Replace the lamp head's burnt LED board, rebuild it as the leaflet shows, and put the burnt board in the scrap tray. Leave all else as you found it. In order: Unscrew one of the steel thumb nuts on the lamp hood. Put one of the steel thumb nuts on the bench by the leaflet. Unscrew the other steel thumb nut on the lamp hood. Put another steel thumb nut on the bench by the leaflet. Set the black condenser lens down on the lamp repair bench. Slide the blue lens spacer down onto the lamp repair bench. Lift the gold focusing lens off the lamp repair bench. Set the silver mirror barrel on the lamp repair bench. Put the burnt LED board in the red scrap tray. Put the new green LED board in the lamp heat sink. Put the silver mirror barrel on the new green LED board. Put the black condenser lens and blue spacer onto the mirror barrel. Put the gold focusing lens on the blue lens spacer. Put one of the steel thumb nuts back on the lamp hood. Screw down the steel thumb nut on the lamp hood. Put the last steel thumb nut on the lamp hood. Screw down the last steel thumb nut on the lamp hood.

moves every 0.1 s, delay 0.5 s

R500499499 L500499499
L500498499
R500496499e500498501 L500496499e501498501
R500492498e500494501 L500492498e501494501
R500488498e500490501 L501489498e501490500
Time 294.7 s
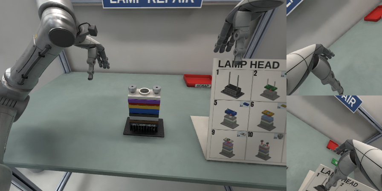C533 R560522341501600499520501598104t509490633i525612635m507613635r489613631e624513285 L454549370499600499481499402104t509510633i525388635m507387635r489387631e387558326

R501486498e500488501 L501486498e501487500
R501483499e500485501 L500482499e501484501
R501480499e500482501 L500479499e501481501
R500476499e499479501 L500476499e501478501
R500473498e498478501 L500473499e502477502
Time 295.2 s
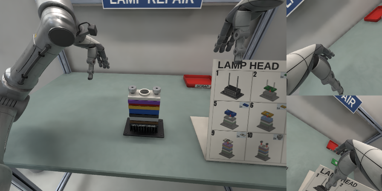C533 R560522341501600499520501598104t509490633i525612635m507613635r489613631e624512285 L454548370499600499481499402104t509510633i525388635m507387635r489387631e387558326

R500474498e498479501 L500474499e503478502
R500478499e499480501 L501477499e502480501
R500480499e500481502 L501479498e501481500
R500478499e500480502 L500478498e501479500
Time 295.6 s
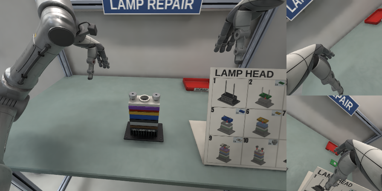C533 R560522341501600499520501598104t509490633i525612635m507613635r489613631e624511285 L454548370499600499481499402104t509510633i525388635m507387635r489387631e387557326

R500477498e500479501 L500477499e501479500
R500477498e500479501 L500477499e501479501
R500477499e500479501 L500477499e501479501
R500477499e500479501 L500477498e501478501
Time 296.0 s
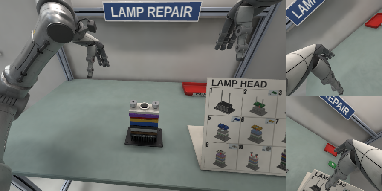C533 R560520341501600499520501598104t509490633i525612635m507613635r489613631e624511285 L454547370499600499481499402104t509510633i525388635m507387635r489387631e387556327

R500478499e500479501 L500477498e501479500
R500477498e500479501 L500477498e501478501
R501478498e500480501 L500478499e501479501
R501476498e499479501 L501476499e502478501
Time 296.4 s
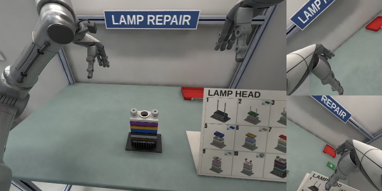C533 R560521340501600499520501598104t509490633i525612635m507613635r489613631e624512285 L454547370499600499481499402104t509510633i525388635m507387635r489387631e387557327

R500477499e499480501 L501476499e502479501
R500480499e499481502 L500479498e501481501
R500481499e500482502 L500481498e500482500
R500479498e500481501 L500480499e501481500
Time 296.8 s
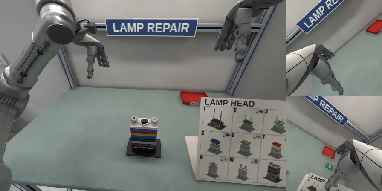C533 R560521341501600499520501598104t509490633i525612635m507613635r489613631e624512285 L454547370499600499481499402104t509510633i525388635m507387635r489387631e387557327

R500478498e500480501 L500478499e501480501
R501477498e500479501 L500476498e502479501
R501477499e500479501 L501476498e501478501
R500478499e500480501 L501478499e501479501
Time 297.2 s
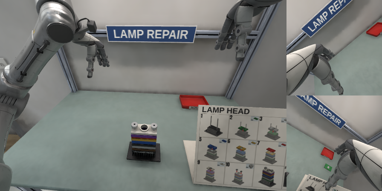C533 R560520341501600499520501598104t509490633i525612635m507613635r489613631e624512285 L454546370499600499481499402104t509510633i525388635m507387635r489387631e387557327

R500479498e499481502 L500479499e501480501
R500478498e500481502 L500478499e501481501
R500477498e500479501 L500477498e501479501
R500476499e499478501 L500476498e501478501
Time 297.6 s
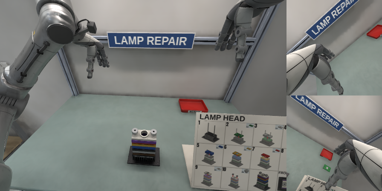C533 R560521340501600499520501598104t509490633i525612635m507613635r489613631e624512285 L454547370499600499481499402104t509510633i525388635m507387635r489387631e387557327

R500478498e500480501 L500477498e501479501
R500478498e500480502 L500478498e502480501
R501478499e500479501 L501478499e501479501
R501477499e500479501 L501477499e501478501
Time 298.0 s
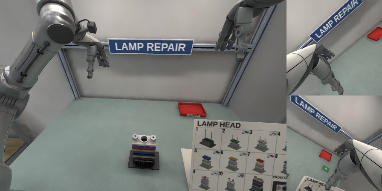C533 R560521340501600499520501598104t509490633i525612635m507613635r489613631e624512285 L454547370499600499481499402104t509510633i525388635m507387635r489387631e387557326

R500477498e499479501 L500476498e501478501
R500478498e499480502 L500477498e502480501
R500477498e500480502 L500477498e501480501
R500477498e500479502 L500477499e501478501
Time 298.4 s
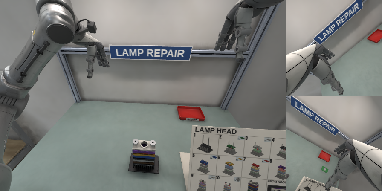C533 R560521340501600499520501598104t509490633i525612635m507613635r489613631e624512285 L454547369499600499481499402104t509510633i525388635m507387635r489387631e387557327

R500476498e499478501 L500476499e501477501
R500478499e499480501 L500478498e501479501
R501480499e500482501 L501479498e502482501
R501480498e500482502 L501480498e502482501
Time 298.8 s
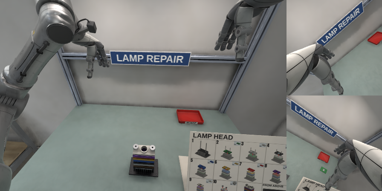C533 R560520340501600499520501598104t509490633i525612635m507613635r489613631e624512285 L454547369499600499481499402104t509510633i525388635m507387635r489387631e387557326

R501481498e501481501 L501481499e501482500
R500483498e501482501 L500483498e499483499
R500487498e501487501 L500486498e500487500
R500490498e500492502 L500490498e501491500
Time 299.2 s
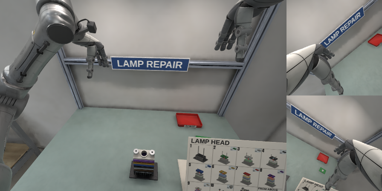C533 R560520340501600499520501598104t509490633i525612635m507613635r489613631e624512285 L454547369499600499481499402104t509510633i525388635m507387635r489387631e387557326

R500493499e499496502 L500494499
hold
hold
R501499498 L501498498
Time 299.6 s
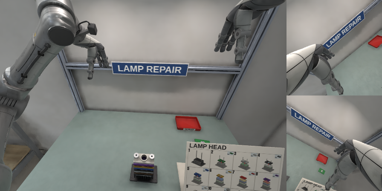C533 R560522340501600499520501598104t509490633i525612635m507613635r489613631e624512285 L454548369499600499481499402104t509510633i525388635m507387635r489387631e387558326

hold
hold
B498500500
B488500500
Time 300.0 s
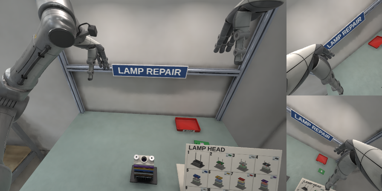C533 R560522341501600499520501598104t509490633i525612635m507613635r489613631e624513285 L454549370499600499481499402104t509510633i525388635m507387635r489387631e387558326

B472500500
B458500501
B451500501
B453500501
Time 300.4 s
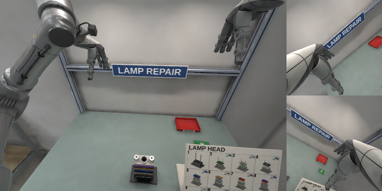C533 R560522340501600499520501598104t509490633i525612635m507613635r489613631e624513285 L454549369499600499481499402104t509510633i525388635m507387635r489387631e387558326

B463500500
B480500500
hold
hold
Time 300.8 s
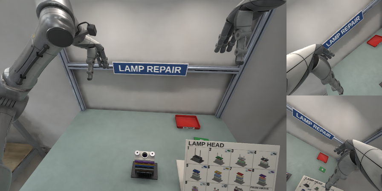C534 R560523339500600498520501598104t509490633i525612635m507613635r489613631e624512281 L454549368499600498481498402104t509510633i525388635m507387635r489387631e386558322

hold
hold
hold
hold
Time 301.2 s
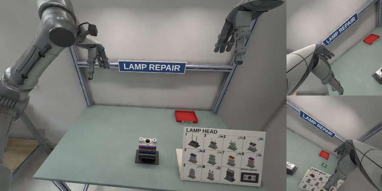C533 R560521342501600500520500598104t509490633i525612635m507613635r489613631e625513290 L454548371499600500481500402104t509510633i525388635m507387635r489387631e388559331

hold
hold
hold
hold
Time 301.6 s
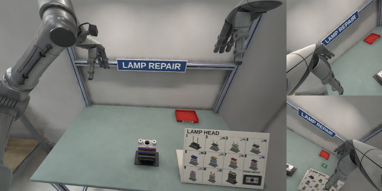C534 R560523340500600499520501598104t509490633i525612635m507613635r489613631e624512282 L454549369499600499481499402104t509510633i525388635m507387635r489387631e386558324

hold
Rr500496501
Rr499475498
Ri501500500r499439478
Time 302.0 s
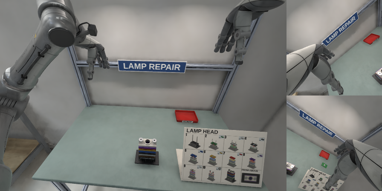C533 R560522341501600499520501598104t509490633i525612635m507613635r489613631e624513286 L454548370499600499481499402104t509510633i525388635m507387635r489387631e387558327

Rr500437450
Rr502460445
Rr502489462
Rr501500486
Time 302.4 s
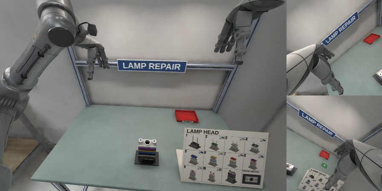C533 R560522340501600499520501598104t509490633i525612635m507613635r489611632e624512285 L454548369499600499481499402104t509510633i525388635m507387635r489387631e387558326

Rr500501496
R498502497t501504501i500497501m500498500
R492513500t501508501i500494501m500494500r500500499e499497499
R485526504t502510500i500491500m500491500e499494497
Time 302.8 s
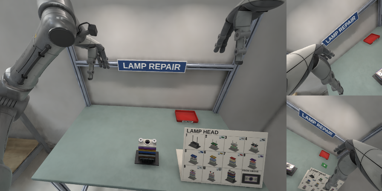C533 R560522341501600499520501598104t509490633i526612635m507613635r488543586e624513285 L454549370499600499481499402104t509510633i525388635m507387635r489387631e387558326

R478538506t502510500i500490500m500489500e496499504
R472545507t502510500i500491499m500489500e491509516
R469548506t502510500i500491500m500489500
R468547506t502511500i500490500m500489500
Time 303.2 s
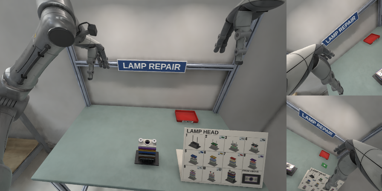C533 R559523340501600499520501598103t509492634i526611635m507612635r489544572e624512285 L454548369499600499481499402104t509510633i525388635m507387635r489387631e387558326

R470546505t502510500i500489500m500489500
R471548504t502510500i500489500m500489500
R471549504t502509500i500489500m500489500
R471550505t501509500i500489500m500489500
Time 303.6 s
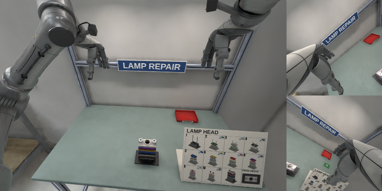C533 R551537343501600499520501598080t511503634i526599636m506600635r489543571e622512287 L454548370499600499481499402104t509510633i525388635m507387635r489387631e387558326

R471549507t501508500i500495500m500495500
R470549507t500502500i500495500m500495500
R470547507t500502500
R471547507i500497499
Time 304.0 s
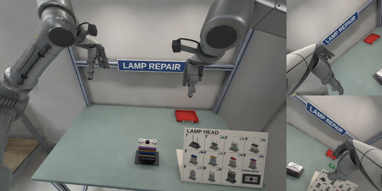C533 R539557346501600499520501598054t513516634i526586636m506586635r489543571e616519297 L454549369499600499481499402104t509510633i525388635m507387635r489387631e387558326

R472547507t500499500i500499500
R472548507t500501500
R471548507t500507499i500497500m500497499r500500499
R470548507t500501500i500501500m500501500
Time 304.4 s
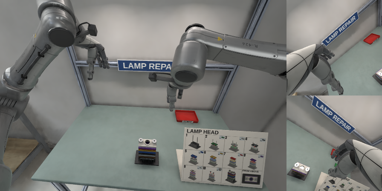C533 R526578349501600499520501598035t514525634i526577636m506577635r489543571e606529307 L454549369499600499481499402104t509510633i525388635m507387635r489387631e387558326

R470548506t500500501i500501500m500501500r500500501
R471548506r500500501e469536509
R472547507t500499500
R474546507
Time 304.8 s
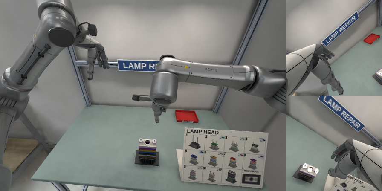C533 R512600353501600499520501598033t514525634i526574636m506574635r489543571e591543317 L454549369499600499481499402104t509510633i525388635m507387635r489387631e387558326

R478544505
R485538503
R493524501
R500511500
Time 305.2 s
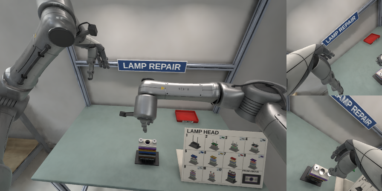C533 R500620356501600498520501598032t515527635i526574635m506575635r489543572e578556321 L454548369499600499481499402104t509510633i525388635m507387635r489387631e387558326

hold
hold
hold
hold
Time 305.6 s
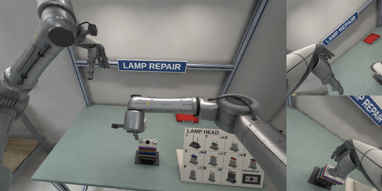C533 R492636358501600499520501598032t515527634i526574635m506575635r489543572e570564321 L454548369499600499481499402104t509510633i525388635m507387635r489387631e388558326

R500499499
hold
R501498498
R502498497
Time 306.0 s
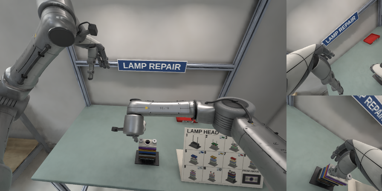C533 R491639358501600499520501598032t515527634i526574635m506575635r489543572e570566321 L454548369499600499481499402104t509510633i525388635m507387635r489387631e387558326

hold
R501499498
hold
hold
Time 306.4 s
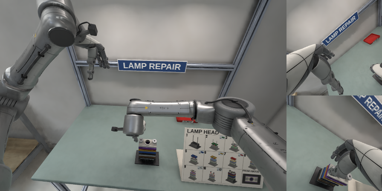C533 R491639358501600499520501598032t515527634i526574635m506575635r489543572e570566321 L454548369499600499481499402104t509510633i525388635m507387635r489387631e388558326

R501504498
R501510496501500500500
R502512496
R502510498
R501505505
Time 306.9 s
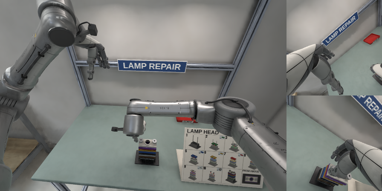C533 R491639358501600499520501598032t515527634i526574635m506575635r489543572e570566321 L454548369499600499481499402104t509510633i525388635m507387635r489387631e388558326

R500502514e498506499
R505499511
R512499500
R518498493
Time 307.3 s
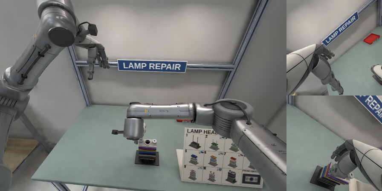C533 R491644357501600500520500598032t515527634i526574635m506575635r489543572e569568321 L454548369499600499481499402104t509510633i525388635m507387635r489387631e388558326

R524499493
R528499497
R527499501t501507500
R517499491t501507499
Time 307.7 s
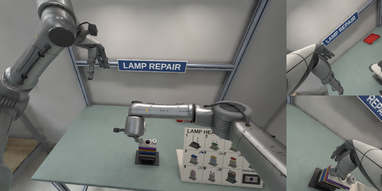C533 R492644361501600500520500598032t515527634i526575635m506575635r489543572e570570320 L454549369499600499481499402104t509510633i525388635m507387635r489387631e388558326

R505500473t500503500
R491499473500500500500t500500499
R482498488t500499500
R479498501t500499500
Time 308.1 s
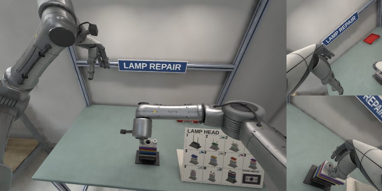C533 R501644360501600500520500598035t514523634i526574635m506575635r489543572e577569320 L455548369499600499481499402104t509510633i525388635m507387635r489387631e388558327

R477499503
R476499502i500493499e478508502
R475498501i500494499e477506502
R485498512i500498500m501495499e485504501
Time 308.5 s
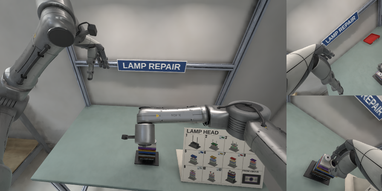C533 R500644353500600501520499598032t515528634i525577636m506575635r489543572e578568319 L454548369499600499481499402104t509510633i525388635m507387635r489387631e387558326

R502498529i500501500m501494499
R518498523m500498500
R526499501m500501500
R530499491m500501500
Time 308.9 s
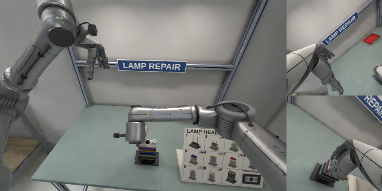C533 R492644354501600500521500598034t515527634i526574635m506579636r489543572e571569320 L454549369499600499481499402104t509510633i525388635m507387635r489387631e387558325

R537500499
R528499490t501508499
R511500467t502509499
R490500467t500502500
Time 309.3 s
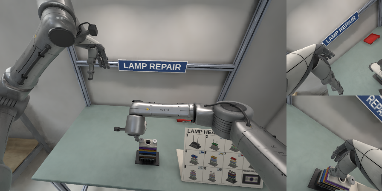C533 R493644362500600500520500598031t515527634i526574635m507573635r489543572e570569320 L455549369499600499481499402104t509510633i525388635m507387635r489387631e388558326

R474499489
R464498502e467507505
R459499501
R474499512i500492499
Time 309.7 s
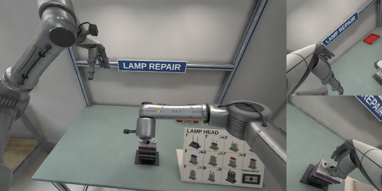C533 R503644355500600500520500598031t515527634i526575635m507574635r489543572e580568319 L454549369499600499481499402104t509510633i525388635m507387635r489387631e387558326

R497499532i500498500m500490498
R518498528m500497499
R528498504
R531498492m500501500
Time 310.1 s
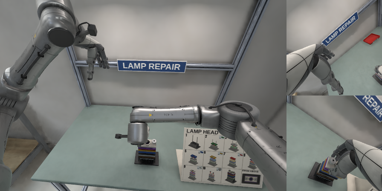C533 R491644353501600500521500598036t515527634i526576636m507583637r489543572e570570320 L454549369499600499481499402104t509510633i525388635m507387635r489387631e387558325

R537498499t500501500e532500494
R528498489t501508499
R511500467t502509499
R490500468t500503499
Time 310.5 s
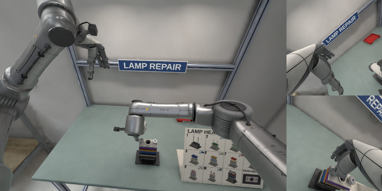C533 R493644362501600500520500598031t515527634i526574635m507574635r489543572e570569321 L455549369499600499481499402104t509510633i525388635m507387635r489387631e388558326

R474499489t500501500
R465499502t500499500
R460500501
R475500512i500492499
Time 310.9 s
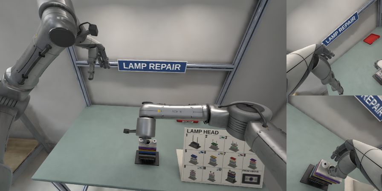C533 R503643357500600500520500598032t515526634i526574636m507575635r489543572e580569319 L455549369499600499481499402104t509510633i525388635m507387635r489387631e387558326

R496499532i500498499m501491498
R516499528m500496499e510500499
R526499503i500501500m500499500e522502497
R530500492e529503495
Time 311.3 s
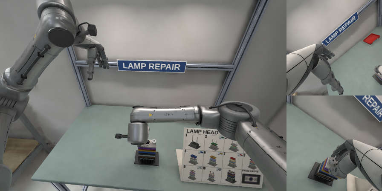C533 R492644353501600500521500598036t515527634i526576636m506583637r489543572e570570320 L454549369499600499481499402104t509510633i525388635m507387635r489387631e387558325

R537499500e529499495
R528499491
R511500468t502509499
R490500468t500503500
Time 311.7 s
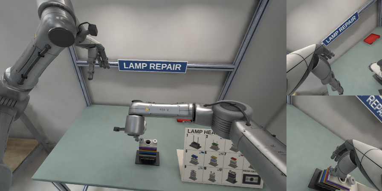C533 R493644362501600500520500598030t515527634i526574635m507574635r489543572e570569321 L455549369499600499481499402104t509510633i525388635m507387635r489387631e388558326

R475498488t500501500
R466497501t500499500
R462498499
R471499495i500492499
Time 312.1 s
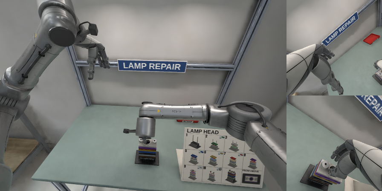C533 R503643358500600500520500598032t515526634i526575635m507574635r489543572e580569319 L455548369499600499481499402104t509510633i525388635m507387635r489387631e387558326

R485499494m500490498
Ri500499500m500491498
Ri500501500m500497499
Rm500501500
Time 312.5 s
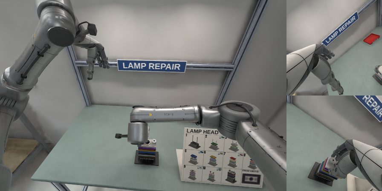C533 R494643353501600500521500598036t515527634i526578636m506581637r489543572e574569320 L454548369499600499481499402104t509510633i525388635m507387635r489387631e387558326

hold
R503499506
R509499526m499503501e504502499
R516499536
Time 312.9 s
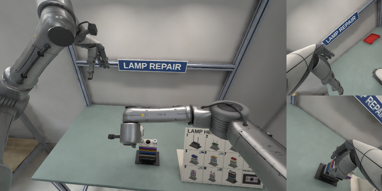C533 R489643352501600500520500598030t515527634i526573635m507573635r489543572e568570321 L455548369499600499481499402104t509510633i525388635m507387635r489387631e388558326

R522500518m500501500
R526500496
R532500495
R534499497t501507500
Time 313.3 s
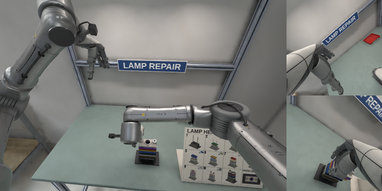C533 R489643354500600500520500598031t515527634i526574635m507574635r489543572e568569321 L454548369499600499481499402104t509510633i525388635m507387635r489387631e388558326

R520499477t502511499
R500501462e501505499
R480500476t500501500m500499500e484508502
R468499497t500499500
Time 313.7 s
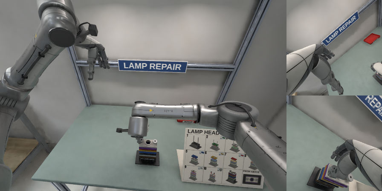C533 R497644360500600500520500598040t513519635i526575635m507575635r489543572e574569320 L455549369500600499481499402104t509510633i525388635m507387635r489387631e389558326

R462498503
R466499505t500499500i501491499
R485499521
R508498531i500499500m500492498
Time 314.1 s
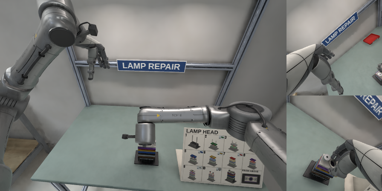C533 R500644351500600500520499598031t515528634i525576635m507575635r489543572e578570319 L454548369499600499481499402104t509510633i525388635m507387635r489387631e386558326

R524498514m500499500
R529499494i500501500
R532499494e528501495
R530498498
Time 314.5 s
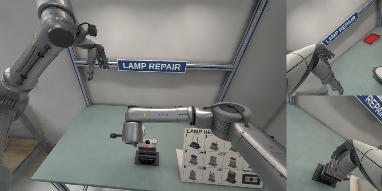C533 R489644354501600500520500598032t515527634i526574635m507577636r489543572e569571320 L454549369499600499481499402104t509510633i525388635m507387635r489387631e387558325

R515498479t501507499
R497500463
R480500476t500501500
R470500497
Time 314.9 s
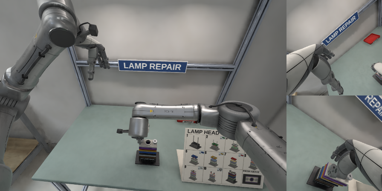C533 R497644359500600500520500598037t514521635i526574635m507574635r489543572e574569320 L455549369499600499481499402104t509510633i525388635m507387635r489387631e388558326

R462499502t500499500
R467499504i501489499
R485498520m501492498e487504501
R508498531i500499500m500490497
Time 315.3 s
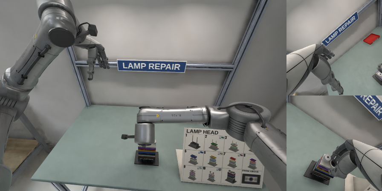C533 R500644351500600501521499598033t515527634i525578636m507574635r489543572e578570319 L454549369499600499481499402104t509510633i525388635m507387635r489387631e386558326

R524498515m500498499
R528498496i500502500
R532499496m500501501
R531500499t501506500
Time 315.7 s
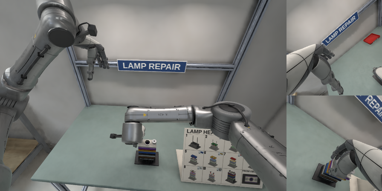C533 R489644354501600500520500598033t515527634i526574635m507578636r489543572e569570320 L454549369499600499481499402104t509510633i525388635m507387635r489387631e387558325

R518500481
R501499466
R487499476t500501500
R479499493t500499500e481507503
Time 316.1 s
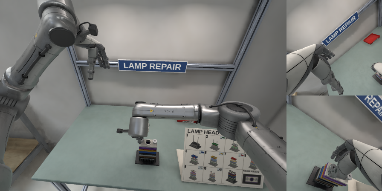C533 R497643359500600500520500598037t514521635i526574635m507573635r489543572e574569320 L455548369499600499481499402104t509510633i525388635m507387635r489387631e388558326

R475499503
R474500503i500495500
R475500502i499492499
R478500502
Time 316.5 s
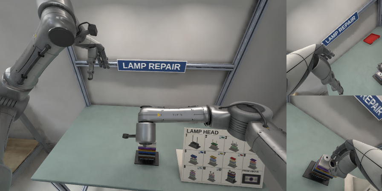C533 R501643352500600501520499598031t515528634i526575635m507574636r489543572e579569319 L454548369499600499481499402104t509510633i525388635m507387635r489387631e387558326

R489500509i500499500m500495499
R503499514i500501500m500498499
R514499510
R518500500m500501500
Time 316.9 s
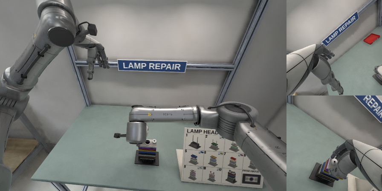C533 R492643354501600500520500598034t515527634i526575636m507579636r489543572e570570320 L454548369499600499481499402104t509510633i525388635m507387635r489387631e387558325

R517500493m500501500
R514499492
hold
hold
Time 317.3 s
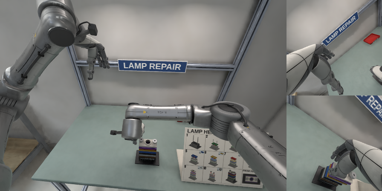C533 R490644358501600500520500598031t515527634i526574635m507574635r489543572e568570321 L455548369499600499481499402104t509510633i525388635m507387635r489387631e388558326

hold
R501500499
hold
hold
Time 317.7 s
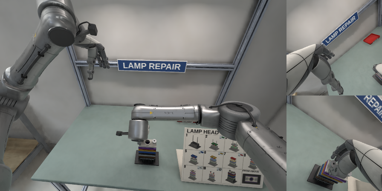C533 R496644357500600500520500598032t515527634i525574635m507575635r489543572e574569320 L454548369499600499481499402104t509510633i525388635m507387635r489387631e387558326

R502499498
R502499498
R502499498
hold
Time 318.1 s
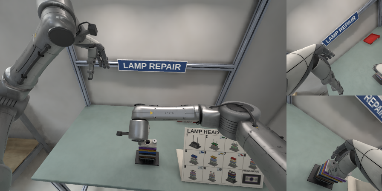C533 R496644357500600500520500598032t515527634i525574635m507575635r489543572e575569320 L454548369499600499481499402104t509510633i525388635m507387635r489387631e388558326

hold
R500500500t500501500
R499500501t501505500i500496500m500496500
Rt501506500i500495500
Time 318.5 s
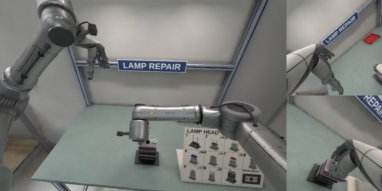C533 R496644356500600500520500598032t515527634i525574635m507575635r489543572e575569320 L454548369499600499481499402104t509510633i525388635m507387635r489387631e387558326

Rt501505500m500495500
Rt500500499i500495500m500495500
R501499499500499500500i500495500m500495500
R501498499500492500500t500499500i500495500m500495500e508502498
R501497499500485500500i500495500m501500500
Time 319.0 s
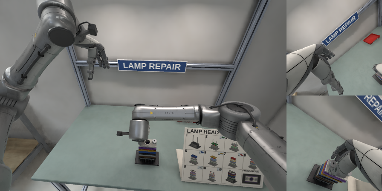C533 R496644357500600500520500598028t515529634i525573635m507573635r489543572e574570320 L454548369499600499481499402104t509510633i525388635m507387635r489387631e387558326

R502497498500481500500i500495500m500501500
R502496497500480500500t500501500
R501496498500479501500t501510498i499497499m499495499r500500499
R501496498500481501500t502518495i498492497m500491497r500500497
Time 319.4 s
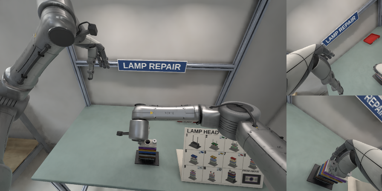C533 R496644357501600500519500598022t515529634i526566635m507567635r489543572e574569320 L454548369499600499481499402104t509510633i525388635m507387635r489387631e388558326

R501497498500488501500t502524493i498490496m500489496
Rt502522493i498489495r500500497
Rt501519495i498489496r500500497
R500498499500500500500t501515496i498491497m499492497r500500497
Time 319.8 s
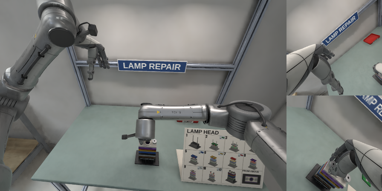C533 R496643357501600500492500600021t515528635i526564636m507568635r489543572e580568319 L454549369499600499481499402104t509510633i525388635m507387635r489387631e387558326

Rt501515496r500500497
R501498498t501516496r500501497
R501492498t501516496r500501497
R503485498t501516496r500501497
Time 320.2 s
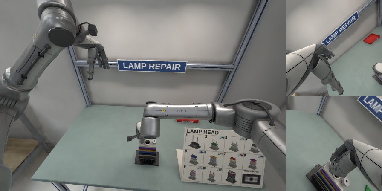C533 R496643357500600500477500597017t515531634i526563635m507565635r489543568e584566318 L454549369499600499481499402104t509510633i525388635m507387635r489387631e387558326

R510482497500501500500t501516496r500501497
R520484497500502500500t501516496i499492497
R535489496500503500500t501518495i498491497m500491497r500501499
R547495496500505500500t501517495r500502499
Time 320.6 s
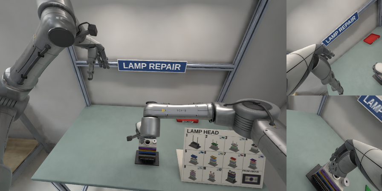C533 R496642357501600500477500597018t515531634i526564636m506565635r489544564e585565318 L454549369499600499481499402104t509510633i525388635m507387635r489387631e387558326

R554499495499506500500t501517495
R554502494499507500500t501519494m500490495
R551509494500507500500t501521493i498489496
R546519494500507500500t501519494i499490496
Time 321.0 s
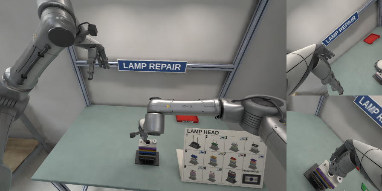C533 R502636357501600500479500598018t515531634i526563636m506565635r489545561e589562317 L454549369499600499481499402104t509510633i525388635m507387635r489387631e388558326

R536532495500508499500t500517495i499491497m499491496
R525542497499508499500t500515496i499492498m499492497
R513549498500508500500t500517495m499491496
R505551498500507500500t500519495i498491497
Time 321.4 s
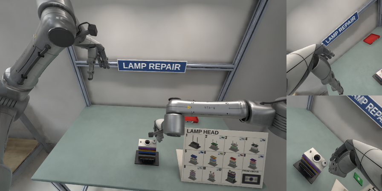C533 R522636355500600500488500599017t515531634i525564636m507565636r489547560e604559311 L454549369499600499481499402104t509510633i525388635m507387635r489387631e387558326

R502551498500507500500t501521494i497490496m499489495e489541497
R501549498501506500500t501522493i497489496
R501547498501505500500t501522493
R501541498501503500500t501522493m500489495
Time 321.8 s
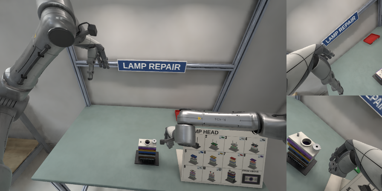C533 R536651354500600499498501600017t515531634i527563636m507565635r489547560e613565305 L454549369499600499481499402104t509510633i525388635m507387635r489387631e387558326

R501531498501502500500t501522493
R500521499t500522493
R500510499t500522493
Rt500518495i498491497m500491496
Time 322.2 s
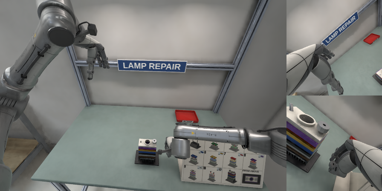C533 R537672353500600499508501600017t515531634i526563636m506565635r489547560e610581303 L454548369499600499481499402104t509510633i525388635m507387635r489387631e387558326

Rt499515496i499492497m500492497
Rt499515496
R501499499t499516495
Rt499516495i498493497m500492496
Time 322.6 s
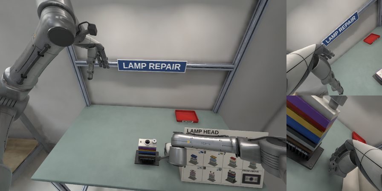C533 R537684353500600500510500599017t515531634i526563636m506565635r489547560e606590301 L454548369499600499481499402104t509510633i525388635m507387635r489387631e387558326

R500499499t499516495
Rt499516496i498493498
Rt499516496
Rt499516496
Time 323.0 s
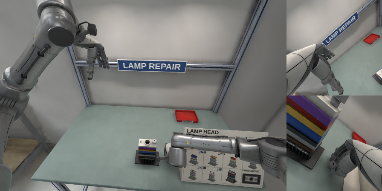C533 R537684353500600500510500599017t515531634i527563636m506565635r489547560e606590301 L454548369499600499481499402104t509510633i525388635m507387635r489387631e387558326

Rt499516496
Rt499516496
Rt499508498i499496499m500496498
R501498500t500500499i500500499m500499500
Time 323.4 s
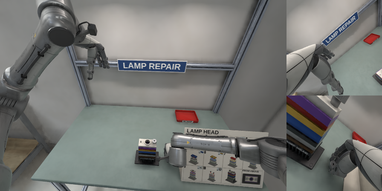C533 R537684353500600500510500599018t515531634i526563636m506565635r489547560e606591301 L454548369499600499481499402104t509510633i525388635m507387635r489387631e387558326

Rt500499500i500501500m500501500
hold
Rt500500501i500501500m500501500
Rt500499500i500501500m500501500
Rt499496500i500505500m500505500
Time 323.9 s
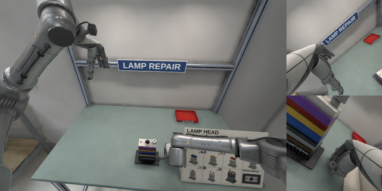C533 R537684353500600500510500599018t515530634i526564636m507565635r489547560e606591301 L454548369499600499481499402104t509510633i525388635m507387635r489387631e387558326

Rt499493499i500511500m500509500r500498505
Ri499512500m500510500
Rt500497500r500499506
Rt500501500r500499506
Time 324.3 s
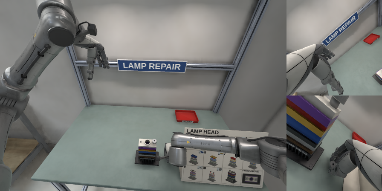C533 R537684354500600500510500599022t515528635i526565636m507567635r489547560e606590301 L454548369499600499481499402104t509510633i525388635m507387635r489387631e387558326

Rr500499505
R500495498r500498504
R500487498t500501500r500499502
R500476499
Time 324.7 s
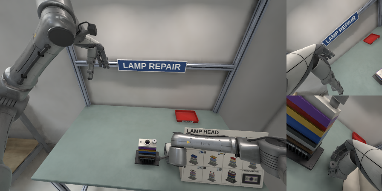C533 R537684354500600500510500599038t514522634i526576636m507576635r489545564e606590301 L454548369499600499481499402104t509510633i525388635m507387635r489387631e387558326

R500466500500501500500
R498457500500502500500
R494451499500502500500
R488449500499503499500
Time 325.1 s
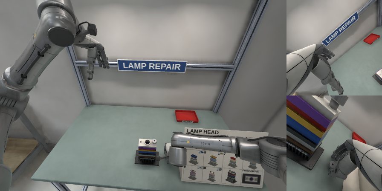C533 R537683354500600500510500599039t514523634i525578636m507578635r489544570e606590301 L454548369499600499481499402104t509510633i525388635m507387635r489387631e387558326

R481449501499504499500
R473452502499504500500
R467456502500503500500
R463462501500503500500
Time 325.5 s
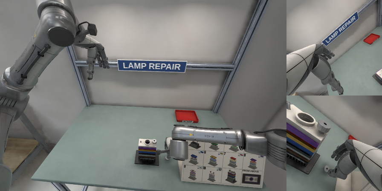C533 R536668354500600500512500599038t514524634i525578636m507578635r489543571e609582303 L454548369499600499481499402104t509510633i525388635m507387635r489387631e387558326

R462467501
R467476501500502500500e471496513
R477489501e476500509
R487501500e486506504
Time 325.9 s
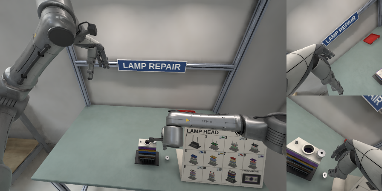C533 R525646355500600500517500598038t514524634i525578636m507578635r489543571e602570310 L454548369499600499481499402104t509510633i525388635m507387635r489387631e387558326

R496506500500500500500e494507501
R500505499e497505500
hold
R501500498
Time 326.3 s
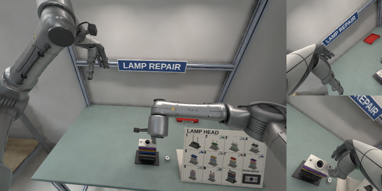C533 R513637356500600500520500598038t514524634i525578636m507578635r489543571e593566315 L454549369499600499481499402104t509510633i525388635m507387635r489387631e387558326

hold
hold
R500508499t501503500i500496500m500497500
R500515499t500506499i500496499m500497499
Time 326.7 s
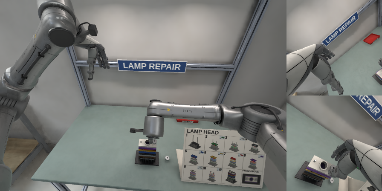C533 R510639356501600500520500598038t514524634i525578636m507578635r489543571e589568316 L454549369499600499481499402104t509510633i525388635m507387635r489387631e387558326

R501515498t500501500i500498500m500499500
R501508500t500502500i500498500m500499500
R500503508t500508498i500495499m500496499r500500498
R501500515t500501500i500498500m500499500r500500501
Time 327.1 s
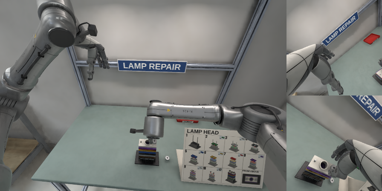C533 R510639356501600500520500598038t514524634i525578636m507578635r489543571e589568316 L454549369499600499481499402104t509510633i525388635m507387635r489387631e387558326

R507498508t500498500i500501500r500500501
R513499497t499495501
R519499491
R526500492
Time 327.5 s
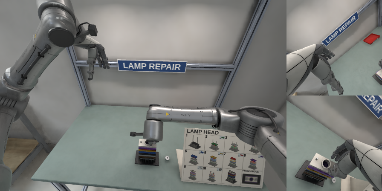C533 R510645357501600500520500598029t515529634i525573635m507574635r489543571e588572316 L454549369499600499481499402104t509510633i525388635m507387635r489387631e387558326

R530500496t500501500
R526500498t501505500
R514500485t501505500
R501500471t500502500
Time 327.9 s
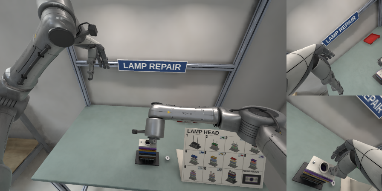C533 R512645359500600500520500598030t515528634i525574635m507574635r489543572e590571315 L454549369499600499481499402104t509510633i525388635m507387635r489387631e388558325

R488499477e495507501
R480498492
R477499503
R474499504
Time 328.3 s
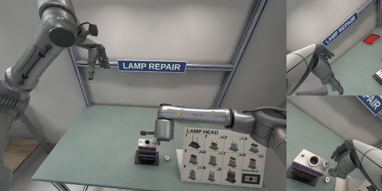C533 R521645358500600500520500598033t514526634i525574635m507575635r489543572e597570313 L454549369499600499481499402104t509510633i525388635m507387635r489387631e387558326

R474500502i501492499
R475499502i501494499
R490499517i500499500m501494499
R508499530m500495499
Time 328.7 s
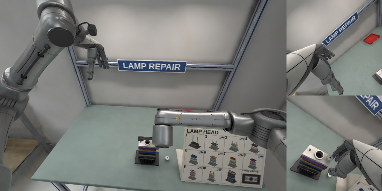C533 R518645351501600500521500598034t515527634i524581636m507575635r489543572e597571313 L454548369499600499481499402104t509510633i525388635m507387635r489387631e387558326

R524499519m500499500
R529499498
R532499493m500501500e528501489
R534499499t502509499e527500489
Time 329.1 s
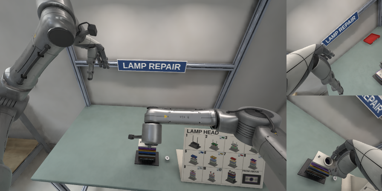C533 R508645355501600500520500598031t515527634i526574635m507575635r489543572e587572316 L454549369499600499481499402104t509510633i525388635m507387635r489387631e387558326

R521499482t502511498
R503500462t501505499
R483499472t500499500
R470498495
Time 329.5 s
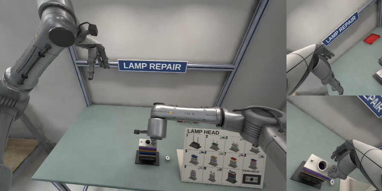C533 R516645359500600500520500598039t513519635i525574636m507574635r489543572e592570315 L455549369499600499481499402104t509510633i525388635m507387635r489387631e388558326

R463499504
R462500503
R481499518i500493498
R503497534i500498499m501491498
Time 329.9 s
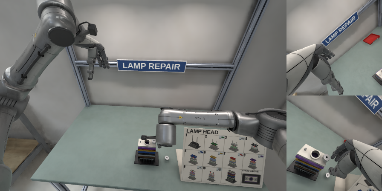C533 R521645350500600500520500598029t515529634i525574636m507575635r489543572e599570311 L454548369499600499481499402104t509510633i525388635m507387635r489387631e386558326

R520497521i500499500e515499495
R527498498i500501501m500499500
R532500493m500501500
R537500499
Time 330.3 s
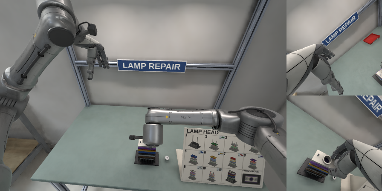C533 R509645354501600500520500598033t515527634i525574635m507576636r489543572e587572316 L454549369499600499481499402104t509510633i525388635m507387635r489387631e387558325

R523500484t502510499
R503500465
R482499474t500502500
R469498495
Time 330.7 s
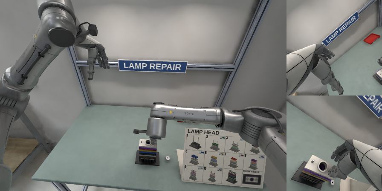C533 R515644359500600499520500598038t513520635i525574636m507574635r489543572e592571315 L455549369499600499481499402104t509510633i525388635m507387635r489387631e388558326

R463498503t500499500
R464498502i501494499
R482499517m500495499e482505505
R503500533m500493499e498504500
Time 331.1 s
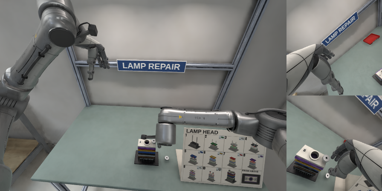C533 R520645351500600500520500598031t515528634i525574636m507575635r489543572e598570311 L454549369499600499481499402104t509510633i525388635m507387635r489387631e386558326

R521500520i500501500m500498500e512500496
R528499497
R531498492m500501500
R537498498
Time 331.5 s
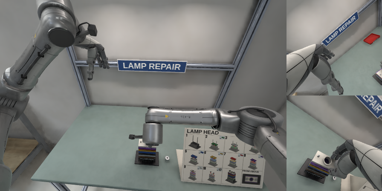C533 R508644353501600500520500598033t515527634i526574636m507577636r489543572e588571316 L454549369499600499481499402104t509510633i525388635m507387635r489387631e387558325

R524499483t502510499
R505501463
R484501473t500502500
R471500495t500499500
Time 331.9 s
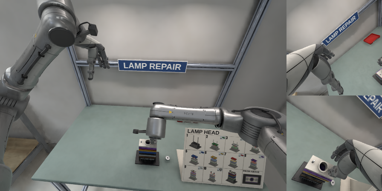C533 R515644358500600499520501598038t514521635i526575636m507574635r489543572e592571315 L455549369499600499481499402104t509510633i525388635m507387635r489387631e388558326

R464499505i500499500
R462499500i501493499e467509510
R473498496i500493499m500496499
Ri500499499m500491498
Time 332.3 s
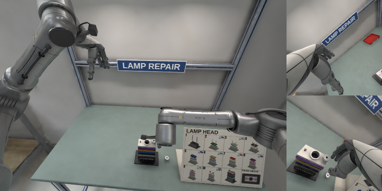C533 R519644350500600500520500598031t515528634i526575636m507575635r489543572e597571312 L454548369499600499481499402104t509510633i525388635m507387635r489387631e386558326

hold
Ri500501500m500499500
Rm500501500
hold
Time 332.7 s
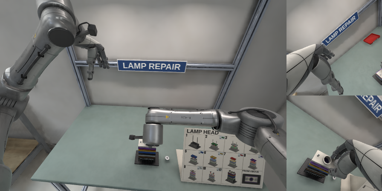C533 R508644351501600500520500598034t515527634i526574635m507580636r489543572e589572315 L454549369499600499481499402104t509510633i525388635m507387635r489387631e387558325

R503500511
R510499532
R517499531
R523499507
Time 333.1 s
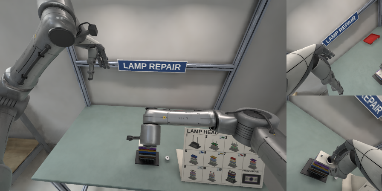C533 R507644351500600500520500598031t515527634i526574635m507574635r489543572e586573316 L454549369499600499481499402104t509510633i525388635m507387635r489387631e387558326

R527500491
R535500497
R531499493t501507499
R516500472t502511499e516504492
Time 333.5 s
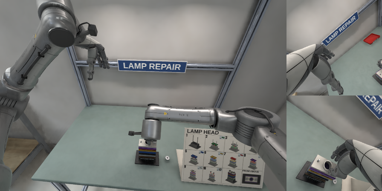C533 R510644360501600500520500598032t515527634i526574635m507575635r489543572e587572316 L454549369499600499481499402104t509510633i525388635m507387635r489387631e388558326

R495501466t501505500
R478499485t500501500
R466498501
R460498501t500499500
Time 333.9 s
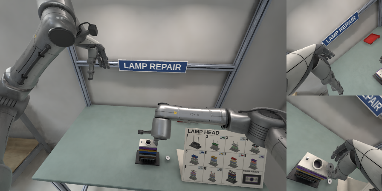C533 R521644360501600500521500598039t513520635i526574635m507575635r489543572e596571314 L455548369499600499481499402104t509510633i525388635m507387635r489387631e388558327

R472499508i500493499
R494499528i500498500m501492499
R515498531
R526498509m500499500
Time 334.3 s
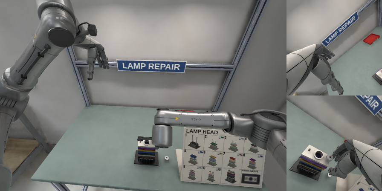C533 R517645352500600500521500598033t515528634i525579636m507575635r489543572e596572313 L454549369499600499481499402104t509510633i525388635m507387635r489387631e386558326

R529499493
R537500497
R532499492t501509499e525501489
R515500469t502511499
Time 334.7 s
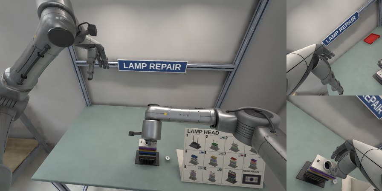C533 R510645359501600499520500598031t515527634i526574635m507575635r489543572e588572316 L454549369499600499481499402104t509510633i525388635m507387635r489387631e388558326

R494501464t501503500
R476500485
R465499502t500499500
R459499503t500499500i501499500
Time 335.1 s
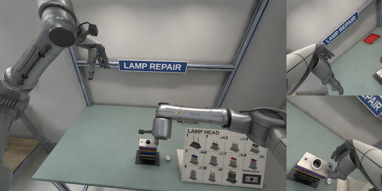C533 R521644360501600500521500598036t514522634i526574635m507574635r489543572e597571314 L455548369499600499481499402104t509510633i525388635m507387635r489387631e388558327

R470500510i501492499
R491500529
R514499531i500499500m500495499
R526498509m500499500
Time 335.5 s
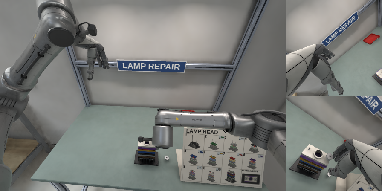C533 R515644352500600500521500598034t515528634i525582636m507574635r489543572e593572314 L454548369499600499481499402104t509510633i525388635m507387635r489387631e386558326

R530498495i500501500e527501490
R536499499t501505500m500501500
R530500495t502511499
R514500475t502513499
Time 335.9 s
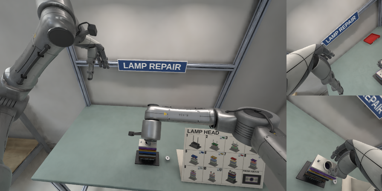C533 R510645359501600499520500598034t514524634i526574635m507575635r489543572e587573316 L454549369499600499481499402104t509510633i525388635m507387635r489387631e388558326

R495501467t501503499
R482498481t500499500
R476498496
R476499503
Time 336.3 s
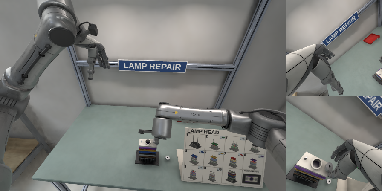C533 R522644359500600500520500598033t514525635i526575635m507575635r489543572e598571312 L455548369499600499481499402104t509510633i525388635m507387635r489387631e388558327

R476500502t500499500i499494499
R476499500i499495499
R481498503i500499500m500494499
R494498511
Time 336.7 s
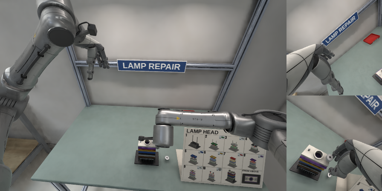C533 R517644352500600500520500598033t515528634i526580636m507575635r489543572e595572313 L454548369499600499481499402104t509510633i525388635m507387635r489387631e387558326

R507498513
R516499506m500501500
R519499498m500501500e516502494
R517499493
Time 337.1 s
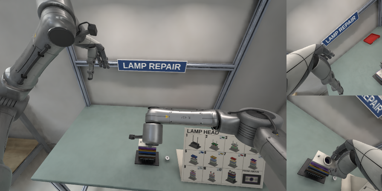C533 R508645353501600500520500598032t515527634i526574635m507577636r489543572e588573315 L454549369499600499481499402104t509510633i525388635m507387635r489387631e387558325

R513499493
hold
hold
hold
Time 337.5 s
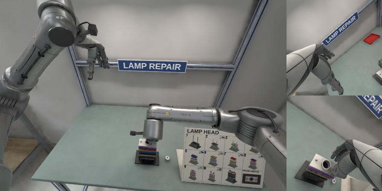C533 R511644357501600500520500598031t515527634i526574635m507574635r489543572e589572316 L454548369499600499481499402104t509510633i525388635m507387635r489387631e388558326

hold
R501498499t500503500i500496500m500497500
Rt501504500i500495500m500495500
Ri500495500
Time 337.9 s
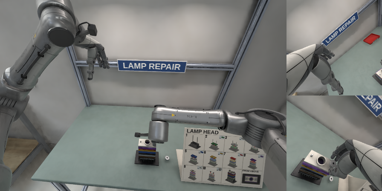C533 R515644355500600500520500598031t515527634i526574635m507575635r489543572e593572314 L454548369499600499481499402104t509510633i525388635m507387635r489387631e387558326

R500499499499500500500t501504500i500494500m500495500
R500499499t500499500i500495500m500495500
R500499499500499500500i500494500m500495500
R501498499501492500500t500501500i499498500m500499500
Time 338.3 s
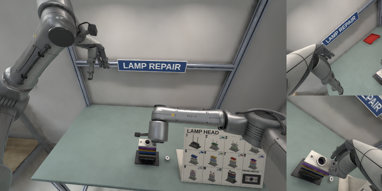C533 R515644355500600500520500598027t515529634i526571636m507572635r489543572e593572314 L454549369499600499481499402104t509510633i525388635m507387635r489387631e387558326

R501498498500485500500t501510498i499497499m500498499r500500499
R501497497500481500500t502519495i499495498m500494497r500500497
R501497498500480501500t502523492i498491496m499491495
R501496498500479501500t502521493i498490496m499490495r500500497
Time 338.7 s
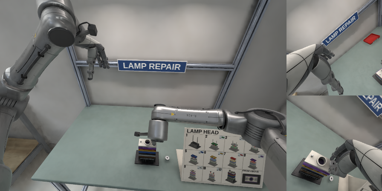C533 R515644356501600499520501598021t515529634i526566636m507567636r489543572e593572314 L454549369499600499481499402104t509510633i525388635m507387635r489387631e387558326

R501496498500481501500t502520494i498488496m499489495r500500497
R501497498500488501500t501519494m500489496r500500497
Rt501520494r500500497
Rt501517495i498491497m500491497r500501497
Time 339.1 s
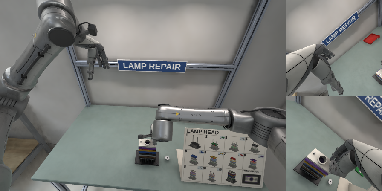C533 R515644355501600499499501600018t516532634i526565636m507567635r489544570e597570313 L454548369499600499481499402104t509510633i525388635m507387635r489387631e387558326

Rt501514496i498493497m500493497r500501497
Rt501514496i498493498r500501497
Rt501515496r500501497
Rt501515496
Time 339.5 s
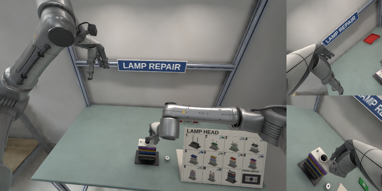C533 R515643355501600500477501597017t516533634i526565635m506566635r489544566e602567311 L454548369499600499481499402104t509510633i525388635m507387635r489387631e387558326

R501499498t500514496r500501499
Rt500515496r500501499
Rt500515496
Rt500515496
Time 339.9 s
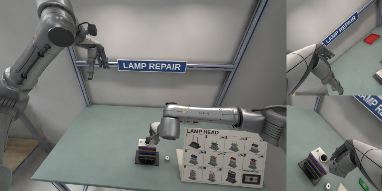C533 R515643355500600499477501597018t516532634i526565635m507567635r489545562e602567311 L454549369499600499481499402104t509510633i525388635m507387635r489387631e387558326

Rt500515496
R501496498t500515496 L504505497t500497501i500503501m500503500r500504500e497500498
R501491498t500515496 L510515496t501493501i500507501m500507500r500507500e490496493
R503486496500499500500t500514496 L517527494t502490500i500510500m500510500r500510500e488493491
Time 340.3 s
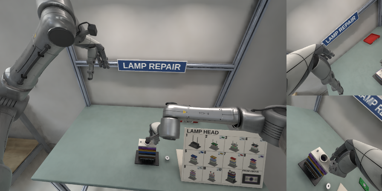C533 R515643355500600499478501597018t516532634i526565636m507567635r489546560e602567311 L454549369499600499481499402104t509510633i525388635m507387635r489387631e387558326

R506482492t500514496 L524536492501499500500t502489500i500510500m500511500r500510500e488491491
R513489484500498500500t500514496 L528544491501498500500t500501500i500498500m500501500r500505500e493494495
R521503475500498500500t500514496 L528548490500498499500t500492501i500504501m500504500r500505500e502507501
R527516468500497500500t500516496i499492497m499492497 L529548491t500497500i500503500r500502500e511522507
R530523465500496500500t500514496 L530548492500499499500t500499499i500501499m500505500r500502500e516530510
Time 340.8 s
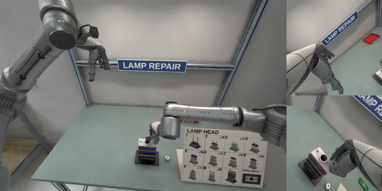C533 R515641355500600499477501597018t516532634i526565636m507567635r489546560e602566311 L456551369499600499481499402100t509507634i525391636m507390635r489391631e385557324

R530529465499495500500t500514496 L529548492500498500500t500501499i500500499r500501500
R528534467499495500500t500515496m500493497 L529548491500498500500i500498500m500501500
R524538471500494500500t500515496 L529547491501498500500t500490501i500505501m500503500
R520541474500494500500t499515496 L528548490501498500500t500499500i500501500m500501500
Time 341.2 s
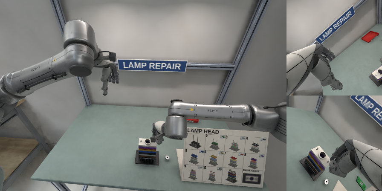C533 R521638348500600500475500597018t516532634i526565636m507567635r489546560e612563306 L467571366499600499483499401082t511497635i525399637m506399635r489400631e384557323

R516545479500495500500t499515496 L528548490i500502499m500499500
R512548485500496500500t500517495m500492497 L529548491500498500500t500501499i500497499m500499500
R508547490500496500500t500519494i498491497m500491496 L530548492t500502500i500501500m500499500
R505543494t500521493i498490497m500490496 L530549492500498499500t500501500e527532500
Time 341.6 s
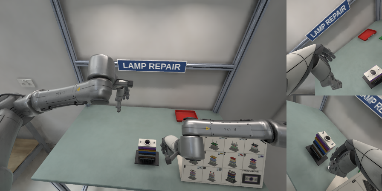C533 R532652335500600499468501595018t515532634i526565635m506566635r489546560e622571296 L479591363499600499485499401079t511496634i525399636m506402635r489402631e392571327

R501535497500498500500t500521493 L529548492501498499500i500502500e525530498
R500526498t500521493 L528548492e526530496
R499514498t500521493 L524546492501499500500e523528494
R499505499t500520493 L518543493e517525492
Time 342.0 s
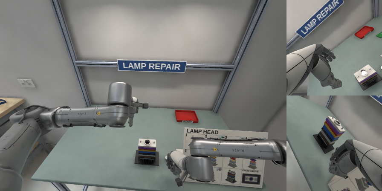C533 R538668328500600500462501592018t515532634i526565635m506566635r489546560e625579291 L489609361499600500488500401077t511495634i525401635m506403635r489402631e400582329

Rt499514496i499493497m500493497 L511541495500499499500e509521491
Rt499516495i498492497m500492496 L504542497
Rt499519494i498491497m499491496 L499543499
Rt500521493i498490497m499490496 L497545498e498525482
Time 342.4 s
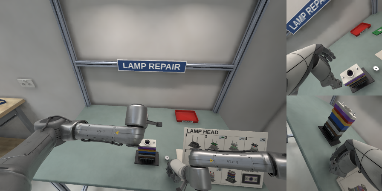C533 R539685326500600499459501591017t516533634i526565636m507566635r489546560e623589288 L503632358499600500490500400077t511496634i525403635m506403635r489402631e413598328

Rt500521493 L497541498
Rt499521493 L498534499
Rt499521493 L499522500
Rt499517495i498492497m500492497 L499510500
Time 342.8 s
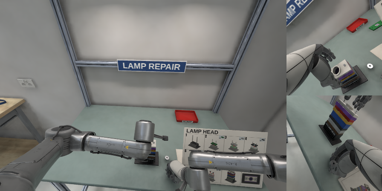C533 R539685327500600499459501591017t516532634i526565635m507566635r489546560e623589288 L507647356499600500491500400077t511496634i525403635m506403635r489402631e415605325

Rt499519494i498491497m500491496 L499502499
Rt499521493i498490496m500490496
Rt499521493
Rt499521493
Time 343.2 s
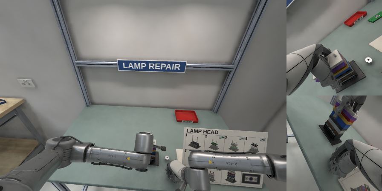C533 R539685327500600499459501591017t516532634i526565635m506566635r489546560e623589288 L507665356499600500491500400077t511496634i525403635m506403635r489402631e415614318

Rt498514496i498493498m500493497
Rt498514496 L499498498
Rt498514496
Rt498515496
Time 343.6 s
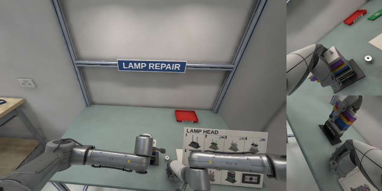C533 R539685327500600499459501591017t516532634i526564635m507566635r489546560e623589288 L506667356499600500491500400077t511496634i525403635m506403635r489402631e415615318

Rt498515496i499493498m499493498
Rt498515496
Rt498515496 Lt500499500i500502500m500502500r500502500
Rt498517495i498492498m500492497 L499502500t501495500i500505500m500505500r500505500
Rt499519494i498491497m500491496 L498504501501500500500i500505500r500505500
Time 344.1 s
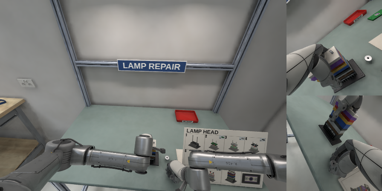C533 R539685327500600499459501591018t515532634i526565635m507566635r489546560e623589288 L506666356500600500492500400077t511496634i525403635m506403635r489402631e415615318

Rt499521493i498490497 Lt501495500i500505500m500505500r500505500
Rt499521493i498490496 Lt501496500i500505500m500505500r500505500
Rt498518495i498492497m500492497 Lt501496500i500505500m500505500r500505500
Rt498520494i498491497 Lt501496500i500505500m500505500r500505500
Rt498515496i499494498m500494498 Lt501496500i500505500m500505500r500505500
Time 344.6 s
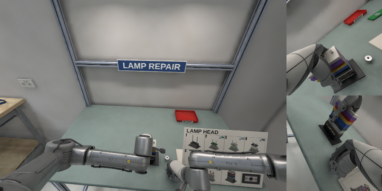C533 R539685327500600499459501591018t515532634i526564636m506566635r489546560e623589288 L506667356499600500492500400071t511493634i525406635m506406635r489405631e415615317

Rt498516495i499493497m500493497 Lt501496500i500505500m500505500r500505500
Rt498518494i498492497m500492496 Lt501496500i500505500m500505500r500505500
Rt498520494i498491497m500491496 Lt501496500i501500500m500501500r500505500
Rt498515496i498494499m500494498 Lt500499500i500501500r499500500
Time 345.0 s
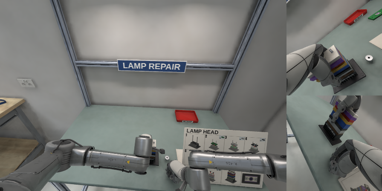C533 R539685327500600499459501591017t515532634i526564635m507566635r489546560e623589288 L506668356499600501492501400060t512488634i525412635m506412635r489411631e415615317

Rt498515496i499493498 Lt501484498i499509499m500505499r500502500
Rt498517495i498492497m499492497 Lt503468493i498518497m500510498r500504499
Rt498519494i498491497m499491496 Lt504458487i498524494m500514496r500507499
Rt498517495i498492498m499492497 Lt504460487i498524494
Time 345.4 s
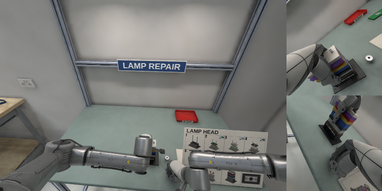C533 R539685327500600499459501591017t516532634i526564635m507566635r489546560e623589288 L506668356499600501492501400052t513484634i525416635m506416636r489416631e415615317

Rt497515496i499493498m500493498 Lt504458487i498526494m500516496r500507499
Rt498516495m500493497 Lt504458486
Rt498518495i498492497m500492497 Lt504458486
Rt498520494i498491497m500491496 Lt504458486m499515496
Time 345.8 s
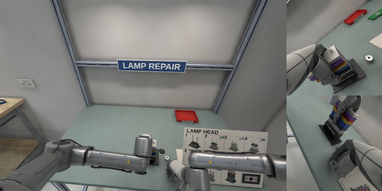C533 R539685327500600499459501591018t515532634i526564635m507566635r489546560e623589288 L506668356499600501491501400049t513482634i525417635m506417636r489416631e415615317

Rt498518494i498492497m500492496 Lt504458486
Rt498520493i498491496m500491496 L500496499t504458486
Rt498518494i499492497m499492497 L500492499t504458486
Rt497515496i499494498m499494498 L500482499t504458486
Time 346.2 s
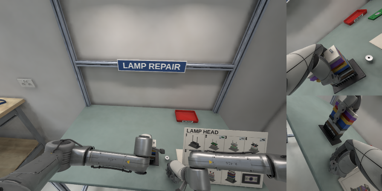C533 R539685327500600499459501591018t515532634i526564636m507566635r489546560e623589288 L506668356499600501491501400048t513481634i525418636m507417636r489417631e415615317

Rt497517495i499493498m499493497 L500471499t504458486e501488510
Rt498519494i498492497m500492496 L500464499t504458486i498525493e502484512
Rt497517495i498492498m500492497 L500459500t504458486e502484513
Rt497514496i498493498m500494498 L500458500t504458486e503484512
Rt497515496 L500460500t504457486e503484512
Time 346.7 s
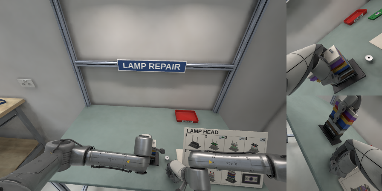C533 R539685327500600499459501591017t516532634i526564635m507566635r489546560e623589288 L506667356499600500491500400048t513481634i525418636m506417636r489417631e415615317

Rt497517495i499492497m500493497 L500466500500500501500t503457486e503486511
Rt497515496i499493498 L500473500t503457486e503489509
Rt497516495 L500483499t503457486e502493506
Rt497515496m500494498 Lt503457486e501496503
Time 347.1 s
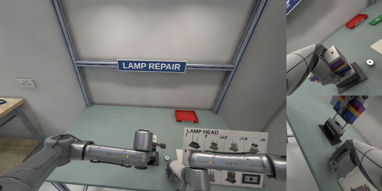C533 R539685327500600499459501591017t516532634i526565635m507566635r489546560e623589288 L506653356500600501492501400048t513482634i525418636m506418636r489417631e414609321

Rt497515496 Lt503457486
Rt497517495i498492497m500493497 Lt503457486
Rt497515496i498493498 Lt503457486
Rt497516495 Lt503457486
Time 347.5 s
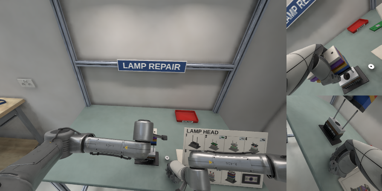C533 R539685327500600499459501591018t515532634i526564635m507566635r489546560e623589288 L506642357499600501491501400048t513482634i525418635m506418636r489417631e415605325

Rt497515496m500494498 Lt503457486
Rt497516495 Lt503457486
Rt497518494i499492497m499492497 Lt503457486
Rt497520493i498491496m499491496 Lt503457486
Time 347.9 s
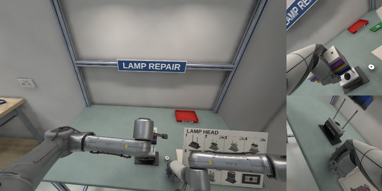C533 R539685327500600499459501591018t515532634i526565635m507566635r489546560e623589288 L506642356499600501491501400048t513482634i525418635m506418636r489417631e415605325

Rt497521493i498490496m499490496 Lt503457486
Rt496514496i498493498m500493498 Lt503457486
Rt498507498i499496499m500497499 L495496501t503457486
Rt500501500i501500500m501500500 L486496505t502457486
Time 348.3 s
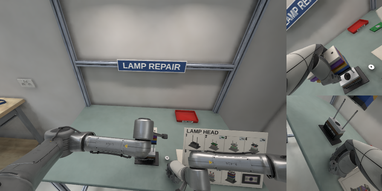C533 R539685326500600499459501591018t516532634i526565636m507567635r489546560e623589288 L506642356499600501491501400048t513482634i525418635m506418636r489417631e415605325

Rt500499500m500501500 L474496511t502457486
Ri500501500 L464497515t502457486e466488493
Rm500501500 L458497518t502457486e461485491
Rt500499500i499502500m500501500 L456496518t502457486e461484489
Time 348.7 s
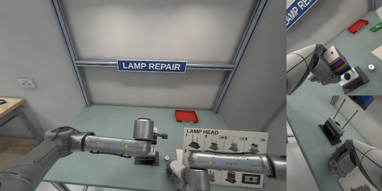C533 R539685326500600499459501591017t516532634i526565635m506566635r489546560e623589288 L506642356499600501491501400048t513482634i525418635m506418636r489417631e415605325

Rt499496500i500505500m500506500r500500501 L455495518t502457486e462483487
R500498498t499491500i500511500m500510500r500498505 L455495518t502457486e463481486
R500493498t498489500i500513500m500511500r500499506 L456498519t502457486e467482486
R500484498t498489500i499513500m500511500r500499506 L458502519t502457486r501506499e471485486
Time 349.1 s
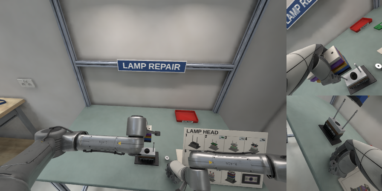C533 R539685326500600499459501591021t515530634i527566636m506568636r489546560e623590288 L495642362499600501491501400048t513482634i525418635m506418636r489418631e402601321

R500472500501502500500t498489500i499512500m500511500r500499506 L460508519t502457486e476489486
R498461502501504500500t499491500i500510500m500510500r500499505 L463517517t502457486e482495486
R494453504500506499500t499495500i500506500 L471528513t502457486e489504487
R488447508500509499500t500499500 L479536508t502457485e497512489
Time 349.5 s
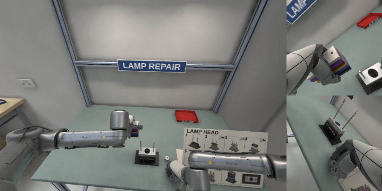C533 R539685326500600499459501591034t514524634i526574636m507576636r489545563e623589288 L477641370499600501491500400048t513482634i525418635m506418636r489418631e387594315

R482447513500511499500 L487541505t502457485r500504500e503519491
R477449518501513499500 L494542501t502457485e508523492
R472453523501514498500 L499538498t502457485e510523494
R467458526501514498500 L502528497t502457485r500505499e509517497
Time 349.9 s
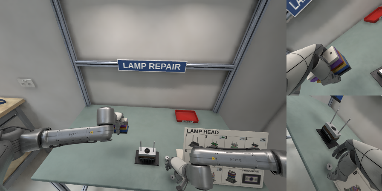C533 R539675327500600500461500592059t512513634i525587636m507587636r489544570e625584288 L462646377499600500491500400048t513482634i525418635m506418636r489419631e380591310

R464464529501513499500 L502516498t502457485e507511499
R462467530501513499500 L502505498t501457485e505505501
R462473530501512499500 Lt501457485e503501502
R464483529501511499500 Lt501457485
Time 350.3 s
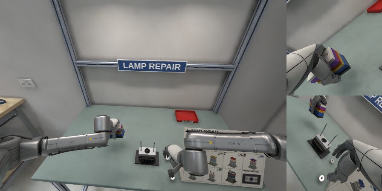C533 R532654332501600501476500597062t512512634i525590636m507590636r489544571e621575296 L456663380499600500491500400048t513482634i525418635m506417636r489421631e379598305

R471500524501508499500 L501495498t501457485
R481518517501506499500 Lt501457485
R491534508501504500500 Lt501457485
R498543501 Lt501457485
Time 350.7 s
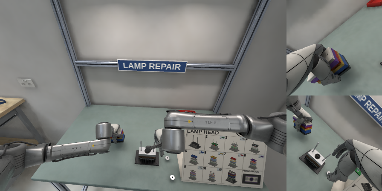C533 R518639344503600501495499600062t512512634i525590636m507590636r489544571e603571309 L456673380499600500491500400048t513482634i525418635m506417636r489421631e382603303

R501549497e494531493 Lt501457485
R502552496e494534491 Lt501457485
R501549497e493532491 Lt501457485
R501543498e493526492 Lt501457485
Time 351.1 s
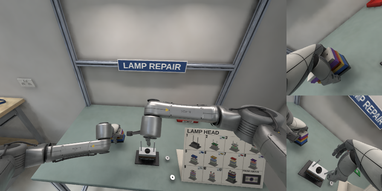C533 R505640355506600500509499600062t512512634i525590636m507590636r489544571e585574316 L456673380499600501492501400048t513482634i525418635m506417636r489421631e382603303

R501530498e494519494 Lt501457485
R502514498 Lt501457485r499504499
Lt501457485m500515495
R502499498501500500500 Lt501457485
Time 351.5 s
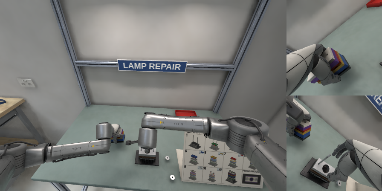C533 R504657356505600500510499600062t512512634i525590636m507590636r489544571e583583314 L456673380499600501491501400048t513482634i525418635m506418636r489421631e382603303

Lt501457485
Lt501457485
Lt501457485
Lt501457485
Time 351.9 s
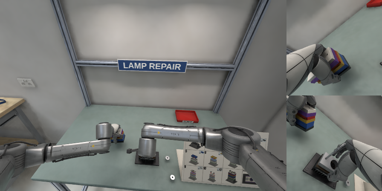C533 R504670356505600501509499600062t512512634i525590636m507590636r489544571e581590312 L456673380499600501492501400048t513482634i525418635m506418636r489421631e382603303

L502495498t501457485
Lt501457485
Lt501457485
Lt501457485
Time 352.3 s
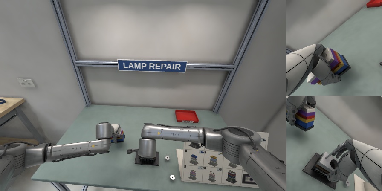C533 R505670356505600501509498600062t512512634i525590636m507590636r489544571e581591312 L456673380499600501492501400048t513482634i525418635m506417636r489422631e382603303

Lt500457485
L501497499500500501500t500457485
L503501499500500503500t500457485
L505506498501500505500t500457485
L506509498502500508500t500457485
L507511498502500509500t500457485
L507510498501500510500t500457485
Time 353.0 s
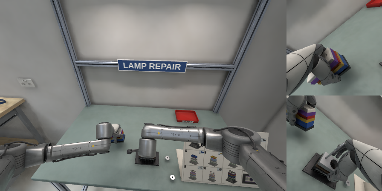C533 R505670356505600501509498600062t512512634i525590636m507590636r489544571e581591312 L456672380499600501492501400048t513482634i525418635m506417636r489422631e382603304

L506510498501500510500t500457485
L505509498502500509500t500457485
L504508499502500507500t500457485
L504508498t500457485e511504504
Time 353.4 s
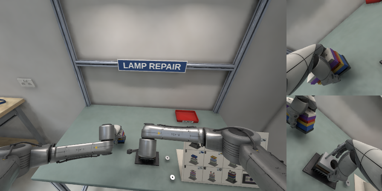C533 R505670356505600501509498600062t512512634i525590636m507590636r489544571e581591312 L457676380493600502491501400048t513482634i525418635m506417636r489422631e385605305

L504506498t500457485e508502503
L501505499t500457485e505502502
L500503499t500457485r501503500e504503501
L501500499t500457485e503502501
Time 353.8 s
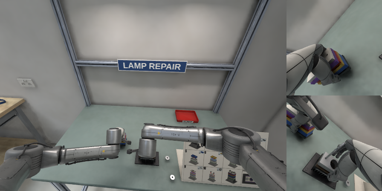C533 R504670356505600501509498600062t512512634i525590636m507590636r489544571e581591312 L459682380480598503491502400048t513482634i525418635m507417636r488421631e392610307

L501497498t500457485e503500502
Lt500457485r500504499e502499502
Lt500457485
L501499499t499467491i499519496m500512497r500503500
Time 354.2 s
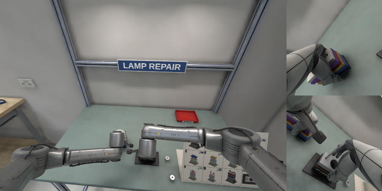C533 R504670356505600501509498600062t512512634i525590636m507590636r489544571e581591312 L459686380477597504491502400048t513482634i525418635m507417636r488421631e395612308

L501498499t499488498i500506499m500504499r500501500
Lt500499500i500499500m500499500r500499500
Lt500501500
Li500499500m500499500r500498500
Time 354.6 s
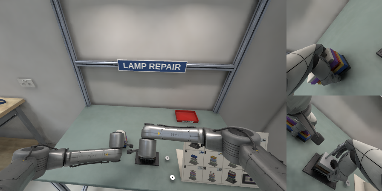C533 R504670356505600501509498600062t512512634i525590636m507590636r489544571e581591312 L459687380477597504491502400048t513482634i525418635m507417636r489422631e395612307

Li500499500m500499500r500498500
Lt500501500i500497500m500497500r500496500
Lt499505499i500494500m500494500r500492500
Lt499508499i500491500m500491499r500490500
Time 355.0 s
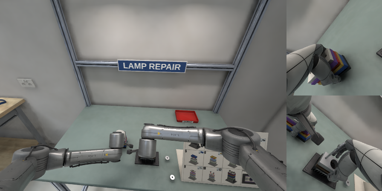C533 R504670356505600501509498600062t512512634i525590636m507590636r489544571e581591312 L459687381477597504491502400052t513484634i525417635m507416636r489421631e395612308

Lt499508500i500490500m500490500r500489500
Lt499507500i500489500m500490500r500489500
Li500494500m500494500
Li500498500m500498500
Li500501500m500501500
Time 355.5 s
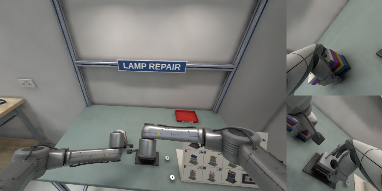C533 R504670356505600501509498600062t512512634i525590636m507590636r489544571e581591312 L459687381477597504491502400057t513486634i525414635m507413636r489417632e395612308

L501498499
L501494499500500499500
L500490499500500497500
L499487498499499492500
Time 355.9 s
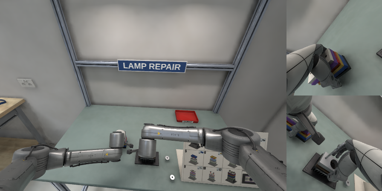C533 R504670356505600501509498600062t512512634i525590636m507590636r489544571e581591312 L459687381477597504491502400078t511495634i525401636m507401636r489403632e395612308

L498486498498499487500
L498485499498499486500
L497486498498499488500
L499491498499499492500
hold
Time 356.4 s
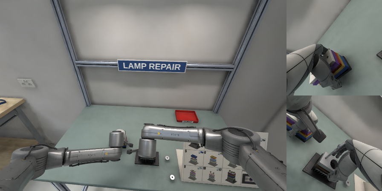C533 R504670356505600501509498600062t512512634i525590636m507590636r489544571e581591312 L459685380480598504491502400078t511496634i525402636m507402636r489402632e392611307

hold
hold
hold
hold
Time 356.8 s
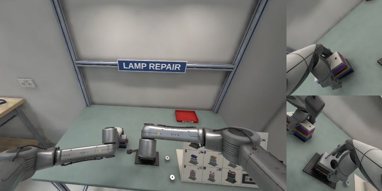C533 R504670356505600501509498600062t512512634i525590636m507590636r489544571e581591312 L459680380496600501493501400078t511496634i525402636m507402636r489402632e387609304

hold
L500499499
hold
hold
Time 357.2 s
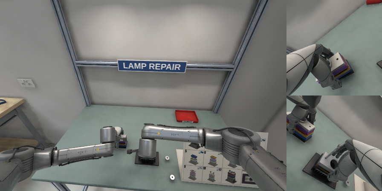C533 R504670356505600501509498600062t512512634i525590636m507590636r489544571e581591312 L459679380499600501494501400078t511496634i525402636m507402636r489402632e386608304

hold
L499499498t501495501i500503500m500503500r500503500
L498499498499500499500t501494501i500504500m500505500r500504500
Lt501495500i500504500r500504500
L500499499t501497500i500505500m500505500r499504500
Lt500498500i500505500m500505500r499505500
Lt501496500i500505500m500505500
Li500505500m500506500r500505500
Lt501497500i500505500m500506500r500505500
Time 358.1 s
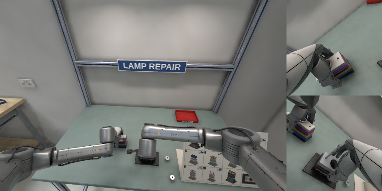C533 R504670356505600501509498600062t512512634i525590636m507590636r489544571e581591312 L459680380500600500494500400072t512492634i525404636m507405636r489404632e385608303

Lt501496500i500505500m500506500r500505500
Lt501496500i500505500m500506500r500505500
Lt501496500i500505500m500501499r500505500
Lt500500499i500501500m500502499r500506500
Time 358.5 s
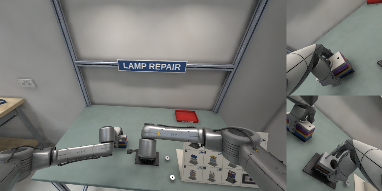C533 R504670356505600501509498600062t512512634i525590636m507590636r489544571e581591312 L458680380500600500494500400062t512489634i525410636m507411636r488410632e385608303

Lt501486498i499507499m500505498r500502499
Lt502473495i499514497m499509498r500504499
Lt503463491i498519496m499512497r500505499
Lt503465491
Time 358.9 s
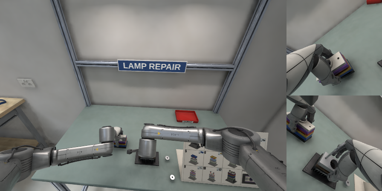C533 R504670356505600501509498600062t512512634i525590636m507590636r489544571e581591312 L458680380500600500494500400052t513484634i525416636m507416636r488415632e385608303

Lt503464490i498521495m500513497
L501498499t503464490
L500494499t503464490e500496505
L500489499t503464490e499493506
L501482500t503464490
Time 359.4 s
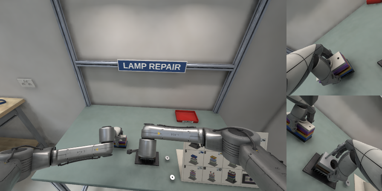C533 R504670356505600501509498600062t512512634i525590636m507590636r489544571e581591312 L458680380500600500493500400048t513482634i525418635m506417635r488417631e385608303

L502478499t503464490
L502482499t503464490
Lt503464490
L501496499t502464490
Lt502464490
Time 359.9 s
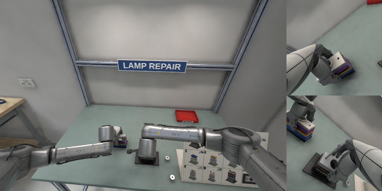C533 R505670356505600501509498600062t512512634i525590636m507590636r489544571e581591312 L458678380500600500494500400048t513482634i525418635m507418635r488418631e385606304

Lt502464490
Lt502464490
Lt502464490
L501496498t502464490
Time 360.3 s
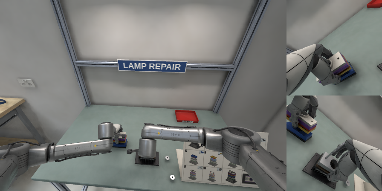C533 R505670356505600501509498600062t512512634i525590636m507590636r489544571e581591312 L459673380500600500494500400048t513482634i525418635m507418635r488418631e383604305

Lt502464490
L501497499t502464489
Lt502464489
Lt502464489
R500500498t501504500i500497500m500496500 L497497496t502464490
R500501498t501505500i500495500m500495500 L491496491t502464490
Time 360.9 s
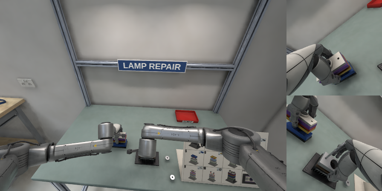C533 R505670356505600501509498600062t512512634i525590636m507590636r489544571e581591312 L459672380500600500494500400048t513482634i525418635m507418635r488418631e383604305

R500501498t501505500m500495500 L483495486t501464490
Rt501504500i500495500m500495500 L478495483t501464490
Rt501504500i500495500m500495500 L476496481t501464490i499520496
Rt501504500i500495500m500495500 L477496482t501464490
Rt501504500i500495500m500495500 L479496484t501464490e484488488
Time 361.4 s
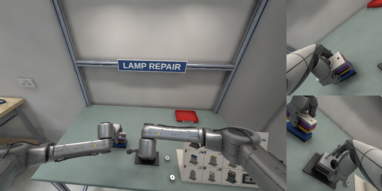C533 R504670356505600501509498600059t512513634i525588636m507588636r489544571e581591312 L457672379500600500494500400048t513482634i525418635m507418635r488418632e383604304

Rt501504500i500495500m500494500 L483496486t501464490e487489491
Rt500500499i500499500m500499500 L489497490t501464490e492493494
Rt501513498i499494499m500494498r500500499 Lt501464490e497497498
Rt502527494i499487497m500488496r500500497 Lt501464490r501506499
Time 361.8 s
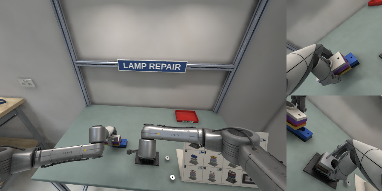C533 R504671356505600501509498600047t513519634i525582636m507582636r489544571e581591312 L449672373500600500494500400048t513482634i525418635m507418635r488418632e376601298

Rt503536489i498482495m499483493 Lt501464490
Rt503534490r500500497 L501497498t501464490
Rt503535489i498480495m499481494r500500497 Lt501464490
R501496498501500500500t503535489i498481495r500500497 Lt501464490
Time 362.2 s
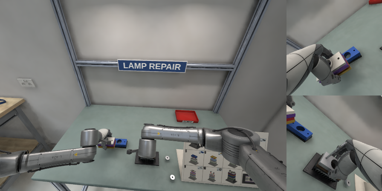C533 R504671356505600501509498600043t514521634i526580636m507580636r489544571e581591312 L442671368500600500494500400048t513482634i525418636m507418635r488418632e369597293

R501490498t503535488r500500497 Lt501464490
R501480498t503535488r500501497 Lt501464490
R502469497t503535488r500501497 Lt501464490
R502463497t503535488r500501497 Lt501464490
R502460497t503535489m500481493r500501498 Lt501464490
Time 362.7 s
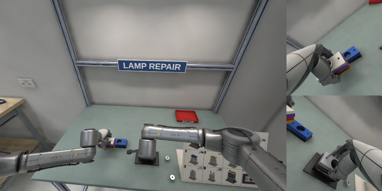C533 R504671356505600501509498600040t514523634i525578635m506579635r489544567e581591312 L442671368500600500494500400048t513482634i525418636m507418635r489418631e369597293

R502460497t503534489e505481505 Lt501464490
R502460497t503534489r500501499 Lt501464490
R502464497t503534489 Lt501464490m500512498
R501470497t503534489 Lt501464490
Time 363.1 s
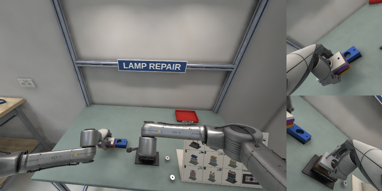C533 R505662355505600502509497600040t514523634i525579635m507579636r489545562e583585314 L442671368500600500494500400048t513482634i525418636m507418635r489418631e369597292

R501480498t503534489 Lt501464490
R501489498t503535489 Lt501464490m499512497
Rt503535489 Lt501464490
Rt503535489 Lt501464490
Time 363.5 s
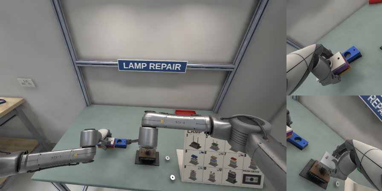C533 R505648355505600502510497600040t514523634i526579635m507579636r489546561e585578315 L442671368500600500494500400048t513482634i525418636m507418635r489418631e369597292

Rt503535489 Lt501464490
Rt503535488 Lt501464490
R501498497t503534489 Lt501464490
R502493493500501500500t503533490i498482496m498482494 Lt501464490
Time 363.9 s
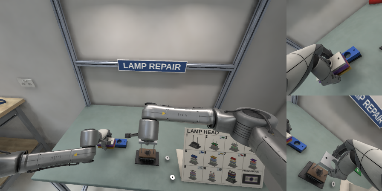C533 R505640355505600502509497600040t514523634i526579635m508579636r489546560e585573317 L442671368500600500494500400048t513482634i525418636m507418636r489417632e369597293

R503490487500502500500t503533490 Lt501464490
R505500475500504500500t502532490 Lt501464490r499506499
R507516464500507500500t502532490i499483496m500483494e500519495 Lt501464490
R508529458499509500500t502532491e496527494 Lt501464490
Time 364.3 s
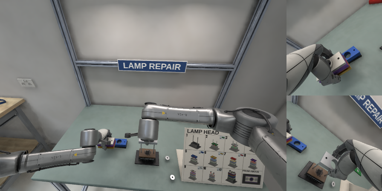C533 R505640355505600502509497600040t514523634i526578635m508579636r489546560e585573316 L442671368500600500494500400048t513482634i525418636m507418636r489417632e369597293

R507536458499511499500t502532491e489517499 Lt501464490
R507544462499512499500t502532491e480508503 Lt500464490
R506549470500513499500t502532490e473502506 Lt500464490
R505553478499512499500t502532490e470505505 Lt500464490
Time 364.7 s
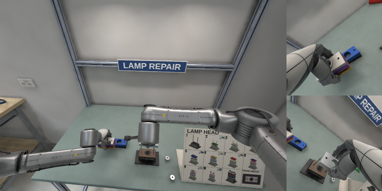C533 R506640348505600502514497599040t514523634i525579636m506579636r489546560e586573316 L442671368500600500494500400048t513482634i525418636m507418636r488418632e369597293

R504554484499511499500t502532490e475518499 Lt500464490
R503551490499509499500t502532490e483531492 L501497499t500464490
R501544494500506500500t502532490 Lt500464490
R500530497500503500500t502532490 Lt500464490
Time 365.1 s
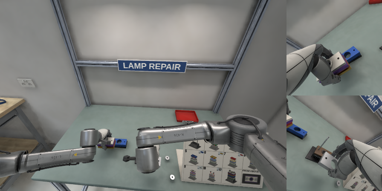C533 R509659332506600500531498595040t514522634i526578635m507579636r489546560e580581316 L442671368500600500494500400048t513482634i525418636m507418636r488418632e369597293

R501517498t502532491 Lt500464490r501506499
R500507498t503532491 Lt500464490
Rt503532490 Lt500464490
Rt503532490 Lt500464490
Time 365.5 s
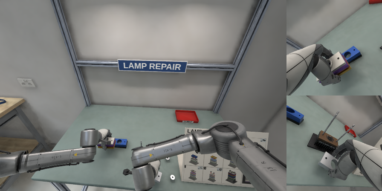C533 R510678327507600498543499590040t514522634i526578635m507579636r489546560e573587315 L442671368500600500494500400048t513482634i525418636m507418636r488418632e370596293

Rt503532490 Lt500464490
Rt502524494i498488497m499487496 Lt500464490
Rt500508499i499496500m500496499 Lt500464490
R501498499t500499500i500501500m500501500 Lt500464490
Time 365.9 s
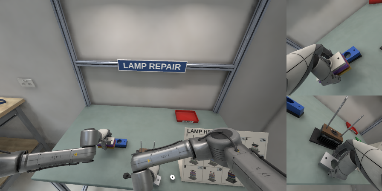C533 R509686327507600498544499590040t514522634i526578635m507579636r489546560e570594313 L442671368500600500494500400048t513482634i525418636m507418636r489418632e369596293

Lt500464490
Ri500501500m500501500 Lt500464490
Rt500500499i500501500m500501500 Lt500464490
Rt500498500i500503500m500503500 Lt500464490
Rt499494500i500506500m500506500r500499503 Lt500464490
Rt499492500i500508500m500508500r500498506 Lt500464490
Rt499491500i500510500m500509500r500497507 Lt500464490
Rt499493500i499509500m499508500r500498507 Lt500464490
Rm499505499 Lt500464490r500506499
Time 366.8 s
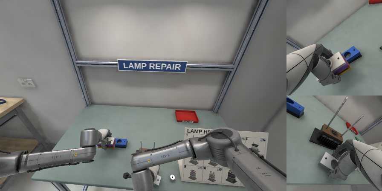C533 R510685327507600498544499590045t513519634i526580636m507581636r489546560e570594313 L442671368500600500494500400048t513482634i525418636m507418636r489418632e369596293

Ri500502500r500500503 Lt500464490
Lt500464490
R501497498 Lt500464490m500512497
R501488498r500500501 Lt499464490
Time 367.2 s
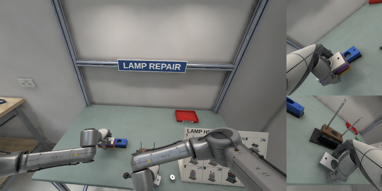C533 R510685327507600498544499590061t512512634i526589636m507589636r489544566e571594313 L442671368500600500494500400048t513482634i525418636m507418636r489418632e369597293

R501478498 Lt499464490
R501466498500498500500 Lt499464490
R500456498500495500500 Lt499464490
R500447498500493500500e511465510 Lt499464490
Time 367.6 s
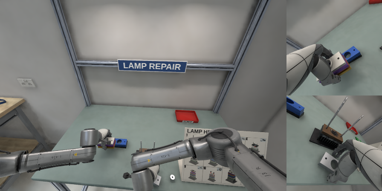C533 R510685327507600498544499590070t512508634i526594636m506594635r489543571e571593313 L442671368500600500494500400048t513482634i525418636m507418636r489418632e369597293

R499442499500491500500e513462509 Lt499464490
R500440503500490500500 Lt499464490
R501442509500489500500 Lt499464490
R499449521500488501500 Lt499464490
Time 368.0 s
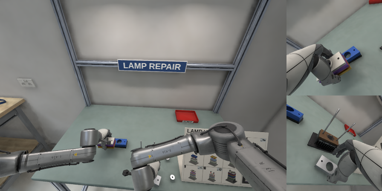C533 R510672327506600499541498591070t512508634i526594636m506594635r489543571e573585316 L442671368500600500494500400048t513482634i525418636m507418636r489418632e369597293

R496459533500489501500 Lt499464490
R494476545500490501500 Lt499464490
R493491551501491501500 Lt499464490
R494504545501493501500 Lt499464490
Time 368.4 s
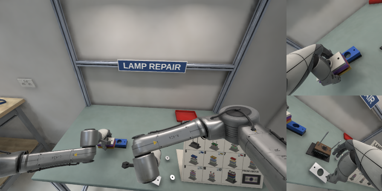C533 R509652328506600500530498595070t512508634i526594636m506594635r489543571e577573319 L442671368500600500494500400048t513482634i525418636m507418636r489418632e369597293

R496513533501495501500 Lt499464490
R498524517e497522499 Lt499464490
R500533504e494526499 Lt499464490
R501540498e493530498 Lt499464490
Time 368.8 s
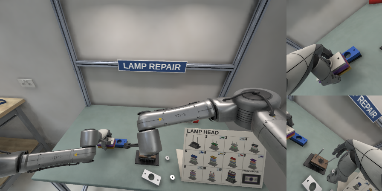C533 R507639344505600501515498599070t512508634i526594636m506594635r489543571e582557320 L442671369500600500494500400048t513482634i525418636m507418636r489418632e369597293

R500542498501500500500e493531497 Lt499464490
R500543498 Lt499464490
R501543498 Lt499464490
R501536497 Lt499464490
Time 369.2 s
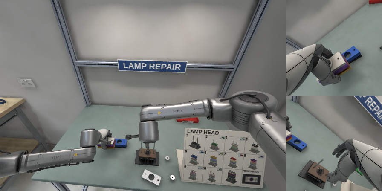C533 R505647356505600501509498600070t512508634i526594636m506594635r489543571e580562320 L442671368500600500494500400048t513482634i525418636m507418636r489418632e369597293

R501527497 Lt499464490
R500513497 Lt499464490
R501504498 Lt499464490
Lt499464490
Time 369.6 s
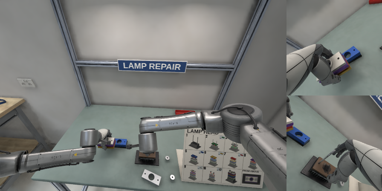C533 R505665356505600501509498600070t512508634i526594636m506594635r489543571e577574318 L442671368500600500494500400048t513482634i525418636m507418636r489418632e369597293

Lt499464490
R501500499t500502500m500498500 Lt499464490
R501502500t501505500i500497499m500495500 Lt499464490
R501505501 Lt499464490
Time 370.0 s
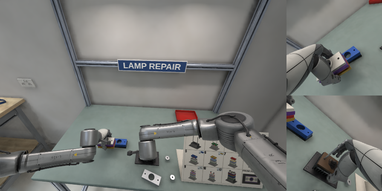C533 R505672355505600502509498600070t512508634i526594636m506594635r489543571e575579317 L442671368500600500494500400048t513482634i525418636m507418636r489418632e369597293

R500505501t501504500i500496500m500495500 Lt499464490
R500503500t501504500i500494500m500495500 Lt499464490
Rt501504500m500495500 Lt499464490
Rt501504500i500495500m500495500 Lt499464490
Rt500499500i500495500m500495500 Lt499464490
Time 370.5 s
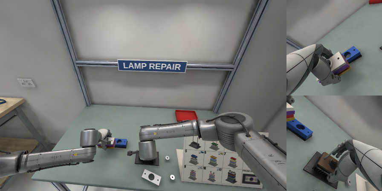C533 R505673356505600502510498600065t512511634i526592635m506591635r489543571e575579317 L442671368500600500494500400048t513482634i525418636m507418636r489418632e369597293

Ri500495500m500495500 Lt499464490
Ri500495500m500501500 Lt499464490
Rt500501500i499500500m501500500 Lt499464490
Rt501513499i499495500m500495499r500500499 Lt499464490
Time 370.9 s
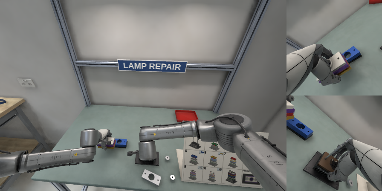C533 R505675356505600502509498600055t513515634i526586635m506585635r489543571e575580317 L442671368500600500494500400048t513482634i525418636m507418636r489418632e369597293

Rt502525496i499489498m500488497r500500497 Lt499464490
Rt503533493i499484497m499484495 Lt499464490
R501498498t502531493r500500497 Lt499464490
R501492499t502532492i498483496m499483495r500500497 Lt499464490
R500484499t502532492r500500497 Lt499464490
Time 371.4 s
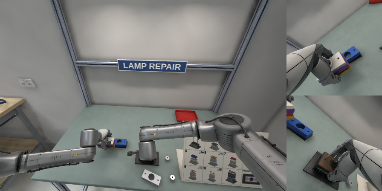C533 R505675356505600502510498600053t513514634i526582635m507583635r489543571e575580317 L442671368500600500494500400048t513482634i525418636m507418636r489418632e369597293

R500473499t502532492r500500497 Lt499464490
R501464498t502532492r500501497 Lt499464490
R501459499t502532492r500501497 Lt499464490
R500458499t502532492r500501497 Lt499464490
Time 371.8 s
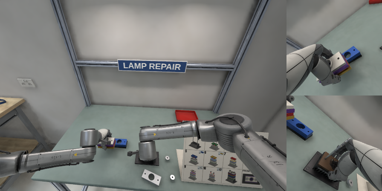C533 R505674356505600502509498600048t513517634i526581635m507581635r489543568e575580317 L442671368500600500494500400048t513482634i525418636m507418636r489418632e369597293

R500457499t502532492 Lt499464490
R500458498t502533492r500501498 Lt499464490
R501465498t502533492m500484495e506481501 Lt499464490
R501474497t502533492r500502499 Lt499464490
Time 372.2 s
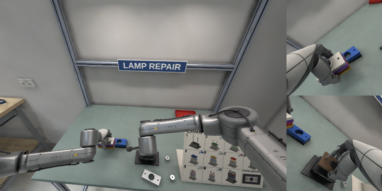C533 R505663356505600502509497600048t513517634i525581635m506581635r489544564e576574318 L442671368500600500494500400048t513482634i525418636m507418636r489418632e369597293

R502485498t502533492 Lt499464490
R502493498t502533492 Lt499464490
Rt502533492 Lt499464490
Rt501533492 Lt499464490
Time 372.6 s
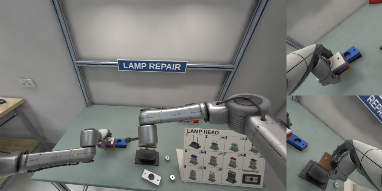C533 R504647356505600502509497600048t513517634i525581635m506581635r489545561e579562320 L442671368500600500494500400048t513482634i525418636m507418636r489418632e369597293

Rt501533492 Lt499464490
Rt501533492 Lt499464490 B504500500
Rt501533492 Lt499464490 B513500500
Rt501533492 Lt499464490 B524499500
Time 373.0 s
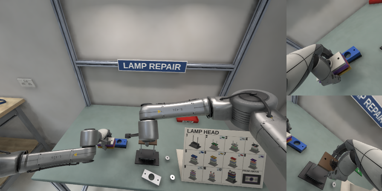C533 R505642356505600502509497600048t513517634i526581635m507581635r489547560e581558320 L442671368500600500494500400048t513482634i525418636m507418636r489418632e369596293

Rt501533492 Lt499464490 B533499500
Rt501533492 Lt499464490 B540499500
Rt501533492 Lt499464490 B546499500
Rt501533492 Lt499464490 B549499499
Rt501533492 Lt499464490 B551499499
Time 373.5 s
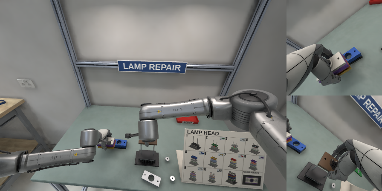C533 R505641357505600503509497600048t513517634i526581635m507581635r489547560e581559321 L442671369500600500494500400048t513482634i525418636m507418636r489418632e369597294

Rt501533492 Lt499464490 B550499500
Rt501533492 Lt499464490 B547499500
Rt501533492 Lt499464490 B542499500
Rt501533492 Lt499464490 B536500500
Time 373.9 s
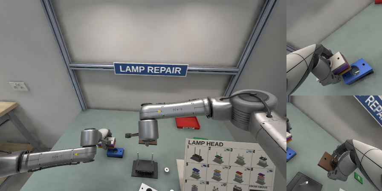C533 R505642356505600502510498600048t513517634i526581635m507581635r489547560e580559317 L442671369500600500494500400048t513482634i525418636m507418636r489418632e369597290

Rt501533492 Lt499464490 B528500500
Rt501533492 Lt499464490 B518500499
Rt501533492 Lt499464490
Rt500533492 Lt499464490
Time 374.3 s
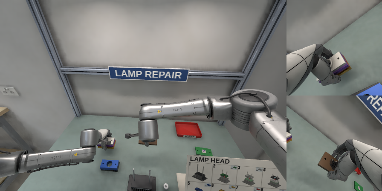C533 R505642356505600502510498600048t513517634i526581635m507581635r489547560e580558317 L442671368500600500494500400048t513482634i525418636m507418636r489418632e369596290

Rt500533492 Lt499464490
Rt500533492 Lt499464490
Rt500533492 Lt499464490
Rt500533492 Lt498464490
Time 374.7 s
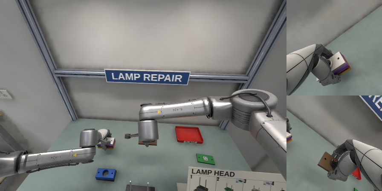C534 R504642355505600502510498600048t513517634i526581635m507581635r489547560e580558318 L442671367500600500494500400048t513482634i525418636m507418636r489418632e369596290

Rt500533492 Lt498464490
Rt500533492 Lt498464490
Rt500533492 Lt498464490
Rt500533492 Lt498464490
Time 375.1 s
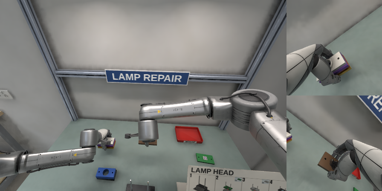C533 R505641356505600502509497600048t513517634i526581635m507581635r489547560e581558321 L442671369500600500494500400048t513482634i525418636m507418636r489418632e369597294

Rt500533492 Lt498464490
R507501502t500533492 Lt498464490
R518506507t500533492i499484497 Lt498464490
R531511514t500533492 Lt498464490
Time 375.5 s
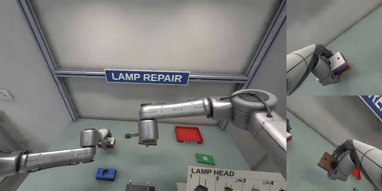C533 R505642356505600502509498600048t513517634i526581635m507581635r489547560e580558320 L442671368500600500494500400048t513482634i525418636m507418636r489418632e369596292

R542515520t500533492 Lt498464490
R548516524t500533492 Lt498464490
R550517526t500533492 Lt498464490
R550517526t500533492 Lt498464490
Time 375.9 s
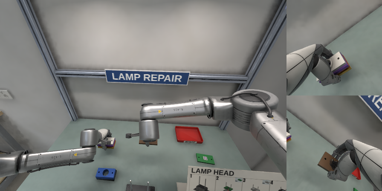C533 R506642357505600502509497600048t513517634i526581635m507581635r489547560e581559320 L442671368500600500494500400048t513482634i525418636m507418636r489418632e369597293

R550517525t500533492 Lt498464490
R550517525500500500500t500533492 Lt498464490
R549517525t500533492 Lt498464490
R549517525t500533492 Lt498464490
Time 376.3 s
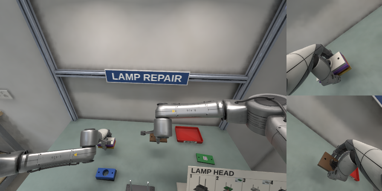C533 R525650368505600502509498600048t513517634i526581635m507581635r489547560e595561315 L442671368500600500494500400048t513482634i525418636m507418636r489418632e369597293

R549518525t500533492 Lt498464490
R550518526t500533492 Lt498464490
R549517527t500533492 Lt498464490
R548518526t500533492 Lt498464490
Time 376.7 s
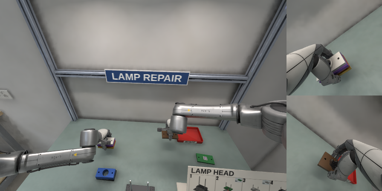C533 R543657377505600501509498600048t513517634i526580635m507581635r489547560e602563312 L442671368500600500494500400048t513482634i525418636m507418636r489418632e369596293

R547519524t500533492 Lt498464490
R540521519t500533492 Lt498464490
R527520512t500533492 Lt498464490
R513516505t500533492 Lt498464490
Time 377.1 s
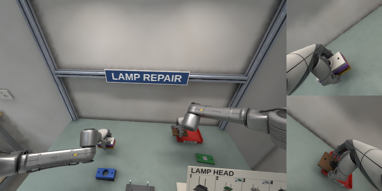C533 R563665389505600501509499600048t513517634i526580635m507581635r489547560e607567308 L442671368500600500494500400048t513482634i525418636m507418636r489418632e369596293

R503507501t500533492 Lt498464490
Rt500533492 Lt498464490
Rt500533492 Lt498464490
Rt500533492 Lt498464490
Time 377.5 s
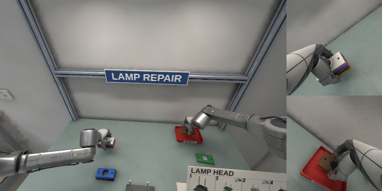C533 R581674398505600500509499600048t513517634i526580635m507581635r489547560e606574307 L442671368500600500494500400048t513482634i525418636m507418636r489418632e368596292

R500498497t500533492 Lt498464490
R500500497t500533492 Lt498464490
R500508497500501500500t500533492 Lt498464490
R498516496t500533492 Lt498464490
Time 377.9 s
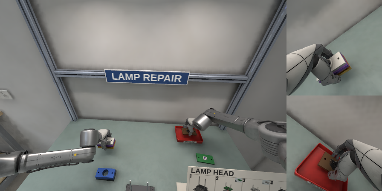C533 R583677400505600501509498600048t513517634i526580635m507581635r489547560e605579306 L442671368500600500494500400048t513482634i525418636m507418636r489418632e369596292

R498519495499501499500t500533492 Lt498464490
R500515495t499533492 Lt498464490
R500508497500501500500t499533492 Lt498464490
R500502497t499533492 Lt498464490
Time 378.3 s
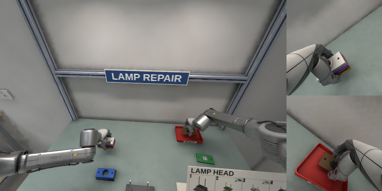C533 R582678400505600501509498600048t513517634i526580635m507581635r489547560e605579306 L442671368500600500494500400048t513482634i525418636m507418636r489418632e369596293

Rt499533492m500484496 Lt498464490
Rt499533492 Lt498464490
Rt499533492 Lt498464490
Rt499533492 Lt498464490
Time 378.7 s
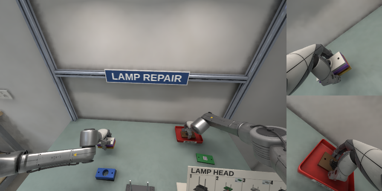C533 R582685399506600500511499599048t513517634i526580635m507581635r489547560e601584306 L442671368500600500494500400048t513482634i525418636m507418636r489418632e369596292

Rt500533492 Lt498464490
R500497497t500533492 Lt498464490
Rt500533492 Lt498464490
Rt500533492 Lt498464490
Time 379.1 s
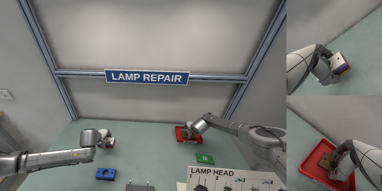C533 R582686399506600500511499599048t513517634i527580635m508581636r489547560e600585307 L442671368500600500494500400048t513482634i525418636m507418636r489418632e369596293

Rt500533492 Lt498464490
Rt500533492 Lt498464490r499506499
Rt499517498i499492499m499492498 Lt498464490
Rt500499500i500499500m500499500 Lt498464490
Ri500501500m500501500 Lt498464490
R500497497 Lt498464490
R500495497t500501500i500501500m500501500 Lt498464490
R499492497t500500499i500501500m500501500 Lt498464490
R499486497t499496500i500505500m500505500 Lt498464490
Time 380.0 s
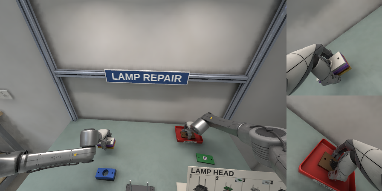C533 R582685399506600500511499599050t513515634i527581635m508581636r489547560e601585307 L442671368500600500494500400048t513482634i525418636m507418636r488418632e369596293

R500478498t499494500i499508500m500508500r500498505 Lt498464490r501506499
R502475493t499493500i499510500m499510499r500497507 Lt498464490
R505478481t499494500i499510500m499509500r500497507 Lt498464490
R509486467500501501500m499506500r500499506 Lt497464490
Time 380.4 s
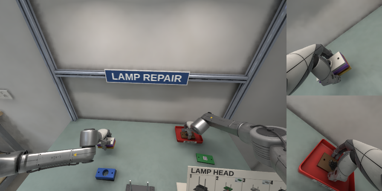C533 R582684399506600500511499599052t513514634i527582636m508583636r489547560e601584307 L442671368500600500494500400048t513482634i525418636m507418636r488418632e369596293

R514494453499503501500t500498500 Lt497464490
R516500444499503501500r500500503 Lt497464490
R517502441499503502500 Lt497464490m500512496
R518504440498504502500 Lt497464490
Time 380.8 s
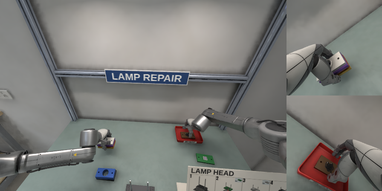C533 R582677397506600501511499599067t512508634i526591636m508592635r489544566e605578306 L442671368500600500494500400048t513482634i525418636m507418636r488418632e369596292

R519504441498504502500 Lt497464490
R516507448 Lt497464490
R512512459499502501500 Lt497464490m499512497
R507516473 Lt497464490
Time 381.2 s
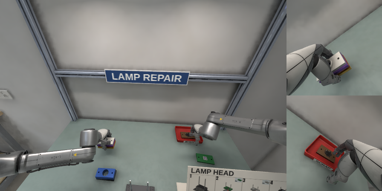C533 R587674379505600501514498599075t511506634i526596636m507596636r489543571e619570299 L442671368500600500494500400048t513482634i525418636m507418636r489418632e369596293

R503517488 Lt497464490
R501513497 Lt497464490
R500506499 Lt497464490
Lt497464490
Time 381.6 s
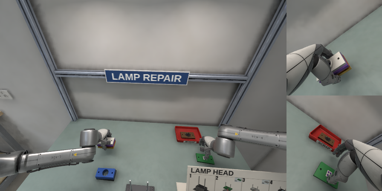C533 R594677356502600500519499598075t511505634i526596636m507596636r489543571e634570283 L442671369500600500494500400048t513482634i525418636m507418636r489418632e368596293

R500499498 Lt497464490
R500499498 Lt497464490
R500503500t501504500i500497500m500497500 Lt497464490
R500509502t501505500i500496500m500495500 Lt497464490
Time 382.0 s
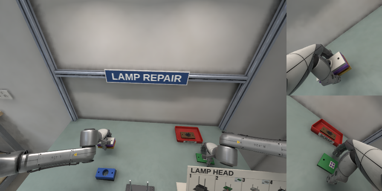C533 R595683353502600500520500598075t511505634i526596636m507596636r489543571e635573282 L442671369500600500494500400048t513482634i525418636m507418636r489418632e369596293

R500511503500499500500t501505500i500496500 Lt497464490
R500508502t501505500i500495500m500495500 Lt497464490
R500504500t501505500i500495500m500495500 Lt497464490
Rt501505500i500495500m500495500 Lt497464490
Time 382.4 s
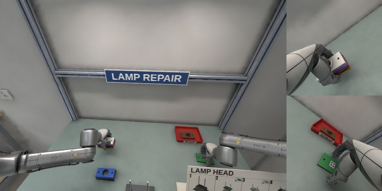C533 R595683353502600500520500598075t511506634i526596636m507596636r489543571e635574282 L442671368500600500494500400048t513482634i525418636m507418636r489418632e369596293

Rt501504500i500495500m500495500 Lt497464490
Rt501504500i500495500m500495500 Lt497464490
Rt501504500i500495500m500495500 Lt497464490
Rt501504500i500495500m500495500 Lt497464490
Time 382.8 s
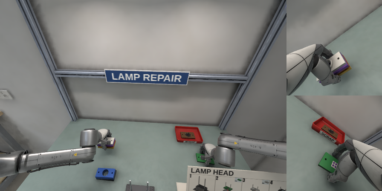C533 R595687355502600499519500598063t512512634i526591636m507590636r489543571e633576283 L442671368500600500494500400048t513482634i525418636m507418636r489418632e369596293

Rt500499500i500495500m500499500 Lt497464490
Ri500494500 Lt497464490
Rt500506500i500497500m500496499 Lt497464490
Rt502520498i499492499m500491498r500501497 Lt497464490
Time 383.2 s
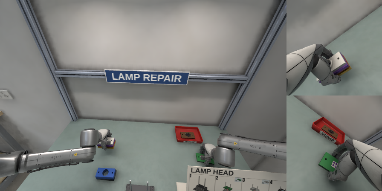C533 R595687355502600500519500598054t513516634i526586636m507585636r489543571e633577283 L442671369500600500494500400048t513482634i525418636m507418636r489418632e369597293

Rt503531493i498487497m500486496r500500497 Lt497464490
Rt503532492i498484497m499484495r500500497 Lt497464490
Rt503532492i499483497m499482495r500500497 Lt497464490
Rt503532492r500500497 Lt497464490
R501499499t503532492r500500497 Lt497464490
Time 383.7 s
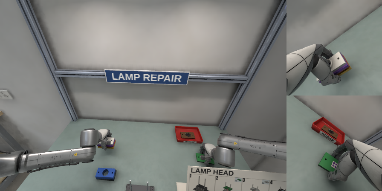C533 R595687355502600500519500598051t513516634i526584636m507583635r489543571e633577283 L442671369500600500494500400048t513482634i525418636m507418636r489418632e369597293

R501495498t503532492r500501497 Lt497464490
R501489498t503532491r500501497 Lt497464490
R500484498t503532491i498484497r500501497 Lt497464490
R499486498t503532491r500501497 Lt497464490
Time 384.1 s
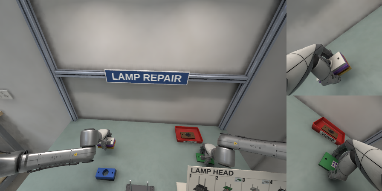C533 R595687355502600500519500598048t513519634i526583635m507583635r489544567e633577283 L442671369500600500494500400048t513482634i525418636m507418636r489418632e369597293

R500492498t503532492 Lt497464490
Rt503532492r500501499 Lt497464490
Rt503532492r500501499 Lt497464490
Rt503532492 Lt497464490
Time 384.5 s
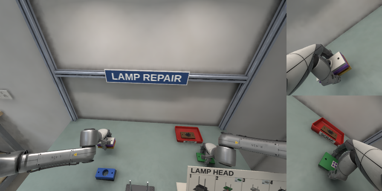C533 R595683355502600500519500598048t513518634i526583635m507583635r489545563e634574282 L442671368500600500494500400048t513482634i525418636m507418636r489418632e368596293

R500498498t502532492 Lt497464490
R498497499t502532492 Lt497464490
R490492503t502532492 Lt497464490
R480486508t502532492 Lt497464490
R469478512t502533492 Lt497464490
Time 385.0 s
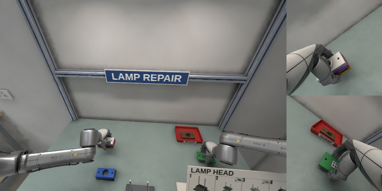C533 R595682354502600499519500598048t513518634i526583635m507583635r489546560e634573282 L442671368500600500494500400048t513482634i525418636m507418636r489418632e368596293

R460472514t502532492 Lt497464490
R455467512t502532492 Lt497464490
R456465508t502532491m500483495 Lt497464490
R457463501t502533491 Lt497464490
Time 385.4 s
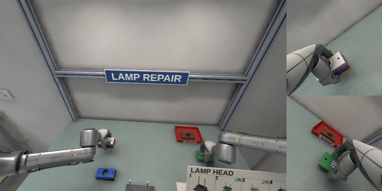C533 R592680356502600500519500598048t513518634i526583635m507582635r489546560e634573283 L442671368500600500494500400048t513482634i525418636m507418636r489418632e368596293

R459462496t502533492 Lt497464490
R461462491t502532492 Lt497464490
R462461487t502532492 Lt497464490
R466461481t502533491 Lt497464490
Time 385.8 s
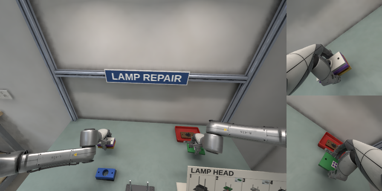C533 R577669361502600500519500598048t513518634i526582635m507582635r489546560e629569290 L442671368500600500494500400048t513482634i525418636m507418636r489418632e369596293

R472463478t502533491 Lt497464490
R479468479t502533491 Lt497464490
R486476483t502533491 Lt497464490
R494487489t502533491 Lt497464490
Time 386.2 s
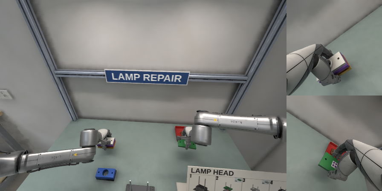C533 R560653360502600500519500598048t513518634i526582635m508582635r489546560e623563297 L442671368500600500494500400048t513482634i525418636m507418636r489418632e369596293

Rt502533492 Lt497464490
Rt502533492 Lt497464490
R501499499t502533491 Lt497464490
Rt502533491 Lt497464490
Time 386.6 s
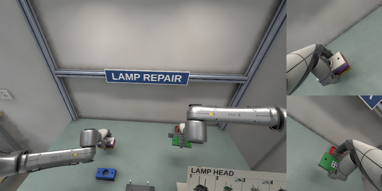C533 R549639352502600500519500598048t513518634i526582635m508583635r489546560e620556300 L442671368500600500494500400048t513482634i525418636m507418636r489418632e369596293

Rt502533491 Lt497464490
Rt502533491 Lt497464490 B498502500
Rt502533491 Lt497464490 B491507500
Rt502533491 Lt497464490 B482515500
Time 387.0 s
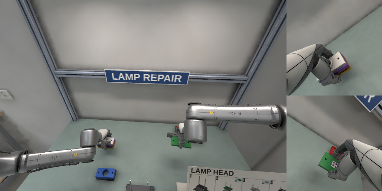C533 R548638350502600499519500598048t513518634i526582635m508582635r489546560e620555301 L442671368500600500494500400048t513482634i525418636m507418636r489418632e369596293

Rt502533491 Lt497464490 B472523500
Rt502533491 Lt497464490 B464531501
Rt502533491 Lt497464490 B457537501
Rt502533491 Lt497464490 B452541501
Rt502533491 Lt497464490 B449542501
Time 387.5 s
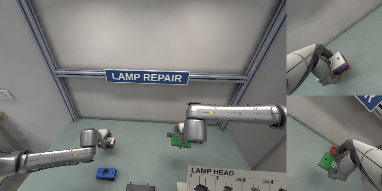C533 R547638350502600499519500598048t513518634i526582635m508583635r489546560e619554300 L441671368500600500494500400048t513482634i525418636m507418636r489418632e368596292

Rt502533491 Lt497464490 B448543501
Rt503533491 Lt497464490 B449542500
Rt503533491 Lt497464490 B453540500
Rt503533491 Lt497464490 B458535501
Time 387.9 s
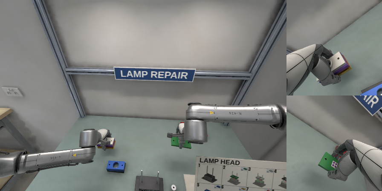C533 R547638350502600499519500598048t513518634i526582635m508583635r489546560e619554300 L441671368500600500494500400048t513482634i525418636m507418636r489418632e367596292

Rt503533491 Lt497464490 B465529501
Rt503533491 Lt497464490i499520495 B474522501
Rt503533491 Lt497464490 B484514500
Rt503533491 Lt497464490
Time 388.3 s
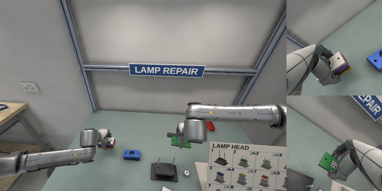C533 R548638350502600499519500598048t513518634i526582635m508583635r489546560e620555301 L442671368500600500494500400048t513482634i525418636m507418636r489418632e369596293

Rt503533491 Lt497464490i498519495
Rt503533491 Lt497464490
Rt503533491m498483495 Lt497464490
Rt503533491 Lt497464490
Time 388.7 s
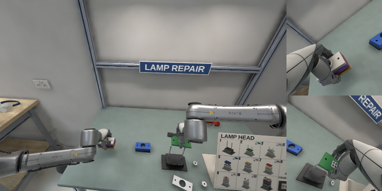C533 R549637351502600500519500598048t513518634i526582635m508583635r489546560e621555301 L443671369500600500494500400048t513482634i526419635m507418636r489418632e370597294

Rt503533491 Lt497464490
Rt503533492 Lt497464490
Rt503533492 Lt497464490
Rt503533491 Lt497464490
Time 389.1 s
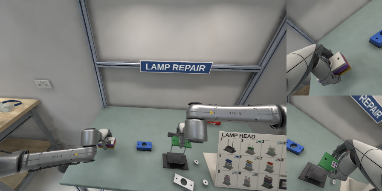C533 R548638351502600499519500598048t513518634i526582635m508583635r489546560e620555300 L442671369500600500494500400048t513482634i526419635m507418636r489418632e369597293

Rt502533491 Lt497464490
Rt502533491 Lt497464490
R498502497500497500500t502533492m500484496 Lt497464490
R496508495500491499500t502533492 Lt497464490
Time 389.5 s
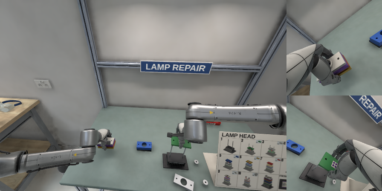C533 R548637351502600500519500598048t513518634i526582635m506582635r489546560e620555301 L442671369500600500494500400048t513482634i526419635m507418636r489418632e369597293

R497509495500490499500t502533491 Lt497464490
Rt502533491 Lt497464490
R501500498t502533491 Lt497464490
Rt502532491 Lt497464490
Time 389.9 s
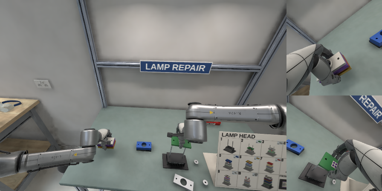C533 R548638350502600499519500598048t513518634i526582635m506582635r489546560e619555301 L442671368500600500494500400048t513482634i526419635m507418636r489418632e369596293

Rt502532491 Lt497464490
R501501499t502532491 Lt497464490
R501504500500500499500t502532491 Lt497464490
R501505501500501498500t502532491 Lt497464490
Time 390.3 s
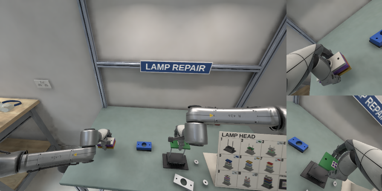C533 R547641350503600499509500600048t513518634i526583635m507583636r489546560e620556300 L442671368500600500494500400048t513482634i526419635m507418636r489418632e369596293

Rt502532492 Lt497464490
Rt502532492 Lt497464490
Rt502532492 Lt497464490
Rt502532491 Lt497464490
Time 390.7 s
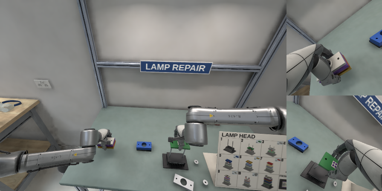C533 R547641350503600499509500600048t513518634i526583635m507583636r489546560e620556300 L442671368500600500494500400048t513482634i526419635m507418636r489418632e369596293

Rt502532491 Lt497464490
Rt502532491 Lt498464490
Rt502532492 Lt498464490
R501499499t501532492 Lt498464490
Rt501532492 Lt498464490
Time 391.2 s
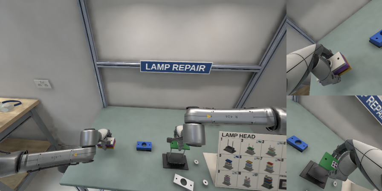C533 R547643350505600499510500600048t513518634i526583635m507583636r489546560e619557301 L442671368500600500494500400048t513482634i526419635m507418636r489418632e369596293

Rt501532491 Lt498464490
Rt501532491 Lt498464490
Rt501532491 Lt498464490
R501498497500499500500t501532492 Lt498464490
Rt501532492 Lt498464490
R501498497t501532491 Lt498464490
Rt501532491 Lt498464490
Rt501532491 Lt498464490
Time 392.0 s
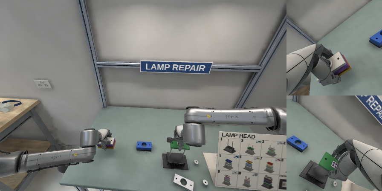C533 R547643350505600499510500600048t513518634i526583635m507583636r489546560e619557301 L442671368500600500494500400048t513482634i526419635m507418636r489418632e369596293

Rt501532492 Lt498464490
Rt501532492 Lt498464490
R501500499t501532491 Lt498464490
R501501499t501532491 Lt498464490m500511497
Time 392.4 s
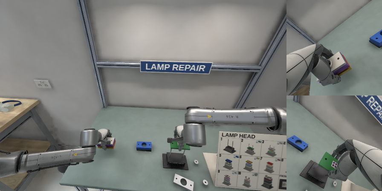C533 R547642350505600499509500600048t513518634i526583635m507583636r489546560e619557301 L442671368500600500494500400048t513482634i526419635m507418636r489418632e369596293

R501503499t501532491 Lt498464490i497520495
R500504499t501532492 Lt498464490
Rt501532492 Lt498464490
R501500498t501532491 Lt498464490
R501499498t501532491 Lt498464490
Rt501532491 Lt498464490
Rt501532491 Lt498464490
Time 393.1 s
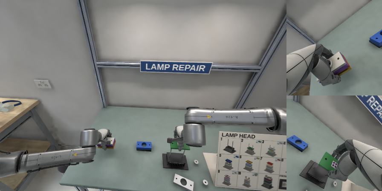C533 R547644350505600499509500600048t513518634i526583635m507583636r489546560e619558301 L442671368500600500494500400048t513482634i525419635m508418636r489418632e369596293

R501502498t501532491 Lt498464490
R502506498t501532492 Lt498464490
R501513498t501532492 Lt498464490
R501520498t501532492 Lt498464490
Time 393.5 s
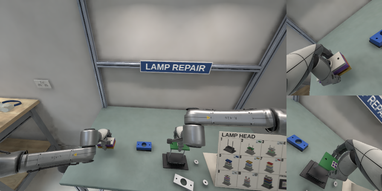C533 R547644350505600499509500600048t513518634i526583635m507583636r489546560e619558301 L442671368500600500494500400048t513482634i525419635m508418636r489418632e369596293

R501527498t500532491 Lt498464490
R501532497t500532491 Lt498464490
R501533498t500532491 Lt498464490
R501534497501500501500t500532492m499483495 Lt498464490
R501532498t500532492i499484497 Lt498464490
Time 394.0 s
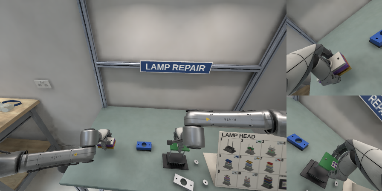C533 R547647350505600499509501600048t513518634i526582635m507583636r489546560e618560301 L442671368500600500494500400048t513482634i525419635m508418636r489418632e369596293

R501529498t500532492 Lt498464490
R501522498t500532492m500483495 Lt498464490
R502515498t500532491 Lt498464490
R501507498t500532491 Lt498464490
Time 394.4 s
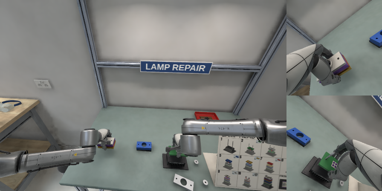C533 R547662350505600499509501600048t513518634i526582635m507583636r489546560e616571301 L442671368500600500494500400048t513482634i525419635m508418636r489418632e369596293

Rt500532491 Lt498464490
Rt500532492 Lt498464490
Rt500532492 Lt498464490
Rt500523495i499489498m499488497 Lt498464490
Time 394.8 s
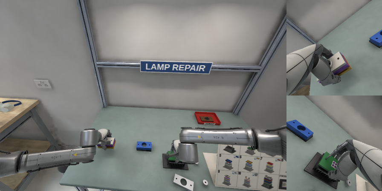C533 R547673350504600499509500600048t513518634i526582635m507583636r489546560e614577301 L442671368500600500494500400048t513482634i525419635m508418636r489418632e369596293

Rt500507499i500497499m500496499 Lt498464490
Rt500499500i500501500m500501500 Lt498464490
R501500499 Lt498464490
Ri500501500m500501500 Lt498464490
Rt500500499i500501500 Lt498464490
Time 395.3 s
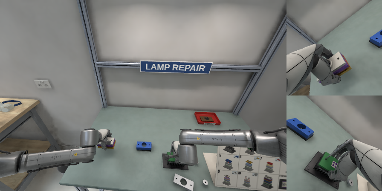C533 R547674350504600500509500600049t513518634i526583635m507583636r489546560e614578301 L442671368500600500494500400048t513482634i525419635m508418636r489418632e369597293

R501499498t500498500i500503500m500503500 Lt498464490
Rt499494500i500506500m500506500r500499504 Lt498464490
Rt499491500i499508500m500508500r500499506 Lt498464490
Rt499495500i499505500r500499506 Lt498464490
Rm500503500r500499506 Lt498464490
Rr500499505 Lt498464490
R501498499r500499504 Lt498464490i499519495
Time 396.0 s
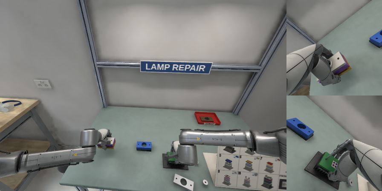C533 R547674350504600500509500600054t513515633i526585635m507585636r489546560e614578301 L442671368500600500494500400048t513482634i525419635m508418636r489418632e369596293

R500493498 Lt498464490
R500485498 Lt498464490
R500472498 Lt498464490i498519496
R501460498 Lt498464490m499511497
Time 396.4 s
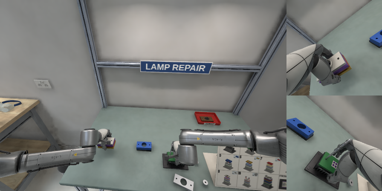C533 R547674350504600500509500600068t512508633i526592635m507593636r489545567e614578301 L442671368500600500494500400048t513482634i525419635m508418636r489418632e369596293

R501451498 Lt498464490
R501447499 Lt498464490
R501449499 Lt498464490
R500453498 Lt498464490
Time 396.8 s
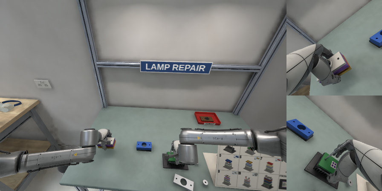C533 R547672350504600500509500600068t512509634i525592635m507593636r489544571e615577301 L442671368500600500494500400048t513482634i526419635m508418636r489418632e369596293

R501459495499502500500 Lt498464490
R503466489500504500500 Lt498464490
R505484477500505499500 Lt498464490
R507504467500506499500 Lt498464490
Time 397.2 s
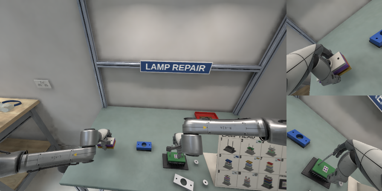C533 R547654350504600500509500600068t512509634i525592635m507593636r489544571e618564301 L442671368500600500494500400048t513482634i526418635m507418636r489418632e369596293

R508523461500508500500 Lt498464490
R509536460500510500500 Lt498464490
R508544463500511499500 Lt498464490
R506547468501512499500 Lt498464490
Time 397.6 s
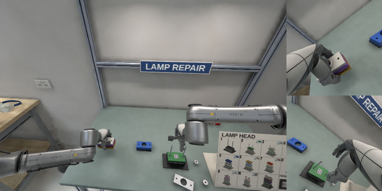C533 R547637348504600500512500599068t512509634i525592635m507593636r489544571e621553300 L442671368500600500494500400048t513482634i526418635m507418636r489418632e369596293

R504551474501511499500 Lt498464490r500506498
R504554480501510499500 Lt498464490
R504553487501508499500 Lt498464490
R503549491501506499500 Lt498464490r500505499
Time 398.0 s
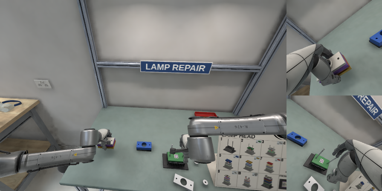C533 R550644334504600500523499597068t512509634i525592635m507593636r489544571e622560298 L442671369500600500494500400048t513482634i526418635m507418636r489418632e369596293

R501538495 Lt499464490
R500526497500501500500 Lt499464490
R500512499 Lt499464490
Lt499464490
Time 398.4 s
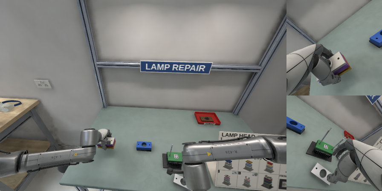C533 R552668323505600500539498592068t512509634i525592635m507593636r489544571e618583296 L442671369500600500494500400048t513482634i526418635m507418636r489418631e369596293

Lt499464490
Lt499464490
R501500498t500503501i500498500m500498500 Lt499464490
R501505498t501506501i500495500m500495500 Lt499464490
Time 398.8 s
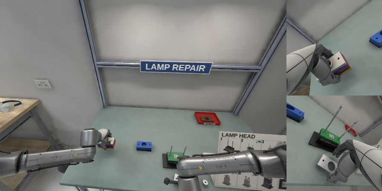C533 R552681321506600500543497590068t512509634i525592635m507593636r489544571e615590295 L442671369500600500494500400048t513482634i526418635m507418636r489417631e369596293

R502509497501500501500 Lt499464490
R502508498t501504500i500495500m500495500 Lt499464490
R502505498t501503500i500495500m500494500 Lt499464490
Rt501503500i500495500m500494500 Lt499464490
Rt501504500i500495500m500494500 Lt499464490
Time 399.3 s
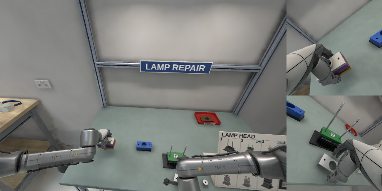C533 R552683321506600500543497590066t512510634i525591635m507592636r489544571e615592295 L442671369500600500494500400048t513482634i526418635m507418636r489417631e369597293

Rt501504500i500495500m500494500 Lt499464490
Rt501504500i500495500m500494500 Lt499464490
Rt501504500i500495500m500499500 Lt499464490
Rt500500499i500495500 Lt499464490
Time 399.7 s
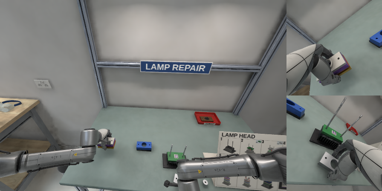C533 R552686321505600501543497590053t513515634i525585635m507585636r489544571e615593294 L442671369500600500494500400048t513482634i526418635m507418636r489417631e369597293

Rt501508498i500497499m499495498 Lt499464490
Rt502521496i499491498m499489497r500500497 Lt499464490
Rt503532492i498487497m499484495 Lt499464490
Rt503532492i498486497r500500497 Lt499464490
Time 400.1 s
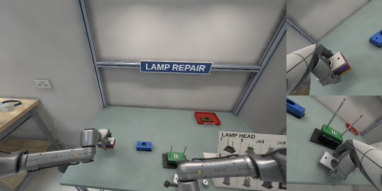C533 R552686321505600501543497590044t513519634i525579636m507579636r489544571e615593294 L442671369500600500494500400048t513482634i526418635m507418636r489417631e369596293

Rt503532491i498484496m500483494r500500497 Lt499464490i498520495
R501498499t503532491r500500497 Lt499464490
R501494499t503532491r500500497 Lt499464490
R501489498t503532491r500501497 Lt499464490
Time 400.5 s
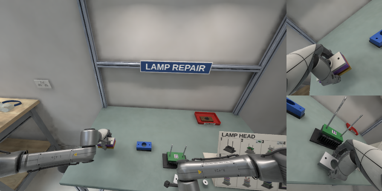C533 R552686321505600501543497590042t514520634i526578635m507578635r489544570e615593294 L442671369500600500494500400048t513482634i526418635m507418636r489417631e369596293

R500486498t502532491r500501497 Lt499464490
R500486498t502532491r500501497 Lt499464490
R501490499t502532491 Lt499464490
R501495499t502532491r500501498 Lt499464490
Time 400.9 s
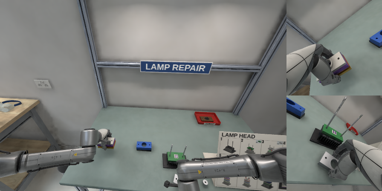C533 R552686321505600501543497590040t514521634i525578635m507578635r489544566e615593294 L442671369500600500494500400048t513482634i526419635m507418636r489417631e369596293

Rt502532491 Lt499464490
Rt502532491r499501499 Lt499464490
R501496499t502532491 Lt499464490
R501486499500498500500t502532491 Lt499464490
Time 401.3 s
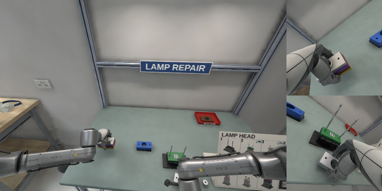C533 R552681321505600501543497590040t514521634i525577635m507578635r489545562e616590295 L442671369500600500494500400048t513482634i526419635m507418636r489417631e369596293

R501473501500497500500t502532491m499484495 Lt499464490
R501460504500495500500t502532491 Lt499464490
R500452507499493500500t502532491 Lt499464490
R500448512499491500500t502532491 Lt499464490
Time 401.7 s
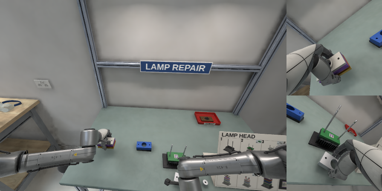C533 R552680321505600501543497590040t514521634i525577635m507578635r489546560e616590295 L442671368500600500494500400048t513482634i526419635m507418636r489417631e369596293

R499448517500490500500t502532491 Lt499464490
R497452524500490500500t502532491 Lt499464490
R495456530500490500500t502532491i499485496 Lt499464490
R494461536500490500500t502532491 Lt499464490
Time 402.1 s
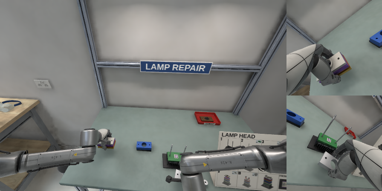C533 R552671322505600501539497592040t514521634i525577635m507578635r488546560e618583296 L442671368500600500494500400048t513482634i526419635m507418636r489417631e369596293

R494466538500491500500t502532491 Lt499464490
R495476536500493501500t502532491 Lt499464490
R496486530500495501500t502532491 Lt499464490m499512497
R498500517500497501500t502532491 Lt499464490
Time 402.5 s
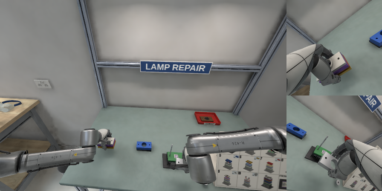C533 R551649331505600501525498597040t514521634i525577635m507578635r488546560e622561299 L442671369500600500494500400048t513482634i526419635m507418636r489417631e369596293

R499508507t502532491 Lt499464490
R501508500501499500500t502532491 Lt499464490
Rt502532491 Lt499464490
Rt502532491 Lt499464490
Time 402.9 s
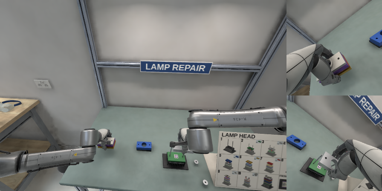C533 R549637346505600501513498599040t514521634i526577635m507578635r488546560e621552300 L442671368500600500494500400048t513482634i526419635m507418636r489417631e369596293

Rt502532491 Lt499464490
R500500499t502532491 Lt499464490
R500504500500501499500t502532491 Lt499464490
R499508500t502532491 Lt499464490
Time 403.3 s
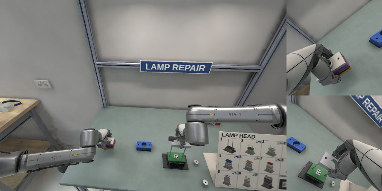C533 R548639350505600501511498599040t514521634i526577635m507578635r488546560e620553300 L442671368500600500494500400048t513482634i526419635m507418636r489418631e369596293

Rt501532491 Lt499464490
R500501498t501532491 Lt499464490
Rt501532491 Lt499464490
Rt501532491 Lt499464490
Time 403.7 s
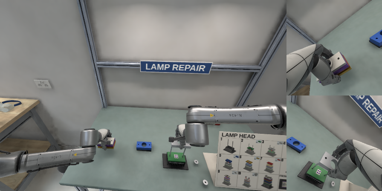C533 R548640350505600502511498599040t514521634i526577635m507578635r488546560e620553301 L442671368500600500494500400048t513482634i526419635m507418636r489418631e369596293

Rt501532491 Lt499464490
R501500499500500499500t501532491 Lt499464490
R501501499t501532491 Lt499464490
R501503499t501532491 Lt499464490
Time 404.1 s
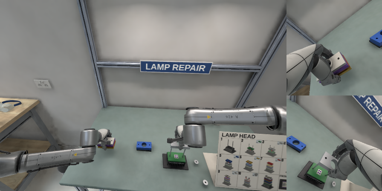C533 R548642350506600501511498599040t514521634i526577635m507578635r488546560e618555302 L442671368500600500494500400048t513482634i526419635m507418636r489418631e369596293

R501504498t501532491 Lt499464490
Rt501532491 Lt499464490
Rt501532491 Lt499464490
Rt501532491 Lt499464490
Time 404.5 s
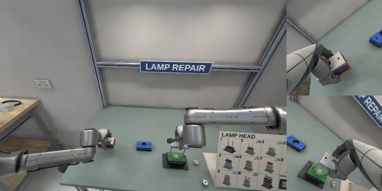C533 R548642350507600501511498599040t514521634i526577635m507578635r488546560e618555302 L442671368500600500494500400048t513482634i526419635m507418636r489418631e369596293

Rt501532491 Lt499464490
Rt501532491 Lt499464490r500504500
R500501499t501532491 Lt499464490
R500506499t501532491 Lt499464490
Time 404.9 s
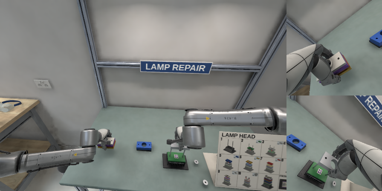C533 R548644350507600501511498599040t514521634i526577635m507578635r488546560e618556302 L442671368500600500494500400048t513482634i526419635m507418636r489418631e369596293

R501516499t501532491 Lt499464490r500505499
R501525499t501532491 Lt499464490
R502533499t501532491 Lt499464490
R502536499t501532491 Lt499464490
R501537498t501533491 Lt499464490
R501535498t501532491 Lt499464490
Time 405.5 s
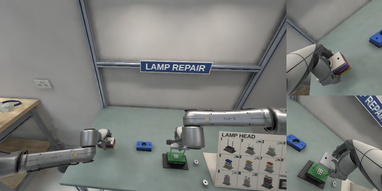C533 R548646351507600501511498599040t514521634i526577635m507577635r488546560e617559303 L442671368500600500494500400048t513482634i526419635m507418636r489417631e369596293

R502528498t501533491 Lt499464490
R502519498t501532491 Lt499464490
R502509498t501533491 Lt499464490
Rt501532491 Lt499464490
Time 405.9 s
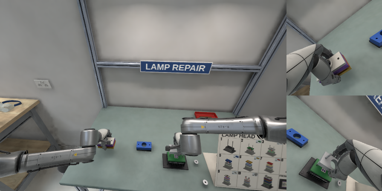C533 R548660351507600501511498599040t514521634i526577635m507577635r488546560e615569303 L442671368500600500494500400048t513482634i526419635m507418636r489417631e369596293

Rt501533491 Lt499464490
Rt501532491 Lt499464490
Rt500523495i499490498m499489497 Lt499464490
R501500499t500507499i500497499m500497499 Lt499464490
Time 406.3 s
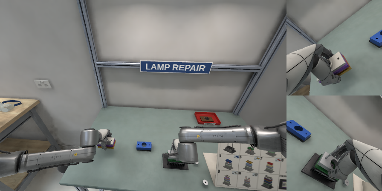C533 R548670350507600501511498599040t514521634i526577635m507577635r488546560e614574302 L442671368500600500494500400048t513482634i526419635m507418636r489417631e369596293

Rt500499500i500501500m500501500 Lt499464490
Lt499464490
Ri500501500m500501500 Lt499464490
Rt500500499i500501500m500501500 Lt499464490
Rt500498500i500504500m500503500 Lt499464490
Rt499495500i500507500m500507500r500499504 Lt499464490
Rt499492500i500510500m500509500r500499506 Lt499464490
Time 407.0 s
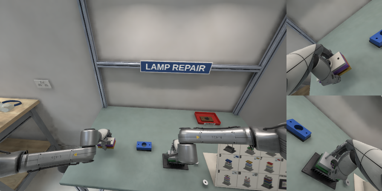C533 R548671351507600501511498599043t513519634i526578635m507578636r488546560e613575303 L442671368500600500494500400048t513482634i526419635m507418636r489417631e369597293

Rt499492500i500511501m500511500r500499507 Lt499464490
Rt499494500m500508500r501499506 Lt499464490
Rr501499505 Lt499464490
Rt500499500 Lt499464490
Rr500499502 Lt499464490
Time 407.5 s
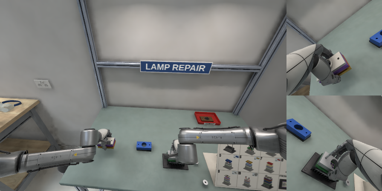C533 R548671351507600501511498599050t513516634i526582635m507582636r488546561e613575302 L442671368500600500494500400048t513482634i526419635m507418636r489417631e369596293

R501497498 Lt499464490
R501493498 Lt499464490
R501486498 Lt499464490
R501474499 Lt499464490
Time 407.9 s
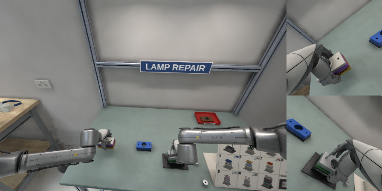C533 R548671351507600501511498599069t512508634i526593636m507593636r489544569e613575302 L442671368500600500494500400048t513482634i526419635m507418636r489417631e369596293

R501463499 Lt499464490
R500455498 Lt499464490
R500453497 Lt499464490
R500455498 Lt499464490
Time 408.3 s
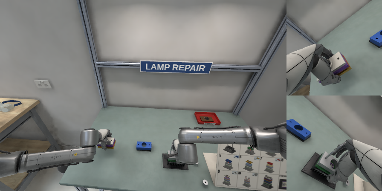C533 R548670350507600501511498599069t512508634i526593636m507593636r489543571e614574302 L442671368500600500494500400048t513482634i526419635m507418636r489417631e369596293

R499462500 Lt499464490
R494477502499499500500 Lt499464490
R486491506 Lt499464490
R476507511 Lt499464490
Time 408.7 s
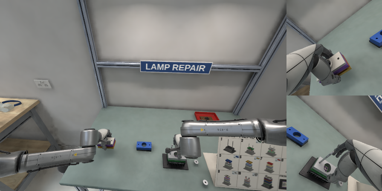C533 R548657350507600502511497599069t512508634i526593636m507593636r489543571e616565302 L442671368500600500494500400048t513482634i526419635m507418636r489417631e369596293

R467518515500500501500 Lt499464490m500512497
R462525517500499501500 Lt499464490
R461527517500499502500 Lt499464490
R461528517500499502500 Lt499464490
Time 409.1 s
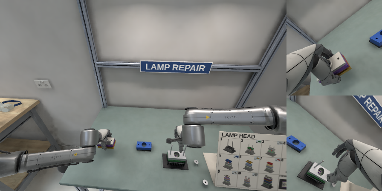C533 R547642351507600502511498599069t512508634i526593636m507593636r489543571e617555303 L442671369500600500494500400048t513482634i526419635m507418636r489417631e369596293

R461528517501498502500 Lt499464490
R461527518 Lt499464490
R460527519501499502500 Lt499464490
R460527519500499502500 Lt499464490
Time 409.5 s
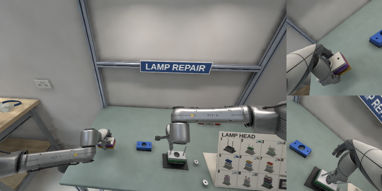C533 R534648357506600500510499599069t512508634i526593636m507593636r489543571e606561310 L442671368500600500494500400048t513482634i526419635m507418636r489417631e369596293

R462527518 Lt499464490
R469527514501499502500 Lt499464490
R478528509 Lt499464490
R489532503 Lt499464490
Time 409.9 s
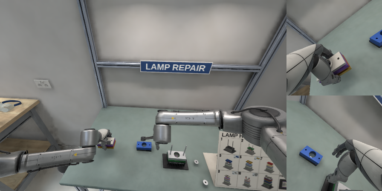C533 R516661366504600500508500600069t512508634i526593636m507593636r489543571e585574316 L442671368500600500494500400048t513482634i526419635m507418636r489417631e369596293

R497531499 Lt499464490
R501519498 Lt499464490
Lt499464490
Lt499464490
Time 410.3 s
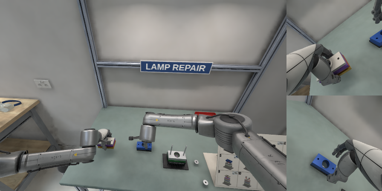C533 R502671372503600498507501600069t512508634i526593636m507593636r489543571e572581317 L442671368500600500494500400048t513482634i526419635m507418636r489417631e369596293

Lt499464490
R502499499t500502500m500498499 Lt499464490
R503500500501502500500t501505500i499498499m500495499 Lt499464490
R504500501501504500500m500495500e497506498 Lt499464490
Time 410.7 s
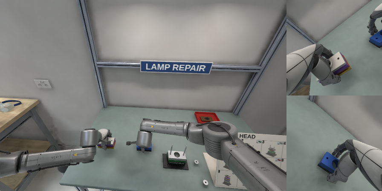C533 R499683374502600499507501600069t512508634i526593636m507593636r489543571e566588315 L442671368500600500494500400048t513482634i526419635m507418636r489417631e369597293

Rt501505500i500497499m500495500 Lt499464490
Rt501504500i500495500m500495500 Lt499464490
Rt501504500i500495500m500495500 Lt499464490
Rt501504500i500494500m500495500 Lt499464490
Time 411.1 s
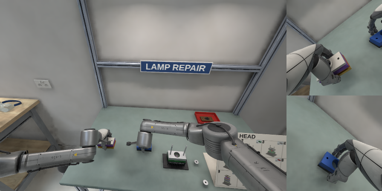C533 R499683374502600500507500600068t512509634i526593636m507592635r489543571e566589315 L442671368500600500494500400048t513482634i526419635m507418636r489417631e369597293

Rt501504500i500495500m500495500 Lt499464490
Rt501504500i500495500m500495500 Lt499464490
Rt500499500i500496500m500495500 Lt499464490i497520495
Ri500496500m500495500 Lt499464490
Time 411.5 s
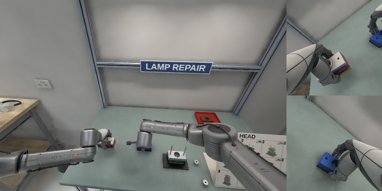C533 R500683374502600500510500599055t513515634i525587635m507585635r489543571e566590315 L442671368500600500494500400048t513482634i526419635m507418636r489417631e369596293

Ri500496500m499500500 Lt499464490
Ri500496500m500501500 Lt499464490
Ri500496500 Lt499464490r501505499
Ri500496500 Lt499464490
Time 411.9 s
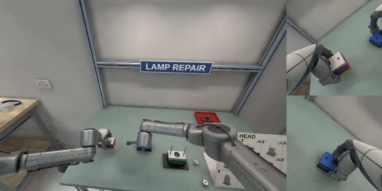C533 R500683374502600500510500599046t513518634i525582635m507579635r489543571e566590315 L442671368500600500494500400048t513482634i526419635m507418636r489417631e369596293

Rt501509499i500498499m500496499 Lt499464490i499520495
Rt502521496i499493498m499490497r500500497 Lt499464490
Rt503532493i498487497m499486496 Lt499464490
Rt502531492i498485496m499486495r500500497 Lt499464490
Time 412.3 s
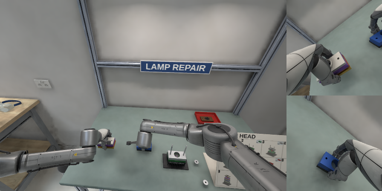C533 R500683374502600500510499599046t513516634i525577635m507579635r489543571e566590315 L442671368500600500494500400048t513482634i524418635m507418636r489418631e369596293

Rt502531492i498483496m500485495r500500497 Lt499464490
R502498499500501500500t502531492r500500497 Lt499464490
R502498499500503500500t502531492r500500497 Lt499464490
R502498500501503500500t502531492m499485495r500501497 Lt499464490
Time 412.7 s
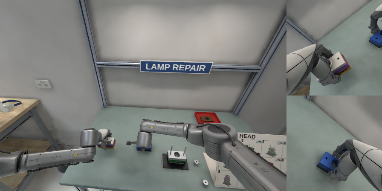C533 R500683374502600500510499599041t514520634i525576635m507577635r489543569e566590315 L442671368500600500494500400048t513482634i525419635m507418636r489418631e369596293

R501498500501502500500t502531492r500501497 Lt499464490
R501498499t502532492r500501497 Lt499464490
Rt502532492 Lt499464490
Rt502532492r500501498 Lt499464490
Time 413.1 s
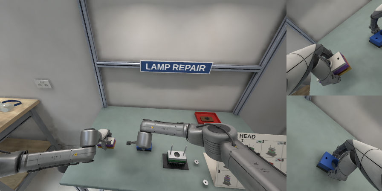C533 R500683375502600500511500599040t514520634i525576635m507576635r489543566e566590315 L442671368500600500494500400048t513482634i525419635m507418636r489418631e369596293

Rt502532492 Lt499464490
Rt502532492r500502499 Lt499464490
Rt502531492i499484496 Lt499464490
Rt501531492 Lt499464490
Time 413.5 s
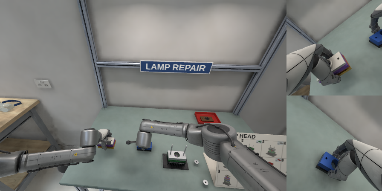C533 R500683375502600501514499599040t513520634i525575635m507576635r489544562e565590315 L442671368500600500494500400048t513482634i525419635m507418636r489418631e369596293

Rt501531492 Lt499464490
Rt501531492 Lt499464490
Rt501531492 Lt499464490r499505499
Rt501532492 Lt499464490
Rt501530492i498485496m499486495 Lt499464490
Rt500515497i499493498m500493498 Lt499464489
Rt500499500i500500501m500499500 Lt499464489
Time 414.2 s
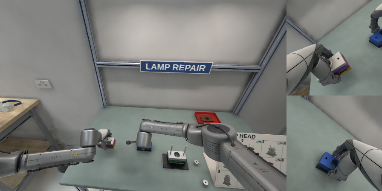C533 R500683375502600501514499599040t514520634i526575635m507576635r489547560e565590315 L442671368500600500494500400048t513482634i525419635m507418636r489418631e369596293

Ri500501500m500501500 Lt499464490
R501497498 Lt499464490
R501498498t500500499i500501500m500501500 Lt499464490
Rt500499500i500501500m500501500 Lt499464490
Rt499496500i500506500m500506500r500499501 Lt499464490
Rt499494500i500510500m500509500r500498505 Lt499464489
Rt499493500i500512500m500511500r500499506 Lt499464489
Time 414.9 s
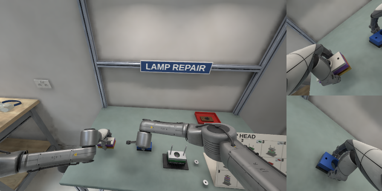C533 R500683375502600501514499599044t513517634i526577636m507577635r489547560e565590315 L442671368500600500494500400048t513482634i525419635m507418636r488418631e369596293

Rt499493500i500511500m500510500r500499506 Lt499464490
Rt499496500r500499506 Lt499464490
Lt499464490
Rr500499503 Lt499464490
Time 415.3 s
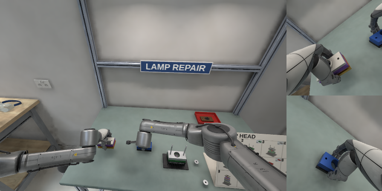C533 R500683375502600501514499599053t513514634i526583636m507583635r489546562e565590315 L442671368500600500494500400048t513482634i525419635m507418636r488418631e369596293

Lt499464490
R500502498500499500500 Lt499464490
R499507496499498501500t500501500 Lt499464490
R499508496499497501500 Lt499464490
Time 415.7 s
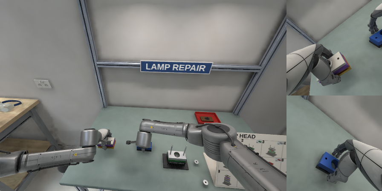C533 R500683375502600501514499599070t512508634i526594636m507593635r489544570e565590315 L442671368500600500494500400048t513482634i525419635m507418636r488418631e369596293

R500504497 Lt499464490
Lt499464490
Lt499464490
Rt500501500 Lt499464490
R501500498t501504500i499497500m500496500 Lt499464490
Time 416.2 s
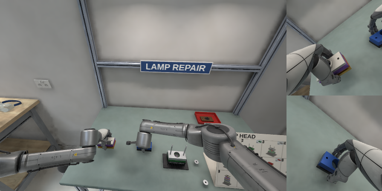C533 R500684375502600500513500599070t512508634i526594636m507593635r489543571e565590315 L442671368500600500494500400048t513482634i525419635m507418636r488418631e369596293

R501503499t501505500i499496500m500495500 Lt499464490
R501503499500500499500t501505500i500496500m500495500 Lt499464490
Rt501505500i500496500m500495500 Lt499464490
Rt501504500i500496500m500495500 Lt499464490
Rt501504500m500495500 Lt499464490
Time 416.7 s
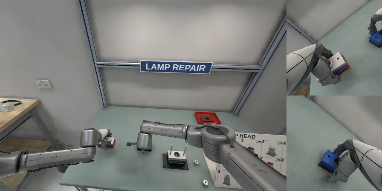C533 R500686374501600500511500599068t512509634i526593636m507593635r489543571e565591314 L442671368500600500494500400048t513482634i525419635m507418636r488418631e369596293

Rt501504500i500495500m500495500 Lt499464490
Rt500499500i500495500m500499500 Lt499464490
Ri500495500 Lt499464490
Ri500495500 Lt499464490
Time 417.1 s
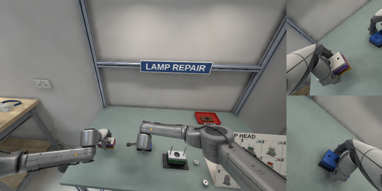C533 R500687375502600500511500599058t513515634i526590636m507587635r489543571e564592314 L442671368500600500494500400048t513482634i525419635m507418636r488418631e369596293

Ri500495500 Lt499464490
Ri500495500 Lt499464490r501505499
Ri500494500 Lt499464490
Lt499464490
Rt500507500i500496499m500497499 Lt499464490
R501501497t501519498i499491498m499491498r500500498 Lt499464490
Rt502530494i498485497m499486496r500500497 Lt499464490
Rt503532493i498484497m499485496r500500497 Lt499464490
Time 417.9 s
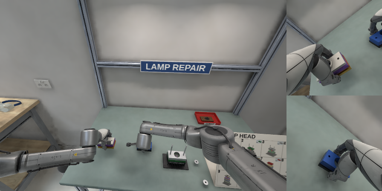C533 R500686375502600500511499599053t513514634i526583636m507584635r489543571e564592314 L442671368500600500494500400048t513482634i525419635m507418636r489418631e369596293

R501497498t503532492i498482496m500484495r500500497 Lt499464490
R501493498t502532492r500500497 Lt499464490
R501487498t502532492r500500497 Lt499464490
R501483498t502532492m499484496r500500497 Lt499464490
R500485498t502532492i498483497r500501497 Lt499464490
R501490498t502532492r500501497 Lt499464490
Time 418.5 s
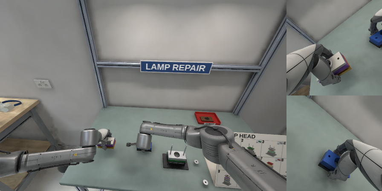C533 R500687375502600500511500599049t513517634i526582635m507582635r489543568e564592314 L442671368500600500494500400048t513482634i525419635m507418636r489418631e369596293

Rt502532492 Lt499464490r499504500
Rt502532492r500501498 Lt499464490
Rt502532492 Lt499464490
Rt502532492r500501499 Lt499464490r500505499
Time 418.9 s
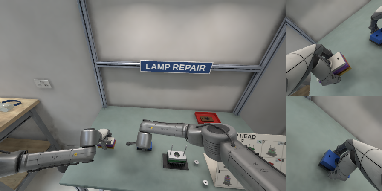C533 R500683374502600500511500599048t513517634i526582635m507582635r489544565e565589315 L442671368500600500494500400048t513482634i525419635m507418636r489418631e369596292

R501495498t502536490i499481496m500483494r500502499 Lt499464490
R501487498t502538489i498480496m500481494 Lt499464490
R502477497t502539488i498480495 Lt499464490
R505466496t502539488 Lt499464490
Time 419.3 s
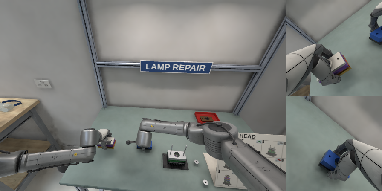C533 R500681374502600500511500599048t513517634i525582635m507582635r489545562e566588315 L442671368500600500494500400048t513482634i525419635m507418636r489417632e369596293

R508460495t502539488 Lt499464490
R511458494t502539488e519478504 Lt499464490
R514459491499500499500t502538488 Lt499464490
R518460489t502538488 Lt499464490
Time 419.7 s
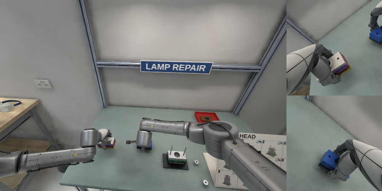C533 R500679374502600500511500599048t513518634i526581636m508582635r489547560e568586316 L442671368500600500494500400048t513482634i525419635m507418636r489418631e369596293

R522462487t502538488 Lt499464490m499512497
R526466485500500499500t502539488 Lt499464490
R529469483t502538488 Lt499464490
R530472482t502538488 Lt499464490
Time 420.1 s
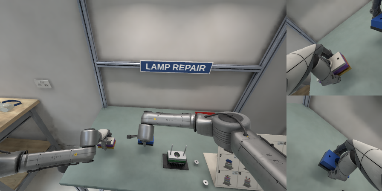C533 R502666372502600500511500599048t513518634i526581635m508582636r489547560e574578318 L442671368500600500494500400048t513482634i525419635m507418636r489418631e369596293

R531473482499500499500t502538488 Lt499464490
R532475484499499498500t502538489 Lt499464490
R534476485t502539489 Lt499464490
R535477484t502539489 Lt499464490
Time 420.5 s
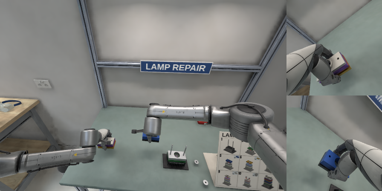C533 R511651368503600500511499599048t513518634i526581635m508582636r489547560e585568317 L442671368500600500494500400048t513482634i525419635m507418636r489418631e369596292

R537478483499500499500t502539488m498481493 Lt499464490
R537483481t502539488 Lt499464490
R537490480t502539489 Lt499464490
R531504483t502539489 Lt499464490
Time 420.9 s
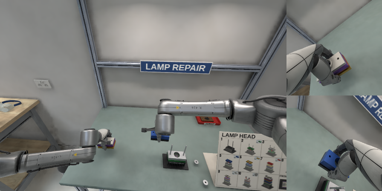C533 R524639361505600500510499600048t513518634i526581635m508582636r489547560e601557313 L442671368500600500494500400048t513482634i525419635m507418636r489418631e369596293

R523516487500500499500t502539489 Lt499464490
R513521492t502539489 Lt499464490
R505517496t502539489 Lt499464490i498519496
R501509498t502539489 Lt499464490
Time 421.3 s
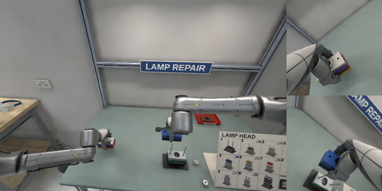C533 R537633355505600500509499600048t513518634i526581635m507582635r489547560e611551307 L442671368500600500494500400048t513482634i525419635m507418636r489418631e369596293

Rt502539489 Lt499464490
Rt501539489 Lt499464490
Rt501539489 Lt499464490
R501498498t501539489 Lt499464490
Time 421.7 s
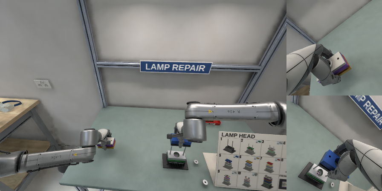C533 R547638351506600500509499600048t513517634i526581635m506581635r489547560e618553302 L442671368500600500494500400048t513482634i525419635m507418636r489418631e368596293

R500501498499500499500t501539489 Lt499464490
R499504497499501498500t501539489 Lt499464490
R499503497t501539489 Lt499464490
R500500497500500499500t501539489 Lt499464490
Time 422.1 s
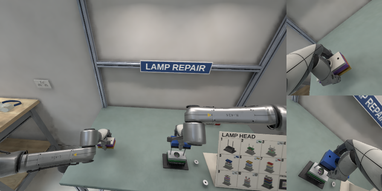C533 R547641350506600500509500600048t513517634i526581635m506581635r489547560e619555301 L442671368500600500494500400048t513482634i525418635m507418636r489418631e369596293

Rt501539489 Lt499464490
Rt501539489 Lt499464490
Rt501539489 Lt499464490r500505499
Rt500539489i499481496 Lt499464490
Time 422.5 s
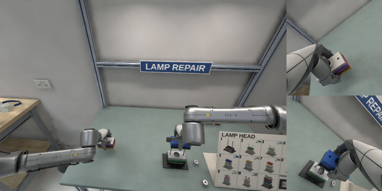C533 R547642350507600499510500600048t513517634i526581635m506581635r489547560e617556302 L442671368500600500494500400048t513482634i525418635m507418636r489418631e369596293

Rt500539489 Lt499464490
R500499499t500539489m500481494 Lt498464490
Rt500539489i498481496 Lt498464490
Rt500539489 Lt498464490
Rt500539489 Lt498464490
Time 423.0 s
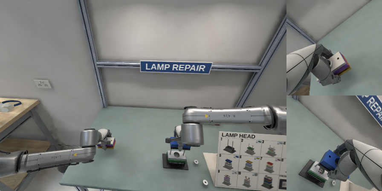C533 R547642350508600499510500600048t513517634i526581635m506581635r489547560e617556303 L442671368500600500494500400048t513482634i525418635m507418636r488418631e369596293

Rt500539489 Lt498464490
R502497498t500539489 Lt498464490
R503497499501501500500t500539489 Lt498464490
R502497499501502500500t500539489 Lt498464490
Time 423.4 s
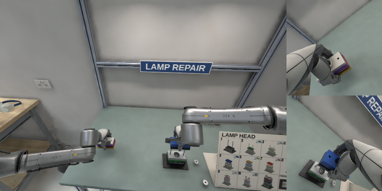C533 R546643350508600499510500600048t513517634i527581635m508581635r489547560e617556303 L442671368500600500494500400048t513482634i525418635m507418636r488418631e369596293

R501498499t500539489 Lt498464490
Rt500539489 Lt498464490
Rt500539489 Lt498464490
R501498498t500539489 Lt498464490
R501499498t500539489 Lt498464490
R501500498500500499500t500539489 Lt498464490
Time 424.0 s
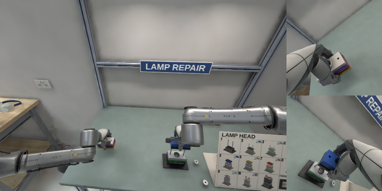C533 R547642350508600499511500599048t513517634i527581635m508581635r489547560e617556303 L442671368500600500494500400048t513482634i525418635m507418636r488418631e369596293

R500502498t500539489 Lt498464490
R500503498t500539489 Lt498464490
R500502498t500539489 Lt498464490
R501500498t500539489 Lt498464490
Rt500539489 Lt498464490
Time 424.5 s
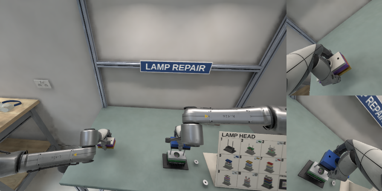C533 R547643350508600499512500599048t513517634i527581635m508581635r489547560e617556303 L442671368500600500494500400048t513482634i525418635m507418636r488418631e369596293

Rt500539489 Lt498464490
Rt500539488 Lt498464490
R501499499t500539488 Lt497464490
R501502499t500539488 Lt497464490
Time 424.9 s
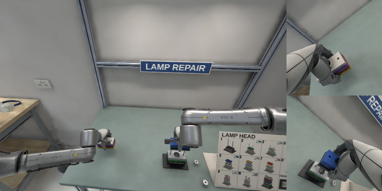C533 R547644350509600499512500599048t513517634i527581635m508581635r489547560e616557303 L442671368500600500494500400048t513482634i525418635m507418636r488418631e369596293

R501508499t500539489 Lt497464490i499520496
R501515499501500501500t500539489 Lt497464490
R502522499t500539489 Lt497464490
R502527499t500539488 Lt497464490
R501529499t500539488 Lt497464490i498519495
R501530499t500539488 Lt497464490
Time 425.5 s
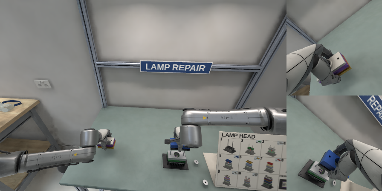C533 R547646350509600499512500599048t513517634i527581635m508582635r489547560e616559303 L442671368500600500494500400048t513482634i525418635m507418636r488418631e369596293

R500525499t500540488 Lt497464490
R500519498t500540488 Lt497464490
R500510498t500540488 Lt497464490
Rt500540488 Lt497464490
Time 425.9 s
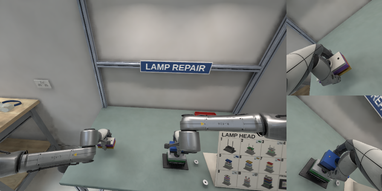C533 R547654351508600500512499599048t513517634i527581635m508581635r489547560e615564303 L442671368500600500494500400048t513482634i526419636m507418636r489418631e369596293

R501499498t500540488 Lt497464490
Rt500539488 Lt497464490
Rt500538489i498482496m499482494 Lt497464490
R501500499t499519497i499492499m499491498 Lt497464490
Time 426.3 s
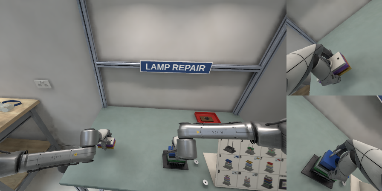C533 R547666351508600500512499599048t513517634i527581635m508581635r489547560e613573303 L442671368500600500494500400048t513483634i525419635m507418636r488418631e369596293

Rt500499500i500500501m500500501 Lt497464490
Ri500501500m500501500 Lt497464490
R501500498 Lt497464490
Rt500500499i500501499m500501499 Lt497464490
R501499498i500502500m500501500 Lt497464490
Rt499496500i500505500m500505500r500499501 Lt497464490
Rt499494500i499508500m500508500r500498505 Lt497464490
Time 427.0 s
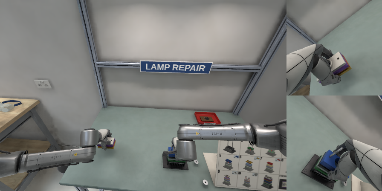C533 R547667351508600500512499599050t513516634i527581636m507582636r489547560e613573303 L442671368500600500494500400048t513483634i525419635m507418636r488418631e369597293

Rt499494501i499509500m500509500r500497507 Lt497464490
Rt499497500i499505500m499505500r500497507 Lt497464490
Rr500499506 Lt497464490
Rt500501500 Lt497464490
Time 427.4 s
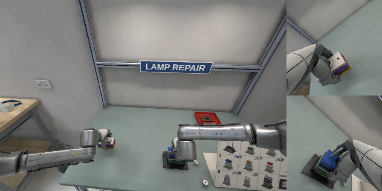C533 R547667351508600500512499599054t513514633i527584636m507584635r489547560e613573303 L442671368500600500494500400048t513483634i525419635m507418636r489418631e369596293

R501495498r500500503 L507495497t497464490
R501488498 L518491496t497464490
R501474498 L530486494t497464490
R500458497 L540484492t497464490
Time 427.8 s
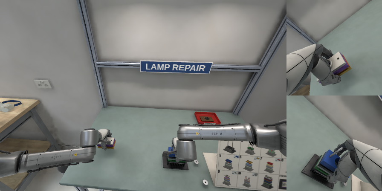C533 R547667351508600500512499599068t512508634i526592636m507592635r489543568e613573303 L442671368500600500494500400048t513483634i525419635m507418636r488418631e369596293

R500448498 L545482491t497464490e525513521
R500448498 L547481490t497464490e528512523
R503453497499498500500 L547481491500501501500t497464490e531512524
R508459493499496500500 L546483491t497464490e533513523
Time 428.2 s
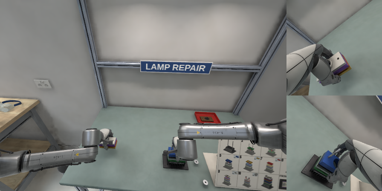C533 R547664350508600500512499599068t512509634i526592636m507592635r489543571e614571303 L446670368500600500494500400048t513483634i525419635m507418636r488418631e370597294

R518472485499494501500 L547482492t497464490e535512524
R528488476499493501500 L547482491t497464490e537511523
R536505469499490502500 L548481491t497464490e540509523
R540517467499488502500 L547481492t497464490e541507522
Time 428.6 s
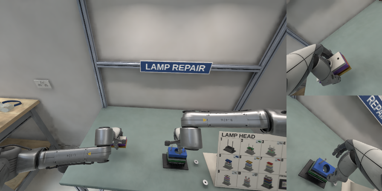C533 R547642350508600500511499599068t512509634i526592636m507592635r489543571e617556303 L466663364500600500493500400048t513483634i525419635m507418636r488418631e382604303

R540526467499487502500 L546481492500501501500t497464490e543505521
R537530468500486502500 L545483491t497464490e543504519
R533534469500485502500 L545484490t497464490e544503517
R531538471499486502500 L544484490t497464490e545502515
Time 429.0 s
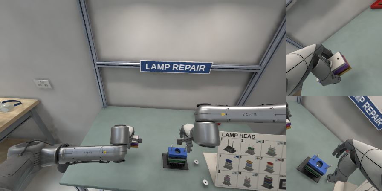C533 R555635344507600500502500600068t512509634i526592636m507593635r489543571e625549295 L483657362499600500493500400048t513483634i525419635m507418636r488418631e393608310

R527543475499487503500 L544483490t496464490e546500514
R522548478499488503500e508522482 L545483491500501500500t496464490e547499512
R515551484499489502500e505534487 L546483492t496464490e548497511
R508549491500491501500e501542490 L545482493t496464490e548494510
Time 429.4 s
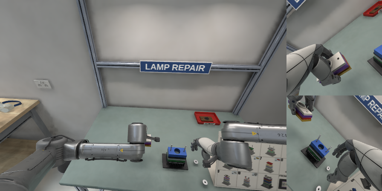C533 R570646331505600501483500598068t512509634i525592636m507592635r489543571e639550278 L501651359499600500492500400048t513483634i525419635m507418636r488418631e409611318

R503539496500495501500e499537493 L543483492t496464490e546492507
R500526498e498527496 L543484491t496464490e546491505
R499512500e498515498 L541488490501501500500t496464490e544492502
L539494490t496464490e540491501
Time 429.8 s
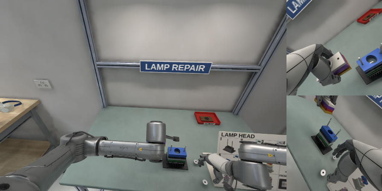C533 R581665322501600500464500593068t512509634i525592636m507592635r489543571e645555267 L520645356498600500492500400048t513483634i525419635m507418636r488418631e428612324

L530502492t496464490e528487504
L516510495t496464490e513486507
R498499499 L504511498t496464490e502490506
L499505500t496464490e499495503
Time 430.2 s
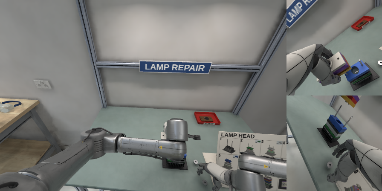C533 R582680321500600500458501591068t512509634i525592636m507593635r489543571e645570262 L540639352498600500491500400048t513483634i525419635m507418636r488418631e451608327

Lt496464490e500498501
Lt496464490
Lt496464490
Lt496464490
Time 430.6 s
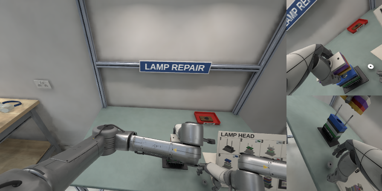C533 R582680321500600500459500591068t512509634i525592636m507592635r489543571e645571262 L549642350497600500491500400048t513483634i525419635m507418636r488418631e458604328

L498498499t496464490
R497499500 L496498500t496464490
Lt496464490
Lt496464490
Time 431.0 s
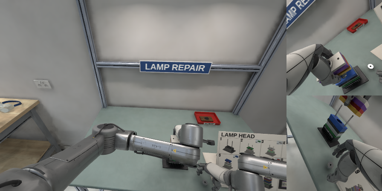C533 R582680321500600500459500591068t512509634i525592636m507592635r489543571e645571262 L550643350498600500491500400048t513483634i525419635m507418636r488418631e458604328

Lt496464490
L499497498t496464490
R499500499t500502500i500499500m500498500 Lt496464490
R499507499t501505500i500496500m500495500e498508501 L497500498t496464490
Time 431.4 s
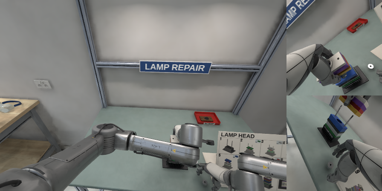C533 R582680321500600500459500591068t512509634i525592636m507593635r489543571e645571262 L549643351498600500491500400048t513483634i525419635m507418636r488418631e458604329

R498512499500499499500e497515499 L496502498t496464490
R498512499t501505500i500495500m500495500 L497501498t496464490
R498507499t501504500i500495500m500495500 Lt496464490
Rt501504500i500495500m500495500 Lt496464490
R499500498t501504500i500495500m500495500 Lt496464490
Rt501504500i500495500m500495500 Lt496464490
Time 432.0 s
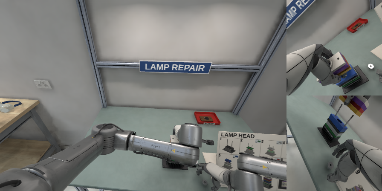C533 R582681321500600500459500591064t512511634i525591636m506591636r489543571e645572262 L549643351498600500491500400048t513483634i525419635m507418636r488418631e458604329

Rt501504500i500495500m500495500 Lt496464490
Rt501503500i500494500m500495500 Lt496464490
Rt501504501i500494500m500495500 Lt496464490
Ri500494500m500495500 Lt496464490
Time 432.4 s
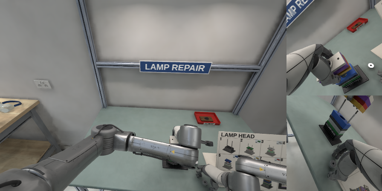C533 R582685321501600500458501591052t513516634i525585636m506584636r489543571e644576262 L548644350498600500491500400048t513483634i525419635m507418636r488418631e457604328

Rt501504500i500494500m500495500 Lt496464490
Rt501506500i500494500m500495500 Lt496464490
Rt501506500i500494500m500495500 Lt496464490
Rt501505500i500494500m500495500 Lt496464490
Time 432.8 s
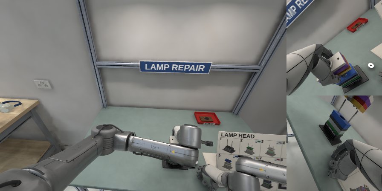C533 R582685321501600500458501591042t514521634i525578636m506578636r489543571e644576261 L548644350498600500491500400048t513483634i525419635m507418636r488418631e457604328

Rt501505500i500494500m500495500 Lt496464490
Rt501505500i500494500m500494500 Lt496464490
Rt500501500i500499500m500494500 Lt496464490
R499499499t501509498i499494498m500496498 Lt496464490
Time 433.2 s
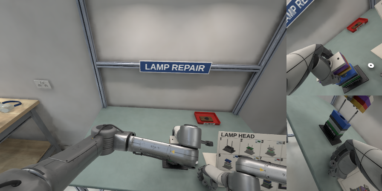C533 R582685321501600500458501591028t515527634i525570636m506571636r489543571e644576261 L548644350498600500491500400048t513483634i525419635m507418636r488418631e457604328

Rt502523493i498488496m500491495r500500497 Lt495464490
Rt503528490i498486495m500490494 Lt495464490
Rt503527491r500500497 Lt495464490
Rt503527491i497485495m499488495r500500497 Lt495464490
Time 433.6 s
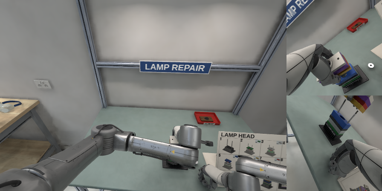C533 R582685321501600500458501591020t515530635i526566636m506566636r489543571e644576261 L548644350498600500491500400048t513483634i525419635m507418636r488418631e457604328

R498498499t503526491r500500497 Lt495464490
R498494499t503526491r500500497 Lt495464490
R499489499t503527491r500500497 Lt495464490
R500485500t503527490r500501497 Lt495464490
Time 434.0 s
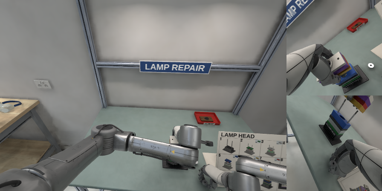C533 R582685321501600500458501591017t515532634i527564636m507565635r489543569e644576261 L548644350498600500491500400048t513483634i525419635m507418636r488418631e457604328

R499485500t503527490r500501497 Lt495464490
R498490499t503527490 Lt495464490
Rt503526491i496485494r500501498 Lt495464490
Rt503526491m500488494 Lt495464490m500512497
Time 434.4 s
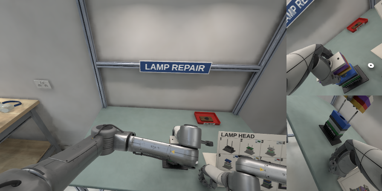C533 R582684321501600500458501591016t515532634i527564636m506564635r489543565e645575261 L548644350498600500491500400048t513483634i525419635m507418636r488418631e457604328

Rt503526491r500501499 Lt495464490
Rt503526491r499502499 Lt495464490
Rt503526491 L498497500t495464490
Rt503526491 Lt495464490
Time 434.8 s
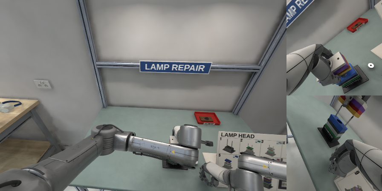C533 R582680321501600500458501591016t516532634i527564636m506565636r489544562e645572261 L548644350498600500491500400048t513483634i525419635m507418636r488418631e457604328

Rt503526491 Lt495464490
Rt503526491 Lt495464490
Rt503526491 Lt495464490
Rt503526491 Lt495464490
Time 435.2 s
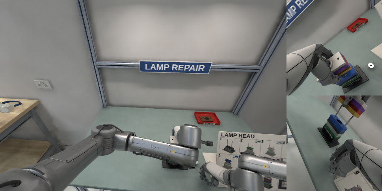C533 R582680321501600500458501591017t515532634i526564636m507565635r489546561e645572261 L548644350498600500491500400048t513483634i525419635m507418636r488418631e457604328

Rt503526491 L498498499t495464490
Rt503526491 L498499499500499500500t495464490
Rt503526491 L498501499t495464490
Rt503526491 L499503498t495464490
Rt503526491 L499503498t495464490
Rt503526491 L498501499t495464490
Rt503526491 L498499499t495464490
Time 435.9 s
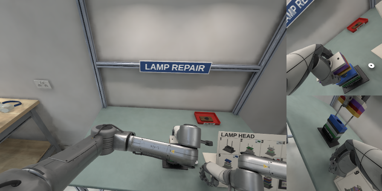C533 R582680321501600500458501591017t515532634i526564636m507565635r488547560e645572261 L548644351498600500491500400048t513483634i525419635m507418636r488418631e457604328

Rt503526491 Lt495464490
Rt503526491 Lt495464490
Rt503526491 Lt495464490
Rt503526491 L499500499t495464490
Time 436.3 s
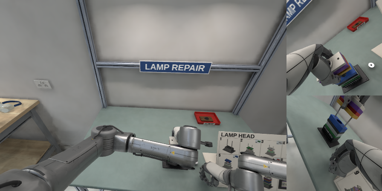C533 R582680321501600500458501591017t515532634i526564636m507565635r488547560e645572261 L548646351498600500492500400048t513483634i525419635m507418636r488418631e457605328

Rt503526491 L499504499499500499500t495464490
Rt503526491 L499510499t495464490
Rt503526491 L499515499t495464490e500504498
Rt503526491 L499519498t495464490e500505497
Rt503526491 L499519498t495464490e500506496
Rt503526491 L498517498t495464490e500506496
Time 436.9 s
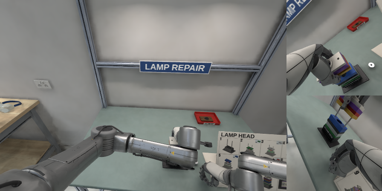C533 R582680321501600500458501591017t515532634i526564636m507565635r488547560e645572261 L548647351498600500492500400048t513483634i525419635m507418636r488418631e457606327

Rt503526491 L498513499t495464490
Rt503526491 L498506499t495464490
Rt503526491 Lt495464490
Rt503526491 Lt495464490
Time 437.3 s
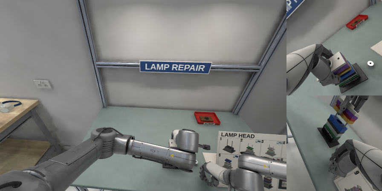C533 R582679321501600500458501591017t515532634i526564636m507565635r488547560e645572261 L548655351498600499492499400048t513482634i525419635m507418636r488418631e456608326

Rt503526491 Lt495464490
Rt503525492m499489495 L498500499t496474494i499513498m500508498r500503500
Rt502522493i497486495m499490496 L499500499t498492499i500504500m500502500r500501500
Rt502521493i497487495m500491496 Lt500501500i500499500m500499500r500499500
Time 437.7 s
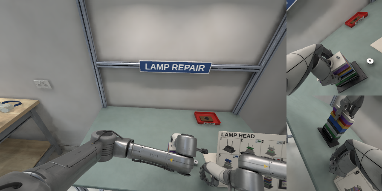C533 R582679321501600500458501591017t515532634i526564636m507565635r488547560e645572261 L548659351499600499492499400048t513483634i525419635m507418636r488418631e456610325

Rt502520494i498488495m500492496
Rt502519495i498488496 Li500499500m500499500r500499500
Rt502519495i498489496m500492497 L499499499t500501500m500499500r500499500
Rt502519494m500493497 Lt500503500i500497500m500497500r500497500
Rt502518494 Lt499506500i500493500m500494500r500493500
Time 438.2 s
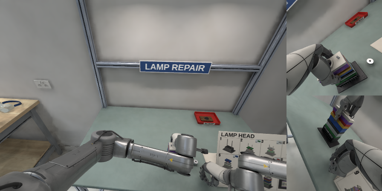C533 R582679321501600500458501591017t515532634i526564636m506565635r488547560e646572262 L548659351499600500492499400050t513484634i526418636m507417636r488417631e456610325

Rt502518495 Lt499507500i499490500m499492500r500490500
Rt502518495 Lt499506500i499490500m499492499r500490500
Rt502518495 Li500495500r500495500
Rt502518495 Lt500501500i500499500
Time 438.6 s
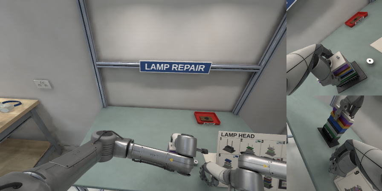C533 R582679321501600500458501591017t515531635i526564636m507565635r488547560e645572261 L548659351499600499492499400053t513485634i526416635m507416636r488416631e456610325

Rt502518495 L498498499
L499494499
R499496499 L499488499
R498485501500501500500 L499478499
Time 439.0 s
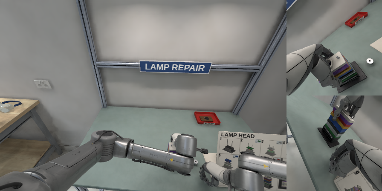C533 R582679321501600500458501591017t515531634i526564636m507565635r488547560e645572262 L548659351499600499492499400070t512493634i525405636m507407636r488405631e456610325

R496472503500502500500 L498469500
R490459508500504500500 L498464500e504484510
R485452514500505500500 L497464500
R480452520500506500500t503520494 L489468504
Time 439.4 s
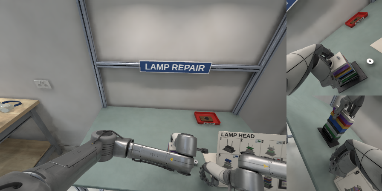C533 R582679321501600500458501591017t515531634i526564636m507565635r488547560e645572261 L548658351499600499492499400071t511493634i525405636m506405635r488404631e456610325

R476455524500507500500t503522493i497488495m499491496 L478474509
R472459528500507500500t503524492i497487495m499490496 L464478517
R470460531500507500500t503524492 L454481522e459488510
R471461532500507499500t503524493 L448482523e453486508
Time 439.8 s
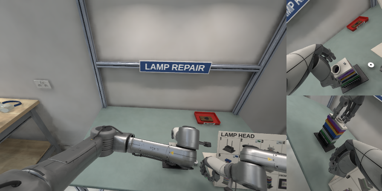C533 R580667324501600500462500592017t515531634i526564636m507565635r488547560e646566261 L548646351499600499492499400071t511493634i525405636m506405635r488404631e456606328

R472463530500506499500t503523493 L448483522e452487505
R474473527500505500500t503523493 L449483521e453487502
R479486523500503500500t503523493 L450483522500500501500
R486500515501502500500t503523493 L450483522
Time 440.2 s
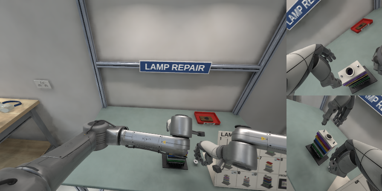C533 R570649335500600500471500596017t515531634i526564636m506564635r488547560e644559269 L538636356499600499492499400071t511493634i525405636m506405635r488404631e449602331

R493509507t503523493 L453485520
R497509501t503523492 L462488515
R499503499t503524492 L474490510e477489497
Rt503523493 L487495504
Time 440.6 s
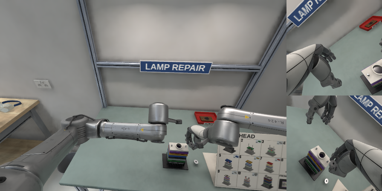C533 R559637348501600499479501598017t515531634i526564636m506564635r488547560e636556283 L515628367499600499492499400071t511493634i525405636m506405635r488404631e425595333

Rt503523493
Rt503523492
Rt503523492 L500499499
Rt503523493
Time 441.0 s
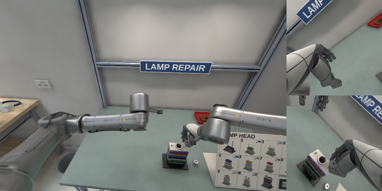C533 R557639350501600500480500598017t515531634i526564636m506564635r488547560e634558285 L500624373498600499491499400071t511493634i525405636m506405635r488404631e413592331

Rt503523493 L499499499
R500500499500501500500t503523493
R500503499t503523492
R500504499499501500500t503523492
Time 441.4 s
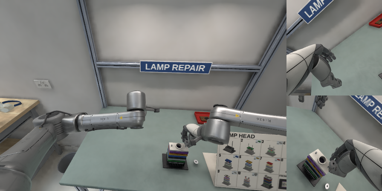C533 R557640350501600500480500598017t515531634i526564636m506564636r488547560e634559285 L498623374498600499491499400071t511493634i525405636m506405635r488404631e410590331

Rt503523492
Rt503523493
Rt503523493
R499499499t503523493
R499500499t503523493
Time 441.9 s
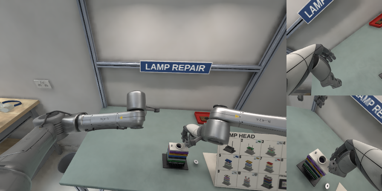C533 R558641350501600500481500598017t515531634i526564636m506564636r488547560e634559285 L498623374498600499492499400071t511493634i525405636m506405635r488404631e410590331

R499501499501500500500t503523492
R500504500t503523492
R500508499t502523492
R500508499t502523493
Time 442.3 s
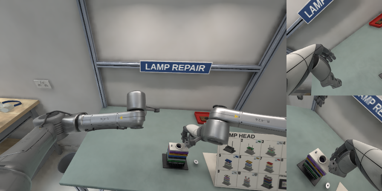C533 R558641350501600499481501598017t515531634i526564636m506564636r488547560e634559286 L498623374498600499492499400071t511493634i525405636m506405635r488404631e410590331

Rt502523493
Rt502523493
Rt503524493
Rt502523493i498488496m500492496
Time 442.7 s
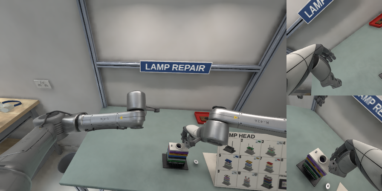C533 R558642350501600500481500598017t515531634i526564636m506564636r488547560e634560286 L498623374498600499492499400071t511493634i525405636m506405635r488404631e410590331

Rt501511497i499494498m500496498
Rt500500499i500501500m500500501
Rt500499500m500501500
R500500499i500501500m500501500
Rt500501500i500501500m500501499
Rt500500499i500502500m500502500
Rt499496500i499506500m500506500r500499501
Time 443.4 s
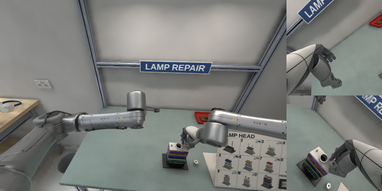C533 R558644350501600500481500598018t515530635i527563636m506564635r488547560e633562286 L498623374498600499492499400071t511493634i525405636m506405635r488404631e410590331

R499499499t499494499i499509499m500509500r500498505
Rt499496500i500508500r501497507
Rt500501500r501497507
Ri500501500r500499506
Rt501503500r500500504
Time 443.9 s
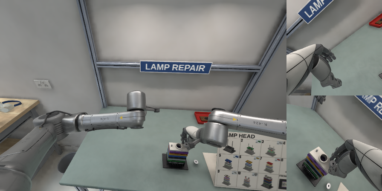C533 R558644350501600500481500598022t515528634i526565636m506565635r488547560e633562286 L498623374498600499492499400071t511493634i525405636m506405635r488404631e410590331

R506498499
R515497499
R515497507t500501500r500500501
R507498519
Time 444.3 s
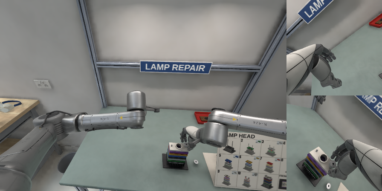C533 R558644350501600500481500598035t514523634i526574635m506574635r489544567e633562286 L498623374498600499492499400071t511493634i525405636m506405635r488404631e410590331

R494499515
R482500498
R473499490e489504513
R465498496
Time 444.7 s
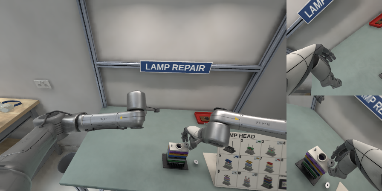C533 R561644350501600500481500598032t515526634i526574635m506574635r489544571e635561284 L498623374498600499492499400071t511493634i525405636m506405635r488404631e410590331

R471497490t502509499
R487498470t502514498
R508500469t501507499
R524500489t500501500
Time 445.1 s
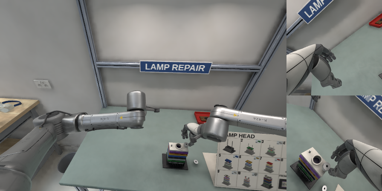C533 R559644354501600499481501598037t514522635i526574635m506574635r489544571e632561287 L498623374498600499492499400071t511493634i525405636m506405635r488404631e409590330

R533500502
R538501502t500498500
R525501511t500499500m500494498
R505501531i498492499
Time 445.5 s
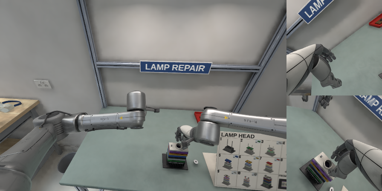C533 R551644348501600500481500598032t515527634i526574635m506574635r489544571e631563289 L498623374498600499492499400071t511493634i525405636m506405635r488404631e410590331

R485500529m501500500
R475499507
R471499492i500501500
R466497494i500501500
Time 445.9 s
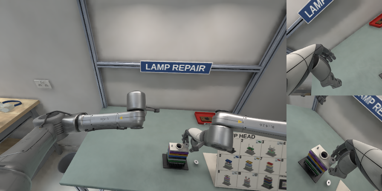C533 R562644347501600500481500598035t515528634i527582636m506576636r489544571e637560282 L498623374498600499492499400071t511493634i525405636m506405635r488404631e410590330

R471496487t502511499
R485496468t502514499
R506498468
R523499489t500501500
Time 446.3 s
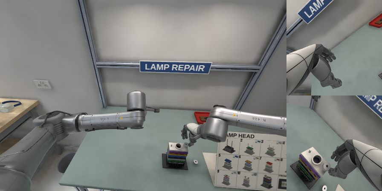C533 R560645355501600499481501598033t514525634i525574635m507574635r489544571e632560287 L498623374498600499492499400071t511493634i525405636m506405635r488404631e410590330

R533499503t500498500
R539500503m498497499
R526501512m498492498
R506501530i498492499
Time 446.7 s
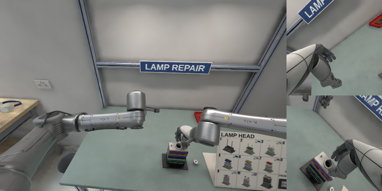C533 R551644348501600500481500598032t515527634i525575635m507574635r489544571e631563289 L498623374498600499492499400071t511493634i525405636m506405635r488404631e410590331

R485499528m500499500e480502526
R475498506i500499500m500501500
R471498493
R466497495
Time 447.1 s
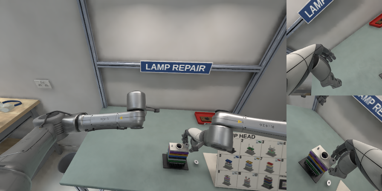C533 R563643347501600500481500598036t515527634i527582636m507575635r489544571e637559281 L498623374498600499492499400071t511493634i525405636m506405635r488404631e410590330

R474497488t502511499
R490497468t502514499
R510499467t501505499
R525499488t500500501
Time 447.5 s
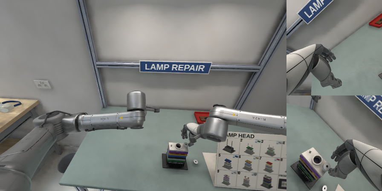C533 R558644354501600499481501598038t513520635i525574635m507574635r489544571e631560288 L498623374498600499492499400071t511493634i525405636m506405635r488404631e409590330

R534500503t500498500
R539502503m499494499
R527502511m499491499
R506502530i498490499m500497500
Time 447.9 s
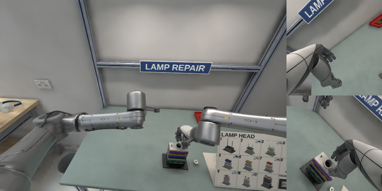C533 R552643346501600500481500598030t515528634i525574635m507575635r489544571e633561287 L498623374498600499492499400071t511493634i525405636m506405635r488404631e411590330

R486500529
R474500506i500499500m500501500
R470499493
R466497497i500501500
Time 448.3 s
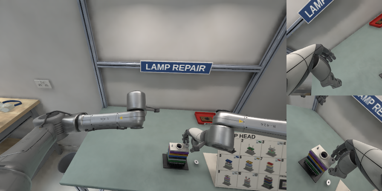C533 R562643346501600500481500598037t515527634i527583636m507577635r489544571e637558281 L498623374498600499492499400071t511493634i525405636m506405635r488404631e410590330

R472497490t502509499
R486499470t502513499
R506501468t501506500
R523500489t500501500
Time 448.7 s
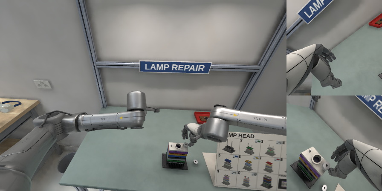C533 R559644353501600499481501598036t514522634i525574635m507574635r489544571e631560287 L498623374498600499492499400071t511493634i525405636m506405635r488404631e410590330

R534499504t500498500
R539500503
R530500498m499493498
R517500496i498492499
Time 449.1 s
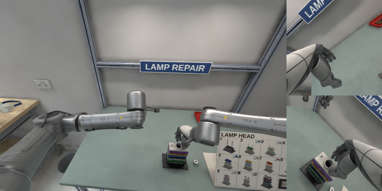C533 R551644346501600500481500598031t515528634i525574635m507575635r489544571e632562288 L498623374498600499492499400071t511493634i525405636m506405635r488404631e410590330

Ri499491499
Rm500500501
R498499500500500500500i500499500
Ri500501500m500501500
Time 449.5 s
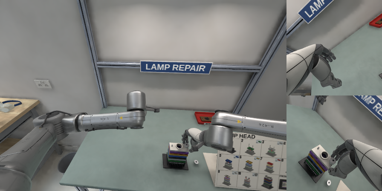C533 R562644347501600500481500598036t515527634i527582636m507576636r489544571e637559282 L498623374498600499492499400071t511493634i525405636m506405635r488404631e410590330

R498499505i501502500e495498507
R492499523
R485498536i501502500
R478498520i500501500
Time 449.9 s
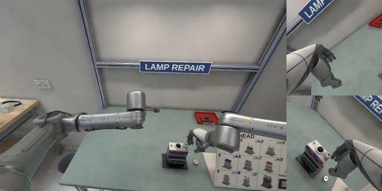C533 R565644346500600500481500598031t515527634i525573635m507574635r489544571e638558280 L498623374498600499492499400071t511493634i525405636m506405635r488404631e409590331

R475499497
R471499492
R466499492t501506500
R478498479t502514499
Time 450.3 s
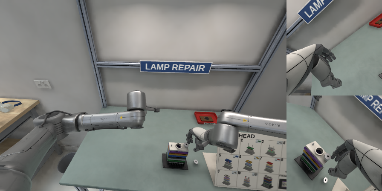C533 R564644350500600500481500598032t515527634i526574635m507575635r489544571e636557283 L498623374498600499492499400071t511493634i525405636m506405635r488404631e410590331

R497500465t503515499
R518501476t501505499
R530501495t500499500
R536501503m500497500
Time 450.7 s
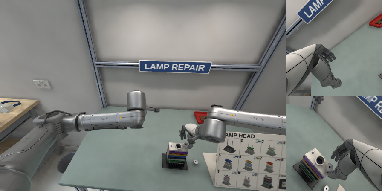C533 R556644354500600499481501598044t513515635i526575635m507575635r489544571e630559289 L498623374498600499492499400071t511493634i525405636m506405635r488404631e409590331

R533501504
R515499521i498493499m500495499
R493497534i498491499m500499500
R477497520i499498500
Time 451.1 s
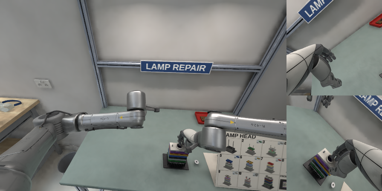C533 R555644345500600500481500598030t515530634i526575635m507577636r489544571e634560286 L499623374498600499492499400071t511493634i525405636m506405635r488404631e411590331

R473499498m500501500
R470500493i500501500
R466500494
R477499482t502513499
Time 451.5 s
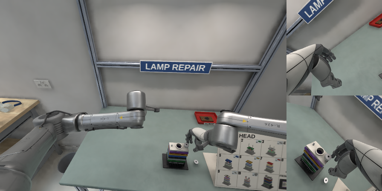C533 R565644350500600500481500598032t515527634i526576635m507574635r489544571e636557282 L498623374498600499492499400071t511493634i525405636m506405635r488404631e409590331

R493500469t502514498e506501493
R510500476t501504499e512495487
R520498492t500499500
R525498501
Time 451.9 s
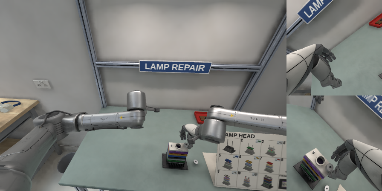C533 R556644353500600499481501598042t513516635i525574635m507574635r489544571e630559289 L498623374498600499492499400071t511493634i525405636m506405635r488404631e409590331

R527499503
R527500503m499493498
R524500505m499494498
R510499517i499493499m500499500
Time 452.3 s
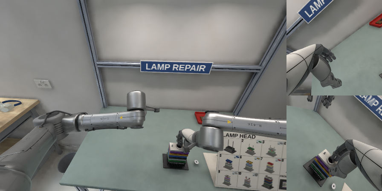C533 R554644345500600500481500598029t515530633i525574635m507575635r489544571e633560287 L498623374498600499492499400071t511493634i525405636m506405635r488404631e410590331

R494498526
R483499517i501500500
R480500501i500501500
R479499492
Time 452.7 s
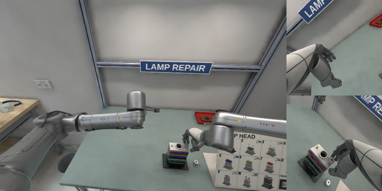C533 R562644347500600500481500598034t515527634i526580636m507575635r489544571e636557283 L498623374498600499492499400071t511493634i525405636m506405635r488404631e410590330

R477498490
R474498494
R476499496t502510499
R486500485t502509499
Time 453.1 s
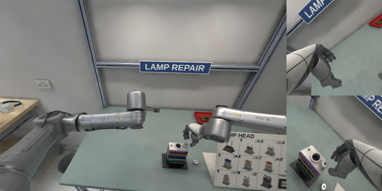C533 R561644355500600499481501598031t515527634i526574635m507574635r489544571e632558287 L498623374498600499492499400071t511493634i525405636m506405635r488404631e410590331

R498501472t501504500
R511500479t500499500
R519500494
R523500503
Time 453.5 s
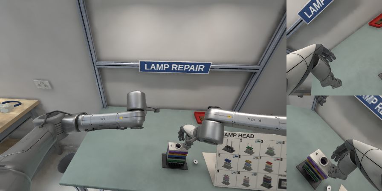C533 R554644352500600500481500598037t514521635i525575635m507574635r489544571e629560291 L498623374498600499492499400071t511493634i525405636m506405635r488404631e409590331

R526501505
R526500503m498493498
R524499503m499494498
R513499509i499494499m500499499
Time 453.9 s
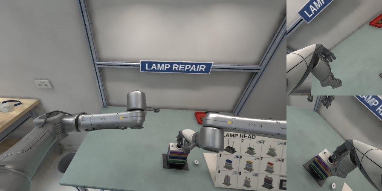C533 R553644345500600500481500598031t515528634i525575635m508575636r489544571e633560287 L498623374498600499492499400071t511493634i525405636m506405635r488404631e410590331

R500498515i500496499m500501500
R488499510i500499500
R483499501m500501501
R483499494
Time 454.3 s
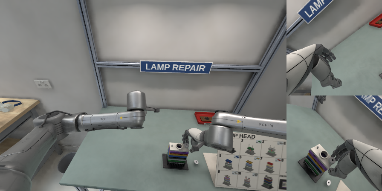C533 R563645347500600500481500598033t515527634i526579636m507574635r489544571e637557281 L498623374498600499492499400071t511493634i525405636m506405635r488404631e410590330

R486498492
R492498494
hold
hold
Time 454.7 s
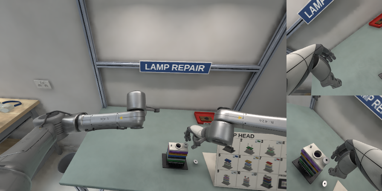C533 R562645352500600499481501598031t515527634i525574635m507574635r489544571e634558285 L498623374498600499492499400071t511493634i525405636m506405635r488404631e410590331

R499500499t500499500i500501500
Rt500503500i500497500m500496500
R498500498t501504500i500496500m500495500
R498500498m500495500
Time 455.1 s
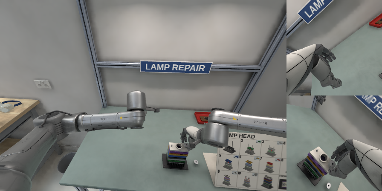C533 R558644350500600500481500598031t515527634i525574635m507575635r489544571e633559287 L498623374498600499492499400071t511493634i525405636m506405635r488404631e410590331

Rt501503500i500496500m500495500
Rt500498500i500496500m500495500
R499499499500501500500i500496500m500494500
R499499499500507500500i500496500m500500499
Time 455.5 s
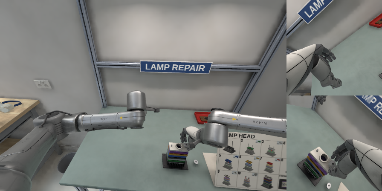C533 R558644350500600500481500598031t515527634i525574635m507574635r489544571e633559287 L498623374498600499492499400071t511493634i525405636m506405635r488404631e410590331

R499499498500514500500i500496500
R499500498500517500500i500496500m500501499e492506509
R499499498500518500500t500501500i500499500m500499500
R500499498500518499500t501509498i499497498m500495498r500500499
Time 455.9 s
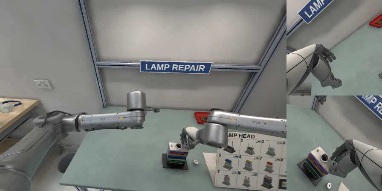C533 R557645350500600500481500598022t515530634i525568635m507568636r489544571e633559287 L498623374498600499492499400071t511493634i525405636m506405635r488404631e410590331

R500499498500517499500t501517496i499493497m500491497r500500497
R500500498500511499500t502521494i498490496m499489495
Rt501518495m499488496r500500497
Rt501516496m499489496r500500497
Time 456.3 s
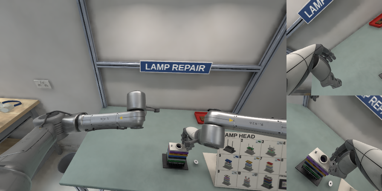C533 R557645349500600500500500600023t515528634i526565636m507569635r489544571e630562289 L498623374498600499492499400071t511493634i525405636m506405635r488404631e410590331

Rt501517495m500488496r500500497
Rt501513496i499493498m500491496
Rt500504499i500498499m500497499r500500501
R501499498t500499500i500501500m499500500r500500502
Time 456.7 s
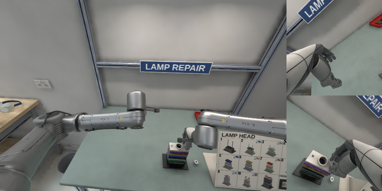C533 R557645349500600499519501598018t516532633i526564635m507568635r489544569e628564291 L498623374498600499492499400071t511493634i525405636m506405635r488404631e410590330

Rm499501500
Rt500499500i499501500
R500499499t500499500m500501500
Rt500497500i500502500m500503500
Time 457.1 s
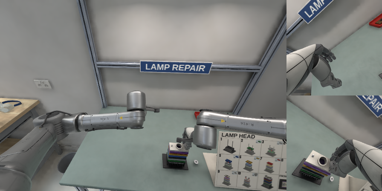C533 R557645349501600499520500598020t515531634i526566635m507569636r489544567e628564292 L498623374498600499492499400071t511493634i525405636m506405635r488404631e410590331

Rt499492500i500509500m500508499r500500501
Rt498490500i500515499m500510499r500500502
Rt498490500i500515500m500510500r500500503
Rt499494500i500508500
Rt500498500r500500502
R500497499
R499491499
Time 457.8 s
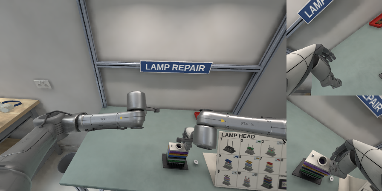C533 R557645349501600499520500598031t515526634i526572635m506575635r489544568e628564292 L498623374498600499492499400071t511493634i525405636m506405635r488404631e410590331

R500484498
R506487497
R515495497500499500500
R527510497500498500500
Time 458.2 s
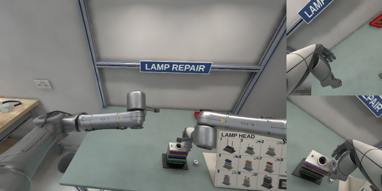C533 R557645349500600499520500598048t513519634i526583635m506583636r489544571e628564292 L498623374498600499492499400071t511493634i525405636m506405635r488404631e410590331

R535524496500497500500
R538536495500497500500
R534542496500496500500
R526547497500496500500
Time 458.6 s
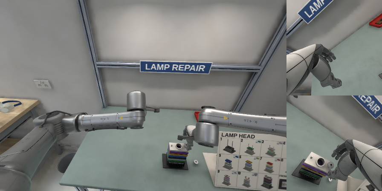C533 R558640349500600500520500598048t513519634i526583635m506583636r489544571e629561291 L498623374498600499492499400071t511493634i525405636m506405635r488404631e410590331

R517550498500496500500
R509551498
R503547499501498500500
R500534498
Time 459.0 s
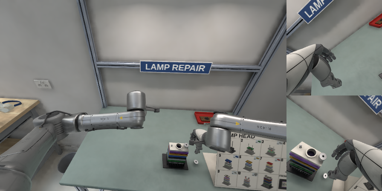C533 R571649348501600499516501599048t513519634i526583635m506583636r489544571e636562283 L498623374498600499492499400071t511493634i525405636m506405635r488404631e410590331

R499521498
R498508498
R498502499
hold
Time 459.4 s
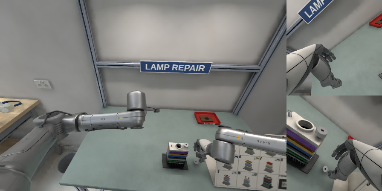C533 R579669348501600498511501599048t513519634i526583635m506583636r489544571e636572279 L498623374498600499492499400071t511493634i525405636m506405635r488404631e410590331

hold
R499506500t500502501i500499501m500498500
R499513500t501505501i500496501m500495500
R498513499t501505500i500495500m500495500
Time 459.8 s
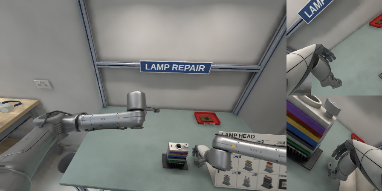C533 R579680347501600499509501600048t513519634i526583635m506583636r489544571e634579279 L498623374498600499492499400071t511493634i525405636m506405635r488404631e410590331

R499508499t501506500i500494500m500495500
Rt501505500i500494500m500495500
Ri500495500m500495500
Rt501504500i500494500m500495500
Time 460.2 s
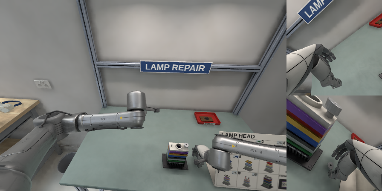C533 R579681348501600499510501600047t513519634i526583635m506582636r489544571e634580279 L498623374498600499492499400071t511493634i525405636m506405635r488404631e410590331

Rt501505500i500494500m500495500
R499499499t501505500i500494500m500495500 L499499499
Rt501505500i500494500m500495500
Rt500502500i500494500m501494500
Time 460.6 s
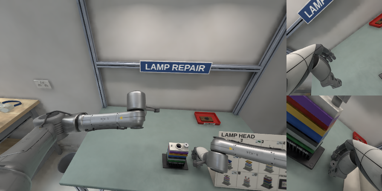C533 R579685348501600499510501600034t515526634i526576636m506576636r489544571e633583279 L498623374498600499492499400071t511493634i525405636m506405635r488404631e410590331

Rt500500499m501500500
Rt501509497i499496498m500496498r500500499
Rt502519494i498494497m499493496r500500497
Rt502521494i498493497m499491496
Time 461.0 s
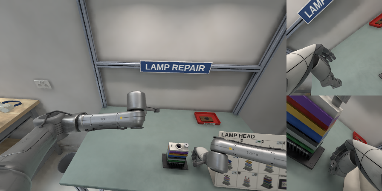C533 R579685348501600499510501600022t515531634i526569636m506570636r489544571e633583279 L498623374498600499492499400071t511493634i525405636m506405635r488404631e410590331

Rt502516496i499493498m500493497r500500497
R499494499t501515496r500500497
R500490499t501515496r500500497
R500486499t501515496r500500497
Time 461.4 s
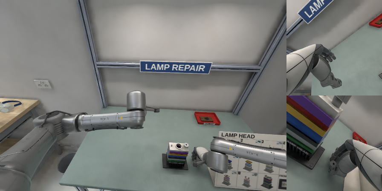C533 R579685348501600499510501600019t515531634i526565636m507568636r489544571e633583279 L498623374498600499492499400071t511493634i525405636m506405635r488404631e410590331

R500485499t501515496r500501497
R499489499t501515496m499492497r500501497
Rt501516495i498492497r500501497
Rt501516495
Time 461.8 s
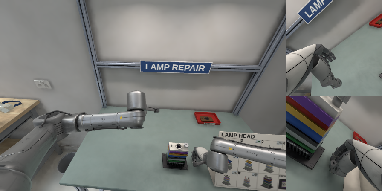C533 R579684348501600499510501600018t516533634i526566636m507568635r489544567e633583279 L498623374498600499492499400071t511493634i525405636m506405635r488404631e410590331

Rt501516495r500501498
R499497499t501516495
R500487499t501516495r500502499
R500475499500499500500t501516495
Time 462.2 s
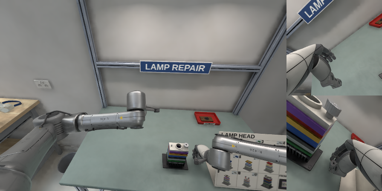C533 R579679348501600500510500600018t516533634i526566636m507568635r489545563e634579279 L498623374498600499492499400071t511493634i525405636m506405635r488404631e410590331

R499460499500498500500t501516495
R498450498500498500500t501516495
R497443499500497500500t501518494i498490497m500491496
R494443500500496500500t502520494m500490496
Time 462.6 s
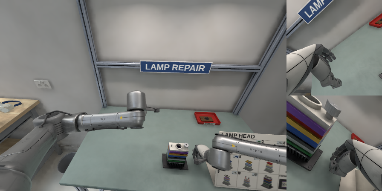C533 R579679348501600499510501600017t516533634i526566635m506568635r489546561e634579279 L498623374498600499492499400071t511493634i525405636m506405635r488404631e410590331

R485446502499496500500t502521493i498489496e500465506
R474451502499496500500t501520493e494471513
R462462503499496500500t501520493
R453473504500496500500t501520493
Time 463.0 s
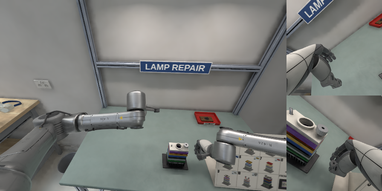C533 R579665347501600500508500600017t516533634i526566635m506568635r489547560e638569278 L498623374498600499492499400071t511493634i525405636m506405635r488404631e410590331

R447485504500496500500t501520493
R445493504500496500500t501520493
R447498504500497500500t501520494
R451500503500497500500t501520494
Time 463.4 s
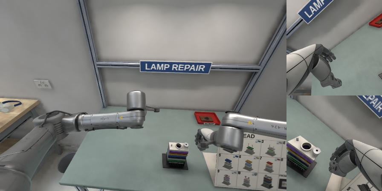C533 R574643348501600500502500600017t516534634i526566635m506567635r489547560e639555279 L498623374498600499492499400071t511493634i525405636m506405635r488404631e409590331

R465506500t501520494
R480511498t501521493
R492509498t501521493
Rt501521493
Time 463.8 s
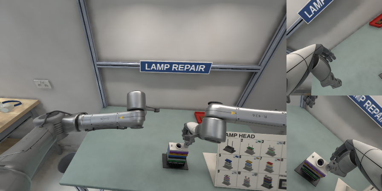C533 R554636350501600500497500600017t516534634i526566635m506567635r489547560e630555291 L498623374498600499492499400071t511493634i525405636m506405635r488404631e410590331

Rt501521493
Rt501521493
Rt501521493
R500501498t501521493
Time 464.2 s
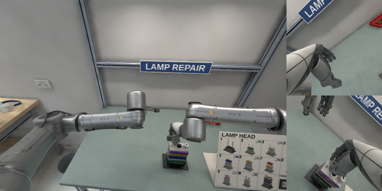C533 R539638351501600499494501600017t516533634i526566635m506567635r489547560e620560300 L498623374498600499492499400071t511493634i525405636m506405635r488404631e410590330

R500503498500500501500t501521493
Rt501521493
R501500498t501521493
Rt501521493
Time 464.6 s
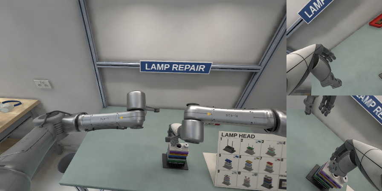C533 R538639351501600500494501600017t516533634i526566635m506567635r489547560e619561301 L498623374498600499492499400071t511493634i525405636m506405635r488404631e410590331

Rt501521493
R499499499t500521493
Rt500521493
R499500499t500521493
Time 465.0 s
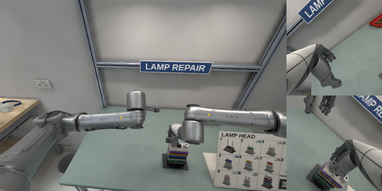C533 R539641351500600499494501600017t516533634i526566635m506567635r489547560e619561300 L498623374498600499492499400071t511493634i525405636m506405635r488404631e410590331

R499501499t500521493
R499504499501500499500t500521493
R499508499t500521493
R499509498t500521493
Rt500521493
Rt500521493i498490497
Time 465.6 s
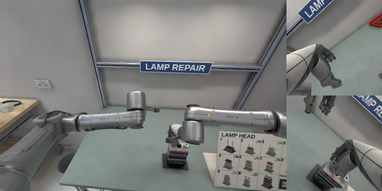C533 R538641351500600499494501600017t516533634i526566635m506567635r489547560e619562300 L498623374498600499492499400071t511493634i525405636m506405635r488404631e410590331

Rt500521493
Rt500521493
Rt500511497i499495498m500495498
Rt500499500i500500499m500499500
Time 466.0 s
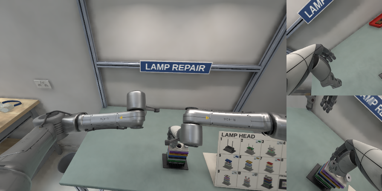C533 R538644351501600500494500600017t516533634i526565635m506567635r489547560e618564301 L498623374498600499492499400071t511493634i525405636m506405635r488404631e410590331

Ri500501500m500501500
hold
Rt500500499i500501500m500501500
Rt500499500i500501500m500501500
Rt499496500i500505500m500505500
Rt499495500i500507500m500507499r500498505
Rt499497500m500505500
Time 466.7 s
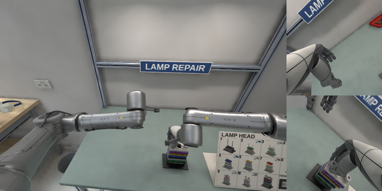C533 R538644351501600500494500600021t515531634i526567635m506569636r489547560e618564301 L498623374498600499492499400071t511493634i525405636m506405635r488404631e410590331

Rm500502500r500499506
R506499500m500499500r500499506
R515497501
R518496507r500498504
R513497518r500499502
R499498516
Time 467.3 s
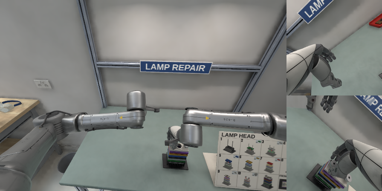C533 R538644351501600500494500600032t515527634i526574635m506575635r489545564e618564301 L498623374498600499492499400071t511493634i525405636m506405635r488404631e410590331

R484499501
R473499493500500500500
R467499499
R471498493t502509499
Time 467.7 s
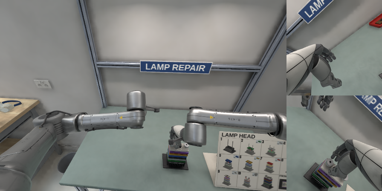C533 R543643352501600500494500600032t515527634i526575635m506575635r489544570e621562298 L498623374498600499492499400071t511493634i525405636m506405635r488404631e410590331

R482498471t502513499
R500499464
R519500482t500501500
R532500498
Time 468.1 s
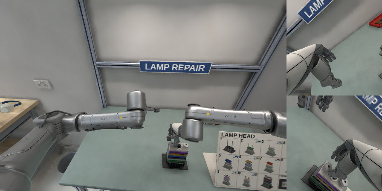C533 R539643355501600500494500600040t513519635i526575635m506575635r489543571e617563301 L498623374498600499492499400071t511493634i525405636m506405635r488404631e409590331

R540501499t500498500m499496499
R531501507m499490498
R514501528i498491499m500494499
R493500532i499492499m500499500
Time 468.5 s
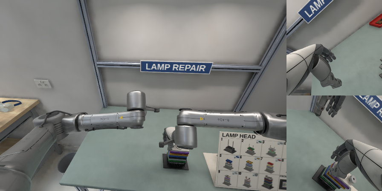C533 R533643346501600500494500600030t515529634i526575635m506574635r489543571e616564303 L498623374498600499492499400071t511493634i525405636m506405635r488404631e411590330

R478499512i500498500
R471500497i500501500m500501500
R467499500i500501500
R472499494t502510499
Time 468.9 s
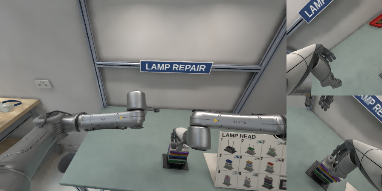C533 R545643349501600500494500600033t515527634i526577636m507574635r489543571e622561297 L498623374498600499492499400071t511493634i525405636m506405635r488404631e410590331

R483500472t502513499
R501501465
R521499483t500501500
R533498498t500498500
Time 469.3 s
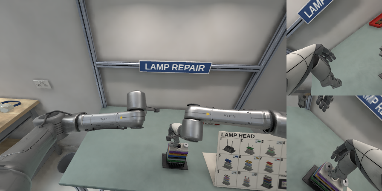C533 R539644355501600499494501600040t513518635i526574635m507574635r489543571e617562301 L498623374498600499492499400071t511493634i525405636m506405635r488404631e409590331

R540499498
R530500506m499491498
R513500528
R492499532i499493499m500499500
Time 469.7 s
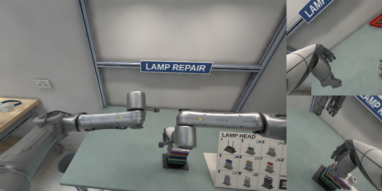C533 R533644347501600500494500600030t515529634i526574635m507574635r489543571e616565303 L498623374498600499492499400071t511493634i525405636m506405635r488404631e411590330

R478498512i500499500m500501500
R472499497
R468498500
R472498494t502510499i500501500
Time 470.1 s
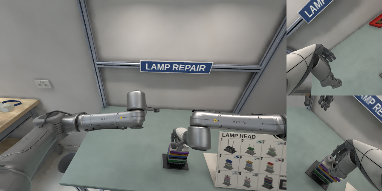C533 R545644349501600500494500600032t515527634i526576636m507574635r489543571e622561297 L498623374498600499492499400071t511493634i525405636m506405635r488404631e410590331

R483499472t502514499
R501501465
R520500483t500501500
R533499498
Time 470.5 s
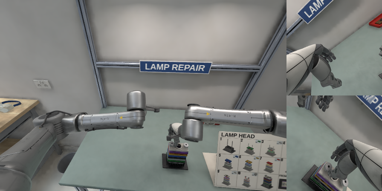C533 R537644355501600499494501600041t513517635i526574635m507574635r489543571e614563303 L498623374498600499492499400071t511493634i525405636m506405635r488404631e409590331

R540501498t500498500
R530501506m498491498
R512501527i498491499m499496499
R491499531i499494499m500499500
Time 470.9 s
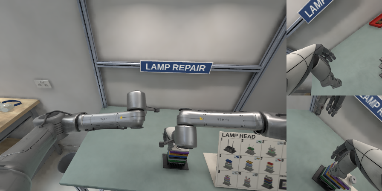C533 R534644346501600500494500600030t515529634i526575635m507576635r489543571e618564302 L498623374498600499492499400071t511493634i525405636m506405635r488404631e411590330

R477500511i500499500m500501500
R470500496
R467499499
R472498493t502509499
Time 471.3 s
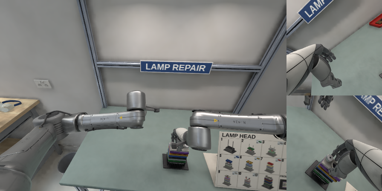C533 R545644348501600500494500600034t515527634i526579636m507575635r489543571e624561296 L498623374498600499492499400071t511493634i525405636m506405635r488404631e410590330

R484498472t502512499
R502499465
R521499483t500501500
R533499498t500498500
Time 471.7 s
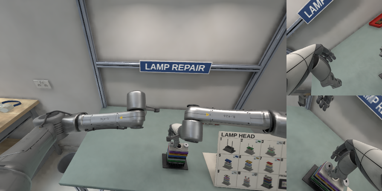C533 R539644354501600499494501600039t513519635i526574635m506574635r489543571e617562301 L498623374498600499492499400071t511493634i525405636m506405635r488404631e410590330

R540499499
R532499494m499490498
R518499494i497491499
R505499495i498488498m500499500
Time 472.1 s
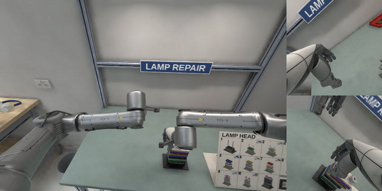C533 R533644347501600500494500600030t515528634i526574635m506574635r489543571e615564303 L498623374498600499492499400071t511493634i525405636m506405635r488404631e411590330

Rm500501500
Ri499496499
Ri500500501
R498499503
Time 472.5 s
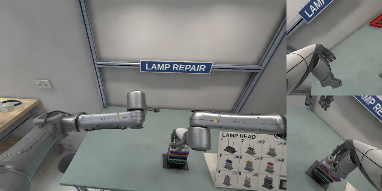C533 R545644346501600500494500600036t515527634i527583636m506575635r489543571e624561296 L498623374498600499492499400071t511493634i525405636m506405635r488404631e410590330

R495500521i501503501
R490501537i501505500
R482500525i501505500e479501518
R475499502i500502500e482502515
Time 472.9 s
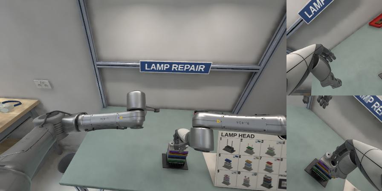C533 R546643346501600500494500600030t515527634i525571635m507574635r489543571e625561296 L498623374498600499492499400071t511493634i525405636m506405635r488404631e410590331

R471497496
R468498500t501508499
R478498485t502512499
R492500465t502510499
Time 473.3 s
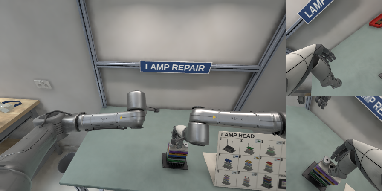C533 R544644354501600500494500600031t515527634i525573635m507574635r489543571e621561299 L498623374498600499492499400071t511493634i525405636m506405635r488404631e409590331

R512500471t500502500
R528500491t500499500
R537500500t500498500
R539501500t500498500m498492499
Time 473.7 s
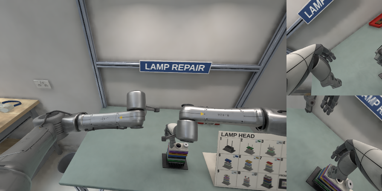C533 R534643355500600500494500600038t514521634i525575635m507574635r489543571e613562305 L498622374498600500492499400071t511493634i525405636m506405635r488404631e409590331

R523500516i499495499m499490498
R503499533i498489499m500497500
R484498523i500496500m500501500
R474499502i500499500
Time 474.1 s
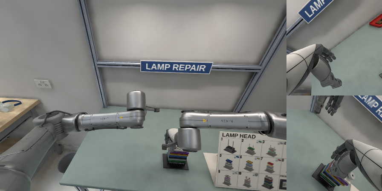C533 R536643346500600501493499600034t515529634i525575635m509582637r489543571e618562302 L498623374498600499492499400071t511493634i525405636m506405635r488404631e411590331

R470499497i500501500m500501500
R468499501t501506500
R477499488t502511499
R491500470t502510499
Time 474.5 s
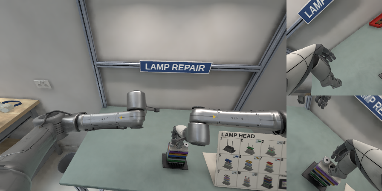C533 R544643354500600500494500600031t515527634i525574635m507573635r489543571e620559299 L498622374498600499492499400071t511493634i525405636m506405635r488404631e409590331

R508500473t500502500
R520500488
R526500499t500498500
R527501501t500499500
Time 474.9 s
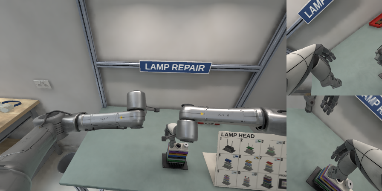C533 R534643355501600500494500600038t514520635i525574635m507575635r489543571e613561305 L498623374498600499492499400071t511493634i525405636m506405635r488404631e410590331

R527501499m499492498
R525500499m500494498
R513500512i499493499m500499500
R498500525i499494499
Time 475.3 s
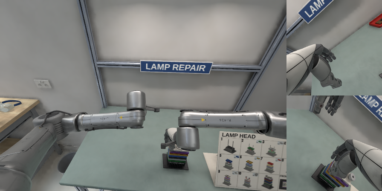C533 R535643347500600500494500600032t515528634i525574635m508578636r489543571e616562303 L498623374498600499492499400071t511493634i525405636m506405635r488404631e410590331

R487499521i500499500
R481499505m500501500
R479499496
R477498494i500501500
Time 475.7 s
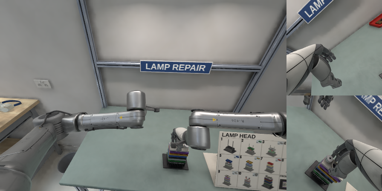C533 R545644348501600500494500600033t515527634i526578636m507574635r489543571e623559297 L498623374498600499492499400071t511493634i525405636m506405635r488404631e410590330

R476498497t501507499
R478498499t502509499
R484500487t502509499
R493501472t501503500
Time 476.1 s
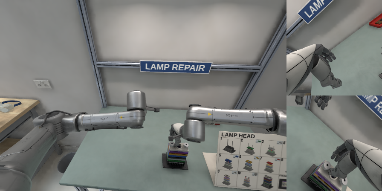C533 R542644355501600499494501600033t514525634i525573635m507574635r489543571e619560301 L498623374498600499492499400071t511493634i525405636m506405635r488404631e410590330

R508500476t500499500
R520499490
R525499499
R527500501
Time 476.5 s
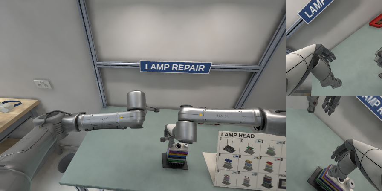C533 R533644354501600500494500600033t514526634i525574635m507575635r489543571e613562305 L498623374498600499492499400071t511493634i525405636m506405635r488404631e410590331

R528499500m498491498
R527498499m499491498
R517498506i499492499m500497499
R504498514i499493499m500501500
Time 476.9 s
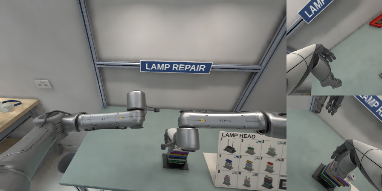C533 R534644347500600500494500600033t515528634i525574635m508578636r489543571e616562303 L498623374498600499492499400071t511493634i525405636m506405635r488404631e410590331

R490498512i500499500
R483499504
R481500497
R485499495
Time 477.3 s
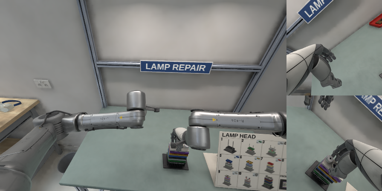C533 R545644347501600500494500600033t515527634i526579636m507574635r489543571e623559297 L498623374498600499492499400071t511493634i525405636m506405635r488404631e410590330

R491499495
hold
hold
hold
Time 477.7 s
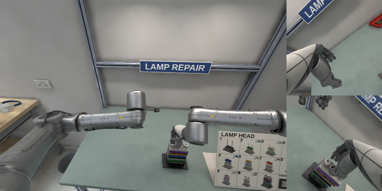C533 R543643352501600500494500600031t515527634i525574635m507575635r489543571e620559300 L498623374498600499492499400071t511493634i525405636m506405635r488404631e410590331

hold
hold
R500501499t500503500i500496500m500497500
R499502500t501504500i500495500m500496500
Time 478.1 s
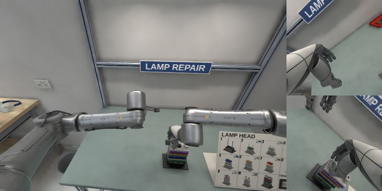C533 R539643351501600500494500600031t515527634i525574635m507575635r489543571e618560302 L498623374498600499492499400071t511493634i525405636m506405635r488404631e410590331

R499502500i500495500m500496500
Rt501504500i500495500m500496500
Rt500499500i500495500m500496500
R500499499500501500500i500494500m500496500
R500499499500507500500i500494500m500496501
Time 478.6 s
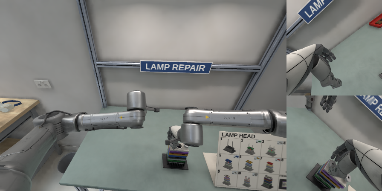C533 R539644351501600500494500600026t515529634i526571636m507572635r489543571e618561302 L498623374498600499492499400071t511493634i525405636m506405635r488404631e410590331

R500499499500513500500i500499499m500496500
R500500498500517500500t500501500i500498499m501500500
R499500498500518500500t501510498i499494498m500497498r500500499
R499499499500518500500t502517495i498490497m500493496r500500497
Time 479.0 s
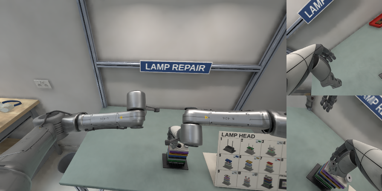C533 R539644351501600500494500600022t515529634i526566636m507568635r489543571e617561302 L498623374498600499492499400071t511493634i525405636m506405635r488404631e410590331

R500499499500517499500t502522493i497488496m499489495
R500498499500511499500t502521494r500500497
Rt501517496i498490497m499491497r500500497
Rt501515496i498491497m500492497r500500497
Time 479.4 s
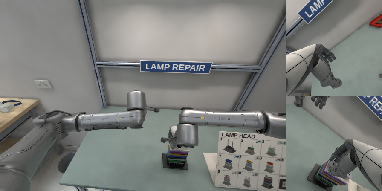C533 R538644351500600499516501599020t515529634i526564635m507567636r489543571e614564304 L498623374498600499492499400071t511493634i525405636m506405635r488404631e410590331

Rt501517495i498491497m500491496r500500497
R501499498t501520494i498490496m500490495r500501497
Rt501521493i498489496r500501497
Rt500511497i499495498m500495498r500500499
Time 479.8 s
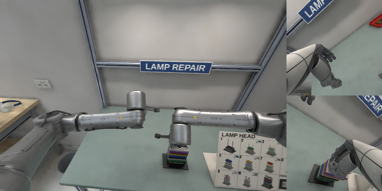C533 R538644351500600499532501595017t515531634i526562635m507566635r489543567e610566306 L498623374498600499492499400071t511493634i525405636m506405635r488404631e410590331

Rt500499500i499500500m500500501r500499502
Ri499501500
Rt500499500m500501500
Rt500499500i500501500
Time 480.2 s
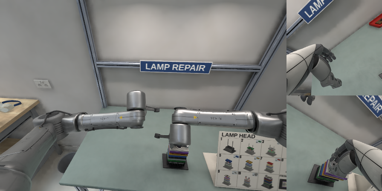C533 R538644351501600499531500595017t515531634i526562635m507566635r489544563e610566306 L498623374498600499492499400071t511493634i525405636m506405635r488404631e410590331

Rm500501499
Rt499495499i500505499m500505499
Rt499493500i500512499m500509500r500500503
Rt498491500i499517499m500511500r500500504
Rt498490500i500515500m500511500r500500505
Rt498489500i500512500m500511500
Rt498489500i500510500m500511500
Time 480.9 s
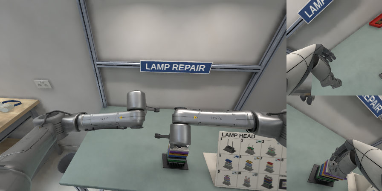C533 R538644351501600499532500595023t515528634i526565636m507569636r489543565e610566306 L498623374498600499492499400071t511493634i525405636m506405635r488404631e410590331

Rt498490500i500509500m500510500r500500501
Rt499494500
Rt500498500
Rt500501500
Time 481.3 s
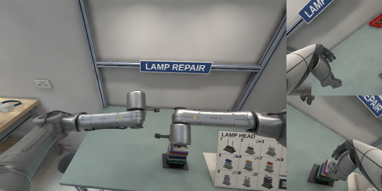C533 R538644351501600499532500595052t513516634i526584635m507583635r489543570e610566306 L498623374498600499492499400071t511493634i525405636m506405635r488404631e410590331

R500494499
R500486498
R503478495
R508473490
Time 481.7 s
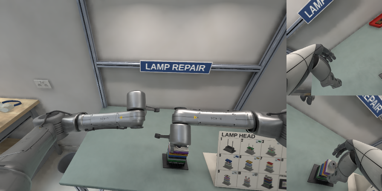C533 R538644351501600499532500595070t511507634i526593635m507593635r489543571e610566306 L498623374498600499492499400071t511493634i525405636m506405635r488404631e410590331

R516470483
R524468478
R529469475
R531469474
R531470475
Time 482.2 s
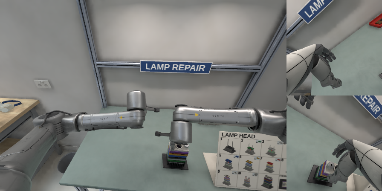C533 R539640350501600500532500595069t512508634i526593635m507593635r489543571e611563306 L498623374498600499492499400071t511493634i525405636m506405635r488404631e410590331

R530470475
R526475478
R520481483
R512488489
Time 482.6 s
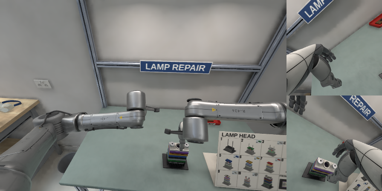C533 R547627343500600500532500595069t512508634i526593635m507593635r489543571e621553299 L498623374498600499492499400071t511493634i525405636m506405635r488404631e410590331

R505494495
hold
hold
hold
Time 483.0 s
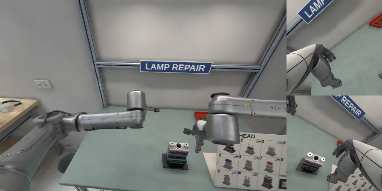C533 R560615333500600500531500595069t512508634i526593635m507593635r489543571e634542284 L498623374498600499492499400071t511493634i525405636m506405635r488404631e410590331

hold
hold
hold
hold
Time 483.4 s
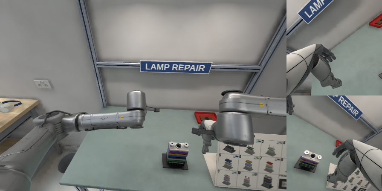C533 R563613331500600499531500595069t512508634i526593635m507593635r489543571e635541282 L498623374498600499492499400071t511493634i525405636m506405635r488404631e410590331

hold
hold
hold
hold
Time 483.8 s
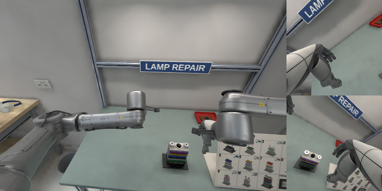C533 R563613331501600499532500595069t512508634i526593635m507593635r489543571e635541282 L498623374498600499492499400071t511493634i525405636m506405635r488404631e410590331

hold
hold
hold
hold
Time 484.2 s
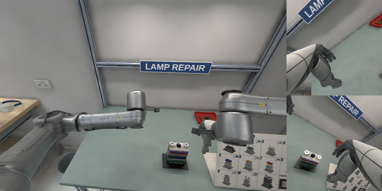C533 R563613331501600499532500595069t512508634i526593635m507593635r489543571e635541282 L498623374498600499492499400071t511493634i525405636m506405635r488404631e410590331

hold
hold
hold
hold
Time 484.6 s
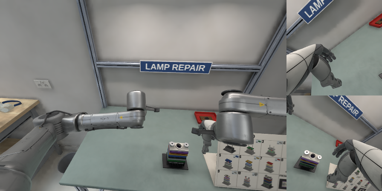C533 R563613331501600499532500595069t512508634i526593635m507593635r489543571e635541283 L498623374498600499492499400071t511493634i525405636m506405635r488404631e410590331

done
